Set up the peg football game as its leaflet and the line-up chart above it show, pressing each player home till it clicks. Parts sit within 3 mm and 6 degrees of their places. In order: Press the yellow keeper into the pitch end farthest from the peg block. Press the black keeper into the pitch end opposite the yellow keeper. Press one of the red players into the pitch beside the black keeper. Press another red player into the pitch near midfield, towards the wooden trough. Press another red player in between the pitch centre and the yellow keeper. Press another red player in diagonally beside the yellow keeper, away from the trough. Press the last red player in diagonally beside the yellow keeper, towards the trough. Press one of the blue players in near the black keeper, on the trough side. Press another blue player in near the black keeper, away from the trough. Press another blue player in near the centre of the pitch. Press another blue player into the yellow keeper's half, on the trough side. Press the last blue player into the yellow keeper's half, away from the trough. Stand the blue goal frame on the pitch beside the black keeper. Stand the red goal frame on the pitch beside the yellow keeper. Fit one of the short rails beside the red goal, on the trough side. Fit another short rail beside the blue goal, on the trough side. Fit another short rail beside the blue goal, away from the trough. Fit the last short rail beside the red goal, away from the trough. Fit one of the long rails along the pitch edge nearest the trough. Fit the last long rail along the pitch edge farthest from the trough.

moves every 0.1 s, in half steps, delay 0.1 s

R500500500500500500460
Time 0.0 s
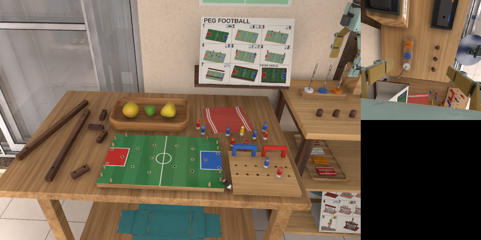C536 R669622512500600500493500400176e670460423

R493494497500500500460
R483486495500500500460
R457484487500504500460
R425492477500510500460
R401498471500512500460
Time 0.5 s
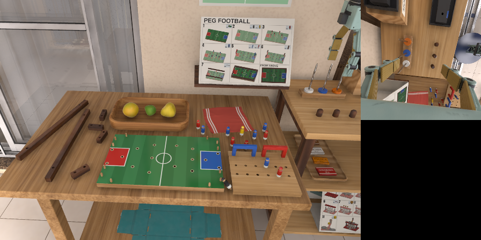C536 R663620510500600500490500400139e668459421

R393498469500512500460
R394500466498514500460
R394500466498514502460
R392500467498514502460
R392500467498514502460
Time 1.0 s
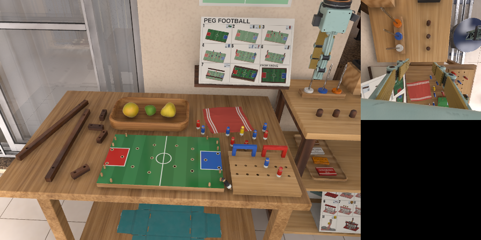C536 R635620502501600500478501403077e653456416

R393500469498514502460
R395500468499512504473
R393500469499512504500
R393500469498514502500
R393500469498514502500
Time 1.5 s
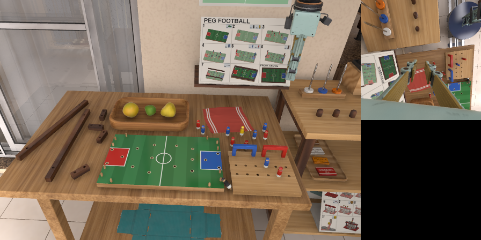C536 R606620493501600500465501406029e637456412

R392500467499514504500
R394500466501514504500
R395500468501514504500
R399514470499514504500
R408536472499514504500
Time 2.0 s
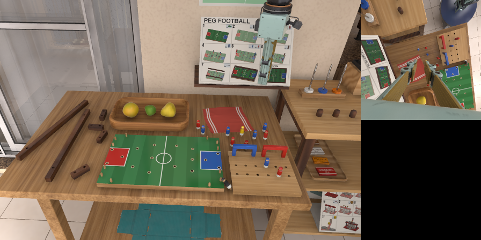C536 R577619485501600501453501412029e622457407

R434566482498512502500
R468584492498512502500
R494582499499510504500
R500562500
R502532500
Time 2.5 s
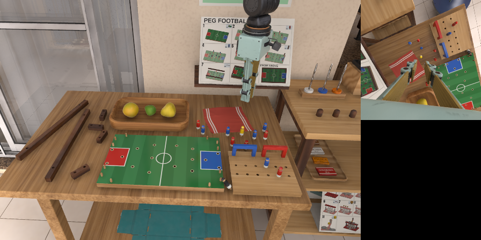C536 R566637481502600499444500417029e609467412

R502514502
R502502500
hold
hold
R500500502
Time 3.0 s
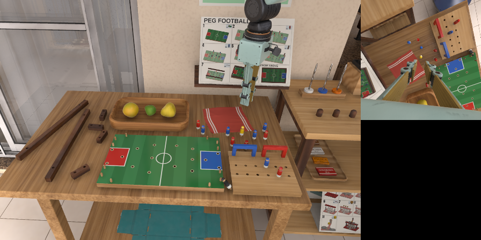C536 R566640481500600500444500417029e609469414

hold
hold
hold
R500504500
R500518500e500516498
R500534500e502532498
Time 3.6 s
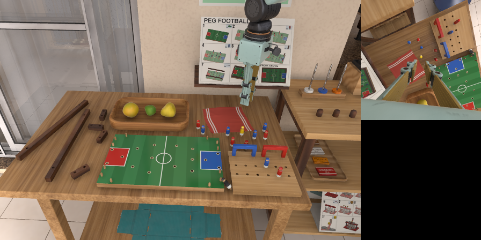C536 R566640481500600500444500417029e609469414

R500548498e500544500
R500552500e497546505
R500546500e498542502
R500542502e500540500
R500538500e502538498
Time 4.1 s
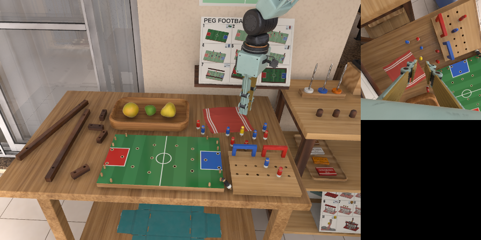C536 R566652481500600500444500417029e608480415

R500540500e502540498
R500542500e502542498
R500540500e502542498
R500534500e503536493
R500516500e503520493
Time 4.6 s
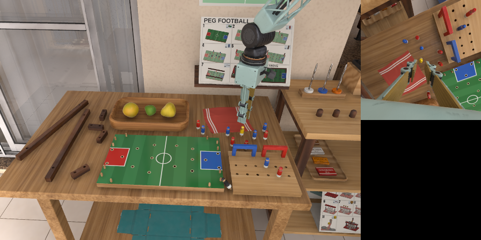C536 R566663481500600500444500417029e609491415

hold
hold
hold
hold
R502516498
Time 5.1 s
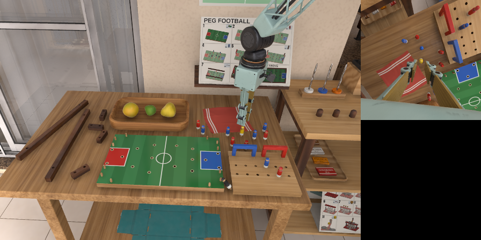C536 R566665481500600500444500417029e609494414

R504532497
R502550500
R502554500
R500546500
R500526500
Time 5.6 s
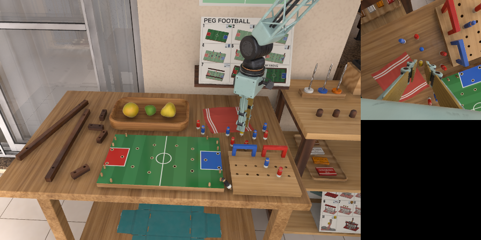C536 R566674481500600499444500417029e607499418

R500510500
hold
hold
R500500500502500500479
hold
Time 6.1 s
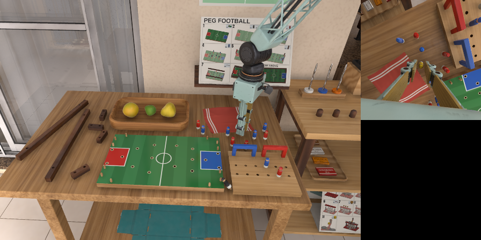C536 R566678481500600500444500417029e606501420

hold
hold
hold
hold
R500498500
R500488500
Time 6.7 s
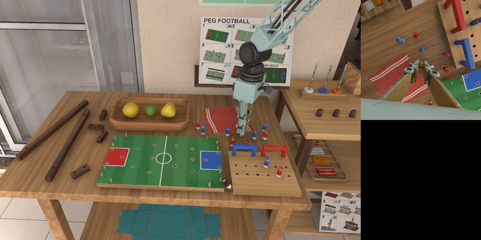C536 R566678481500600500444501417014e606501419

R500472498
R495446497
R483426495
R457422487
R429434478
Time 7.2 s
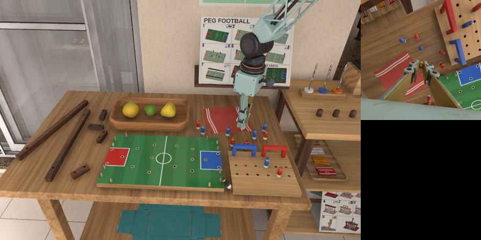C536 R565667481500600501444501417014e608494414

R406460472
R395484468498500500500
R390500467
R388502467
R388502467
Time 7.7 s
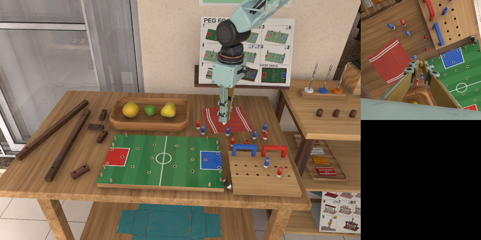C536 R541657473501600500444501417014e597494406

R390504467
R390502465
R388500465
R388502467
R391504469
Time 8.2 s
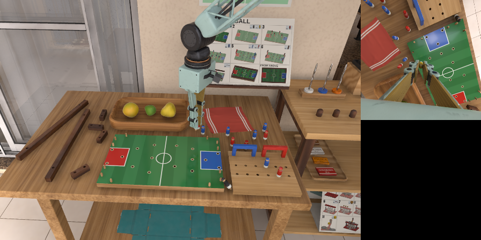C536 R512657465501600500444501417014e581502400

R392504467
R390502467
R390502467
R390502467
R390502467
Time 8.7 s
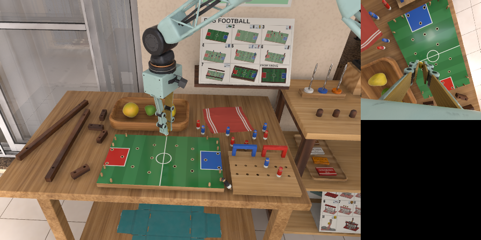C536 R483657456502600500444501417014e564514395

R392502467
R391506469
R393514469
R406536472
R425554477
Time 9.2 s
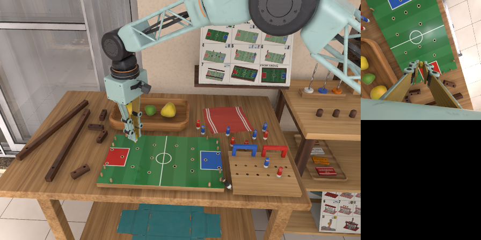C536 R455658447502600500444501417014e548532391

R455558488
R481546495
R496526501
hold
R502500502
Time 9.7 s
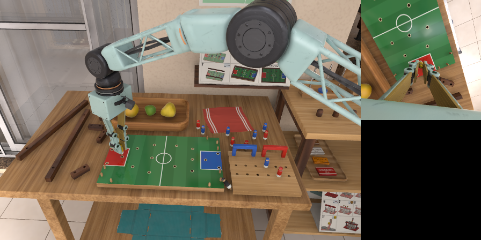C536 R444670444501600500444500417014e540545390

hold
hold
hold
R500510500
R500518500
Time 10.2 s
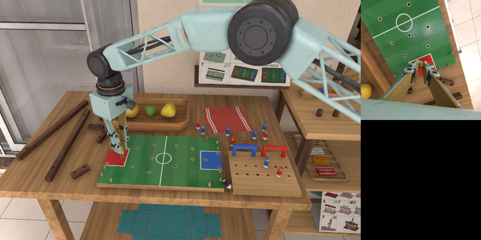C536 R444670444500600500444500417014e541545390

R500526500
R500524500
R500522500
R500520500
R500518500
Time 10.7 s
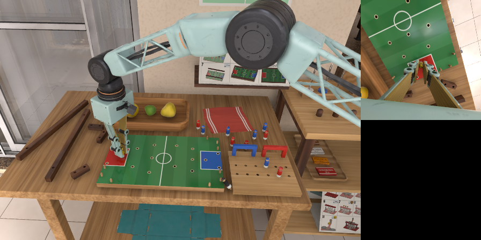C536 R444675444500600500444500417014e540547390

hold
hold
R500500500
hold
hold
hold
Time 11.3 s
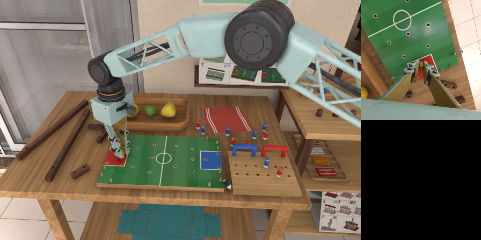C536 R444675444500600500444500417014e540547391

R500502500500500500515
R500502500500500500513
hold
hold
R500494500
R500486500
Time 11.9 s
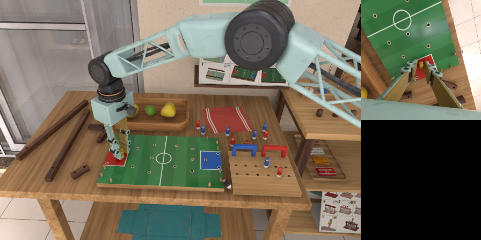C536 R444675444500600500444500417028e540547391

R504466499500500498500
R509436496497498496500
R529424491495494493500
R564446480490490488500
R592482471487488482496
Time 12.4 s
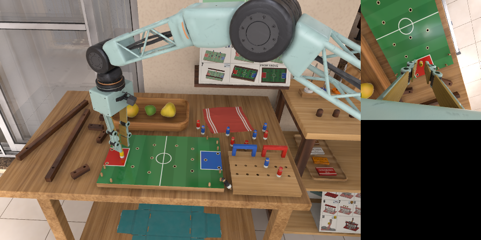C536 R446664443502600499445500416028e542541390

R604498467486488480500
R605498465484488480500
R606500467484488480507
R606498469482488481500
R606498467482486481500
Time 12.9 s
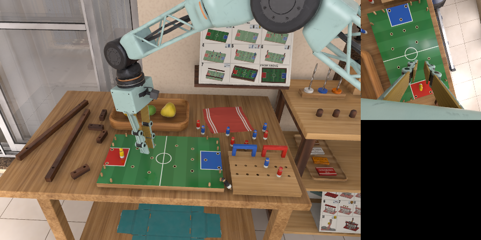C536 R472661435515598489455497411024e550527389

R606500467482486481500
R605500465482488481500
R606500467482488479500
R606500467482488479500
R604506469480488481500
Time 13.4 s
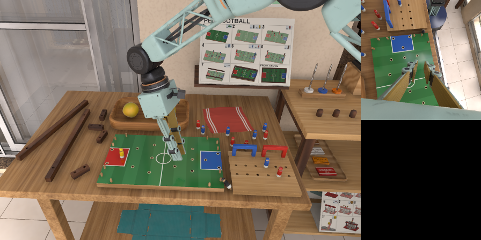C536 R500661426530593478465490407024e558518390

R606510469480488481500
R602520469481490483500
R590528471483490483500
R575532476485492486500
R550528483490494490500
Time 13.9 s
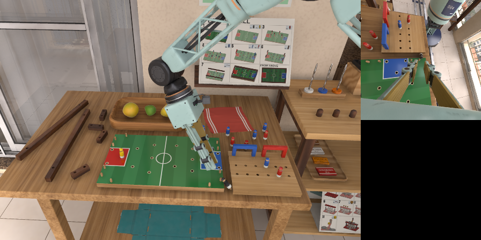C536 R527665417543585469472479406024e562515393

R531518490493496493500
R511508496
hold
hold
hold
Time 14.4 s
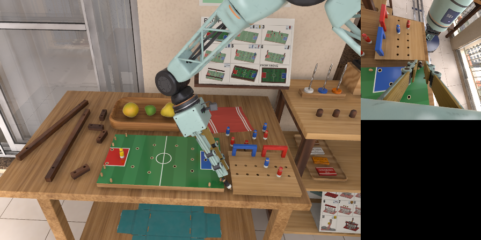C536 R534669415548581465474475407024e562518395

hold
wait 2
R507506495505496505500
R512514488510492512500
R519526482513492514500
R521538484510494510500
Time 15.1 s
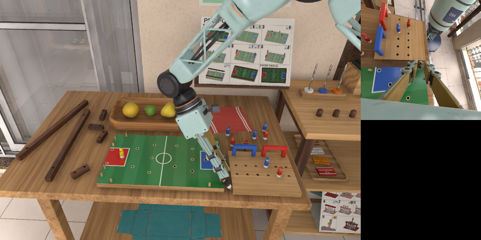C536 R535671414546583469477478405024e563514393

R518538489505496505500
R513526492
R506512497
hold
hold
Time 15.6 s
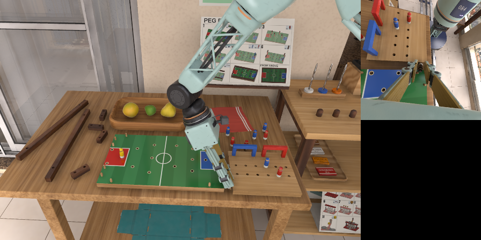C536 R539678411543587474481481404024e563512391

R500500500500500502483
hold
R502500500500500500500
hold
hold
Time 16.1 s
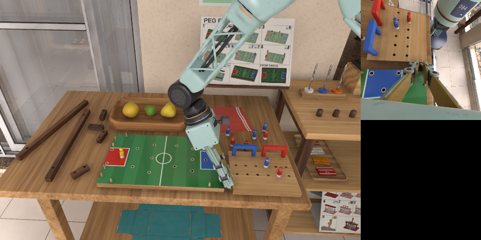C536 R539678411542587474481481404015e564512391

hold
R498494500
R496482501
R494468501503500504500
R492458501504500513500
R488452510508500523500
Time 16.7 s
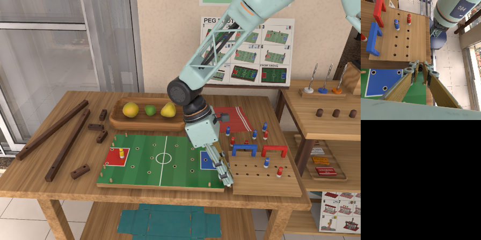C536 R539675411542587475481481404014e565509390

R482454526512502530500
R481466540512502534500
R481480550513500536500
R482490556515500536500
R480496557515500536500
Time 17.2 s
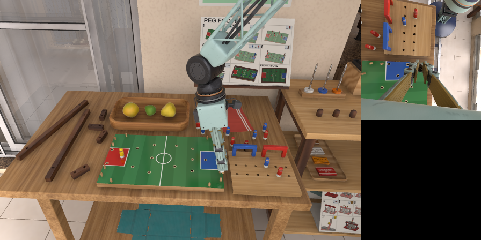C536 R534665419518597484485486402014e580493386

R480500558517500538500
R480502558517502538500
R483506554517502536500
R484514546514500532500
R488520535513500526500
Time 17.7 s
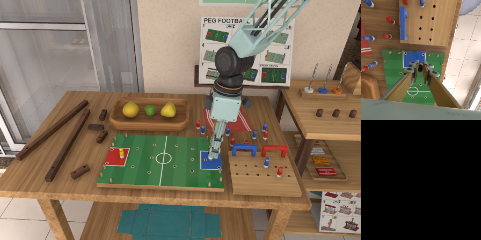C536 R529665433487599496488495401014e592486389

R494522521509502519500
R500518510506502511500
R500510502
hold
hold
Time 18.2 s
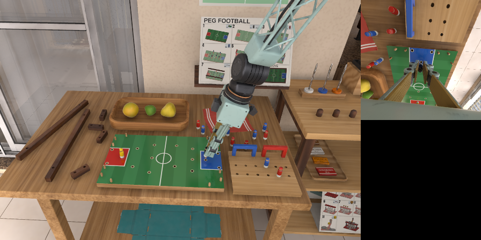C536 R528670439473596503488500401014e594487393

hold
hold
R500510500
R500520500
R500526500
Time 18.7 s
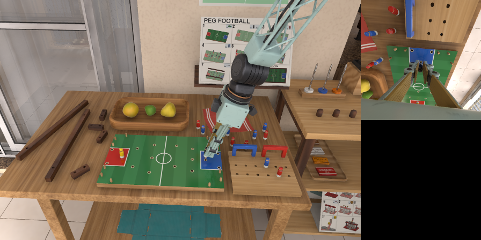C536 R528671438473596503488500401014e593488393

R500524500
R500522500
R500520500
hold
hold
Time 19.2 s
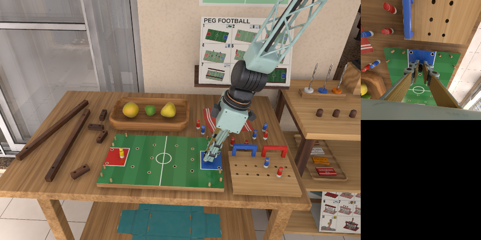C536 R527675439472596503488500401014e591491396

R500500500500500500500
hold
hold
hold
hold
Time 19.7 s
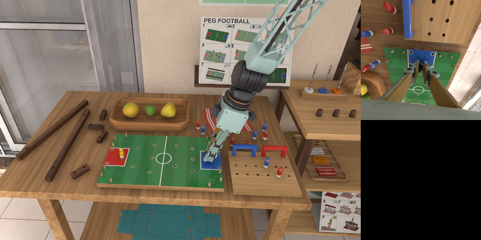C536 R527675439472596503488500401014e591491396

hold
hold
hold
R500500500500500500514
hold
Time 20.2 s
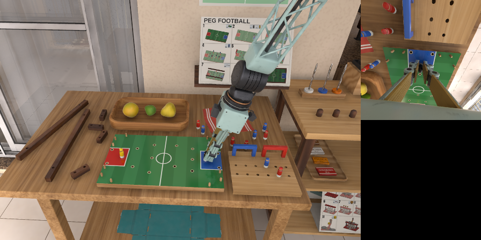C536 R527675438472596503488500401014e591491396

hold
hold
hold
R500494500
R500482500
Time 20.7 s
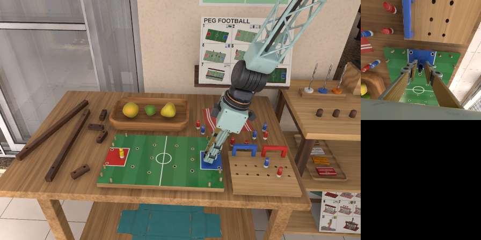C536 R527675439472596503488500401029e591491396

R505456503502500498500
R510428508499500496500
R527432524498504490500
R552464550495508483500
R567492567494510477500
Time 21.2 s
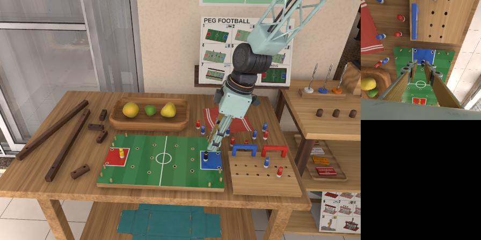C536 R531662442476597503486500401028e598483391

R577500576495510474500
R576504574497512474500
R572514570497512474500
R557522555500508480500
R532526531502504487500
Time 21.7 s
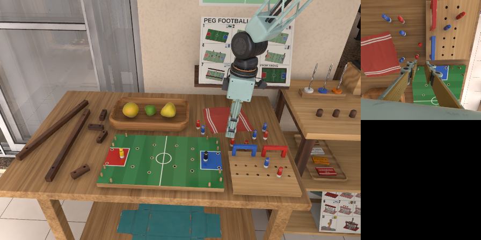C536 R550663460496600499477498403029e602487401

R514524510
hold
hold
hold
R500502500
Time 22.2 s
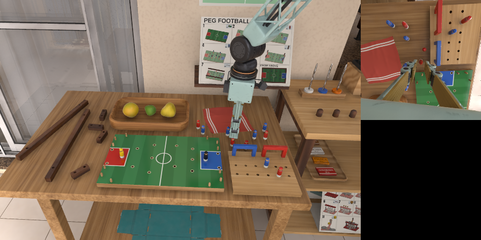C536 R553666463499600500476500403029e601491404

hold
hold
hold
R500514500
R500530500
R500544500
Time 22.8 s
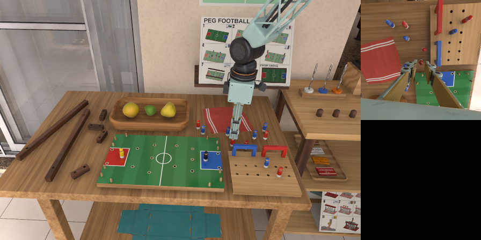C536 R553668463500600500476500403029e600491405

R500546500
R500538500
R500524500
R500510500
hold
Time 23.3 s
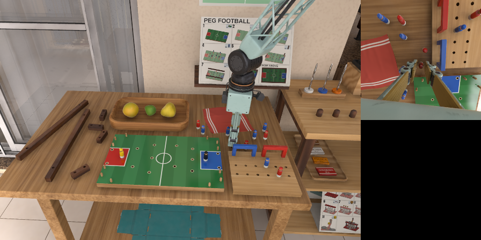C536 R553678463500600500476500403028e597497409

hold
R500500500500500500479
hold
hold
hold
hold
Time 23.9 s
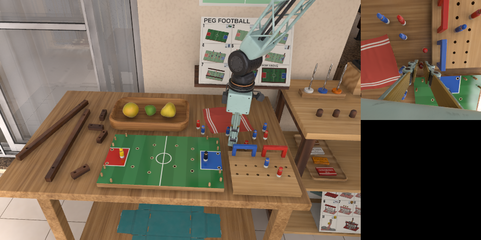C536 R553678463500600500476500403015e597497409

hold
R500492500
R500480500
R495458497
R489436494
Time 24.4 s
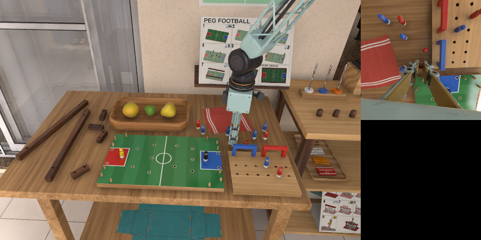C536 R553676463500600500476500403014e597496408

R466430482
R439444464
R414470453
R403488446
R401500447
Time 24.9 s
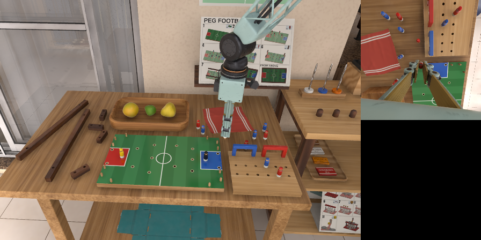C536 R541661456500600501475501403014e595489398

R401504445
R405512446
R412526451
R432536463
R464540480
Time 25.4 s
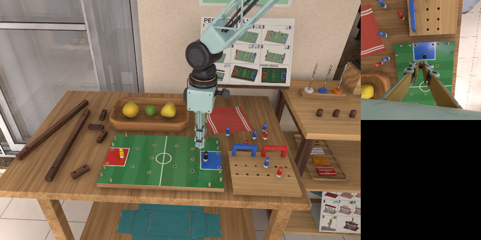C536 R516664442502600501475501403014e580495390

R489532494
R500516498
R500504500
hold
hold
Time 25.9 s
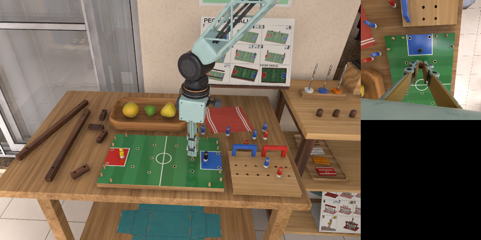C536 R511670440500600500476500403014e576499390

hold
R500510500
R500520500
R500526500
R502524500
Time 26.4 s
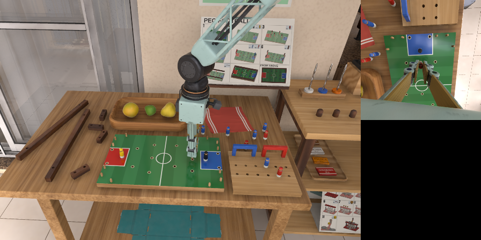C536 R511672440500600500476500403014e575500391

R500520500
R500520500
R500516500
hold
hold
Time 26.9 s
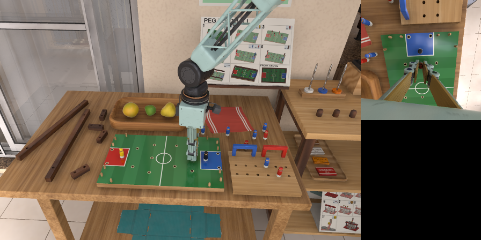C536 R511675440500600500476500403014e573503392

R500500500
hold
hold
hold
R500502500500500500514
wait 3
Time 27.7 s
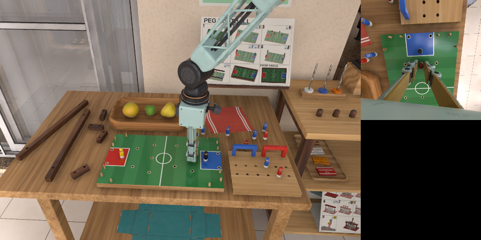C536 R511676440500600500476500403028e573503392

R500494500
R500484500
R500464502
R501434506
R504420522500504500500
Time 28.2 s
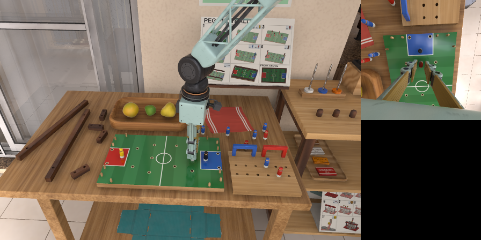C536 R511670440500600500476500403029e575500391

R510438555500506498500
R516468589498508498500
R517492605498510498500
R519500606500510500500
R519504606502510500500
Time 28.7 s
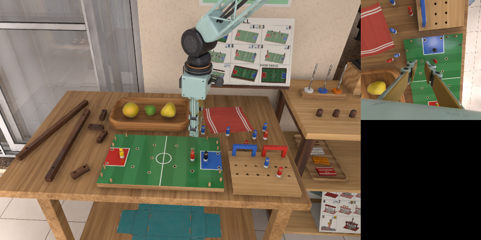C536 R515658459500600499469499405029e582498396

R520502608502510500500
R518502609502510500500
R518512600502508500500
R515526585504508501500
R511538563504506501500
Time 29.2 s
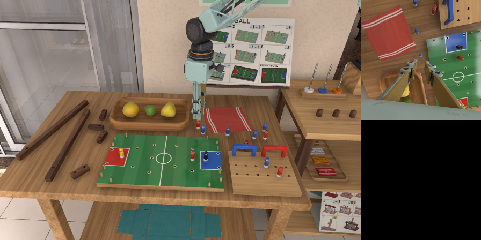C536 R520660486501600498461498408029e585509413

R506538533
R502528512
R500514498
hold
hold
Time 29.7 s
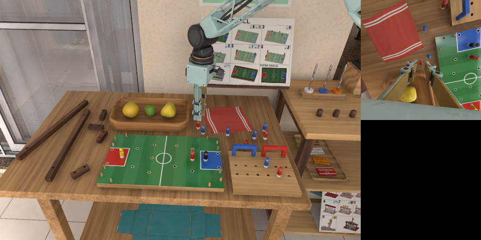C536 R521667492500600499460499409028e584516419

hold
hold
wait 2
R498514500
R498530500
R498546500
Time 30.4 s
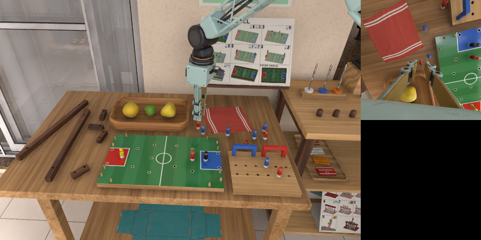C536 R521667492500600500460500409029e584516419

R498546500
R498536500
R500524500
R500510500
hold
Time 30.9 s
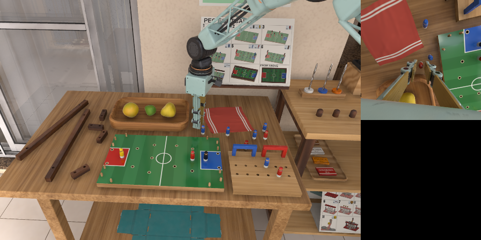C536 R520678492500600500460500409028e581522421

hold
R500498500500502500479
hold
R500500500
hold
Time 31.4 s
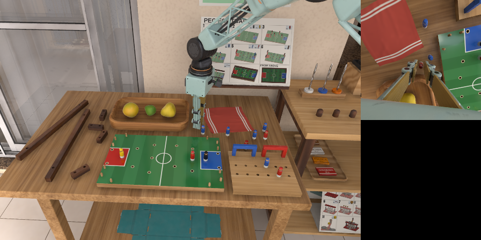C536 R520678492500600500459500409018e581522421

hold
hold
R500498500
R500488500
R500474498
R492452487
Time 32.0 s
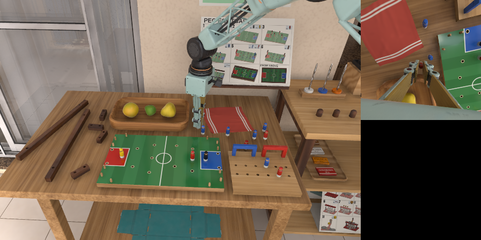C536 R520677492500600500459500409014e582521421

R481442471
R461456444
R443480423
R433500412
R435500410
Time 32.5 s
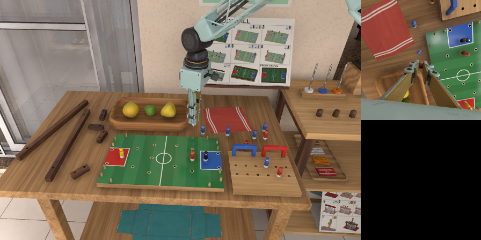C536 R512667482500600500459500409014e580514412

R440504415
R445508422
R460516446
R476520468
R492514487
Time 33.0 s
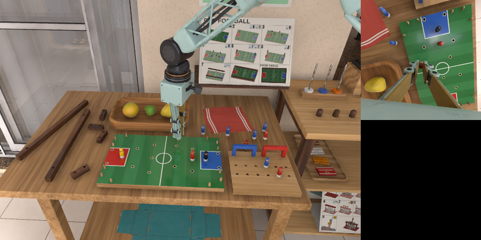C536 R497668461501600501459501409014e570513400

hold
hold
hold
hold
R500510500
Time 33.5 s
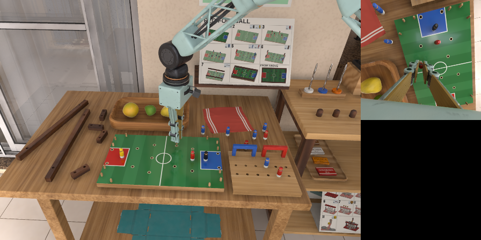C536 R496670459500600500459500409014e569513400

R500520502
R500526502
R500524500
R500522500
R500520500
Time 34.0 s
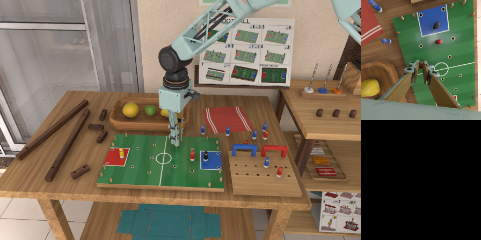C536 R496674460500600500459500409014e568516402

R500516500
hold
hold
R500502500
hold
hold
hold
R500500500
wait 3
R500500500500500500514
hold
hold
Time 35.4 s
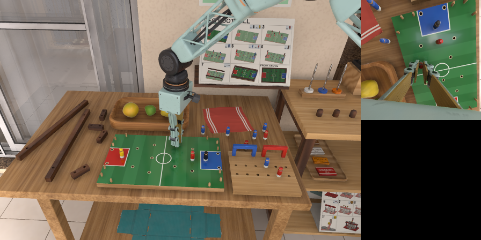C536 R496675460500600500459500409014e567516402

hold
hold
hold
R500498500
R500488500
R502472500
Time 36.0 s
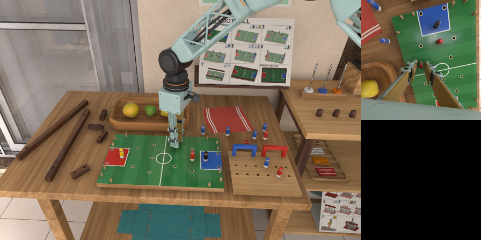C536 R496675460500600500459500409029e567516402

R508444501500508500500
R520428500500518500500
R549442499500526500500
R575474499500532498500
R589494498498536498500
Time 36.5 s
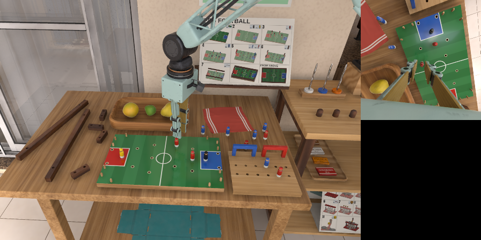C536 R501662459499600501449500414029e574507398

R589498498498538498500
R591500500500538498500
R591500498500536498500
R591498498500536498500
R591500498497536496500
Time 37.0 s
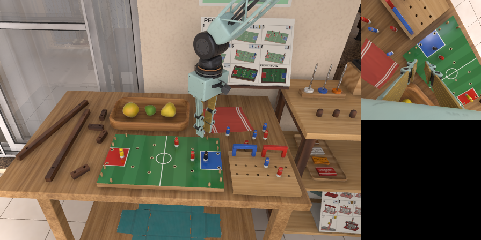C536 R525661459499600501423499437028e588495399

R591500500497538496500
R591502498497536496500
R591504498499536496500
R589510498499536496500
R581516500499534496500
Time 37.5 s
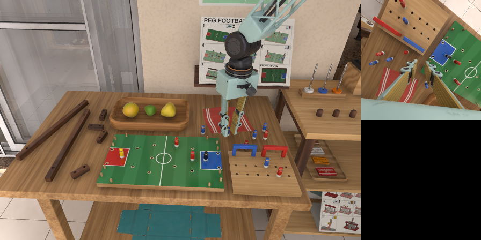C536 R549662458499600500406499467029e601488400

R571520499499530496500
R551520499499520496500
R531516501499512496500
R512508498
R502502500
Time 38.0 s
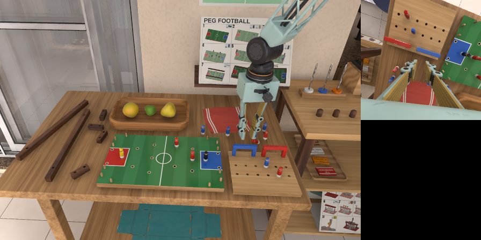C536 R566666458499600500401499490029e608486403

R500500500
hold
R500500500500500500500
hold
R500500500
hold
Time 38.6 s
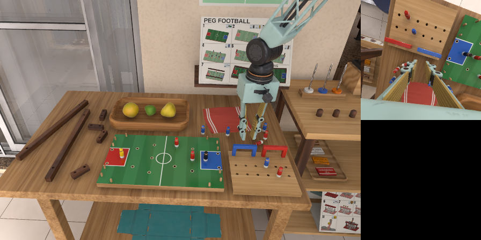C536 R566667458500600500400500490029e607486403

hold
R502500500500506500494
R504500501502512498500
R507500503502522498500
R507500505503530495500
R511500506505534495500
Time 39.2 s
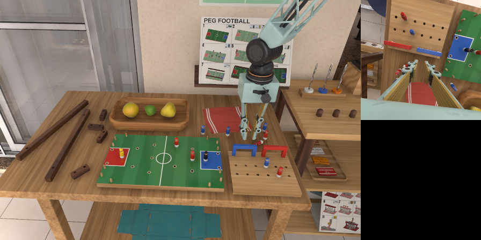C536 R567667458501600501400501502023e607486403

R511502504505534495500
R511502504505536495500
R509502504505536495500
R511502506505536495500
R511502506507536495500
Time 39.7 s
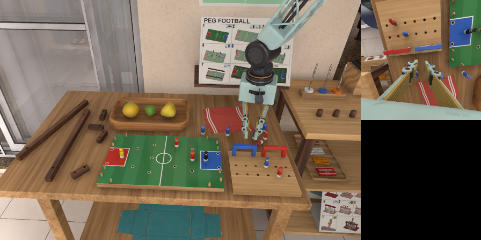C536 R570667460506600504406505535023e606486402

R511504504507536495500
R509504504507536495500
R509506506508536497500
R509506504508534497500
R511504504509534496500
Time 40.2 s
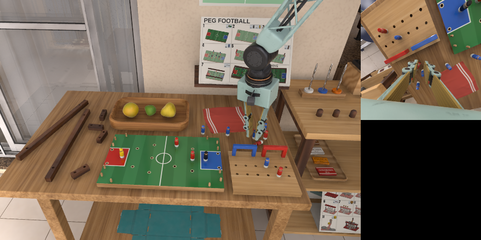C536 R573668461512599507424505564023e605487403

R509506504509534496500
R509506503508534497500
R507506503508530497500
R505504503506520499500
R504502501504512499500
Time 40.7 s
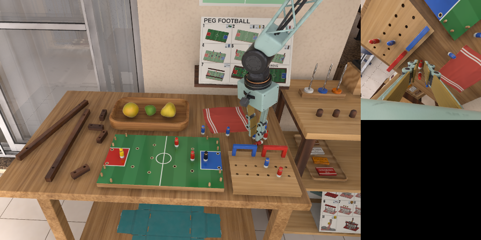C536 R575670462516598509446501584022e603489403

hold
hold
hold
hold
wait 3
R500516502500502500500
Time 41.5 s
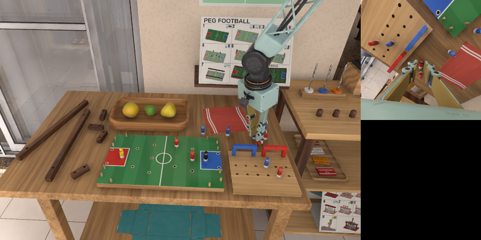C536 R575670462517598510449500586022e602489403

R503532504
R507548505500502500500
R509550504500502500500
R507542505502502500500
R505526503502502500500
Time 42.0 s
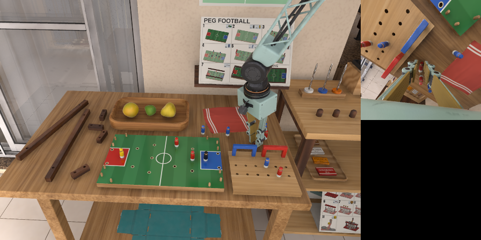C536 R577680463518598509451501587023e599494408

R502510500
hold
hold
R500498500500500500485
hold
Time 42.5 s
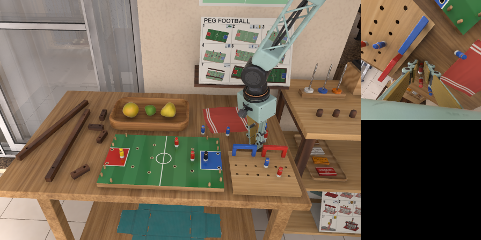C536 R577682464518598510451500587023e598497410

hold
hold
hold
hold
R500498500
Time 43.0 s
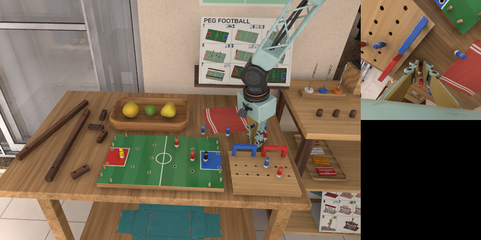C536 R577682464518598510451500587013e598497410

R500490500
R500472500
R497448496
R491424494
R502502500
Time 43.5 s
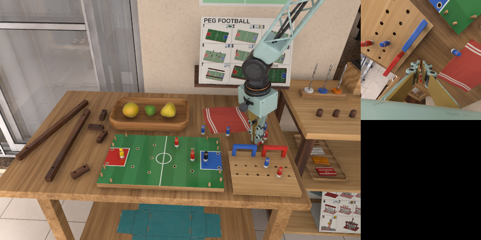C536 R577674463518598510451500587005e600493406

hold
R503540506
hold
hold
R500504500499500504519
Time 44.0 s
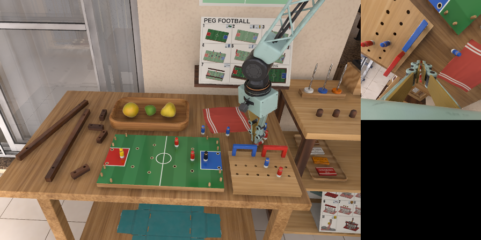C536 R577676463518598510451500587005e600493406

R498498500496500509500
R499500504492500512500
R497502505490500514500
R498500502494500513500
hold
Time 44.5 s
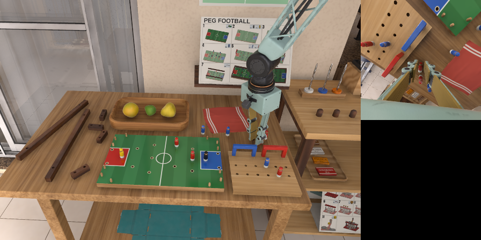C536 R576676464510599505451500587024e604492409

R498500500499500504500
hold
hold
hold
hold
R500516498497496505500
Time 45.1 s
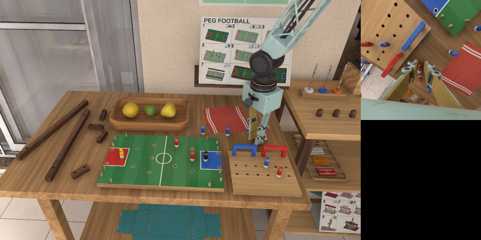C536 R576676464507600504451500587024e606492410

R499530496493492507500
R502536498495494507500
R500526500
R500514500
hold
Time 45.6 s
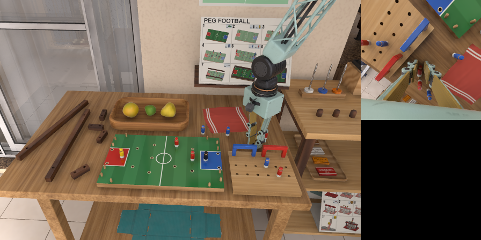C536 R576683463503600501448500585024e606495414

hold
R500500500500500500476
hold
hold
hold
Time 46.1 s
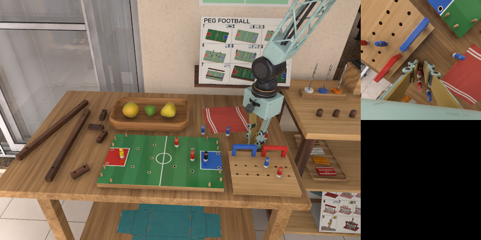C536 R576683463503600501448500585015e606496414

hold
hold
R500498500
R500486500
R500470500
R498444498
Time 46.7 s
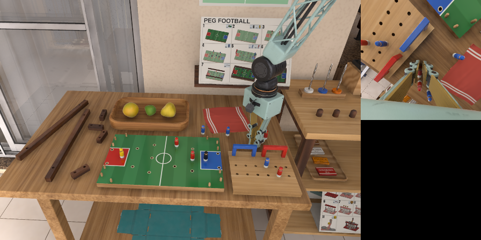C536 R576682463503600502448500585011e606495414

R491422494
R470414479498502500500
R447422463498502498500
R424450449
R410476439
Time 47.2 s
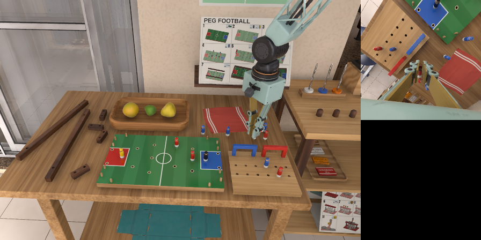C536 R570663459502600502449499586011e610484401

R405496436498502500500
R405500436
R405502436
R405502434
R403500434
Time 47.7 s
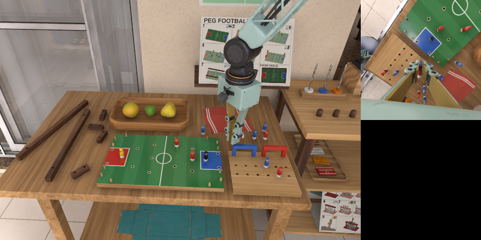C536 R546660443504600502450500586011e596484390

R403502434
R405506436498502502500
R407514437
R417532444
R433550453
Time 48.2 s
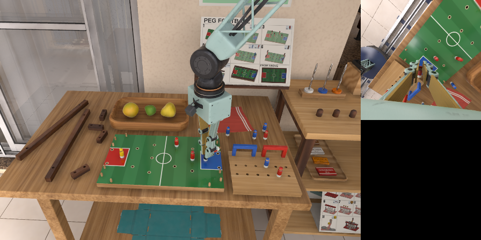C536 R521661426505600502451500587011e581488379

R460556473
R484546489
R496528499
R500512500
hold
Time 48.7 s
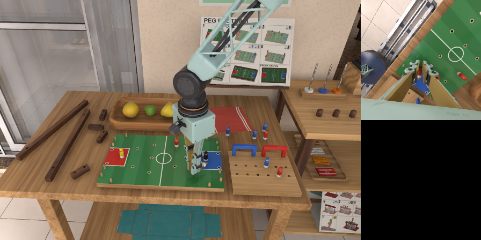C536 R511672419504600502450500587011e571496379

hold
hold
R500508500
R500516500
R500522500
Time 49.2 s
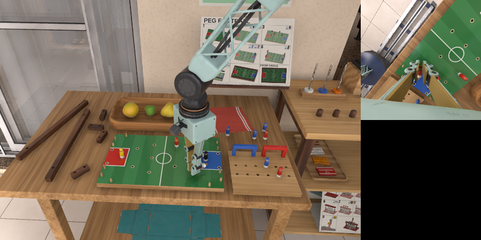C536 R511673420503600501450500587011e571496379

R502520500
R500516500500502502500
R500510500
hold
hold
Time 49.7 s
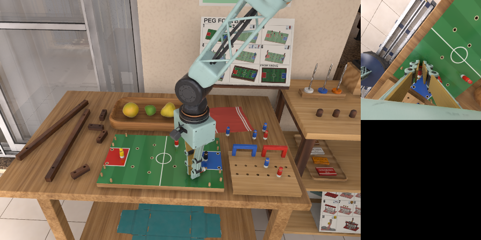C536 R511678419503600501451500587011e569499381

R500500500
hold
R500500500500500500517
hold
hold
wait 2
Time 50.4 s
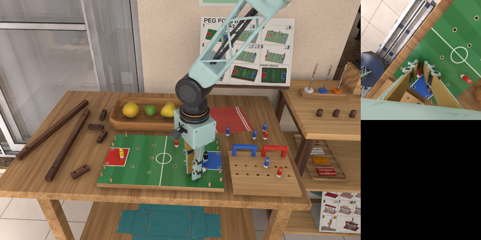C536 R511678419502600502451500587028e569499381

hold
R500498500
R500484500
R500466500500500498500
R500456500504500489500
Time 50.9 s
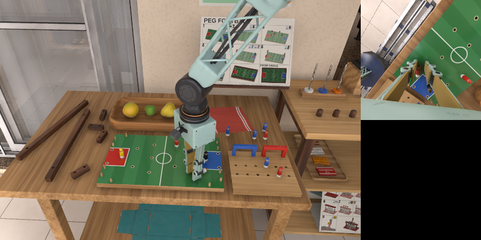C536 R511677419502600501451500587028e570498380

R500458500511500480500
R498470498517500470500
R495480497520500466503
R489492496522500464500
R487494494521500462497
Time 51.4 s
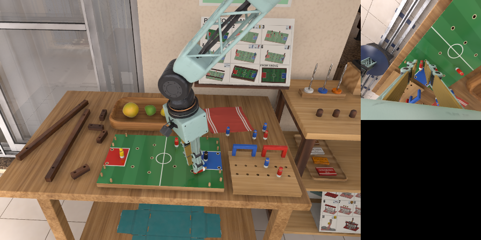C536 R511667419520597511451500587030e566498373

R486502492521500462500
R486508492523500461500
R486512492524498463500
R489514494524498463500
R491514494523498461500
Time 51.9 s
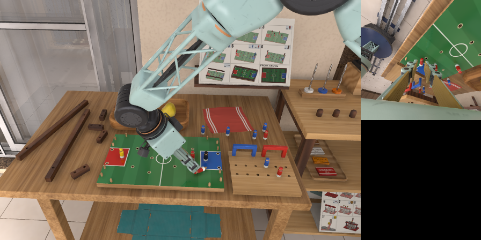C536 R508667418549583527451501587027e547515365

R491516494521500462500
R493516495522500464500
R493516497520498466500
R495514495517498472500
R495510497513498481500
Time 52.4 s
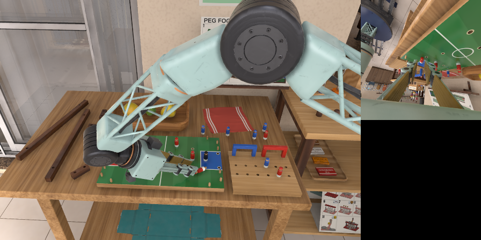C536 R505670416571559539452501587027e529541359

R500506498508498488500
hold
R500502500
hold
hold
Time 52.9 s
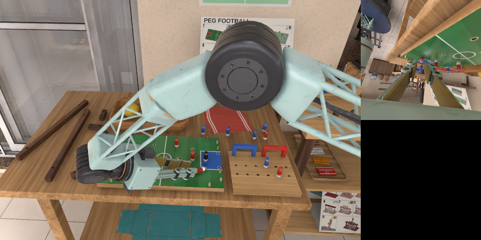C536 R505671416576550542451500587027e525549357

hold
hold
R510506508
R521514516
R533522523
R536524522
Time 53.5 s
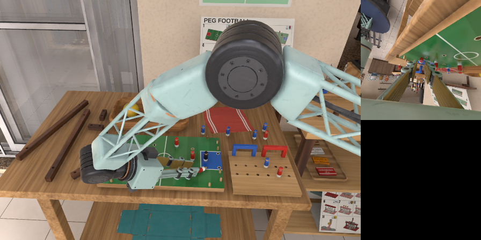C536 R508673418576550543451500587027e525549358

R530520519
R518512511
R507504505500498502500
hold
hold
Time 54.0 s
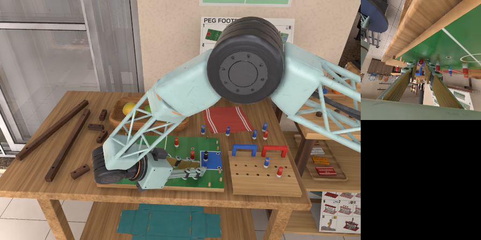C536 R514677422575550543450500587027e527549362

hold
R500500500498500500481
hold
R500500500500500500500
hold
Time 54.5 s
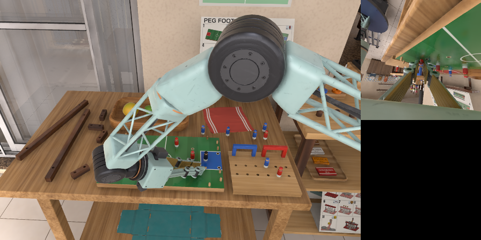C536 R514677422575550543450500587015e527548362

hold
R500488500
R500476500498500502500
R498468500492500514500
R496468503486502523500
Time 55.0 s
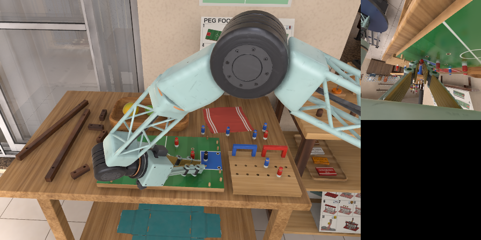C536 R513674422574552543450500586014e528546361

R489466506481502530500
R480470512480502534500
R473478517478502535500
R469488522478500535500
R466496524478500536500
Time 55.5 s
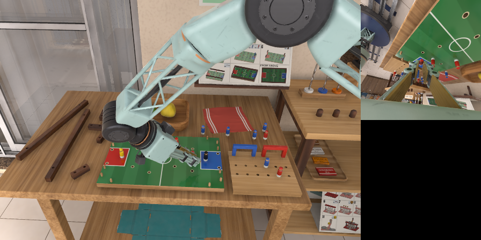C536 R509667424558575533450500587014e540525365

R465500523479500538500
R465500523479500538500
R465500523478500536500
R465500523478500536500
R463500523478500536500
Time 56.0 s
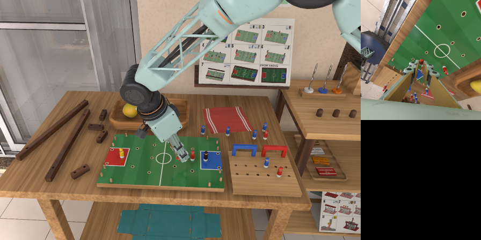C536 R500667430532593517450501587014e552513374

R463500523479500538500
R465502523479500538500
R465500523479500538500
R465500523479500538500
R466502524479500538500
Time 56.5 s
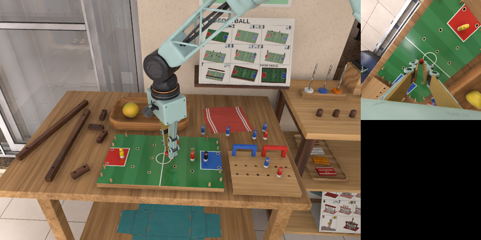C536 R490667436502600500449501586014e563507385

R466502524478500536500
R465502523478500536500
R465506523479500538500
R467508522478502536500
R471510519480502534500
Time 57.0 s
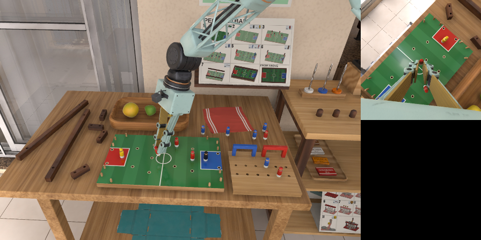C536 R481668442473595483449501586014e571509398

R478512514485500527500
R488514510489500520500
R494512503
hold
R500502500500500502500
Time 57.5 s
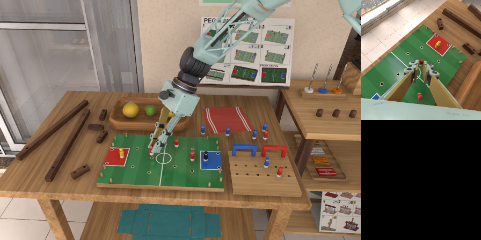C536 R477670445457587474449501586014e575515408

hold
hold
hold
R500510500
R500520500
R500526500
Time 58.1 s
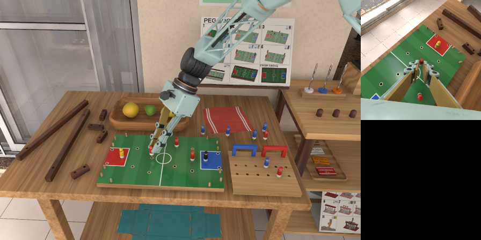C536 R477671445457586474449500586014e574515408

R500524500
R500522500
R500520500
R500516500
hold
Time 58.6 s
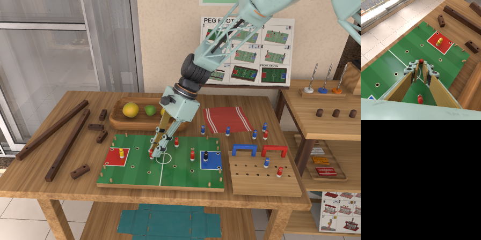C536 R477676445456586474449500586014e573518410

hold
R498502500500500500500
hold
hold
hold
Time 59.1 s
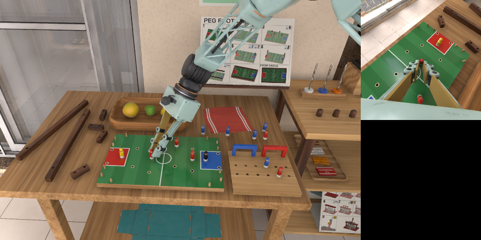C536 R477676445456585473449501586014e573519411

R500500500500500500500
hold
hold
hold
R500500500500500500514
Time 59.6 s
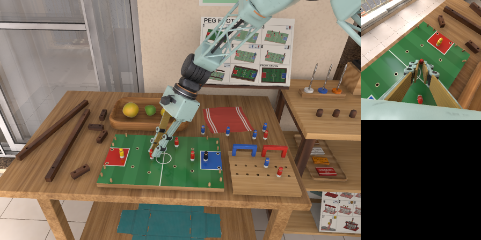C536 R477676445456586473449501586014e573519411

hold
hold
hold
R500498500
R500488500504500497500
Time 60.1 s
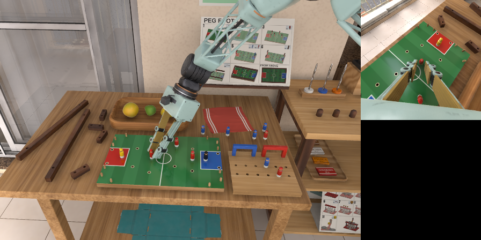C536 R477676445456586473449501586029e573519411

R504470497
R511438494503500495500
R530424495505500493500
R563444487506498491500
R594478479508498486500
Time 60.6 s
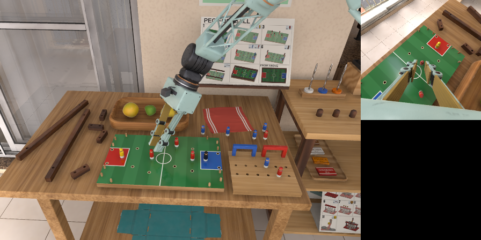C536 R480664444458588476449499586029e577509405

R609498476508498486500
R613500473507496484500
R613502473507496482500
R611502474507496482500
R613500473507496482500
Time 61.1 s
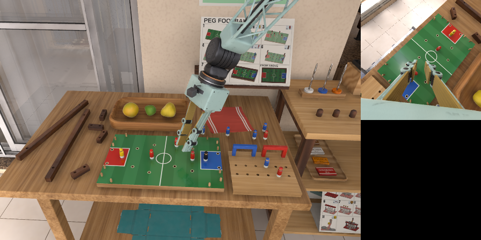C536 R507662438467593482448497585029e589494398

R611502476505496483500
R611502474507496481500
R611502474507496481500
R611502472507496481500
R613502475507496482500
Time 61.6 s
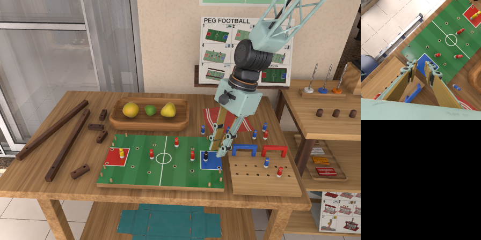C536 R536662431478597489445497584029e601483392

R613502473507496482500
R613502473507498481500
R611502474507498481500
R611504474507496481500
R605506475507496482500
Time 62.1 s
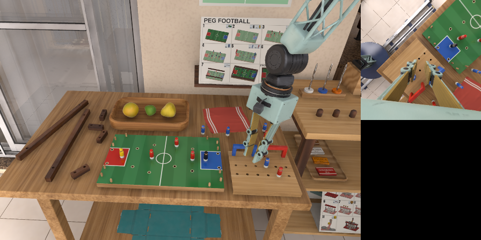C536 R566662424489599495443498582029e612474386

R593512477505498483500
R570514483503498485500
R545514490
R521510494501500492500
R508506499
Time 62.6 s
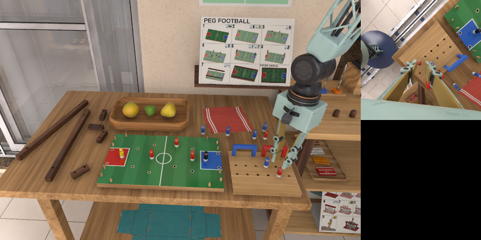C536 R587664419498600500442499581029e617471384

hold
hold
hold
hold
hold
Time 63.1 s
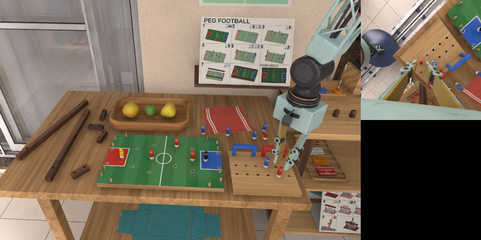C536 R588665419500600500442500581029e616471385

R500514500
R500530500
R500544500
R502546498
R500538500
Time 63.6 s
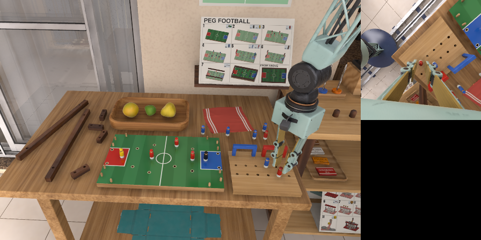C536 R588671419501600499442501581029e613475389

R502524500
R502508500
hold
hold
R500500500500500500479
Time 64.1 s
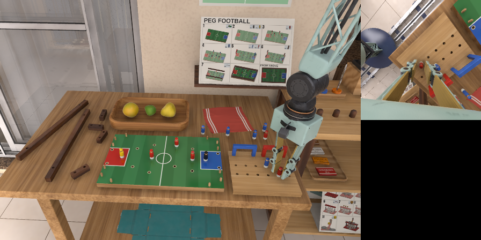C536 R588676419500600500442501581029e609479393

hold
hold
hold
hold
hold
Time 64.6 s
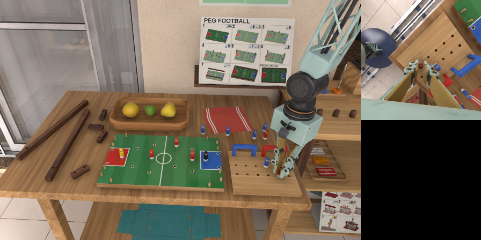C536 R588676419500600500442501581014e609479393

R500498500
R500488500
R498474500
R486452501
R468438502
R436452505
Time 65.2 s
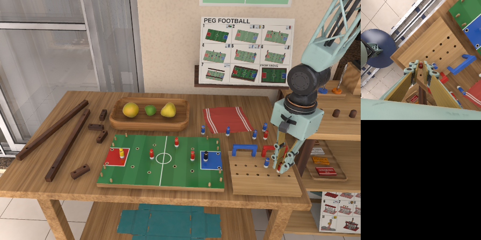C536 R586669419500600500442500581014e612475389

R406478509
R390498510
R388500510
R388502510
R388502508
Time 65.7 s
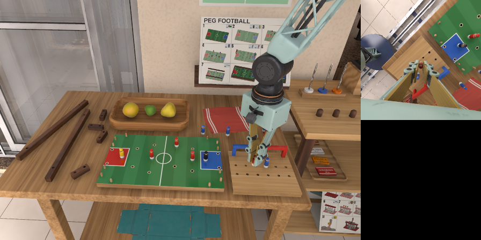C536 R561664422503600499442502581014e603476382

R386502510
R388500510
R388502510
R388502508
R388502510
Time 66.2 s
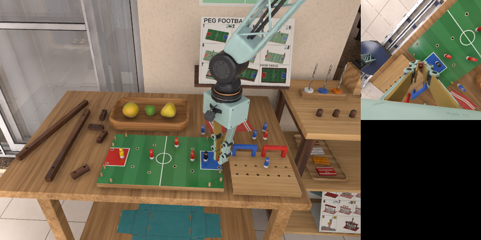C536 R532664424502600499442502581014e588485381

R388502510
R388502510
R388502510
R390502510
R390502510
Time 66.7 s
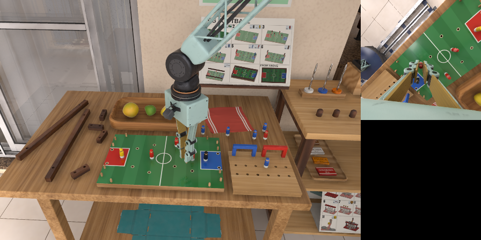C536 R502664427502600499442502581014e573496381

R388502508
R388502510
R388504510
R390506510
R396514509
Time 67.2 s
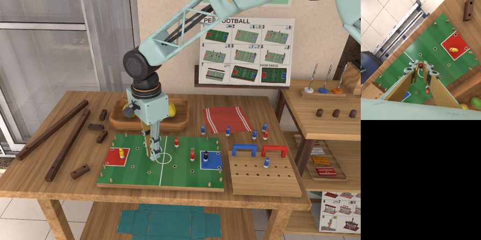C536 R473664429503600499442502581014e558512382

R408520509
R438528507
R468530504
R488522502
hold
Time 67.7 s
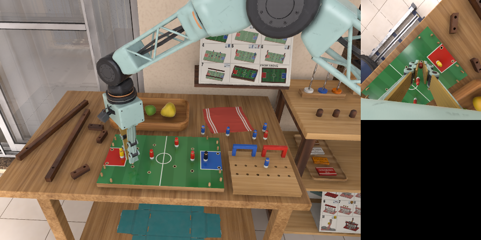C536 R456669431502600499442502581014e546528383

hold
hold
hold
R500510500
R500520500
R500526500
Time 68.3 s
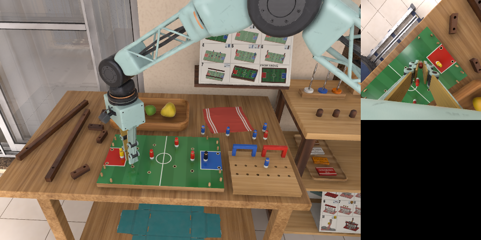C536 R456670431500600500442501581014e546528383

R500526500
R500522500
R500520500
R500514500
R500512500
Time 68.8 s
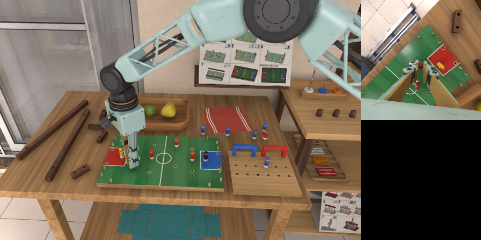C536 R456675431500600499442501581014e545531384

hold
hold
R500502500
hold
hold
hold
R500500500
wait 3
R500500500500500500514
hold
hold
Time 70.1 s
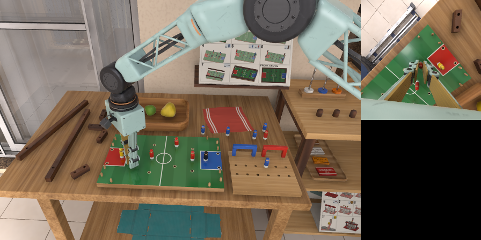C536 R456675431500600500442500581014e545530384

hold
hold
hold
R500498500
R500488500
R502468500
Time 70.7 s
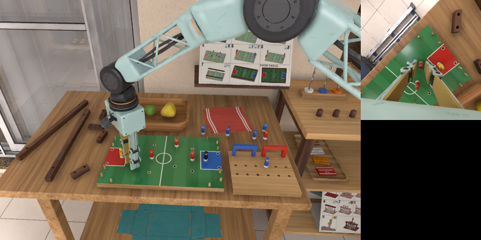C536 R456675431500600500442501581029e545530384

R513438504
R530424511
R565444521500500500500
R595480530
R610500537
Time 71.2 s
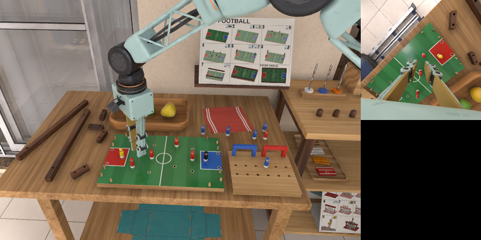C536 R465661434499600500442499581029e553519383

R610498537
R610498535
R610500535
R610500535
R610498537
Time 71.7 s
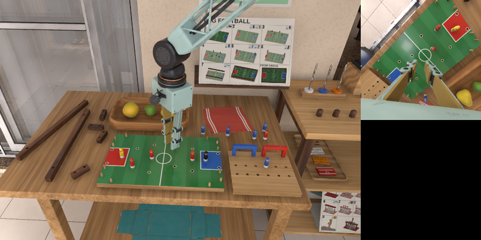C536 R495662443498600500442499581029e569504389

R608500537
R608500535
R610500535
R610500535
R610500537
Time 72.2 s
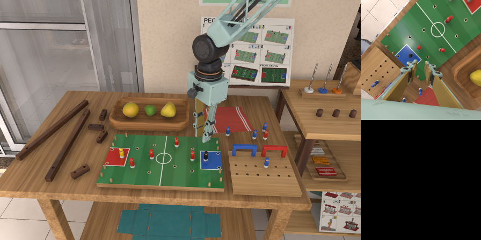C536 R524661452498600500442499581029e585494395

R610500537
R610500535
R608500535
R608500535
R610502537
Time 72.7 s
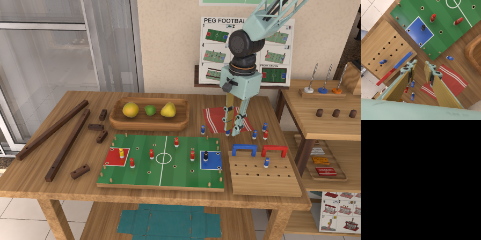C536 R553661462498600500442499581029e601488401

R610502537
R608504535
R604512534
R593520530
R571524524
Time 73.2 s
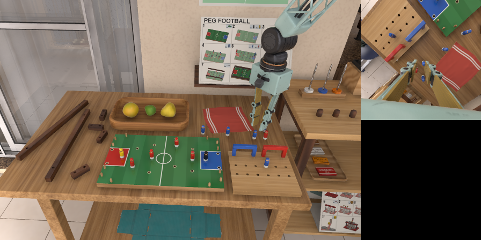C536 R582663471498600499442499581029e617485408

R546522516
R522514508
hold
hold
hold
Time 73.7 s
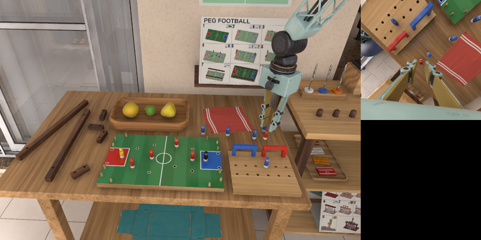C536 R590667473499600500442500581029e622486413

hold
hold
hold
R500514500
R500530500
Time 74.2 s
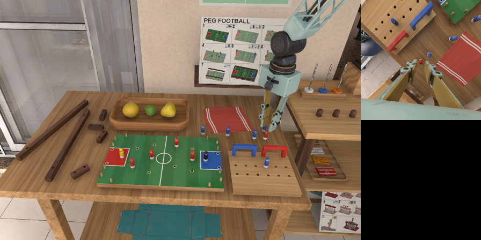C536 R590667474500600500442500581029e622486412

R500546500
R500546500
R500538500
R500522500
R500510500
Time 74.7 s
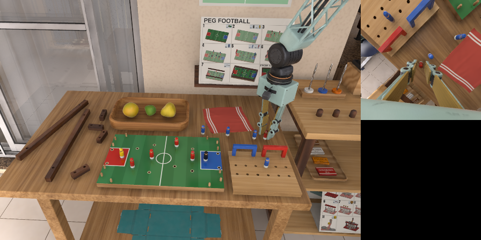C536 R590677474500600499442501581029e619492418

hold
hold
R500498500500500500479
R500500500
hold
hold
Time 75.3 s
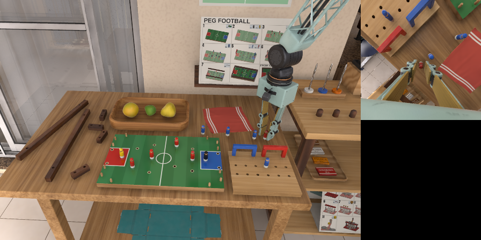C536 R590678474500600500442500581025e619493419

hold
hold
R500498500
R500486500
R500470500
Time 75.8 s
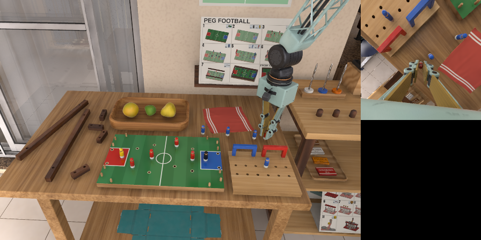C536 R590678474500600500442500581014e619493419

R500446498
R494426499
R469420496
R438432493
R408462488
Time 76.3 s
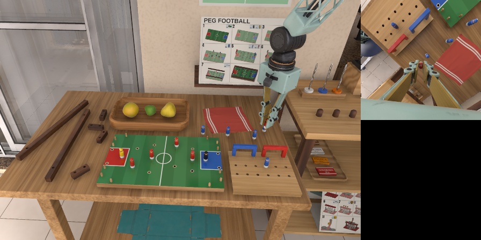C536 R586661473499600500442499581014e622484410

R394486487
R388502486
R387502484
R387502484
R387502484
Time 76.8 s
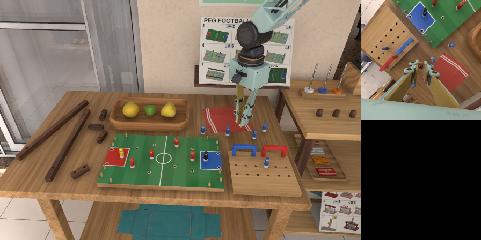C536 R558657469502600500442501581014e607487404

R385502484
R385504484
R387502484
R387502484
R388502486
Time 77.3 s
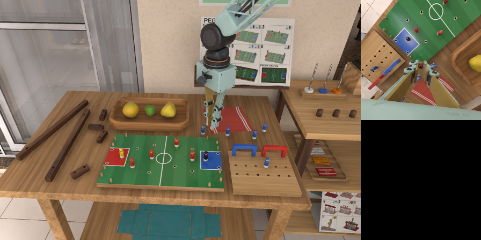C536 R529657465502600500442502581014e591495402

R388504486
R387504484
R387504484
R388504486
R388502486
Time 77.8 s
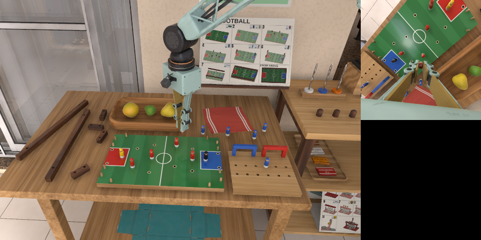C536 R499657461502600499442502581014e575507399

R388502486
R387504484
R387506484
R390512485
R408534488
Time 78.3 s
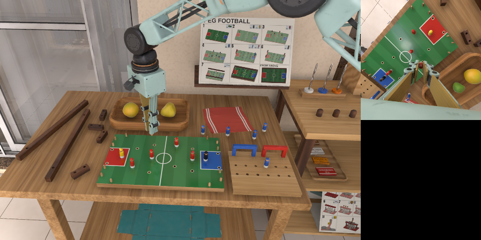C536 R469657457502600499442502581014e558523397

R433560492
R463562497
R486548499
R498524500
R500510500
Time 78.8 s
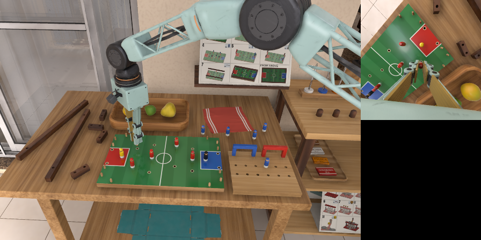C536 R457669456501600500442501581014e548539397

R502502500
hold
R500502500
hold
hold
hold
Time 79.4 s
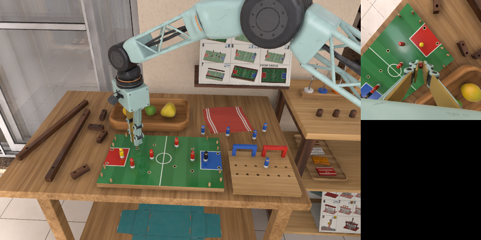C536 R457670456500600500442500581014e548539397

R500510500
R500518500
R500526500
R500524500
R500522500
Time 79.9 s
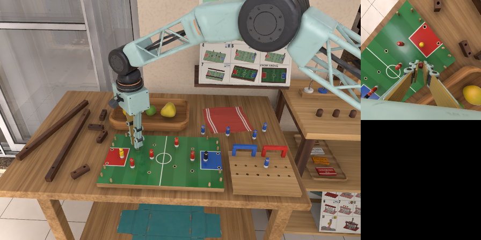C536 R457674456500600500442501581014e547540397

R500520500
R500516500
hold
hold
R500502500
hold
hold
hold
R500500500
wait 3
R500500500500500500514
hold
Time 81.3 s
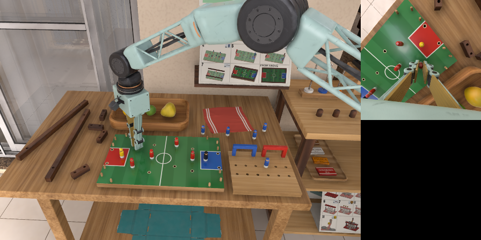C536 R457675456500600500442500581014e547541398

hold
hold
R500498500
R500488500
R502472500
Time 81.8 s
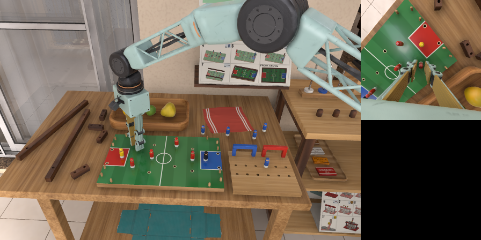C536 R457675456500600500442500581029e547541398

R509440503500498500500
R522424510500496500500
R555442523500494500500
R585478533500494498500
R603498540498494498500
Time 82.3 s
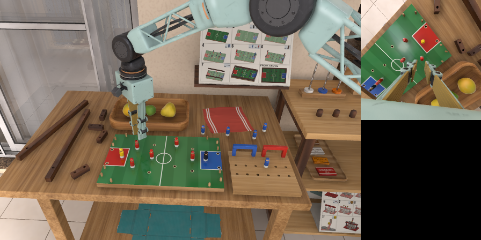C536 R463662458499600501439499580029e553530397

R603498542498494498500
R603498542500494498500
R601500541500492498500
R601500541500492498500
R603500542499494496500
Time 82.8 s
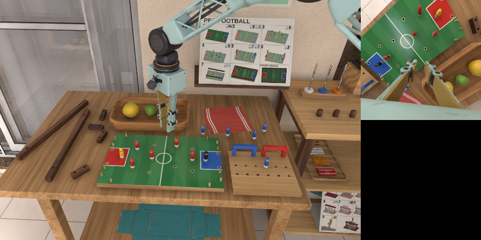C536 R490662469499600500435499576029e568516403

R603502540499494496500
R599506539499492496500
R592516538499494496500
R579520532501494496500
R557522522
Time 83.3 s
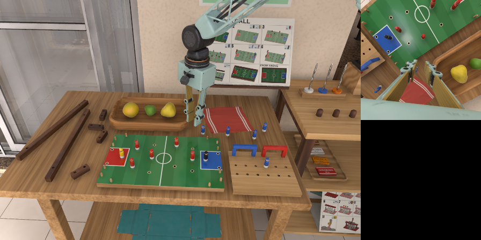C536 R516663479499600500430499571029e583509410

R533516512500498498500
R513510506
hold
R500500500502500498500
hold
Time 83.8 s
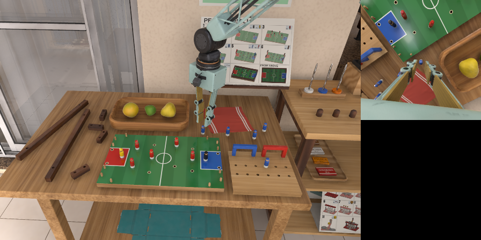C536 R525667483499600499428500570029e586509414

R500500500
hold
hold
R500502500
R500514500
R500528500
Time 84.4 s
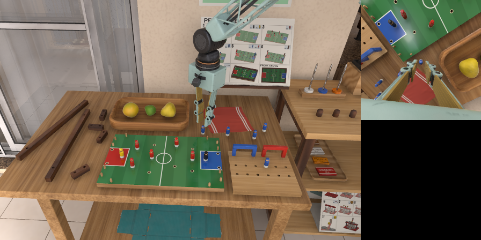C536 R525667483500600500428500570029e586509413

R500542500
R500546500
R500540500
R500524500
R500508500
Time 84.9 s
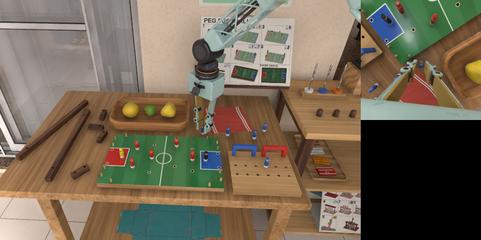C536 R525677483500600500428501570029e583514416

hold
hold
R500500500500500500479
hold
hold
hold
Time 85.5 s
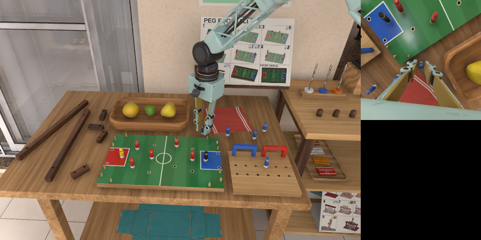C536 R525678483500600500428500570028e583515417

hold
hold
R500498500
R500488500
R500472498
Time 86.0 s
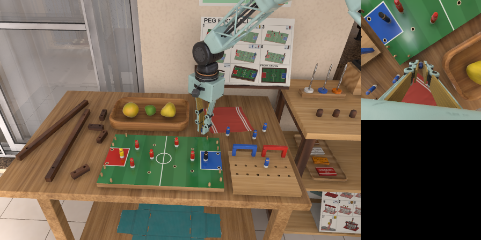C536 R525678483500600500428500570014e583515417

R493450485
R484440466
R472456434
R459484410
R456502400
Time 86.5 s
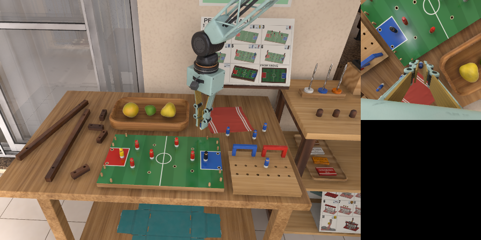C536 R522667475499600500429499570014e584506409

R459506410
R470514434
R481520461
R493516483
hold
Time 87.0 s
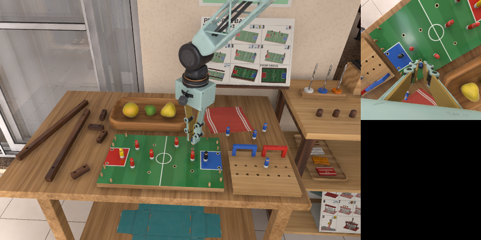C536 R512669455501600501428500570014e577504398

hold
hold
hold
R500510500
R500520500
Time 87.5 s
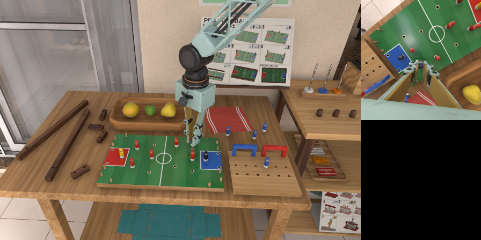C536 R512670455500600500428500570014e577504399

R500526500
R500524500
R500520500
R500520500
hold
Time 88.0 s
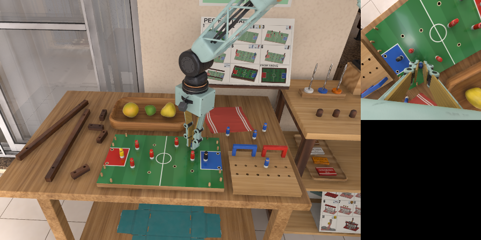C536 R512675455500600500428500570014e575507400

R500510500
hold
hold
R500500500
hold
hold
hold
R500502500500500500514
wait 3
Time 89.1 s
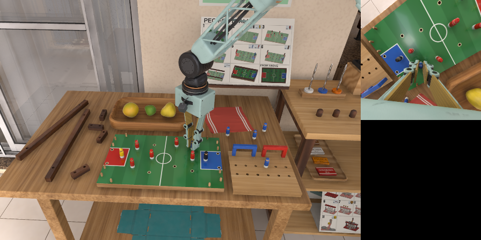C536 R512675455500600500428500570020e575507400

hold
hold
R500494500
R500486500
R502466502
R507438505
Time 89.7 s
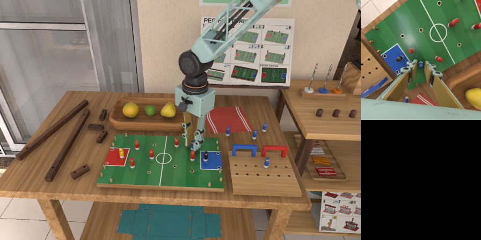C536 R512674455500600500428500570029e575507400

R523424514
R553450535
R579482553
R590500559
R590500557
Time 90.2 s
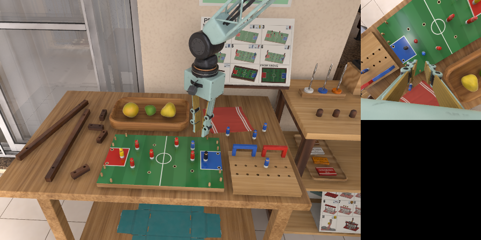C536 R522662461500600500428500570029e586498400

R590506559
R587512555
R578518551
R562520542
R540520527
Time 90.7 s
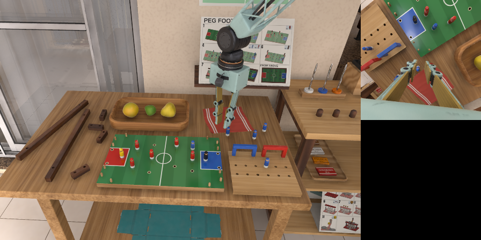C536 R545664476499600499428500570029e598497410

R521514513
R509508504
hold
hold
hold
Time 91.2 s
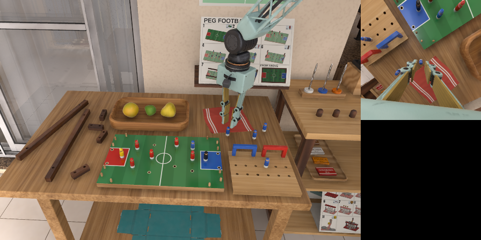C536 R551667480500600500428500570029e601498413

hold
hold
hold
R500514500
R500530500
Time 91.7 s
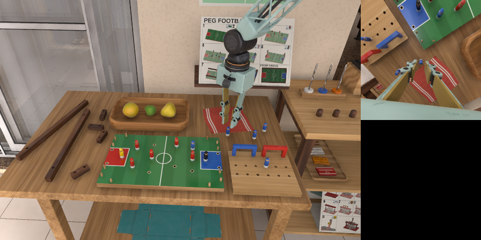C536 R551667480500600500428500570029e600498413

R500544500
R500546500
R500538500
R500524500
hold
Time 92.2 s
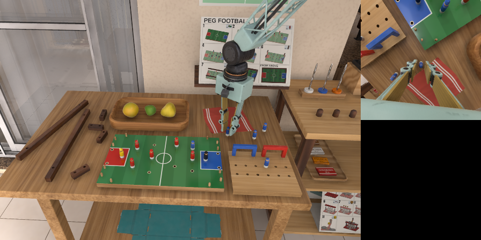C536 R551677480500600499428501570029e597504417

R500502500
hold
R500500500500500500479
hold
hold
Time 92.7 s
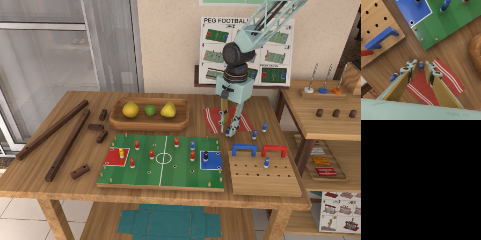C536 R551678480500600500428500570029e597504418

hold
hold
hold
R500494500
R500480500
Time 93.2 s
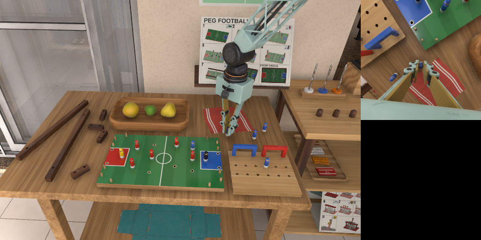C536 R551678480500600500428500570014e597504418

R497458496
R492432491
R481422475
R464426450
R446448428
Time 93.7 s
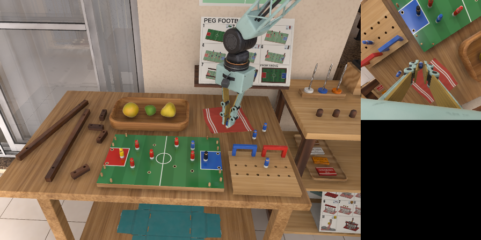C536 R549663476499600501429499570014e600497411

R436472416
R433492411
R433500409
R433500409
R433500409
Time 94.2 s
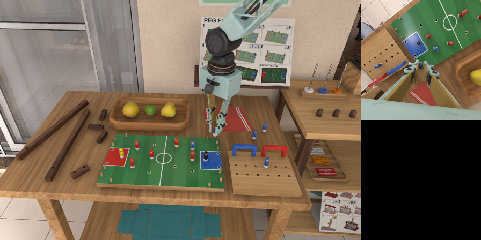C536 R532657453501600501428500570014e592490396

R433504409
R433506409
R436520416
R446540426
R462554448
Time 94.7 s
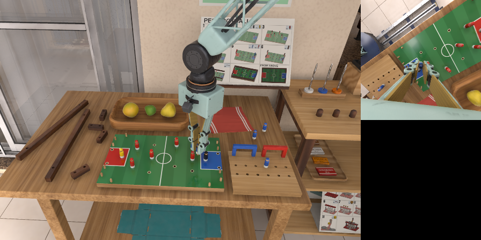C536 R514660430501600501428500570014e581490383

R481552475
R495538495
R500518502
hold
hold
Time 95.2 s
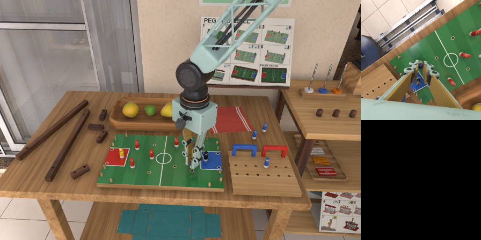C536 R510670425500600500428500570014e574496382

hold
hold
R500510500
R500520500
R500526500
R500524500
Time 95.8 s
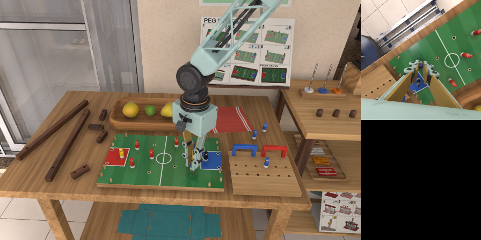C536 R510673425500600500428501570014e573497383

R500520500
R500520500
hold
hold
R500500500
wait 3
R500500500500500500514
hold
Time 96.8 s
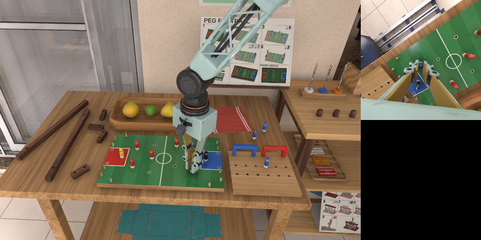C536 R510675425500600500428500570014e572499384

hold
hold
hold
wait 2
R500492500
R500480500
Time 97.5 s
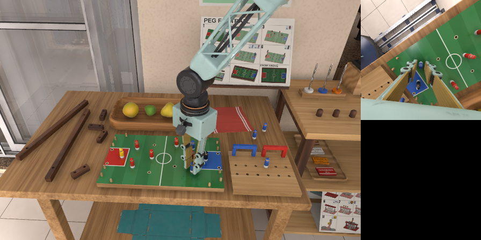C536 R510675425500600500428500570029e571499384

R506450499
R514424501
R547434504
R581468508
R603494510
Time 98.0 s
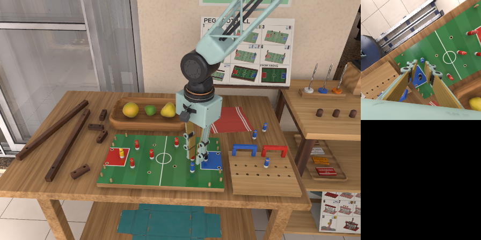C536 R515662425500600500428500570029e580490380

R607498509
R607500509500500498500
R608500511
R608500511
R608502511
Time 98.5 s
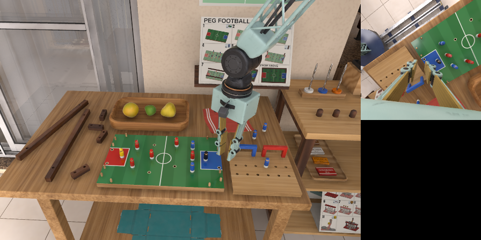C536 R543661428498600500428498570029e595480383

R607500509
R607500509
R599504508
R589510508
R562514505
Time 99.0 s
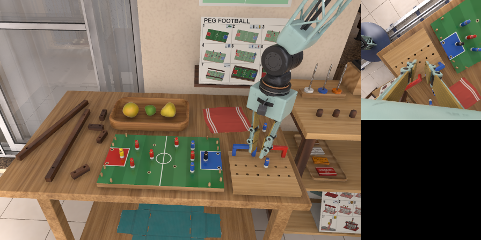C536 R571662430498600500428498570029e611474386

R533518502
R510516500
hold
hold
hold
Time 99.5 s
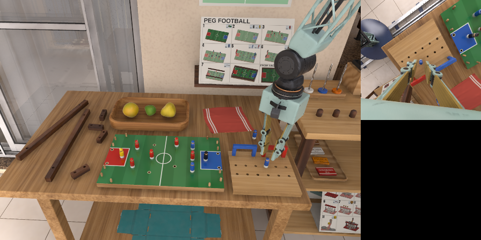C536 R579665431499600500428499570029e613475389

hold
hold
hold
R500514500
R500530500
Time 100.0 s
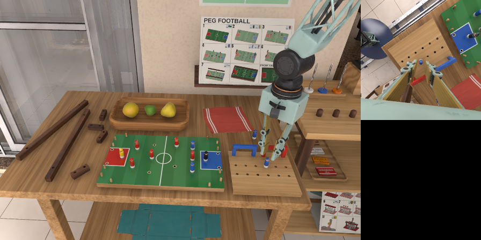C536 R579665431500600500428500570029e613475389

R500544502
R500548500
R500538500
R500524500
R502508500
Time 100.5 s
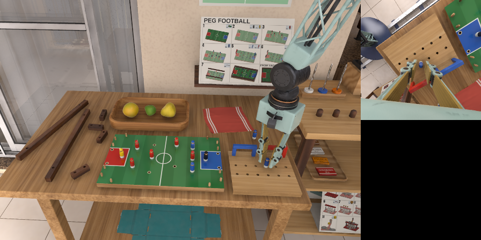C536 R579675431500600500428500570029e607481396

hold
hold
R500500500500500500479
hold
hold
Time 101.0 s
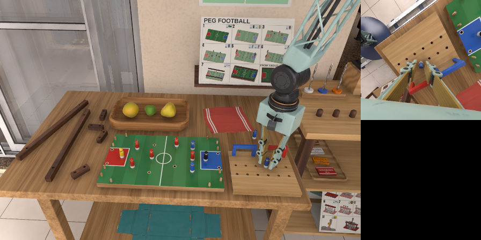C536 R580676431500600500428500570027e607482397

hold
R500498500
R500486500
R498472500
R488448500
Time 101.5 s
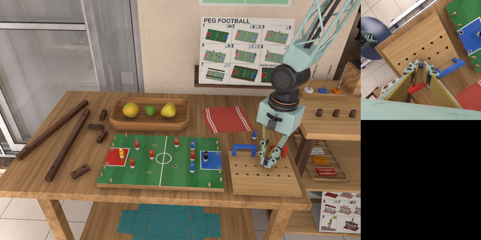C536 R580675431500600500428500570014e608481396

R474434501
R443442498
R409466500
R390486500
R386496500
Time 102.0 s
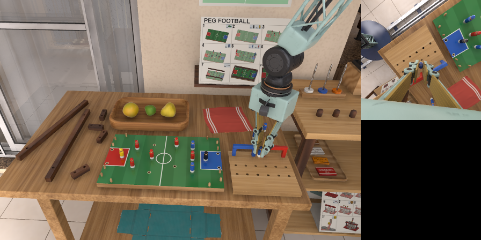C536 R568662431500600500429500570014e608476386

R384502501
R386502500
R386502498
R386502498
R386502500
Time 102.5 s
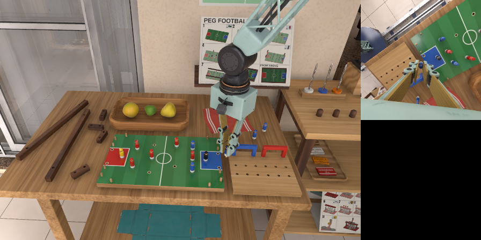C536 R538661431502600500428502570014e592484384

R386502500
R386504500
R386508500
R394520501
R409532500
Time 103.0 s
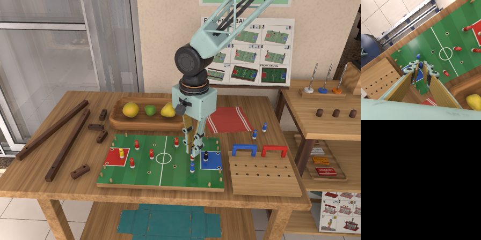C536 R508662431502600500428502570014e576495383

R441540500
R474538501
R494524499
R500510500
hold
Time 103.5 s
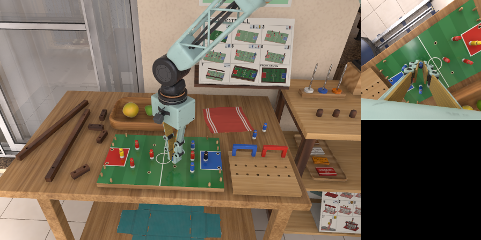C536 R494670431501600500428501570014e566504384

hold
R500502500
hold
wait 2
R500510500
R500518500
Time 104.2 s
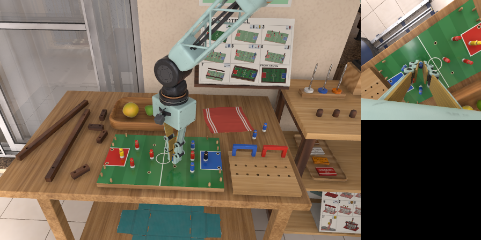C536 R494670431500600500428500570014e566504384

R500526500
R500524500
R500522500
R500518500
R500516500
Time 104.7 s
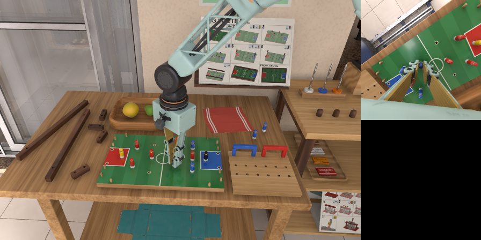C536 R494675431500600500428500570014e564507386

hold
hold
R500502500
hold
hold
hold
R500500500
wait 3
R500500500500500500514
hold
hold
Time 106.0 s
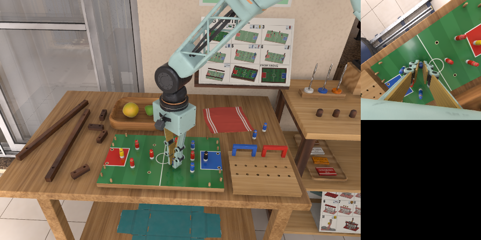C536 R494675431500600500428500570017e564507386

hold
R500498500
R500488500
R502472500
R507442503
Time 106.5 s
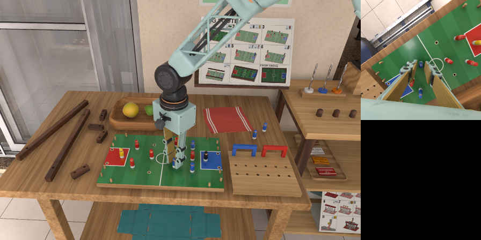C536 R495674431500600500428500570029e565506386

R520424511
R552442527
R581476544
R597498552
R598498549
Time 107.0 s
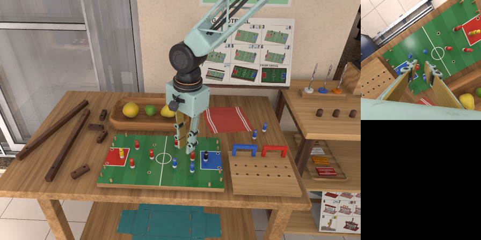C536 R507661438499600500428499570029e575496386

R596500550
R597500552
R596500550
R598502549
R599500551
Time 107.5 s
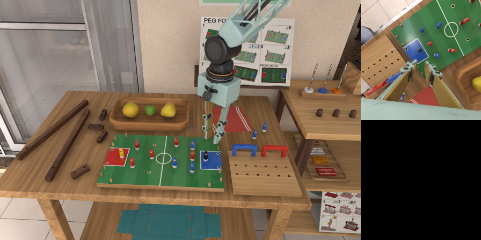C536 R533661451499600500428499570029e590491394

R595500552
R596500550
R596502550
R596504550
R592508548
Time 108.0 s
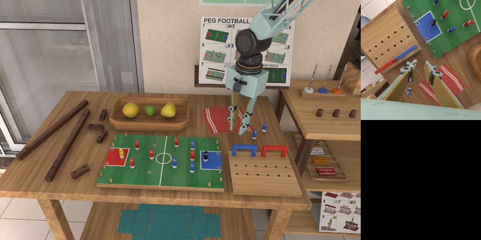C536 R559662464498600499428499570029e605487403

R585514546
R574520539
R554522527
R531518515
R511510506
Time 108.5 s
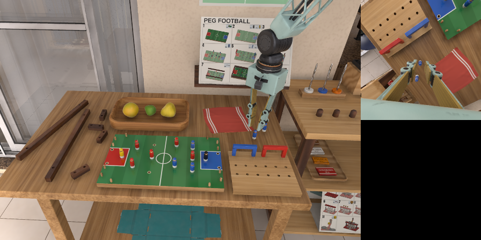C536 R578666474499600499428500570029e616488411

hold
hold
hold
hold
hold
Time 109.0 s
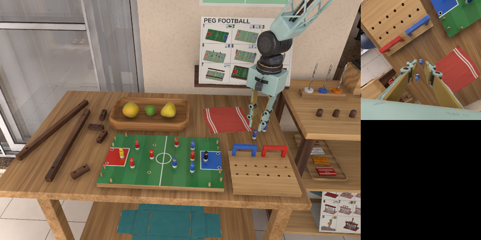C536 R579667474500600500428500570029e616489412

hold
R500514500
R500530500
R500544500
R500546500
R500538500
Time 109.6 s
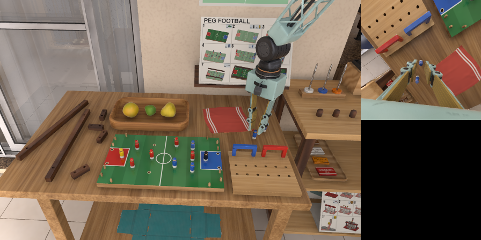C536 R579672474500600500428500570029e614492415

R500524500
R500508500
hold
hold
R500500500500500500479
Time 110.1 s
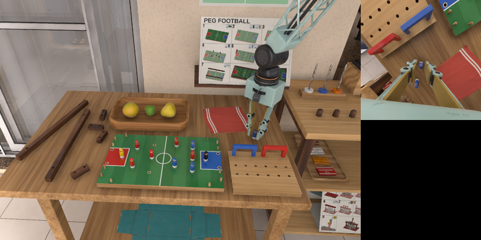C536 R579678474500600500428500570029e612495418

R500500500
hold
hold
R500498500
R500486500
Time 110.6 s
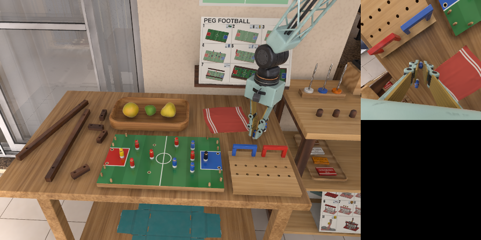C536 R579678474500600500428500570014e612495418

R500470500
R494444499
R481424497
R452422492
R423436492
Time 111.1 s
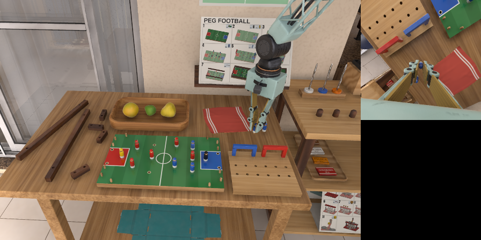C536 R577667474500600500428499570014e615489412

R400464488
R390484485
R383500485
R385502484
R386502486
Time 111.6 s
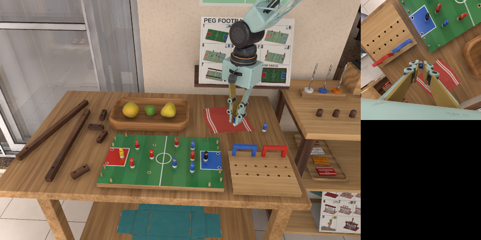C536 R552657471502600500429501570014e602490405

R386502486
R383504485
R383502485
R386502486
R385502484
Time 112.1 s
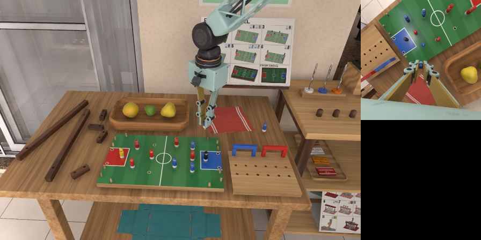C536 R522657467502600499429502570014e586500402

R383504485
R385504484
R386506486
R388512486
R400532488
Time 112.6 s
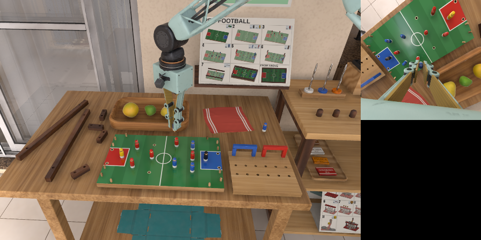C536 R491658463502600499429502570014e569513400

R419552490
R450558495
R479548498
R496528501
R502512500
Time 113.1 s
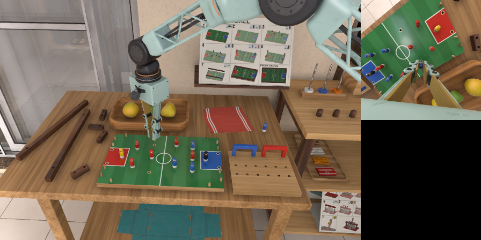C536 R474668461502600499428502570014e557528400

hold
hold
hold
R500510500
R500520500
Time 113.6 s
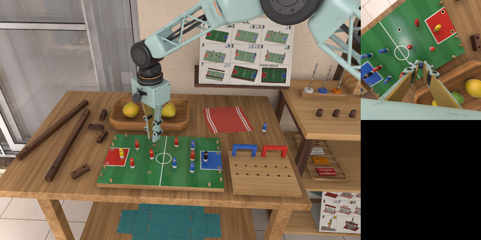C536 R474670461500600500428500570014e557528400

R500526500
R500524500
R500522500
R500522500
hold
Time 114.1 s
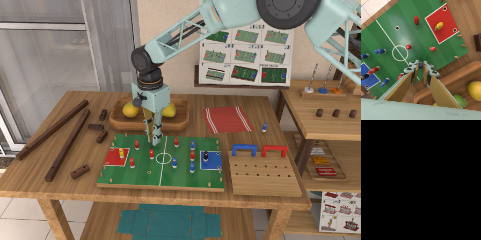C536 R474675461500600500428500570014e556530401

hold
R500500500
hold
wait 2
R500502500500500500515
R500502500500500500514
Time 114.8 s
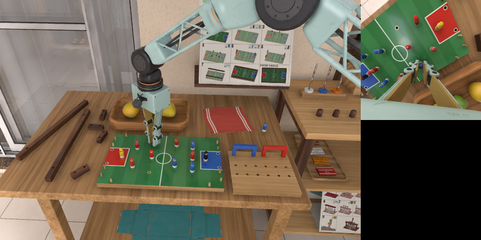C536 R474675461500600500428500570014e556531401

hold
hold
R500498500
R500490500
R502476500
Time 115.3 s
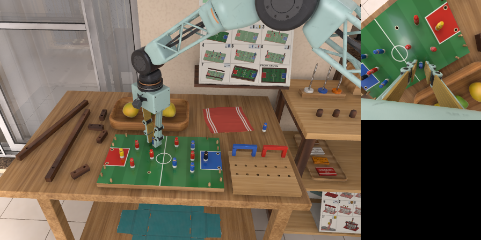C536 R474676461500600500428500570029e556531401

R508448501
R517424505
R549434511
R585468519
R606496524
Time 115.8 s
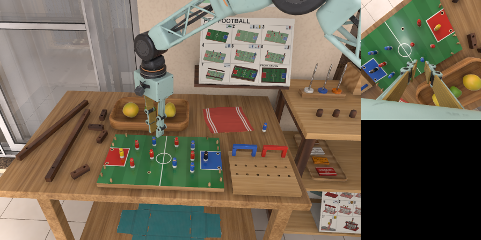C536 R479662462500600501428499570029e562521399

R608498525
R608498523
R608498523
R608500523
R608500525
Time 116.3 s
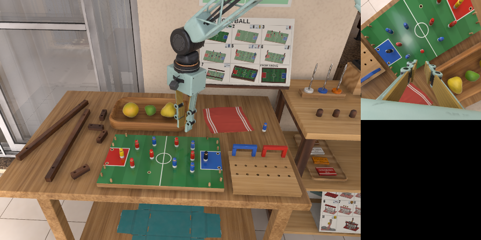C536 R507662468498600500428499570029e578507403

R608500525
R608500525
R608500523
R608500523
R608500525
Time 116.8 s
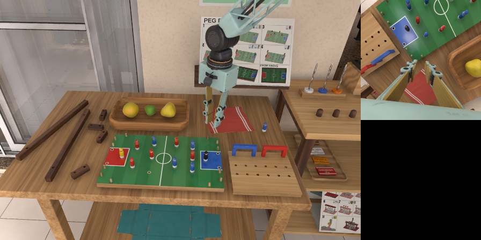C536 R536662474498600500428499570029e594498408

R608498525
R608500525
R608500523
R608502525
R606506524
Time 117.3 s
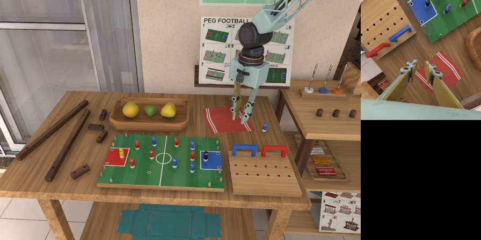C536 R565661481498600500428499570029e610492412

R600512523
R591518522
R570520516
R545520510
R521512504
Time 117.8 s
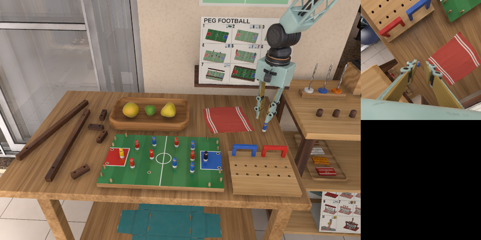C536 R590665486498600499428499570029e624490418

R509506503
R500500500
hold
hold
hold
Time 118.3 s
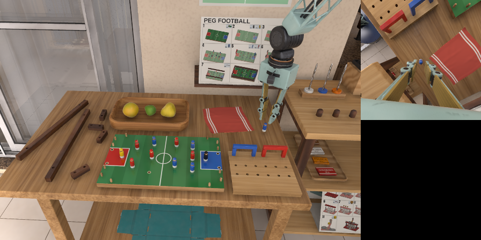C536 R593667487500600500428500570029e624491419

hold
R500514500
R500530500
R500544500
R500546498
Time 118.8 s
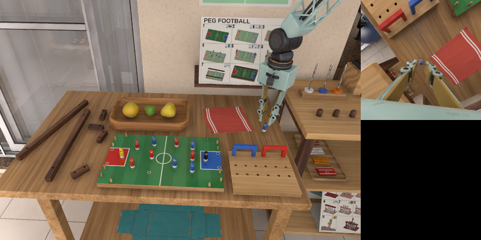C536 R593670487500600500428500570029e623493421

R500538500
R500524500
R500510500
hold
hold
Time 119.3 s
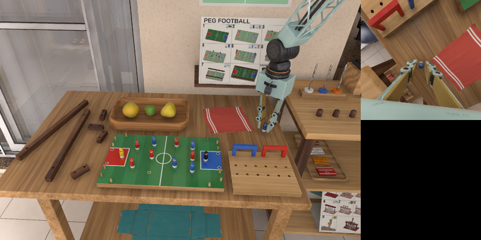C536 R593678487500600500428500570028e621497425

R500500500502500500479
R500500500
R500500500500500500500
hold
hold
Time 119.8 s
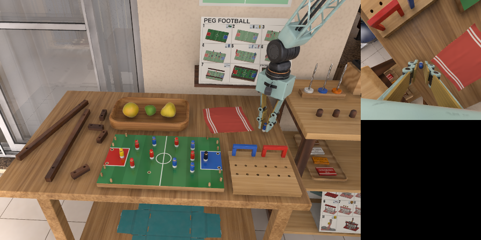C536 R593678487500600500428500570016e621497424

hold
R500498500
R500486500
R498472500
R493446497
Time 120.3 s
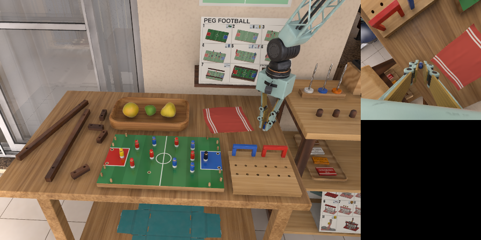C536 R593676487500600500428500570014e622497424

R484428493500502500500
R462422479500504500500
R437434467498504498500
R417460456
R406482450498504498500
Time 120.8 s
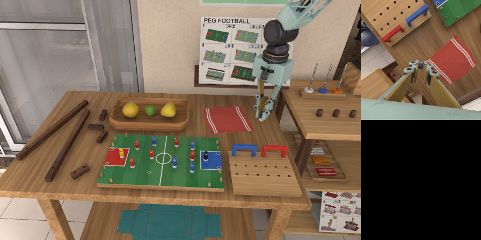C536 R583659482500600501430499572014e621487413

R399498447
R399502447498504502500
R401502449
R401502447499502504500
R401500447499504504500
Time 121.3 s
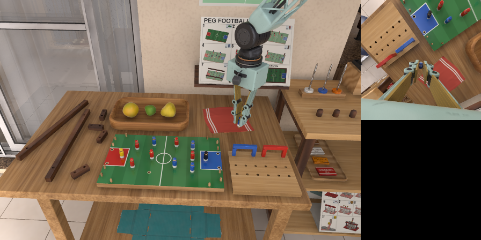C536 R557658468502600501432501574014e606487404

R401500449
R401502449498504502500
R401504447498504502500
R401502447
R401500449499502504500
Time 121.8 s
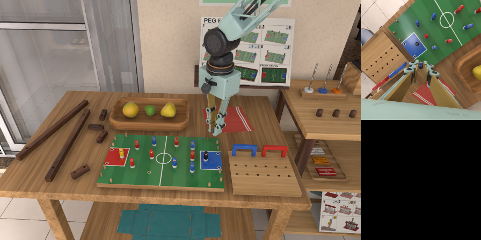C536 R530658454502600501435501576014e591491396

R401500449499504504500
R401502449499504504500
R401502447498504502500
R401502447
R401502449499502504500
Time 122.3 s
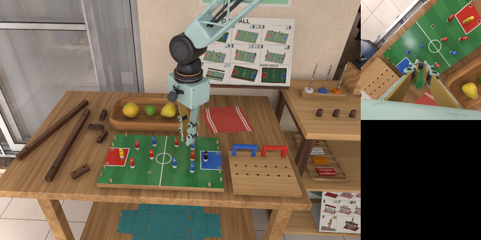C536 R504657440502600500438501578014e577496387

R402502451499504504500
R404504450
R404516450500504502500
R417534456
R435554467501502504500
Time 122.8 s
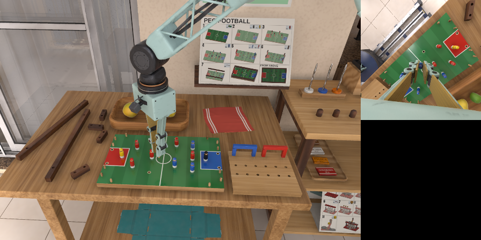C536 R478659427502600500441501580014e562506380

R464556482499502506500
R489542494
R500522500
hold
hold
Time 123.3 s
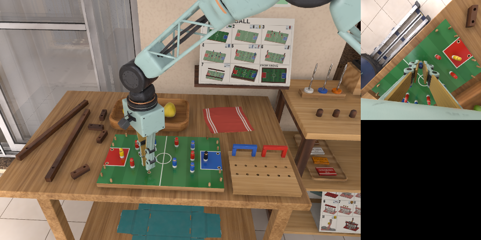C536 R471670423500600500441500581014e554514379

R500500500
hold
hold
hold
R500510500
R500518500
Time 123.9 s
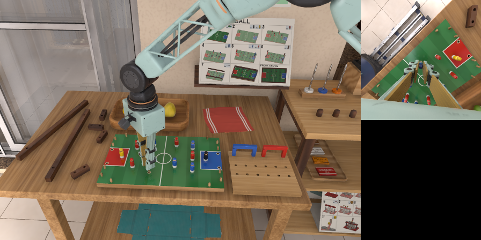C536 R471670423500600500441500581014e554514379

R500526500
R500524500
R500522500
R500520500
R500518500
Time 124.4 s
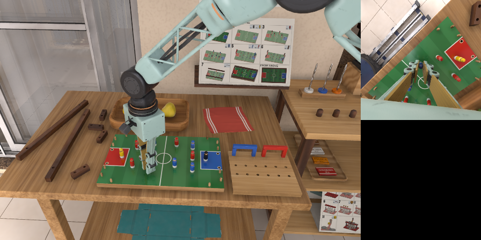C536 R471675423500600500441500581014e553517380

hold
hold
R500502500
hold
hold
hold
R500500500
hold
hold
hold
R500500500500500500514
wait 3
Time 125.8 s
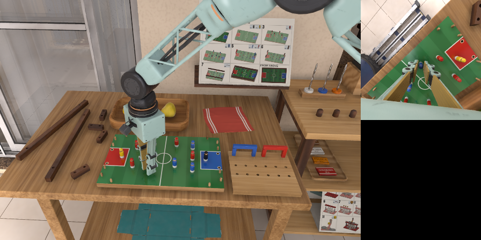C536 R471675423500600500441500581027e553517380

R500498500
R500486500
R502470502500502500500
R513440504500506500500
R532426506500510500500
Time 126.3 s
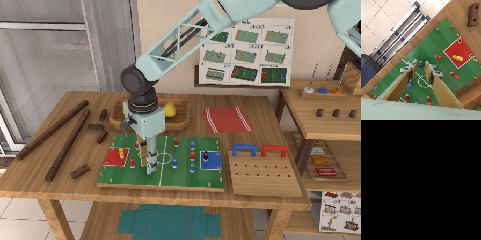C536 R472671424500600500442500582029e554515380

R566444517500516500500
R594482526500522498500
R609502529497524496500
R612500526498524498500
R611500529500524498500
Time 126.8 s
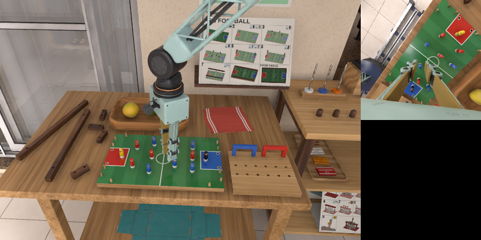C536 R493662429499600500457499590029e567501381

R611500529499524496500
R609500527499522496500
R609500527499522496500
R611500527499524496500
R609500529499524496500
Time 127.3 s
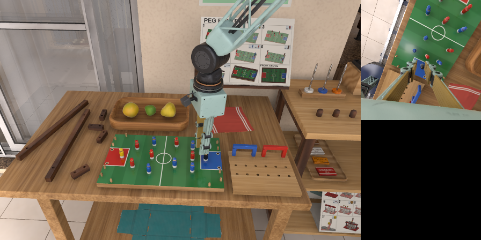C536 R522662436498600500478499598029e583490386

R609500529499522496500
R609500529499522494500
R607500527499524494500
R600500525501522496500
R581500520501516496500
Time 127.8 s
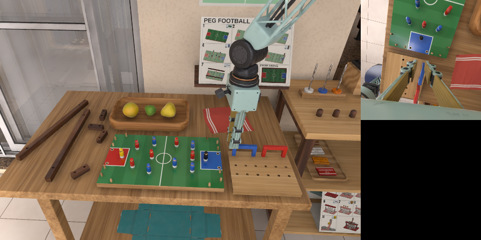C536 R551662443499600500500500600029e599483392

R557500514499510496500
R528502509499506496500
R511500502
R500500500501500496500
hold
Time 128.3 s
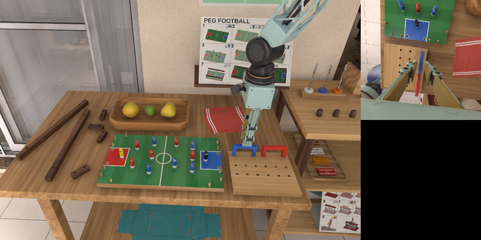C536 R561662446499600500507500600029e606481394

hold
hold
hold
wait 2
R500518500
R500536500
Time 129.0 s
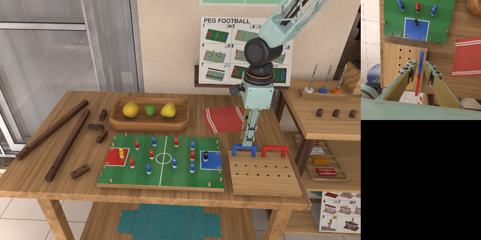C536 R561662446500600500506500600029e606481394

R498544500
R500536500
R500522500
R500510500
hold
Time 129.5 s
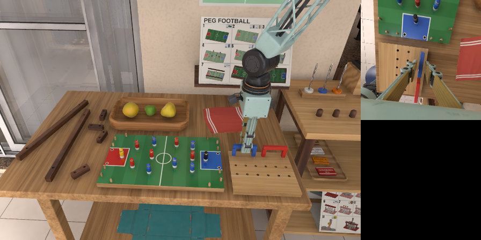C536 R561671446500600500506500600029e602486398

R500500500500500500471
hold
hold
hold
hold
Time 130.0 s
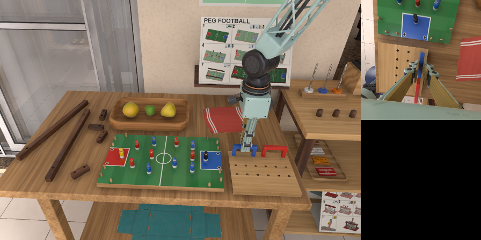C536 R561671446500600500506500600013e602486399

hold
R500498500
R500486500
R500476500500498500500
R498472500500488500500
R496476501500476500500
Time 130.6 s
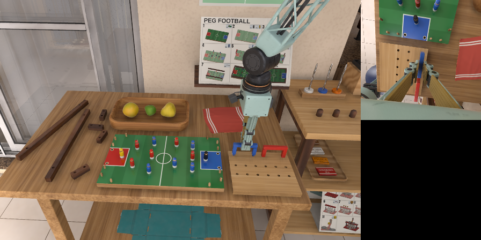C536 R561668446500600500506500600012e603485397

R491480497500468500500
R485486495500464500500
R481494493500462500500
R479498494500462500500
R479500494500462500500
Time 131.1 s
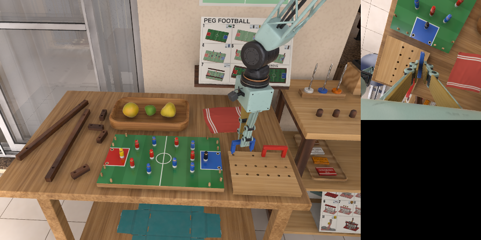C536 R558664445500600500477500597012e603483394

R477500494500462500500
R477500494498464502500
R476500492498464502500
R478500492500462502500
R478500492500462500500
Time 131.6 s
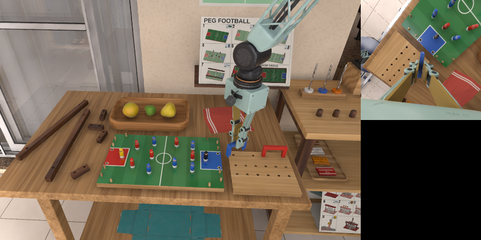C536 R552664443500600500445500583012e600484393

R479498494500462500500
R477500494500462500500
R477500494500462502500
R477502494500464502500
R479500494500464502500
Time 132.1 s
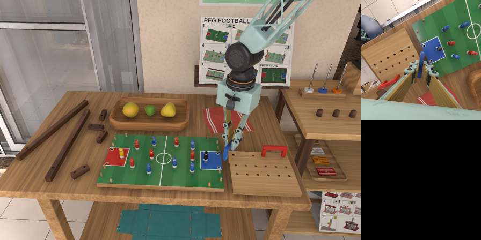C536 R546664441500600500419500558012e596485391

R478500492500462500500
R478500492500462500500
R476502492500464500500
R479502494500464500500
R481502495498466500500
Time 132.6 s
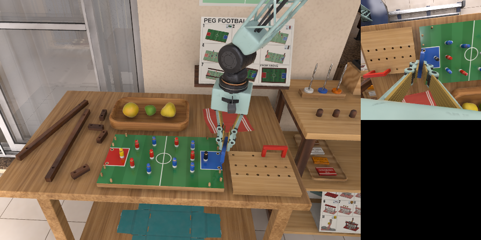C536 R540664439500600500404500527012e593486390

R483502495498476502500
R485504495500484502500
hold
hold
hold
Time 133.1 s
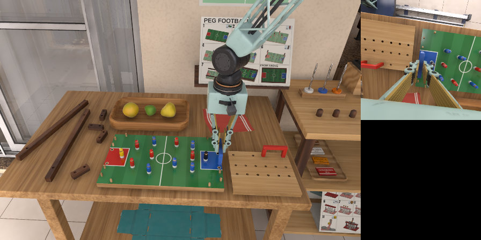C536 R536665438500600500400500507012e590487389

R500500500
hold
hold
R500508500500498500500
R500516500
R500522500
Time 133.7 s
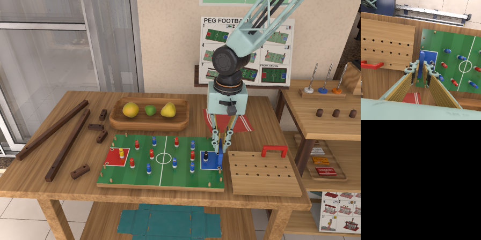C536 R536665438500600500400500506012e590488390

R500522500
R500520500
R500514500
R500506500
hold
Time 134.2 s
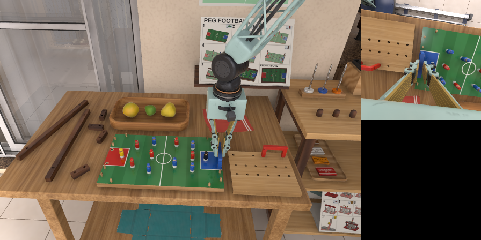C536 R536670438500600500400500506012e588490391

hold
R500500500
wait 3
R500500500500500500516
hold
hold
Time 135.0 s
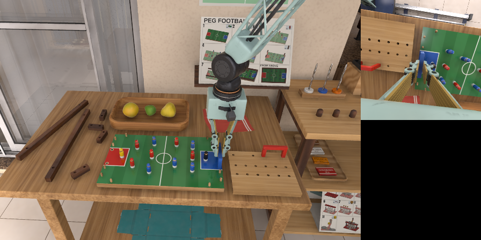C536 R536670438500600500400500506014e588490392

hold
hold
R500488500
R500474500500502500500
R504460499500512500500
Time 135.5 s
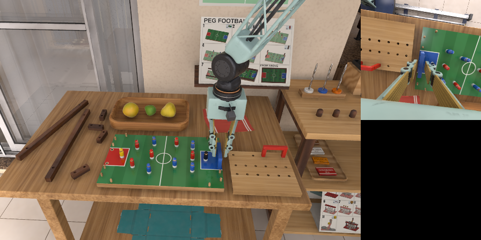C536 R536669438500600500400500506029e588490391

R510454500500524498500
R523460502500532498500
R536476506500536500500
R544492506498538500500
R548496506498538500500
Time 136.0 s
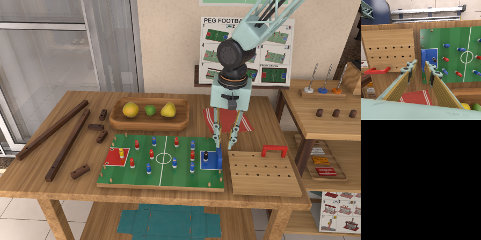C536 R540660439500600501404500528029e595483388

R548500506500536498500
R548502506500536498500
R548500506500536498500
R548498506500538498500
R548498506500538498500
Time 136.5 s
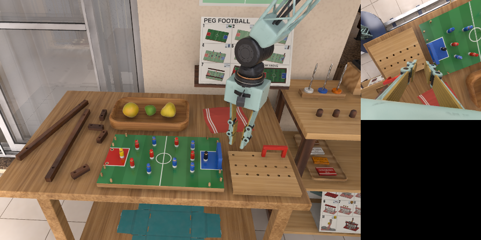C536 R553659440499600500419499559029e602480389

R550500505500536498500
R548500506500536498500
R548500506500536498500
R548500506500536498500
R547500504500538498500
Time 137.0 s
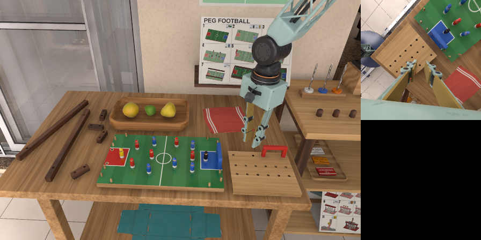C536 R566659442499600500445500583029e610477391

R548502506500538498500
R546502506502536498500
R548504506500536498500
R547502504500536498500
R546506506500536498500
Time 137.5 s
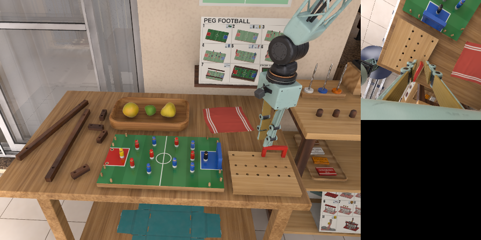C536 R579660443499600500477500597029e616475392

R541506503500534498500
R536510506502528498500
R527508503502520498500
R514506499500510498500
hold
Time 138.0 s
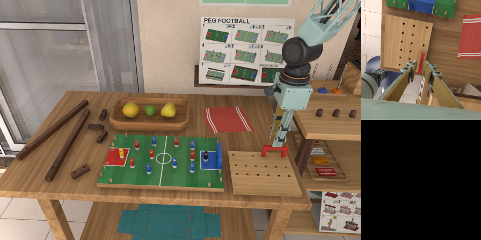C536 R589662444499600500505500600029e621475395

R500502502
hold
hold
hold
hold
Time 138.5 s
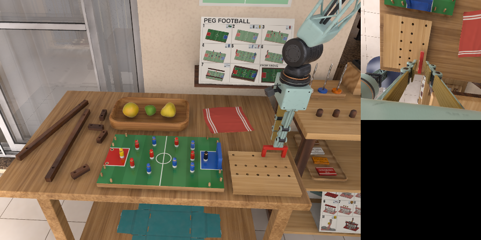C536 R590662444500600500506500600029e621475395

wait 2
R500516500
R500534500
R500544502
R500538500500498500500
R500522500
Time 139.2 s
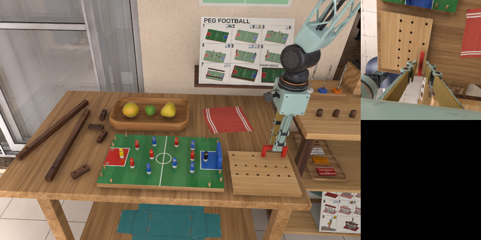C536 R590668444500600499506501600029e619478399

hold
R500500500
R500500500502500500472
hold
hold
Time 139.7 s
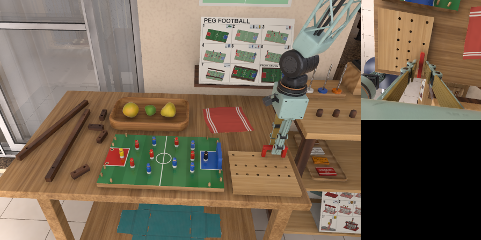C536 R590671444500600500505500600029e617480401

hold
hold
hold
R500498500
R500490500
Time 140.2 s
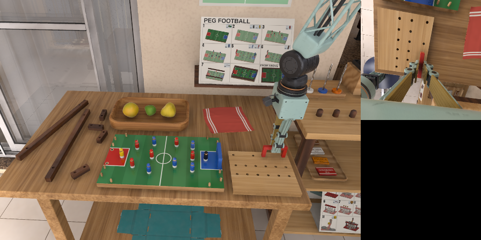C536 R590671444500600500505500600012e617480401

R500476500
R500456500
R500438500
R500428500
R500428500
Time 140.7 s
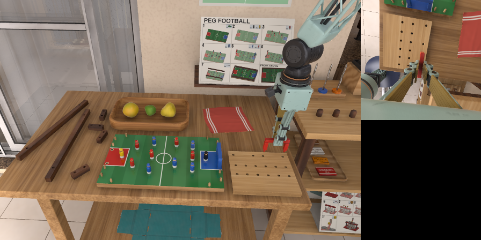C536 R590660444500600501505499600012e621475395

R500446500
R500466500
R500488500
R500496500
hold
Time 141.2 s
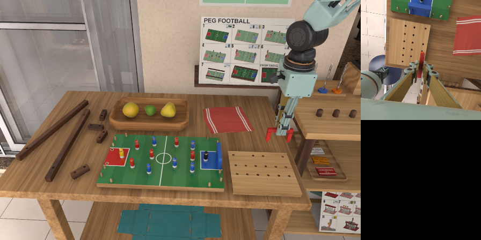C536 R590650444500600500505500600012e626469387

hold
hold
B505500500
B513500500
R498500500 B524500500
B534500500
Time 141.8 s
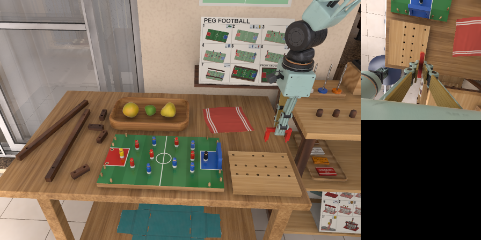C536 R588650444500600500505500600012e624469387

B542501500
B549501500
B555500500
B560500500
B563501500
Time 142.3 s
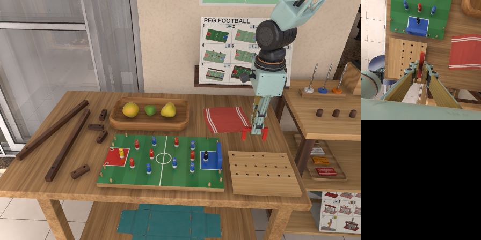C536 R565650446500600500505500600012e601469388

B566501500
B566501500
B565501500
B562500500
B558500500
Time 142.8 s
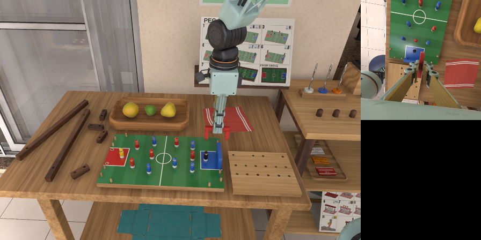C536 R530650448501600500505500600012e566469391

B552501500
B546501500
B538500500
R502498500498500502500 B530500500
B520500500
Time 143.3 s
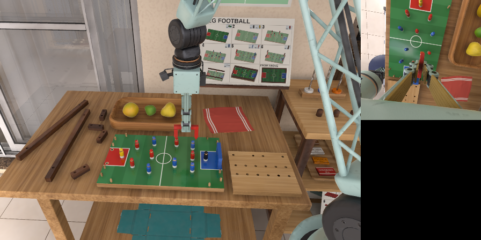C536 R503650450501600500505500600012e540469392

B510500500
hold
hold
R500500500
hold
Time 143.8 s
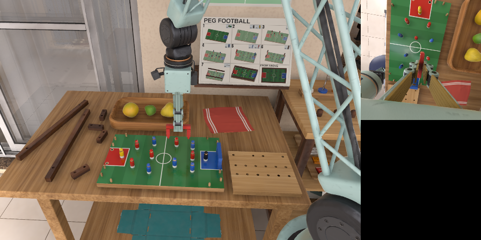C536 R498650450500600500505500600012e535469393

hold
R487500498500494500500
R475500498500486500500
R457500498500476500500
R444500496500468500500
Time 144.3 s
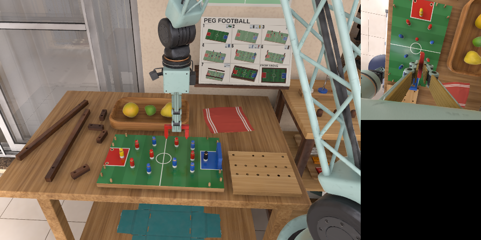C536 R496650450500600500500500600012e533469393

R438500493500464502500
R436500493500462502500
R436500495500462502500
R434500496500462502500
R436500495498462502500
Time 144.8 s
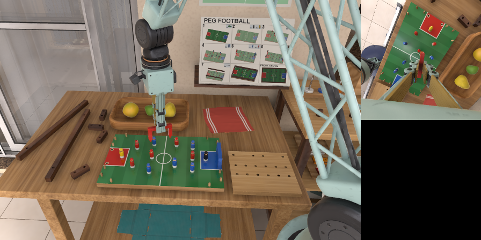C536 R479649449501600500468500595012e524472392

R436502493499462504500
R436502495501462504500
R436500495500462502500
R434498496500462502500
R436502493500462502500
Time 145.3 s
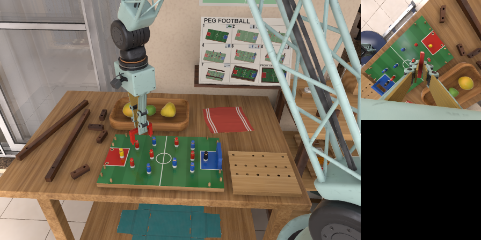C536 R462649447501600500436500577012e515476391

R436502493501462504500
R436500495501462504500
R438504495498462502500
R438510495498462502500
R438520497500462502500
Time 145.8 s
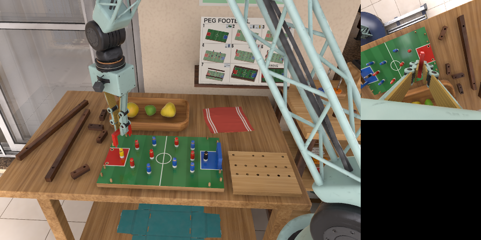C536 R445650446501600500413501550012e505481391

R444530496500462502500
R457542498501462504500
R471550497501464504500
R486546499501472504500
R496540499500480502500
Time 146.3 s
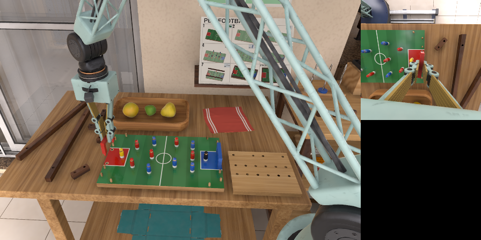C536 R432659445501600500401501516012e494489393

R500522500500490502500
R502510500
hold
hold
R500500500500498500500
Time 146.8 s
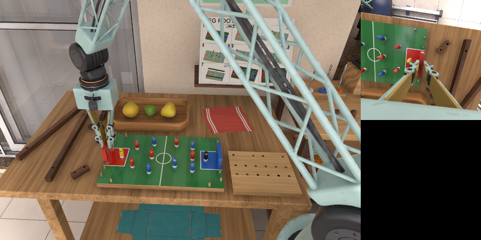C536 R432665445500600500400500507012e492492395

hold
hold
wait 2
R500508500
R500516500
R500522500
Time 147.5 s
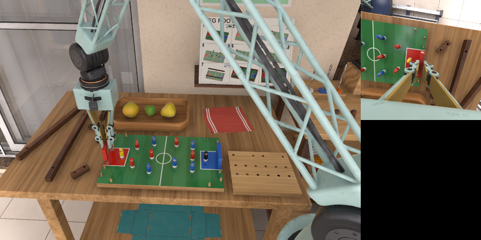C536 R432665445500600500400500506012e492492395

R500522500
R500518500502500500500
R500512500
hold
R500504500
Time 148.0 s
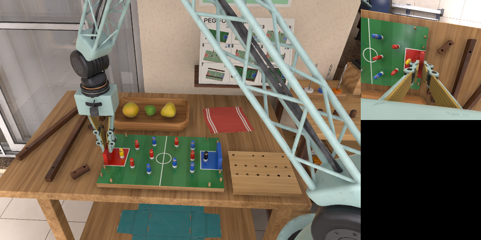C536 R432670445500600500400500506012e490495397

hold
hold
R500500500
hold
hold
hold
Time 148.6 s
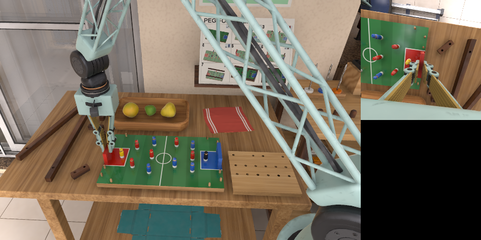C536 R432670445500600500400500506012e490495397

R500500500500500500516
hold
hold
hold
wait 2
R500494500
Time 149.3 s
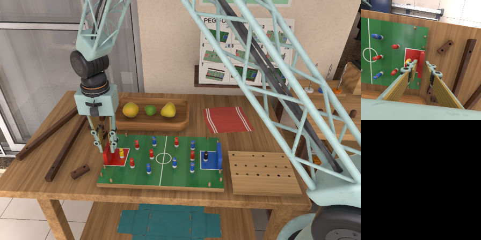C536 R432670445500600500400500506029e490495397

R500480500
R499460506500502500500
R490436524500504500500
R480434546500506500500
R467460575498510498500
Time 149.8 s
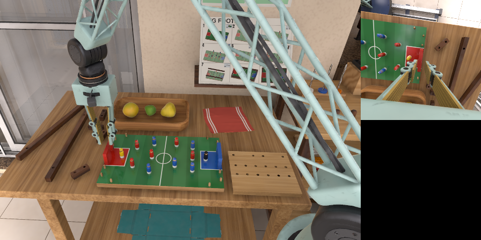C536 R430660448500600501400500508029e493491395

R457488597498512498500
R450504607500512500500
R455516598502510502500
R462544582502510502500
R472568560502510502500
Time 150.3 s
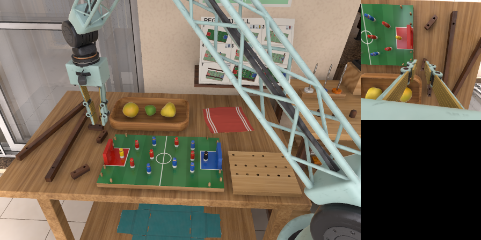C536 R419658473501600499402501518029e489502407

R487570531504508501500
R496556509505504503500
R500532500
R500512500
hold
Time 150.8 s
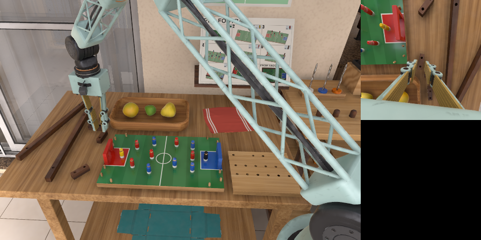C536 R417671479501600499403501522029e484514415

hold
hold
hold
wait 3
R500514500
R500528500
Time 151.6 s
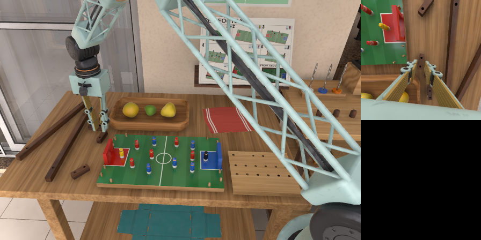C536 R417671478500600500403500522029e484514414

R500544500
R500548498
R500540498
R500524500
R500510500
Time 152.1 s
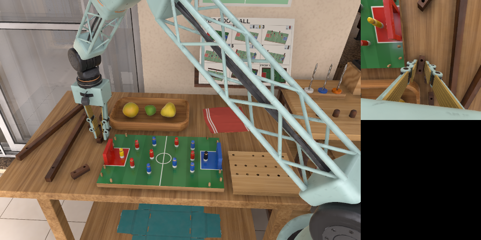C536 R417682478501600500403501522029e481519417

hold
R500500500
R500498500500502500500
R500500500500502500481
hold
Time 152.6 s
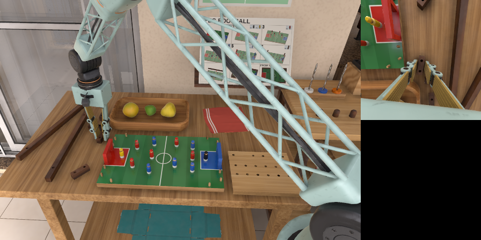C536 R417682478500600500403500523029e481520417

hold
hold
hold
hold
R500492500
R500480500500498500500
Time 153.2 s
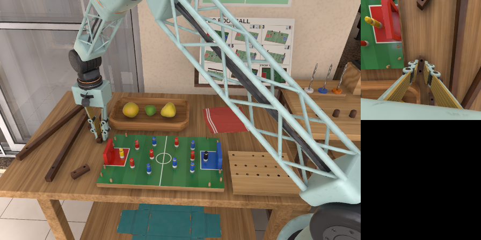C536 R417682478500600500403500523019e481520417

R509460494500494500500
R521442484500488500500
R543442466500484500500
R564466448498482498500
R567490445498486498500
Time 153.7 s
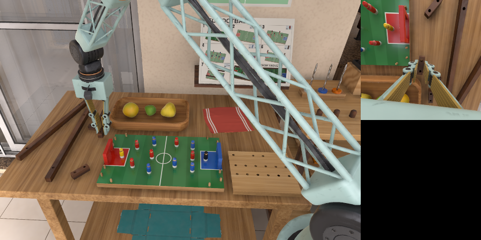C536 R421672475499600501401499515019e486509412

R553502456497490496500
R532504474497494496500
R510506490
hold
hold
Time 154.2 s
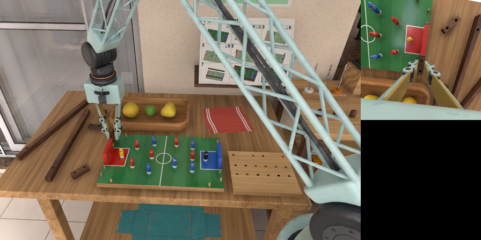C536 R433671465499600501400499507019e492501408

hold
R500500500500500500500
hold
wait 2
R500508502
R500516502
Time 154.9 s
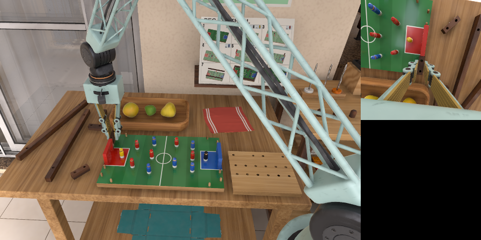C536 R433671465500600500400500507019e491502408

R500524502
R500524500
R500520500
R500516500
R500508500
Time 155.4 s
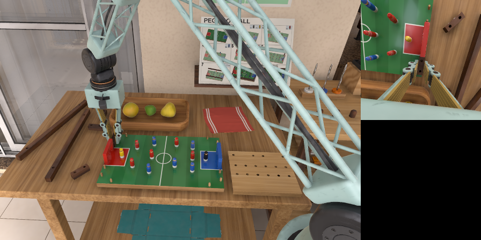C536 R433677465500600500400500507019e490505410

hold
hold
R500500500
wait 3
R500500500500500500515
R500500500500500500510
hold
hold
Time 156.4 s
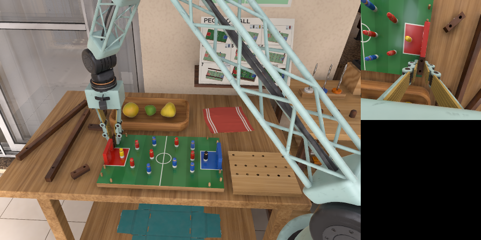C536 R433677465500600500400500507027e489505410

R500494500
R500482500
R496464509
R487450531500498500500
R475450555
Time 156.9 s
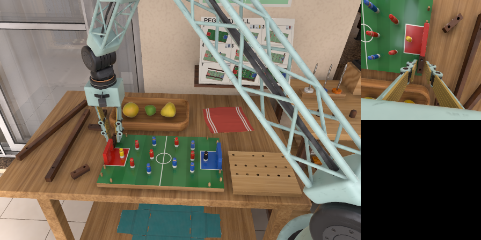C536 R432673466500600500400500507029e491503409

R464472582
R457494597500498500500
R456506606500498500500
R455504602
R454504604502498502500
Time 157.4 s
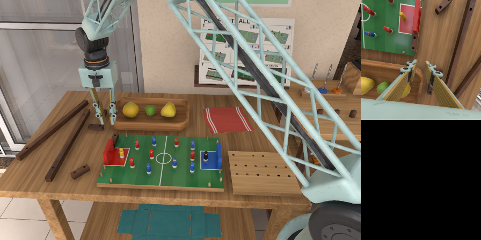C536 R423666487501600499400501505029e489513418

R456508604
R455512602505498503500
R459518589505498503500
R470522568505498503500
R482520546
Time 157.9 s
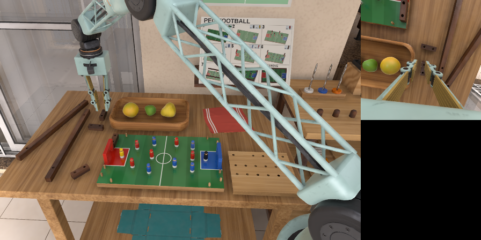C536 R412668513501600498400501503029e483537432

R490512524
hold
hold
R500502500
hold
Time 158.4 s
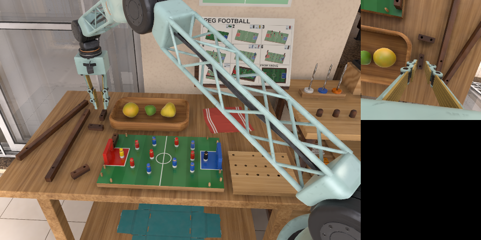C536 R409670519500600500400500503029e481544436

hold
hold
hold
hold
R500514500
R500528500
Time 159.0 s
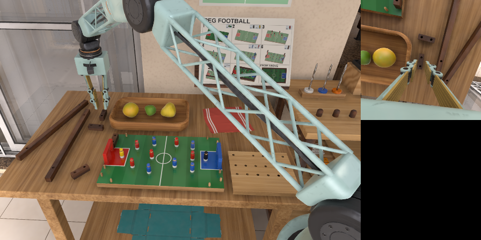C536 R409670519500600500400500503029e482544435

R500544500500498500500
R502546498
R500538500
R500526500
R500512500
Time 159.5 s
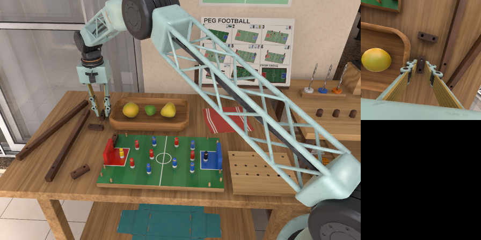C536 R409681519500600500400500502029e480549437

hold
hold
hold
R500498500500500500480
hold
hold
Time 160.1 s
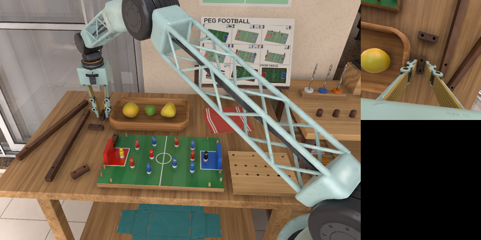C536 R409682519500600500400500502029e480549437

hold
hold
hold
hold
R500488500
R500470500
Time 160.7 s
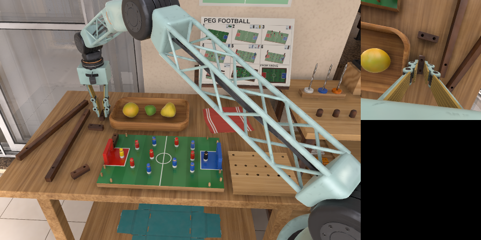C536 R409681519500600500400500502019e480549437

R500440500
R504420499
R519406491
R539406481
R566428470498502498500
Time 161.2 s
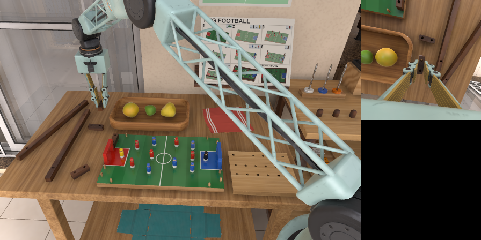C536 R411665518500600501400500502019e483538434

R586456460
R597482454
R603492453
R603498453
R601500453
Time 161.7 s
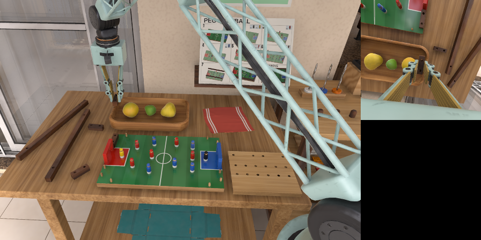C536 R433654508498600502400498503019e498512426

R603498453497502496500
R603500453
R603500451
R601500453
R601500453495502495500
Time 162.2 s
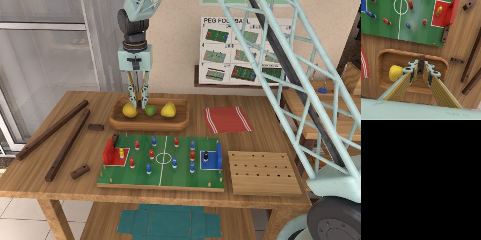C536 R460654495498600502400498504019e514495418

R603500453
R601500453
R603500453
R603500453
R603500453497502496500
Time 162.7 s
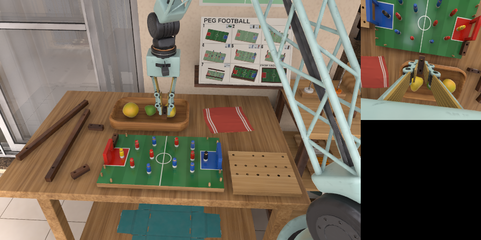C536 R487654482499600501400498504019e528483412

R603500453
R603502453
R601500453
R601502451
R599510454
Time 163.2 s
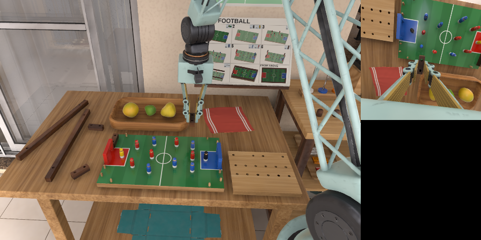C536 R515654469498600501400498505019e543473406

R596526456497502496500
R577550466
R555568476
R528566489
R509548496
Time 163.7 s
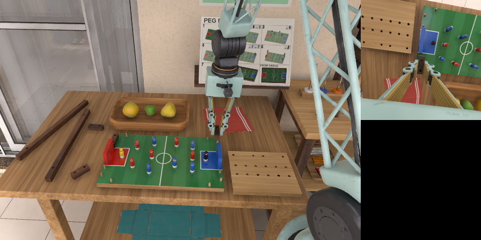C536 R536664459498600500400498506019e553473409

R500526498
hold
R500500500502500500500
hold
hold
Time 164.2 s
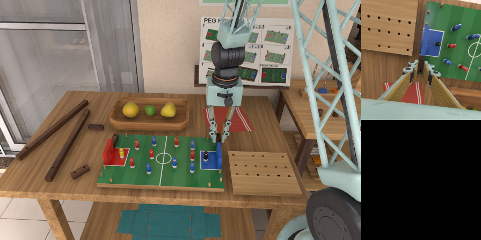C536 R538670459500600500400500506019e551477414

hold
R500508502
R500518502
R500524502
R500524500
R500520500
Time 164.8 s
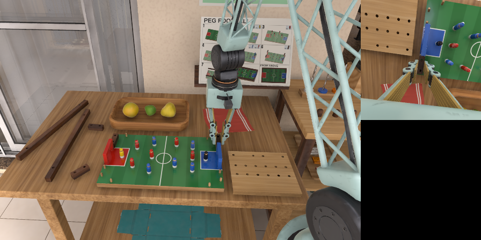C536 R538673459500600500400500506019e551479417

R500516500
hold
R500506502
hold
hold
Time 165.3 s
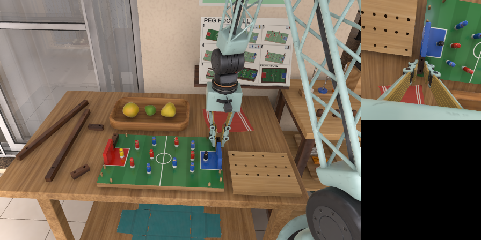C536 R538676459500600500400500506019e550481419

R500500500
hold
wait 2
R500500500500500500515
R500500500500500500513
hold
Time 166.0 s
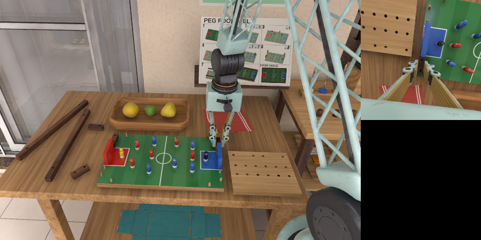C536 R538676459500600500400500506022e550481419

hold
R500496502
R500482502
R494462503500496500500
R477438506500486498500
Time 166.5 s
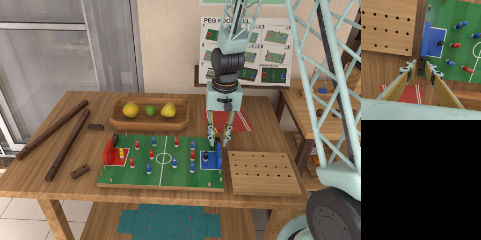C536 R538675459500600500400500506032e550480418

R453436511499476496500
R424460518497470496500
R401488528497466496500
R392502532497466496500
R391500528500466498500
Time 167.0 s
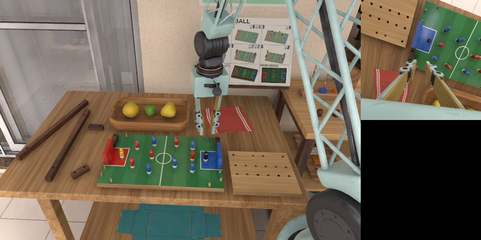C536 R523663463503600500401503485032e543476409

R392502530498468500500
R393502527498468500500
R392504530498466500500
R393502527498466502500
R394502529498466502500
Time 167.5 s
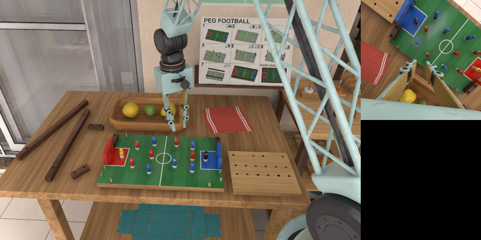C536 R494663471507600499411505455032e525484412

R394502529500468500500
R392502530500468500500
R391504528498466500500
R394502529498466502500
R394502529498468502500
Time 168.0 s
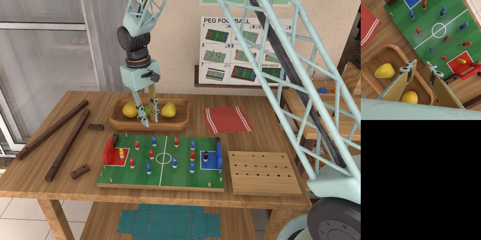C536 R466663479510600498429506430032e508495415

R394502529498468502500
R394504529498468500500
R394504529498468500500
R394506529498466500500
R394510529498466502500
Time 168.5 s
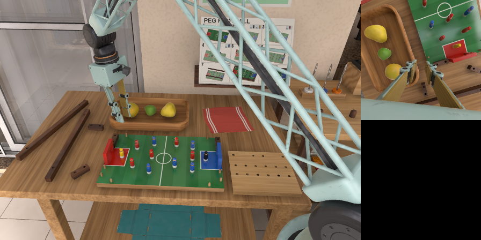C536 R437663486512599498453504412033e492510418

R396518529498468502500
R401528526498470500500
R415534524498472500500
R438532519498480502500
R464524513501488504500
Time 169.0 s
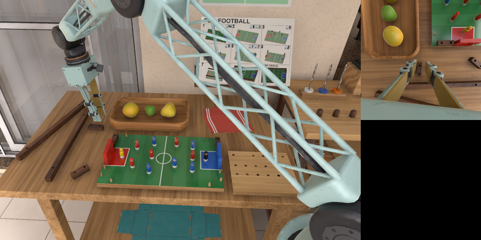C536 R411667493515599497480500402032e475533422

R483516507
hold
hold
hold
R500500500
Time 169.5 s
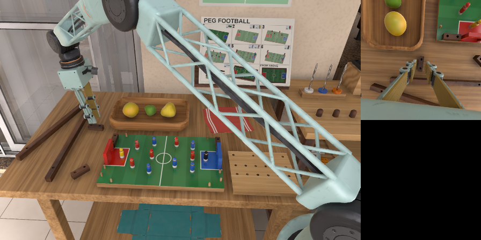C536 R406671495514599498486500401032e472538423

hold
hold
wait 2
R500514500
R500528498500498500500
R500544498
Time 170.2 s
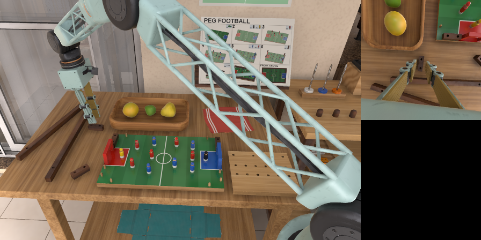C536 R406671495514599498486500401033e472538423

R498546500
R498538502
R500526500500498500500
hold
hold
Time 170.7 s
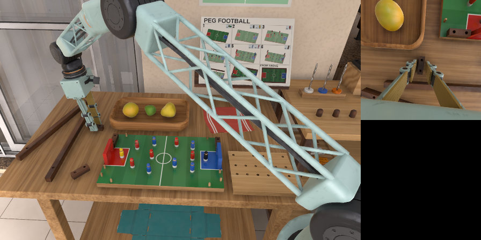C536 R406682495514599498487500401032e470544425

R500498500
R500500500500500502477
hold
hold
hold
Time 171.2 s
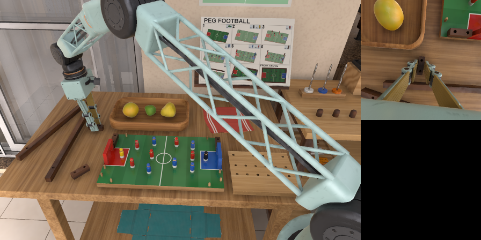C536 R406682495514599498487500401020e471543425

R500498500
R500486500
R500470500500502500500
R500444500500508500500
R500422500500514498500
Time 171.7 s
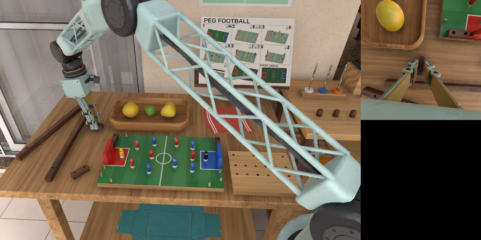C536 R406679495513599498487500401019e471541424

R507402495500520498500
R520402488498524498500
R550426473498526498500
R577458456498528498500
R594484444498528498500
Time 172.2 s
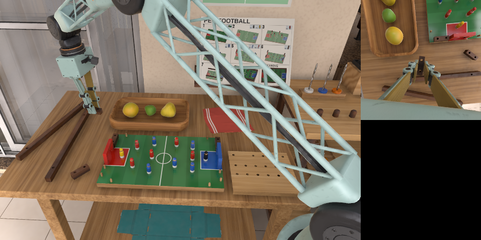C536 R411657492513599497469501405019e478526420

R597492442498528498500
R599498441495528497500
R599498441495528497500
R598498444495528497500
R597498442497528496500
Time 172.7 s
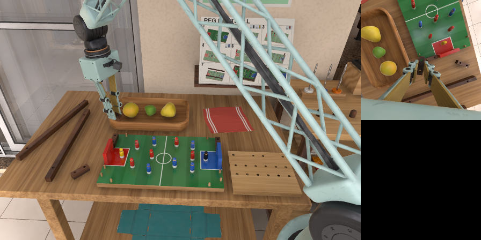C536 R436655477510599494445500416019e494503412

R600498443497528496500
R599500441495528497500
R598500444495528497500
R598498444495528497500
R597498442497528496500
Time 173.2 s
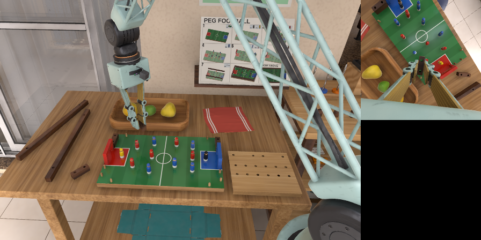C536 R463655461508599491425500434019e510487406

R600500443497526496500
R597500442497526496500
R598500444495528497500
R597498442495528497500
R600498443497528496500
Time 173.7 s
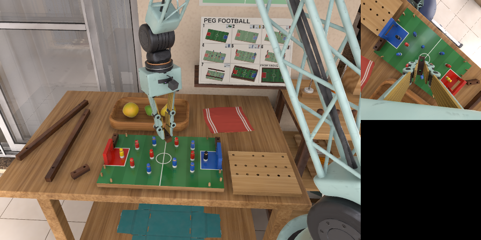C536 R488655446505599489411499455019e525476399

R598498444497528496500
R598500444497526496500
R598500444497526494500
R598500444497528496500
R596506444497528496500
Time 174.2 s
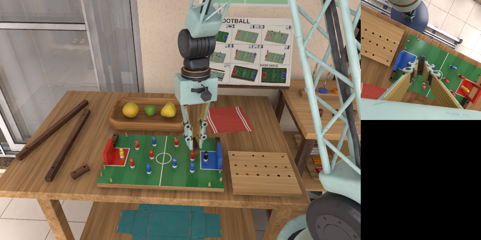C536 R515655431501599487402498480019e541467393

R592518447497526496500
R568546461499524494500
R540572476499522494500
R514572489497514494500
R506550497
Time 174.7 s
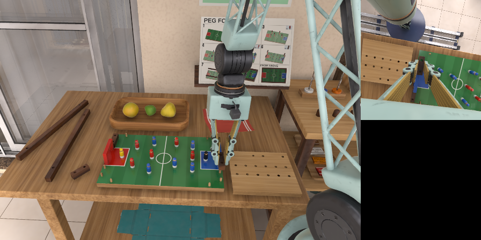C536 R535664419498599487400499504019e549467398

R500524500
hold
hold
hold
hold
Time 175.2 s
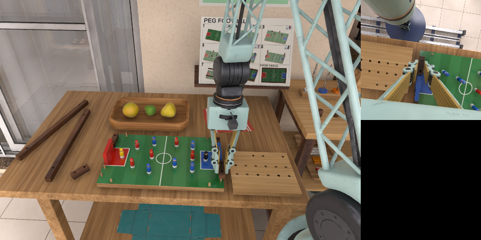C536 R535671419499599486400500506019e546472405

R500510500
R500518500
R500524500
R500522500
R500520502
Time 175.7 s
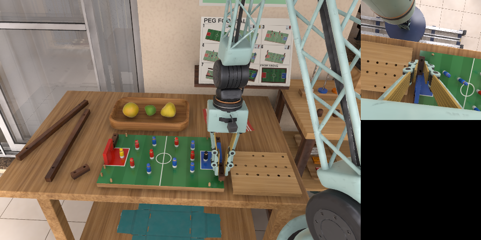C536 R535674418500599485400500506019e545475408

R500516500
hold
hold
R500500500
hold
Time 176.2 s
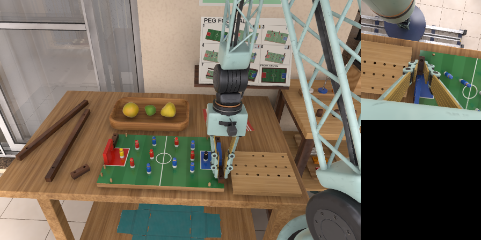C536 R535677418499599485400500506019e544477411

hold
hold
R500500500500500500514
R500500500500500500513
hold
hold
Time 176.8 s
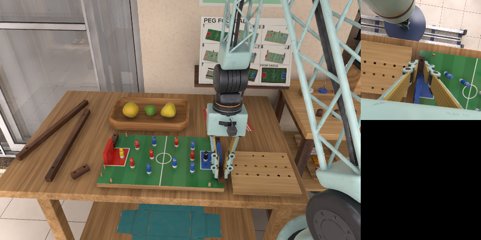C536 R535677418499599486400500506023e543477411

hold
hold
hold
R500488500
R500470500
R486442502502504500500
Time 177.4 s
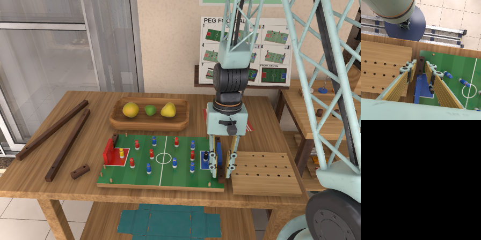C536 R535675418499599486400500506032e544476410

R468422504502508500500
R436436504502512498500
R406468507502516498500
R386494508502516498500
R383498507502518500500
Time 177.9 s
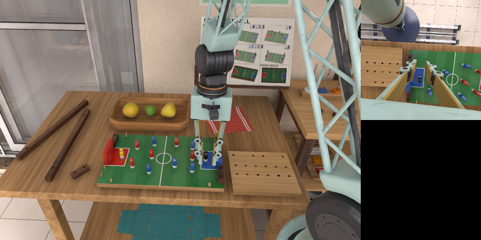C536 R519661420500599489401502516032e542467393

R383500507502518502500
R383502507502518502500
R381502507503516504500
R381502507503518504500
R383500507503518504500
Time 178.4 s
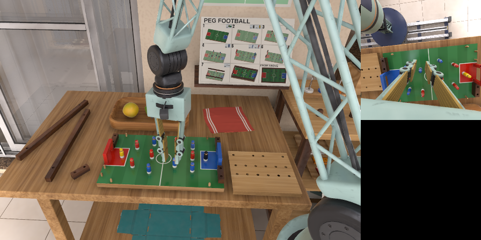C536 R489661422502600492405505531032e524471389

R383500507503518506500
R381502507503518506500
R381502507503518504500
R381502507503518504500
R383504507503516504500
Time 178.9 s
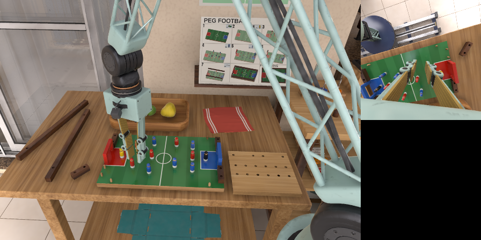C536 R458661424502600494412505547032e507477387

R383502507505516505500
R381502507505518505500
R383502507505518503500
R381504507503518504500
R387514506503516506500
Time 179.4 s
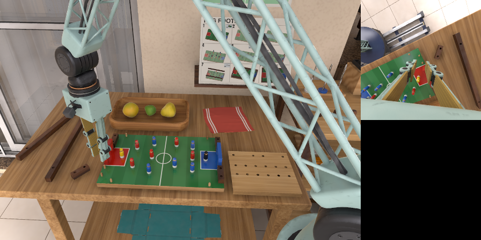C536 R427661427502600497420503561032e491486385

R394526507505516505500
R424542506505514505500
R460552503
R486542501503504506500
R496524499
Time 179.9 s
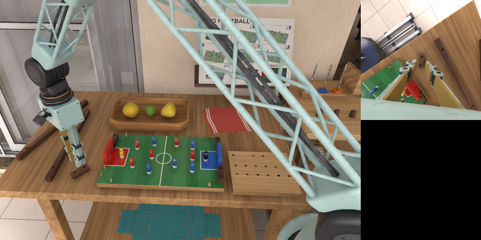C536 R408670428502600499428502569032e477499386

R500506498501500504500
hold
R500500500
hold
hold
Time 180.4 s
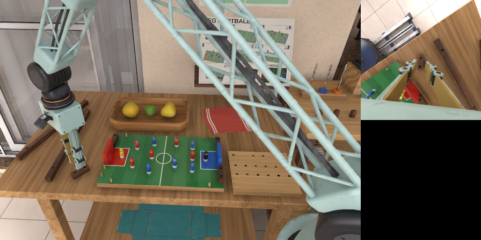C536 R408671428500600500428500569032e476500386

hold
hold
R500514500
R502528498
R502544498500502500500
R502546500
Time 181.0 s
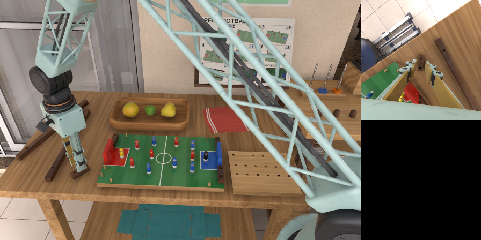C536 R408675428500600500428500570032e475502387

R500538500500502500500
R500526500
R500510500
hold
hold
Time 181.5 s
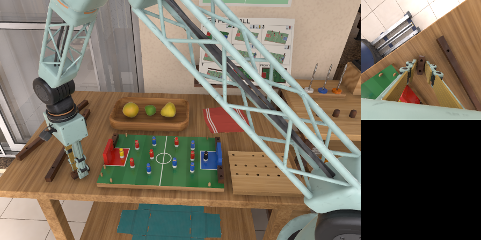C536 R408683428500600500429500571032e471507389

R500500500500500500477
hold
hold
hold
hold
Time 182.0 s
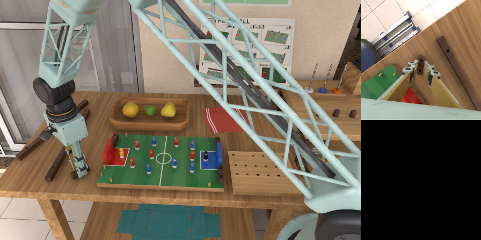C536 R408683428500600500429500571020e471506389

hold
R500498500
R500488500500498500500
R500474500500494500500
R502452500500484500500
R504436499500474500500
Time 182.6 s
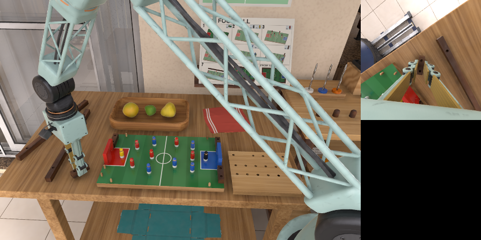C536 R408680428500600500428500569019e473505388

R512426498500468500500
R522426496500464498500
R542438494500462498500
R560456493498462498500
R574484491498464498500
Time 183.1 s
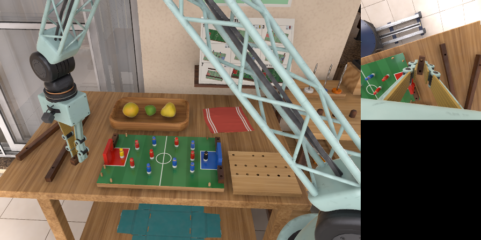C536 R413662427499600501410499544019e483492383

R575510490499464496500
R562538493499466496500
R540552497499468496500
R518550499499476496500
R506536499500486498500
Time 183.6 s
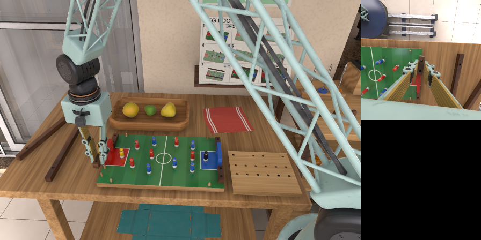C536 R429666425499600500401499513019e489488384

R502518500
R500506500
hold
R500500500
hold
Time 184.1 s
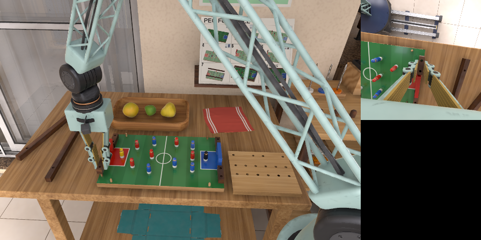C536 R430671425500600500400500507019e487491386

hold
R500508500
R500518500
R500524500
R500524500
R500520500
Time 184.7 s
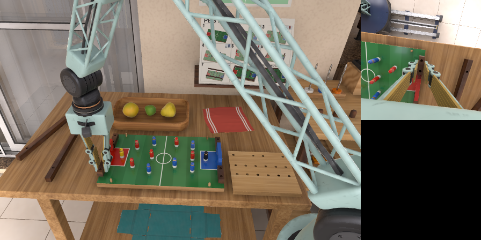C536 R430675425500600500400500507019e485493387

R500516500
hold
hold
R500500500
hold
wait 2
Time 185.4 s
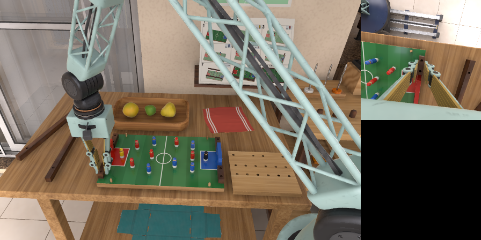C536 R430677425500600500400500507019e484494388

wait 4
R500500500500500500514
R500500500500500500513
hold
hold
R500496500
R500484500
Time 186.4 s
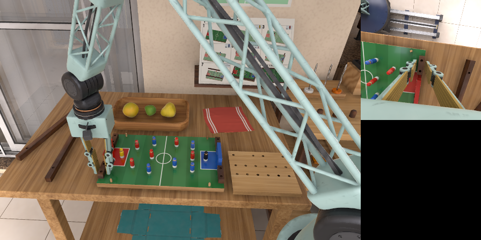C536 R430677425500600500400500507032e484494388

R498466502
R492436510500498500500
R478420522
R456434547
R435466569
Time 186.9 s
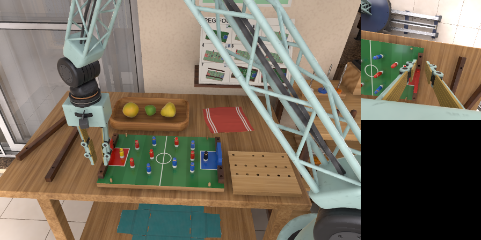C536 R428665427499600500400499506032e489488385

R425492581
R423498581
R424502583
R424506583
R422510585
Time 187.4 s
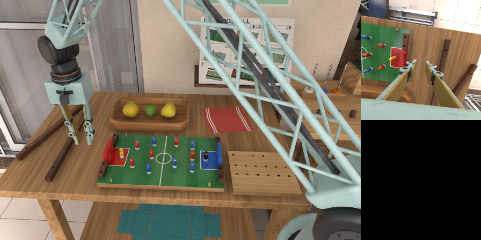C536 R410659447501600498400501506032e482500394

R422514583
R425524579
R432532571
R449536556
R466530539
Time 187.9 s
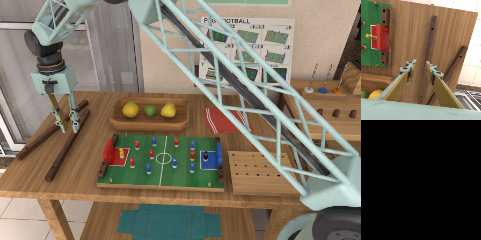C536 R390663468502600498400502506032e471521406

R481518520
R491508508
hold
hold
hold
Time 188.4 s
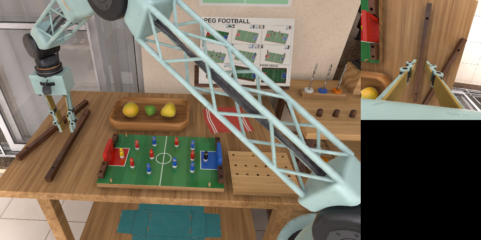C536 R385667473500600499400501506032e468528409

hold
hold
hold
hold
R500516500
R500534500
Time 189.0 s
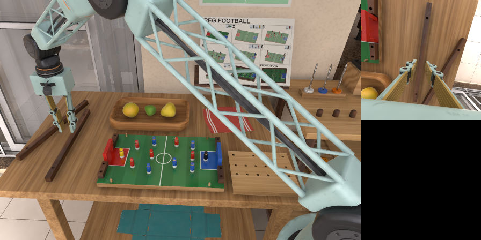C536 R385668473500600500400500506032e468527409

R500556500
R502562500
R500552500
R500536500
R500518500
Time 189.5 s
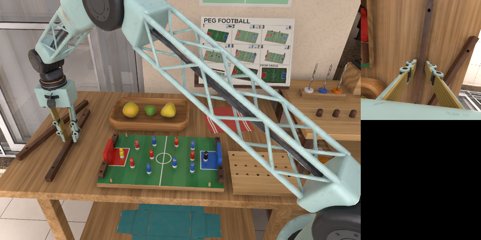C536 R386681473500600499400500506032e465534411

hold
hold
R500500500500502500477
hold
hold
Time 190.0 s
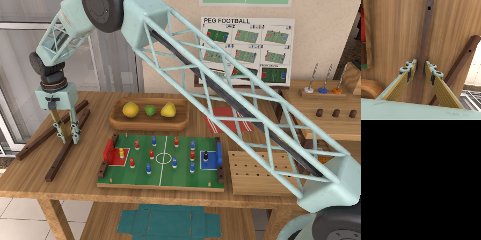C536 R386683473500600500400500507032e465535412

hold
hold
hold
R500496500
R500486500
R500470500502504500500
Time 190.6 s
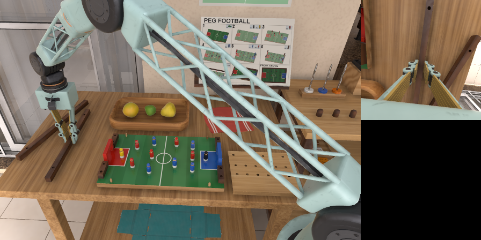C536 R386682473500600500400500507019e465535412

R500442500500516500500
R504418499500526500500
R516404501500532500500
R533404500500536498500
R561422501498538498500
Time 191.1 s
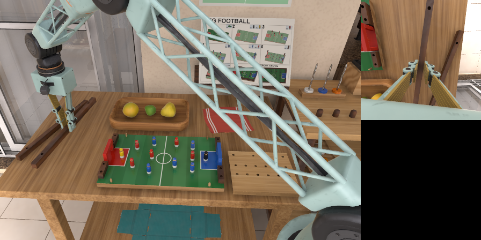C536 R388664473499600501404499527019e469525408

R587444500498538498500
R604472502498538498500
R608488503497538496500
R610500502497538496500
R612500502497538496500
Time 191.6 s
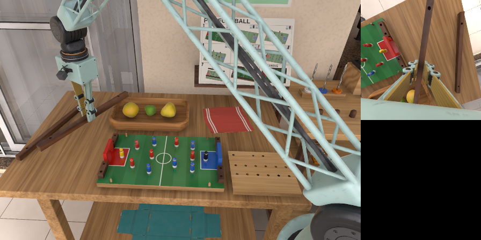C536 R412654473499600501420498560019e485505406

R612498500497538496500
R612498502497538496500
R610498502499536496500
R610500502499536496500
R610500502499538496500
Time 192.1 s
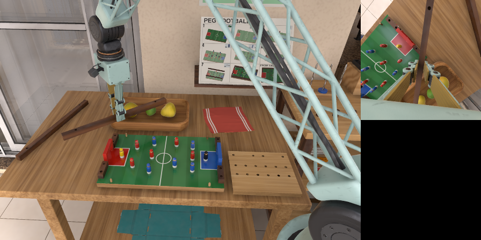C536 R442654474498600501445498584019e502493407

R612500502497538496500
R612498500497538496500
R610502500499538496500
R606516501499538494500
R598534503499536494500
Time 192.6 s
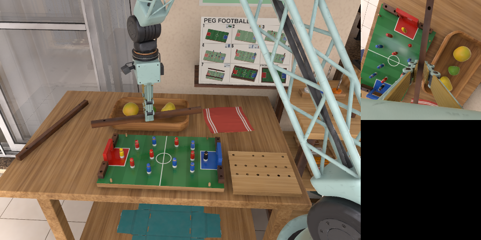C536 R472654474498600501479499598019e518484407

R574560503499534496500
R547576502499532496500
R520572500499522496500
R506550501502510498500
R500524500
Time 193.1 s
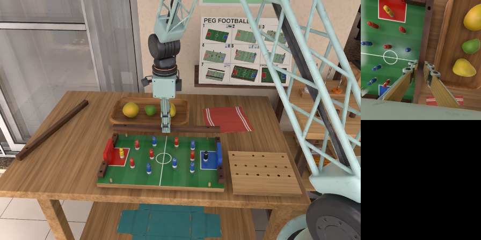C536 R486670474500600499506501600019e522488416

hold
hold
hold
hold
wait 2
R501500494
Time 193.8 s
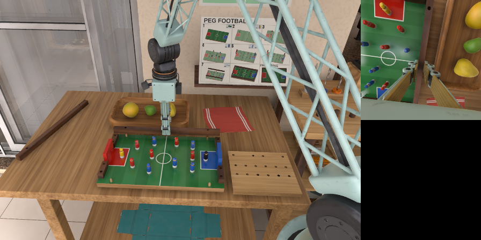C536 R486672474500600500506500600019e521490417

R500502490
R499504492
R500506498
R500512500
R500516500
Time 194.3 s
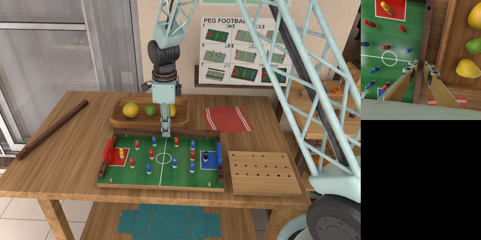C536 R486673473500600500506500600019e520490417

R500518500
R500514500
R500510500
R500506500
hold
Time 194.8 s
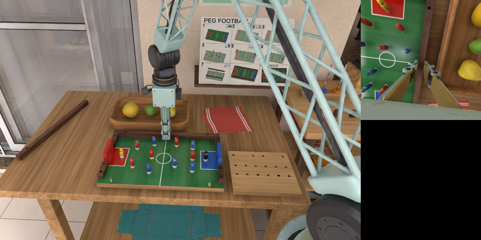C536 R486677473500600500506500600019e519492419

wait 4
R500502500
R500504500
hold
hold
R500500500
hold
hold
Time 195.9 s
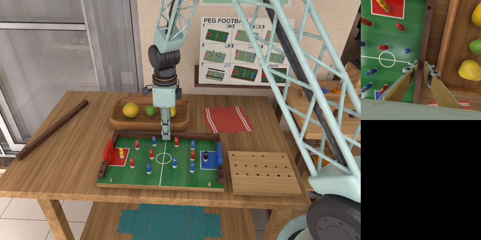C536 R486677473500600500506500600019e519492419

hold
R500500500500500500515
R500500500500500500513
hold
hold
R500494500
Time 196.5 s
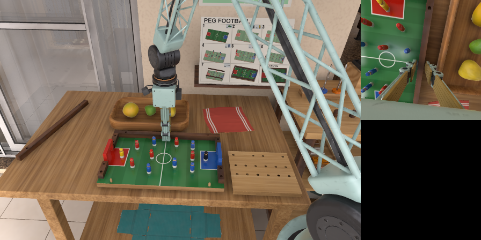C536 R486677473500600500506500600032e519492419

R500480500
R488464502500494500500
R461452507500484500500
R430454515502476498500
R406476517504470497500
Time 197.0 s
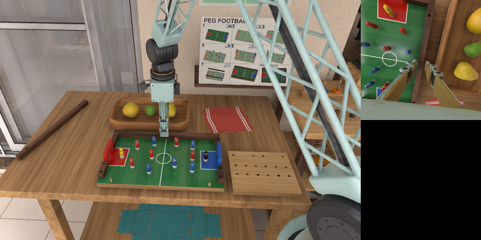C536 R482670473499600501501499600032e519489416

R390496520504466497500
R384504521504466497500
R386502523504468499500
R386502523504468499500
R386502523504468499500
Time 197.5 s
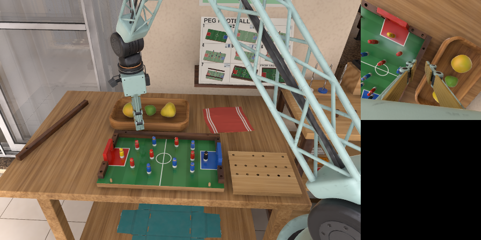C536 R454667479503600503472498596032e504497414

R384502521504466501500
R386502523504466501500
R384502523504466501500
R384502523504468501500
R386502523504468501500
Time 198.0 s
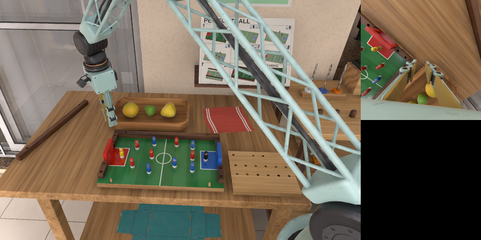C536 R424667485504600505444498583032e487511414

R386504521506466499500
R384504523506466499500
R384504523506468499500
R387504525504468501500
R388504520504468501500
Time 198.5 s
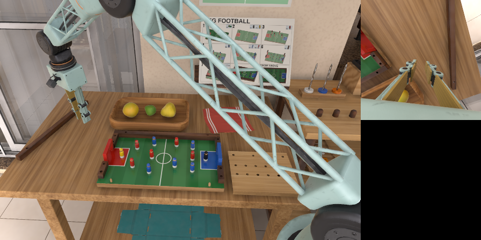C536 R394667491506599509422499562032e470531415

R396504523504470499500
R404504519506472499500
R418506519504478501500
R433504514504482501500
R457504512504488501500
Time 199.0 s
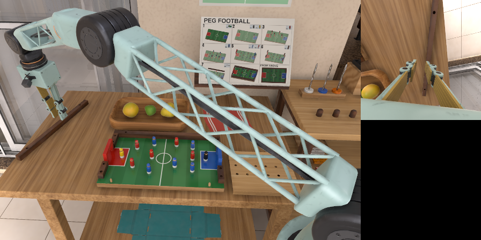C536 R368667495506599511408501540032e455560416

R478506504
R493500505
hold
R500502502
hold
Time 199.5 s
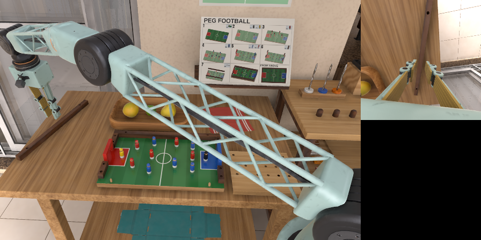C536 R362667497506599513406501535032e452570416

hold
hold
hold
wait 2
R500498500
hold
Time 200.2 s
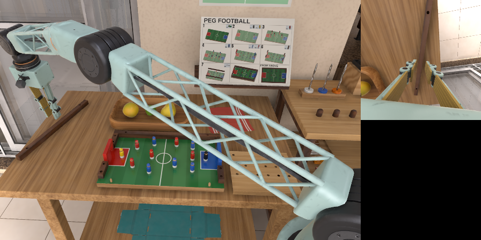C536 R362667497505599513406500535032e452569416

hold
hold
R500516500
R502534500
R502554500
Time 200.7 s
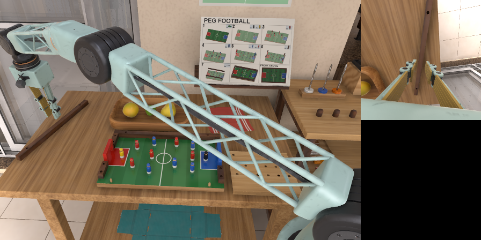C536 R362668497505599513406500535032e452570416

R500560500
R498554500
R500540500
R500516500500500502500
hold
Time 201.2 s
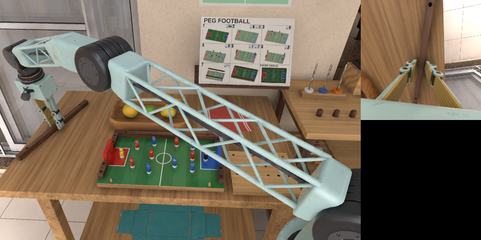C536 R362681497506599513407501535032e451575417

hold
hold
hold
hold
R500500500500500500477
hold
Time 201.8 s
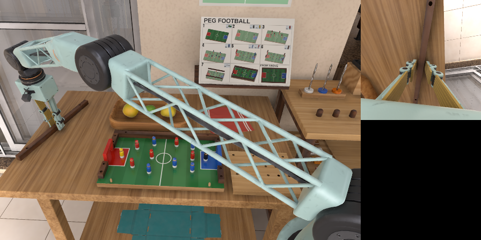C536 R362682497505599513407500535032e451575417

hold
hold
hold
hold
R500492500
R500480500500502500500
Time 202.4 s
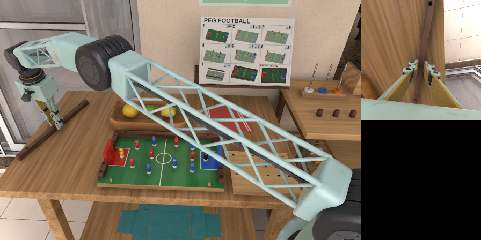C536 R362682497505599513407500536019e451575417

R500456500500506500500
R500432500500512500500
R507410495500518500500
R518400487500520498500
R532410476500520498500
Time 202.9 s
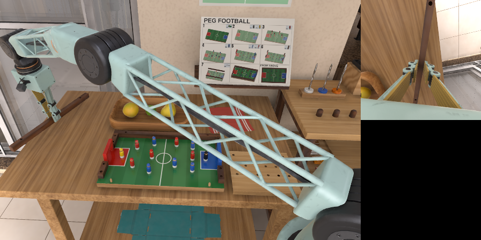C536 R363669496505599513410499543019e452568416

R547440465498518498500
R556464459498516498500
R563476454498518498500
R574484446498520498500
R583492440498520498500
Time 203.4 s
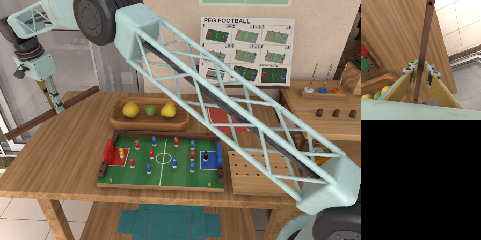C536 R375654487507599513419498558019e461539410

R588496435495522497500
R589496433495524497500
R590498435495524497500
R590496435495522497500
R590498435495522495500
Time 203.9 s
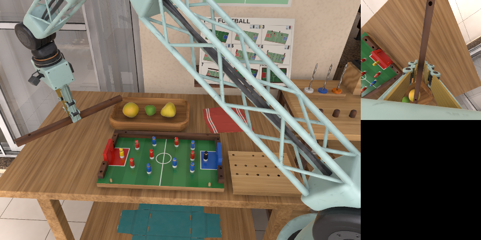C536 R398653470508599511432497573019e474512400

R590498435495524495500
R590498435495524495500
R590496435497524496500
R588498435497524496500
R588500435495522497500
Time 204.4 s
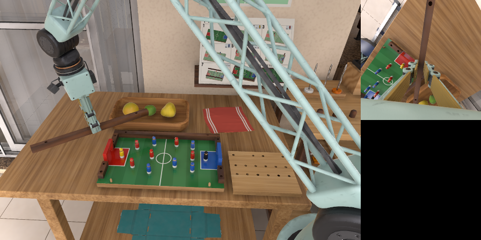C536 R422653453510599509449498586019e487494391

R588500435495522495500
R590498435495524495500
R590498435497524496500
R590498435497522496500
R588498435495522497500
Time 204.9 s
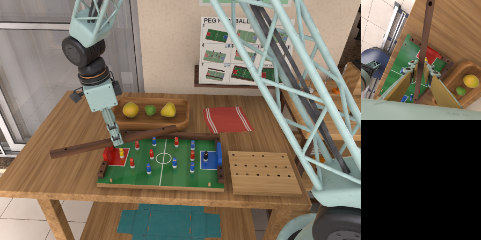C536 R446653435512599506469498595019e499481383

R588500435495524497500
R588500435495524497500
R586508436497522494500
R585524440497522494500
R570546451497522496500
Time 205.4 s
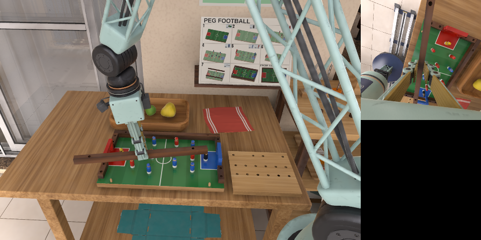C536 R470654417512599503490498599019e511471376

R549570465495522497500
R527576481497516496500
R509560494498510498500
R502532498
R500514500
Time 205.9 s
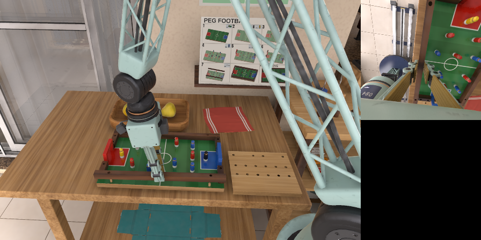C536 R482670409514599499506500600019e505477382

hold
hold
hold
hold
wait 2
R499502504
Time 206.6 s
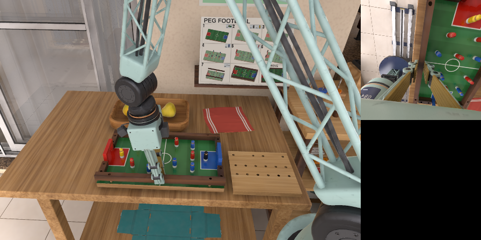C536 R482672409514599499506500600019e504478383

R500502510
R499504508
R500506502
R500512500502500500500
R500516500
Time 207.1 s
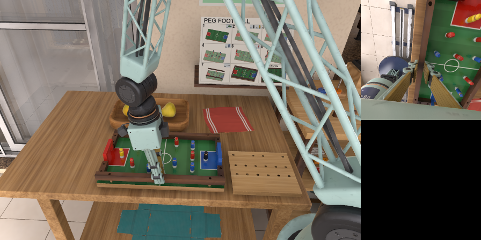C536 R482673410514599499506500600019e503479385

R500518500
R500514500
R500510500
hold
R500502500
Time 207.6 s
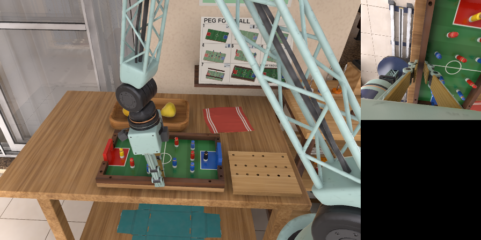C536 R482677410514599499506500600019e500481386

hold
hold
R500504500500500500514
R500504500500500500513
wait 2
R500492500
R500480500
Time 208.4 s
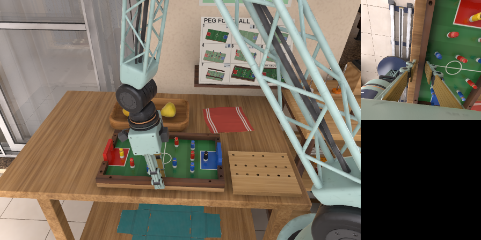C536 R482677410514599499506500600032e500482387

R500456500
R502432498
R507414495
R512408490
R520412484
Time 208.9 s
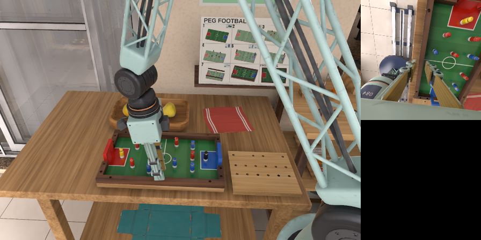C536 R482663410513599500506499600032e510473379

R523424482
R520442484
R514462487
R509480492
hold
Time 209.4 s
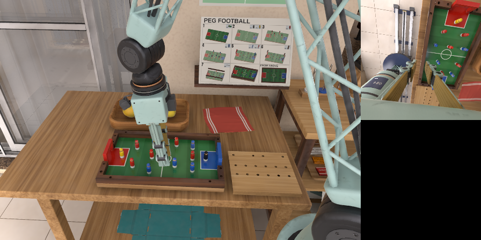C536 R487645406513599500506499600032e525461366

hold
hold
hold
hold
hold
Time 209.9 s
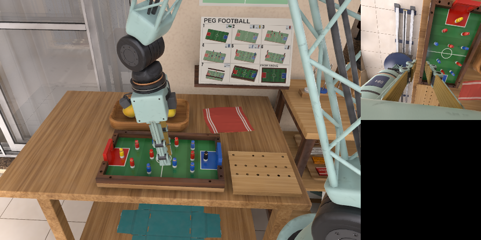C536 R487644406514599499506500600032e525461366

hold
hold
hold
hold
hold
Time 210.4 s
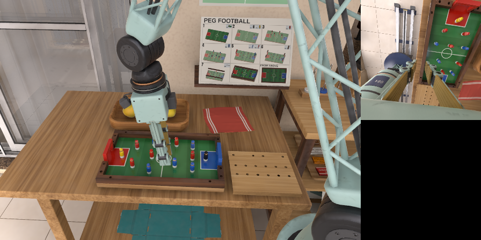C536 R487644406514599499506500600032e525461366

hold
hold
hold
hold
hold
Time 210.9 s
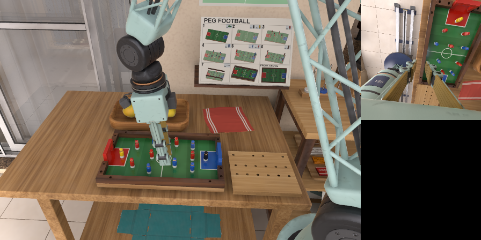C536 R487644406514599499506500600032e525461366

done
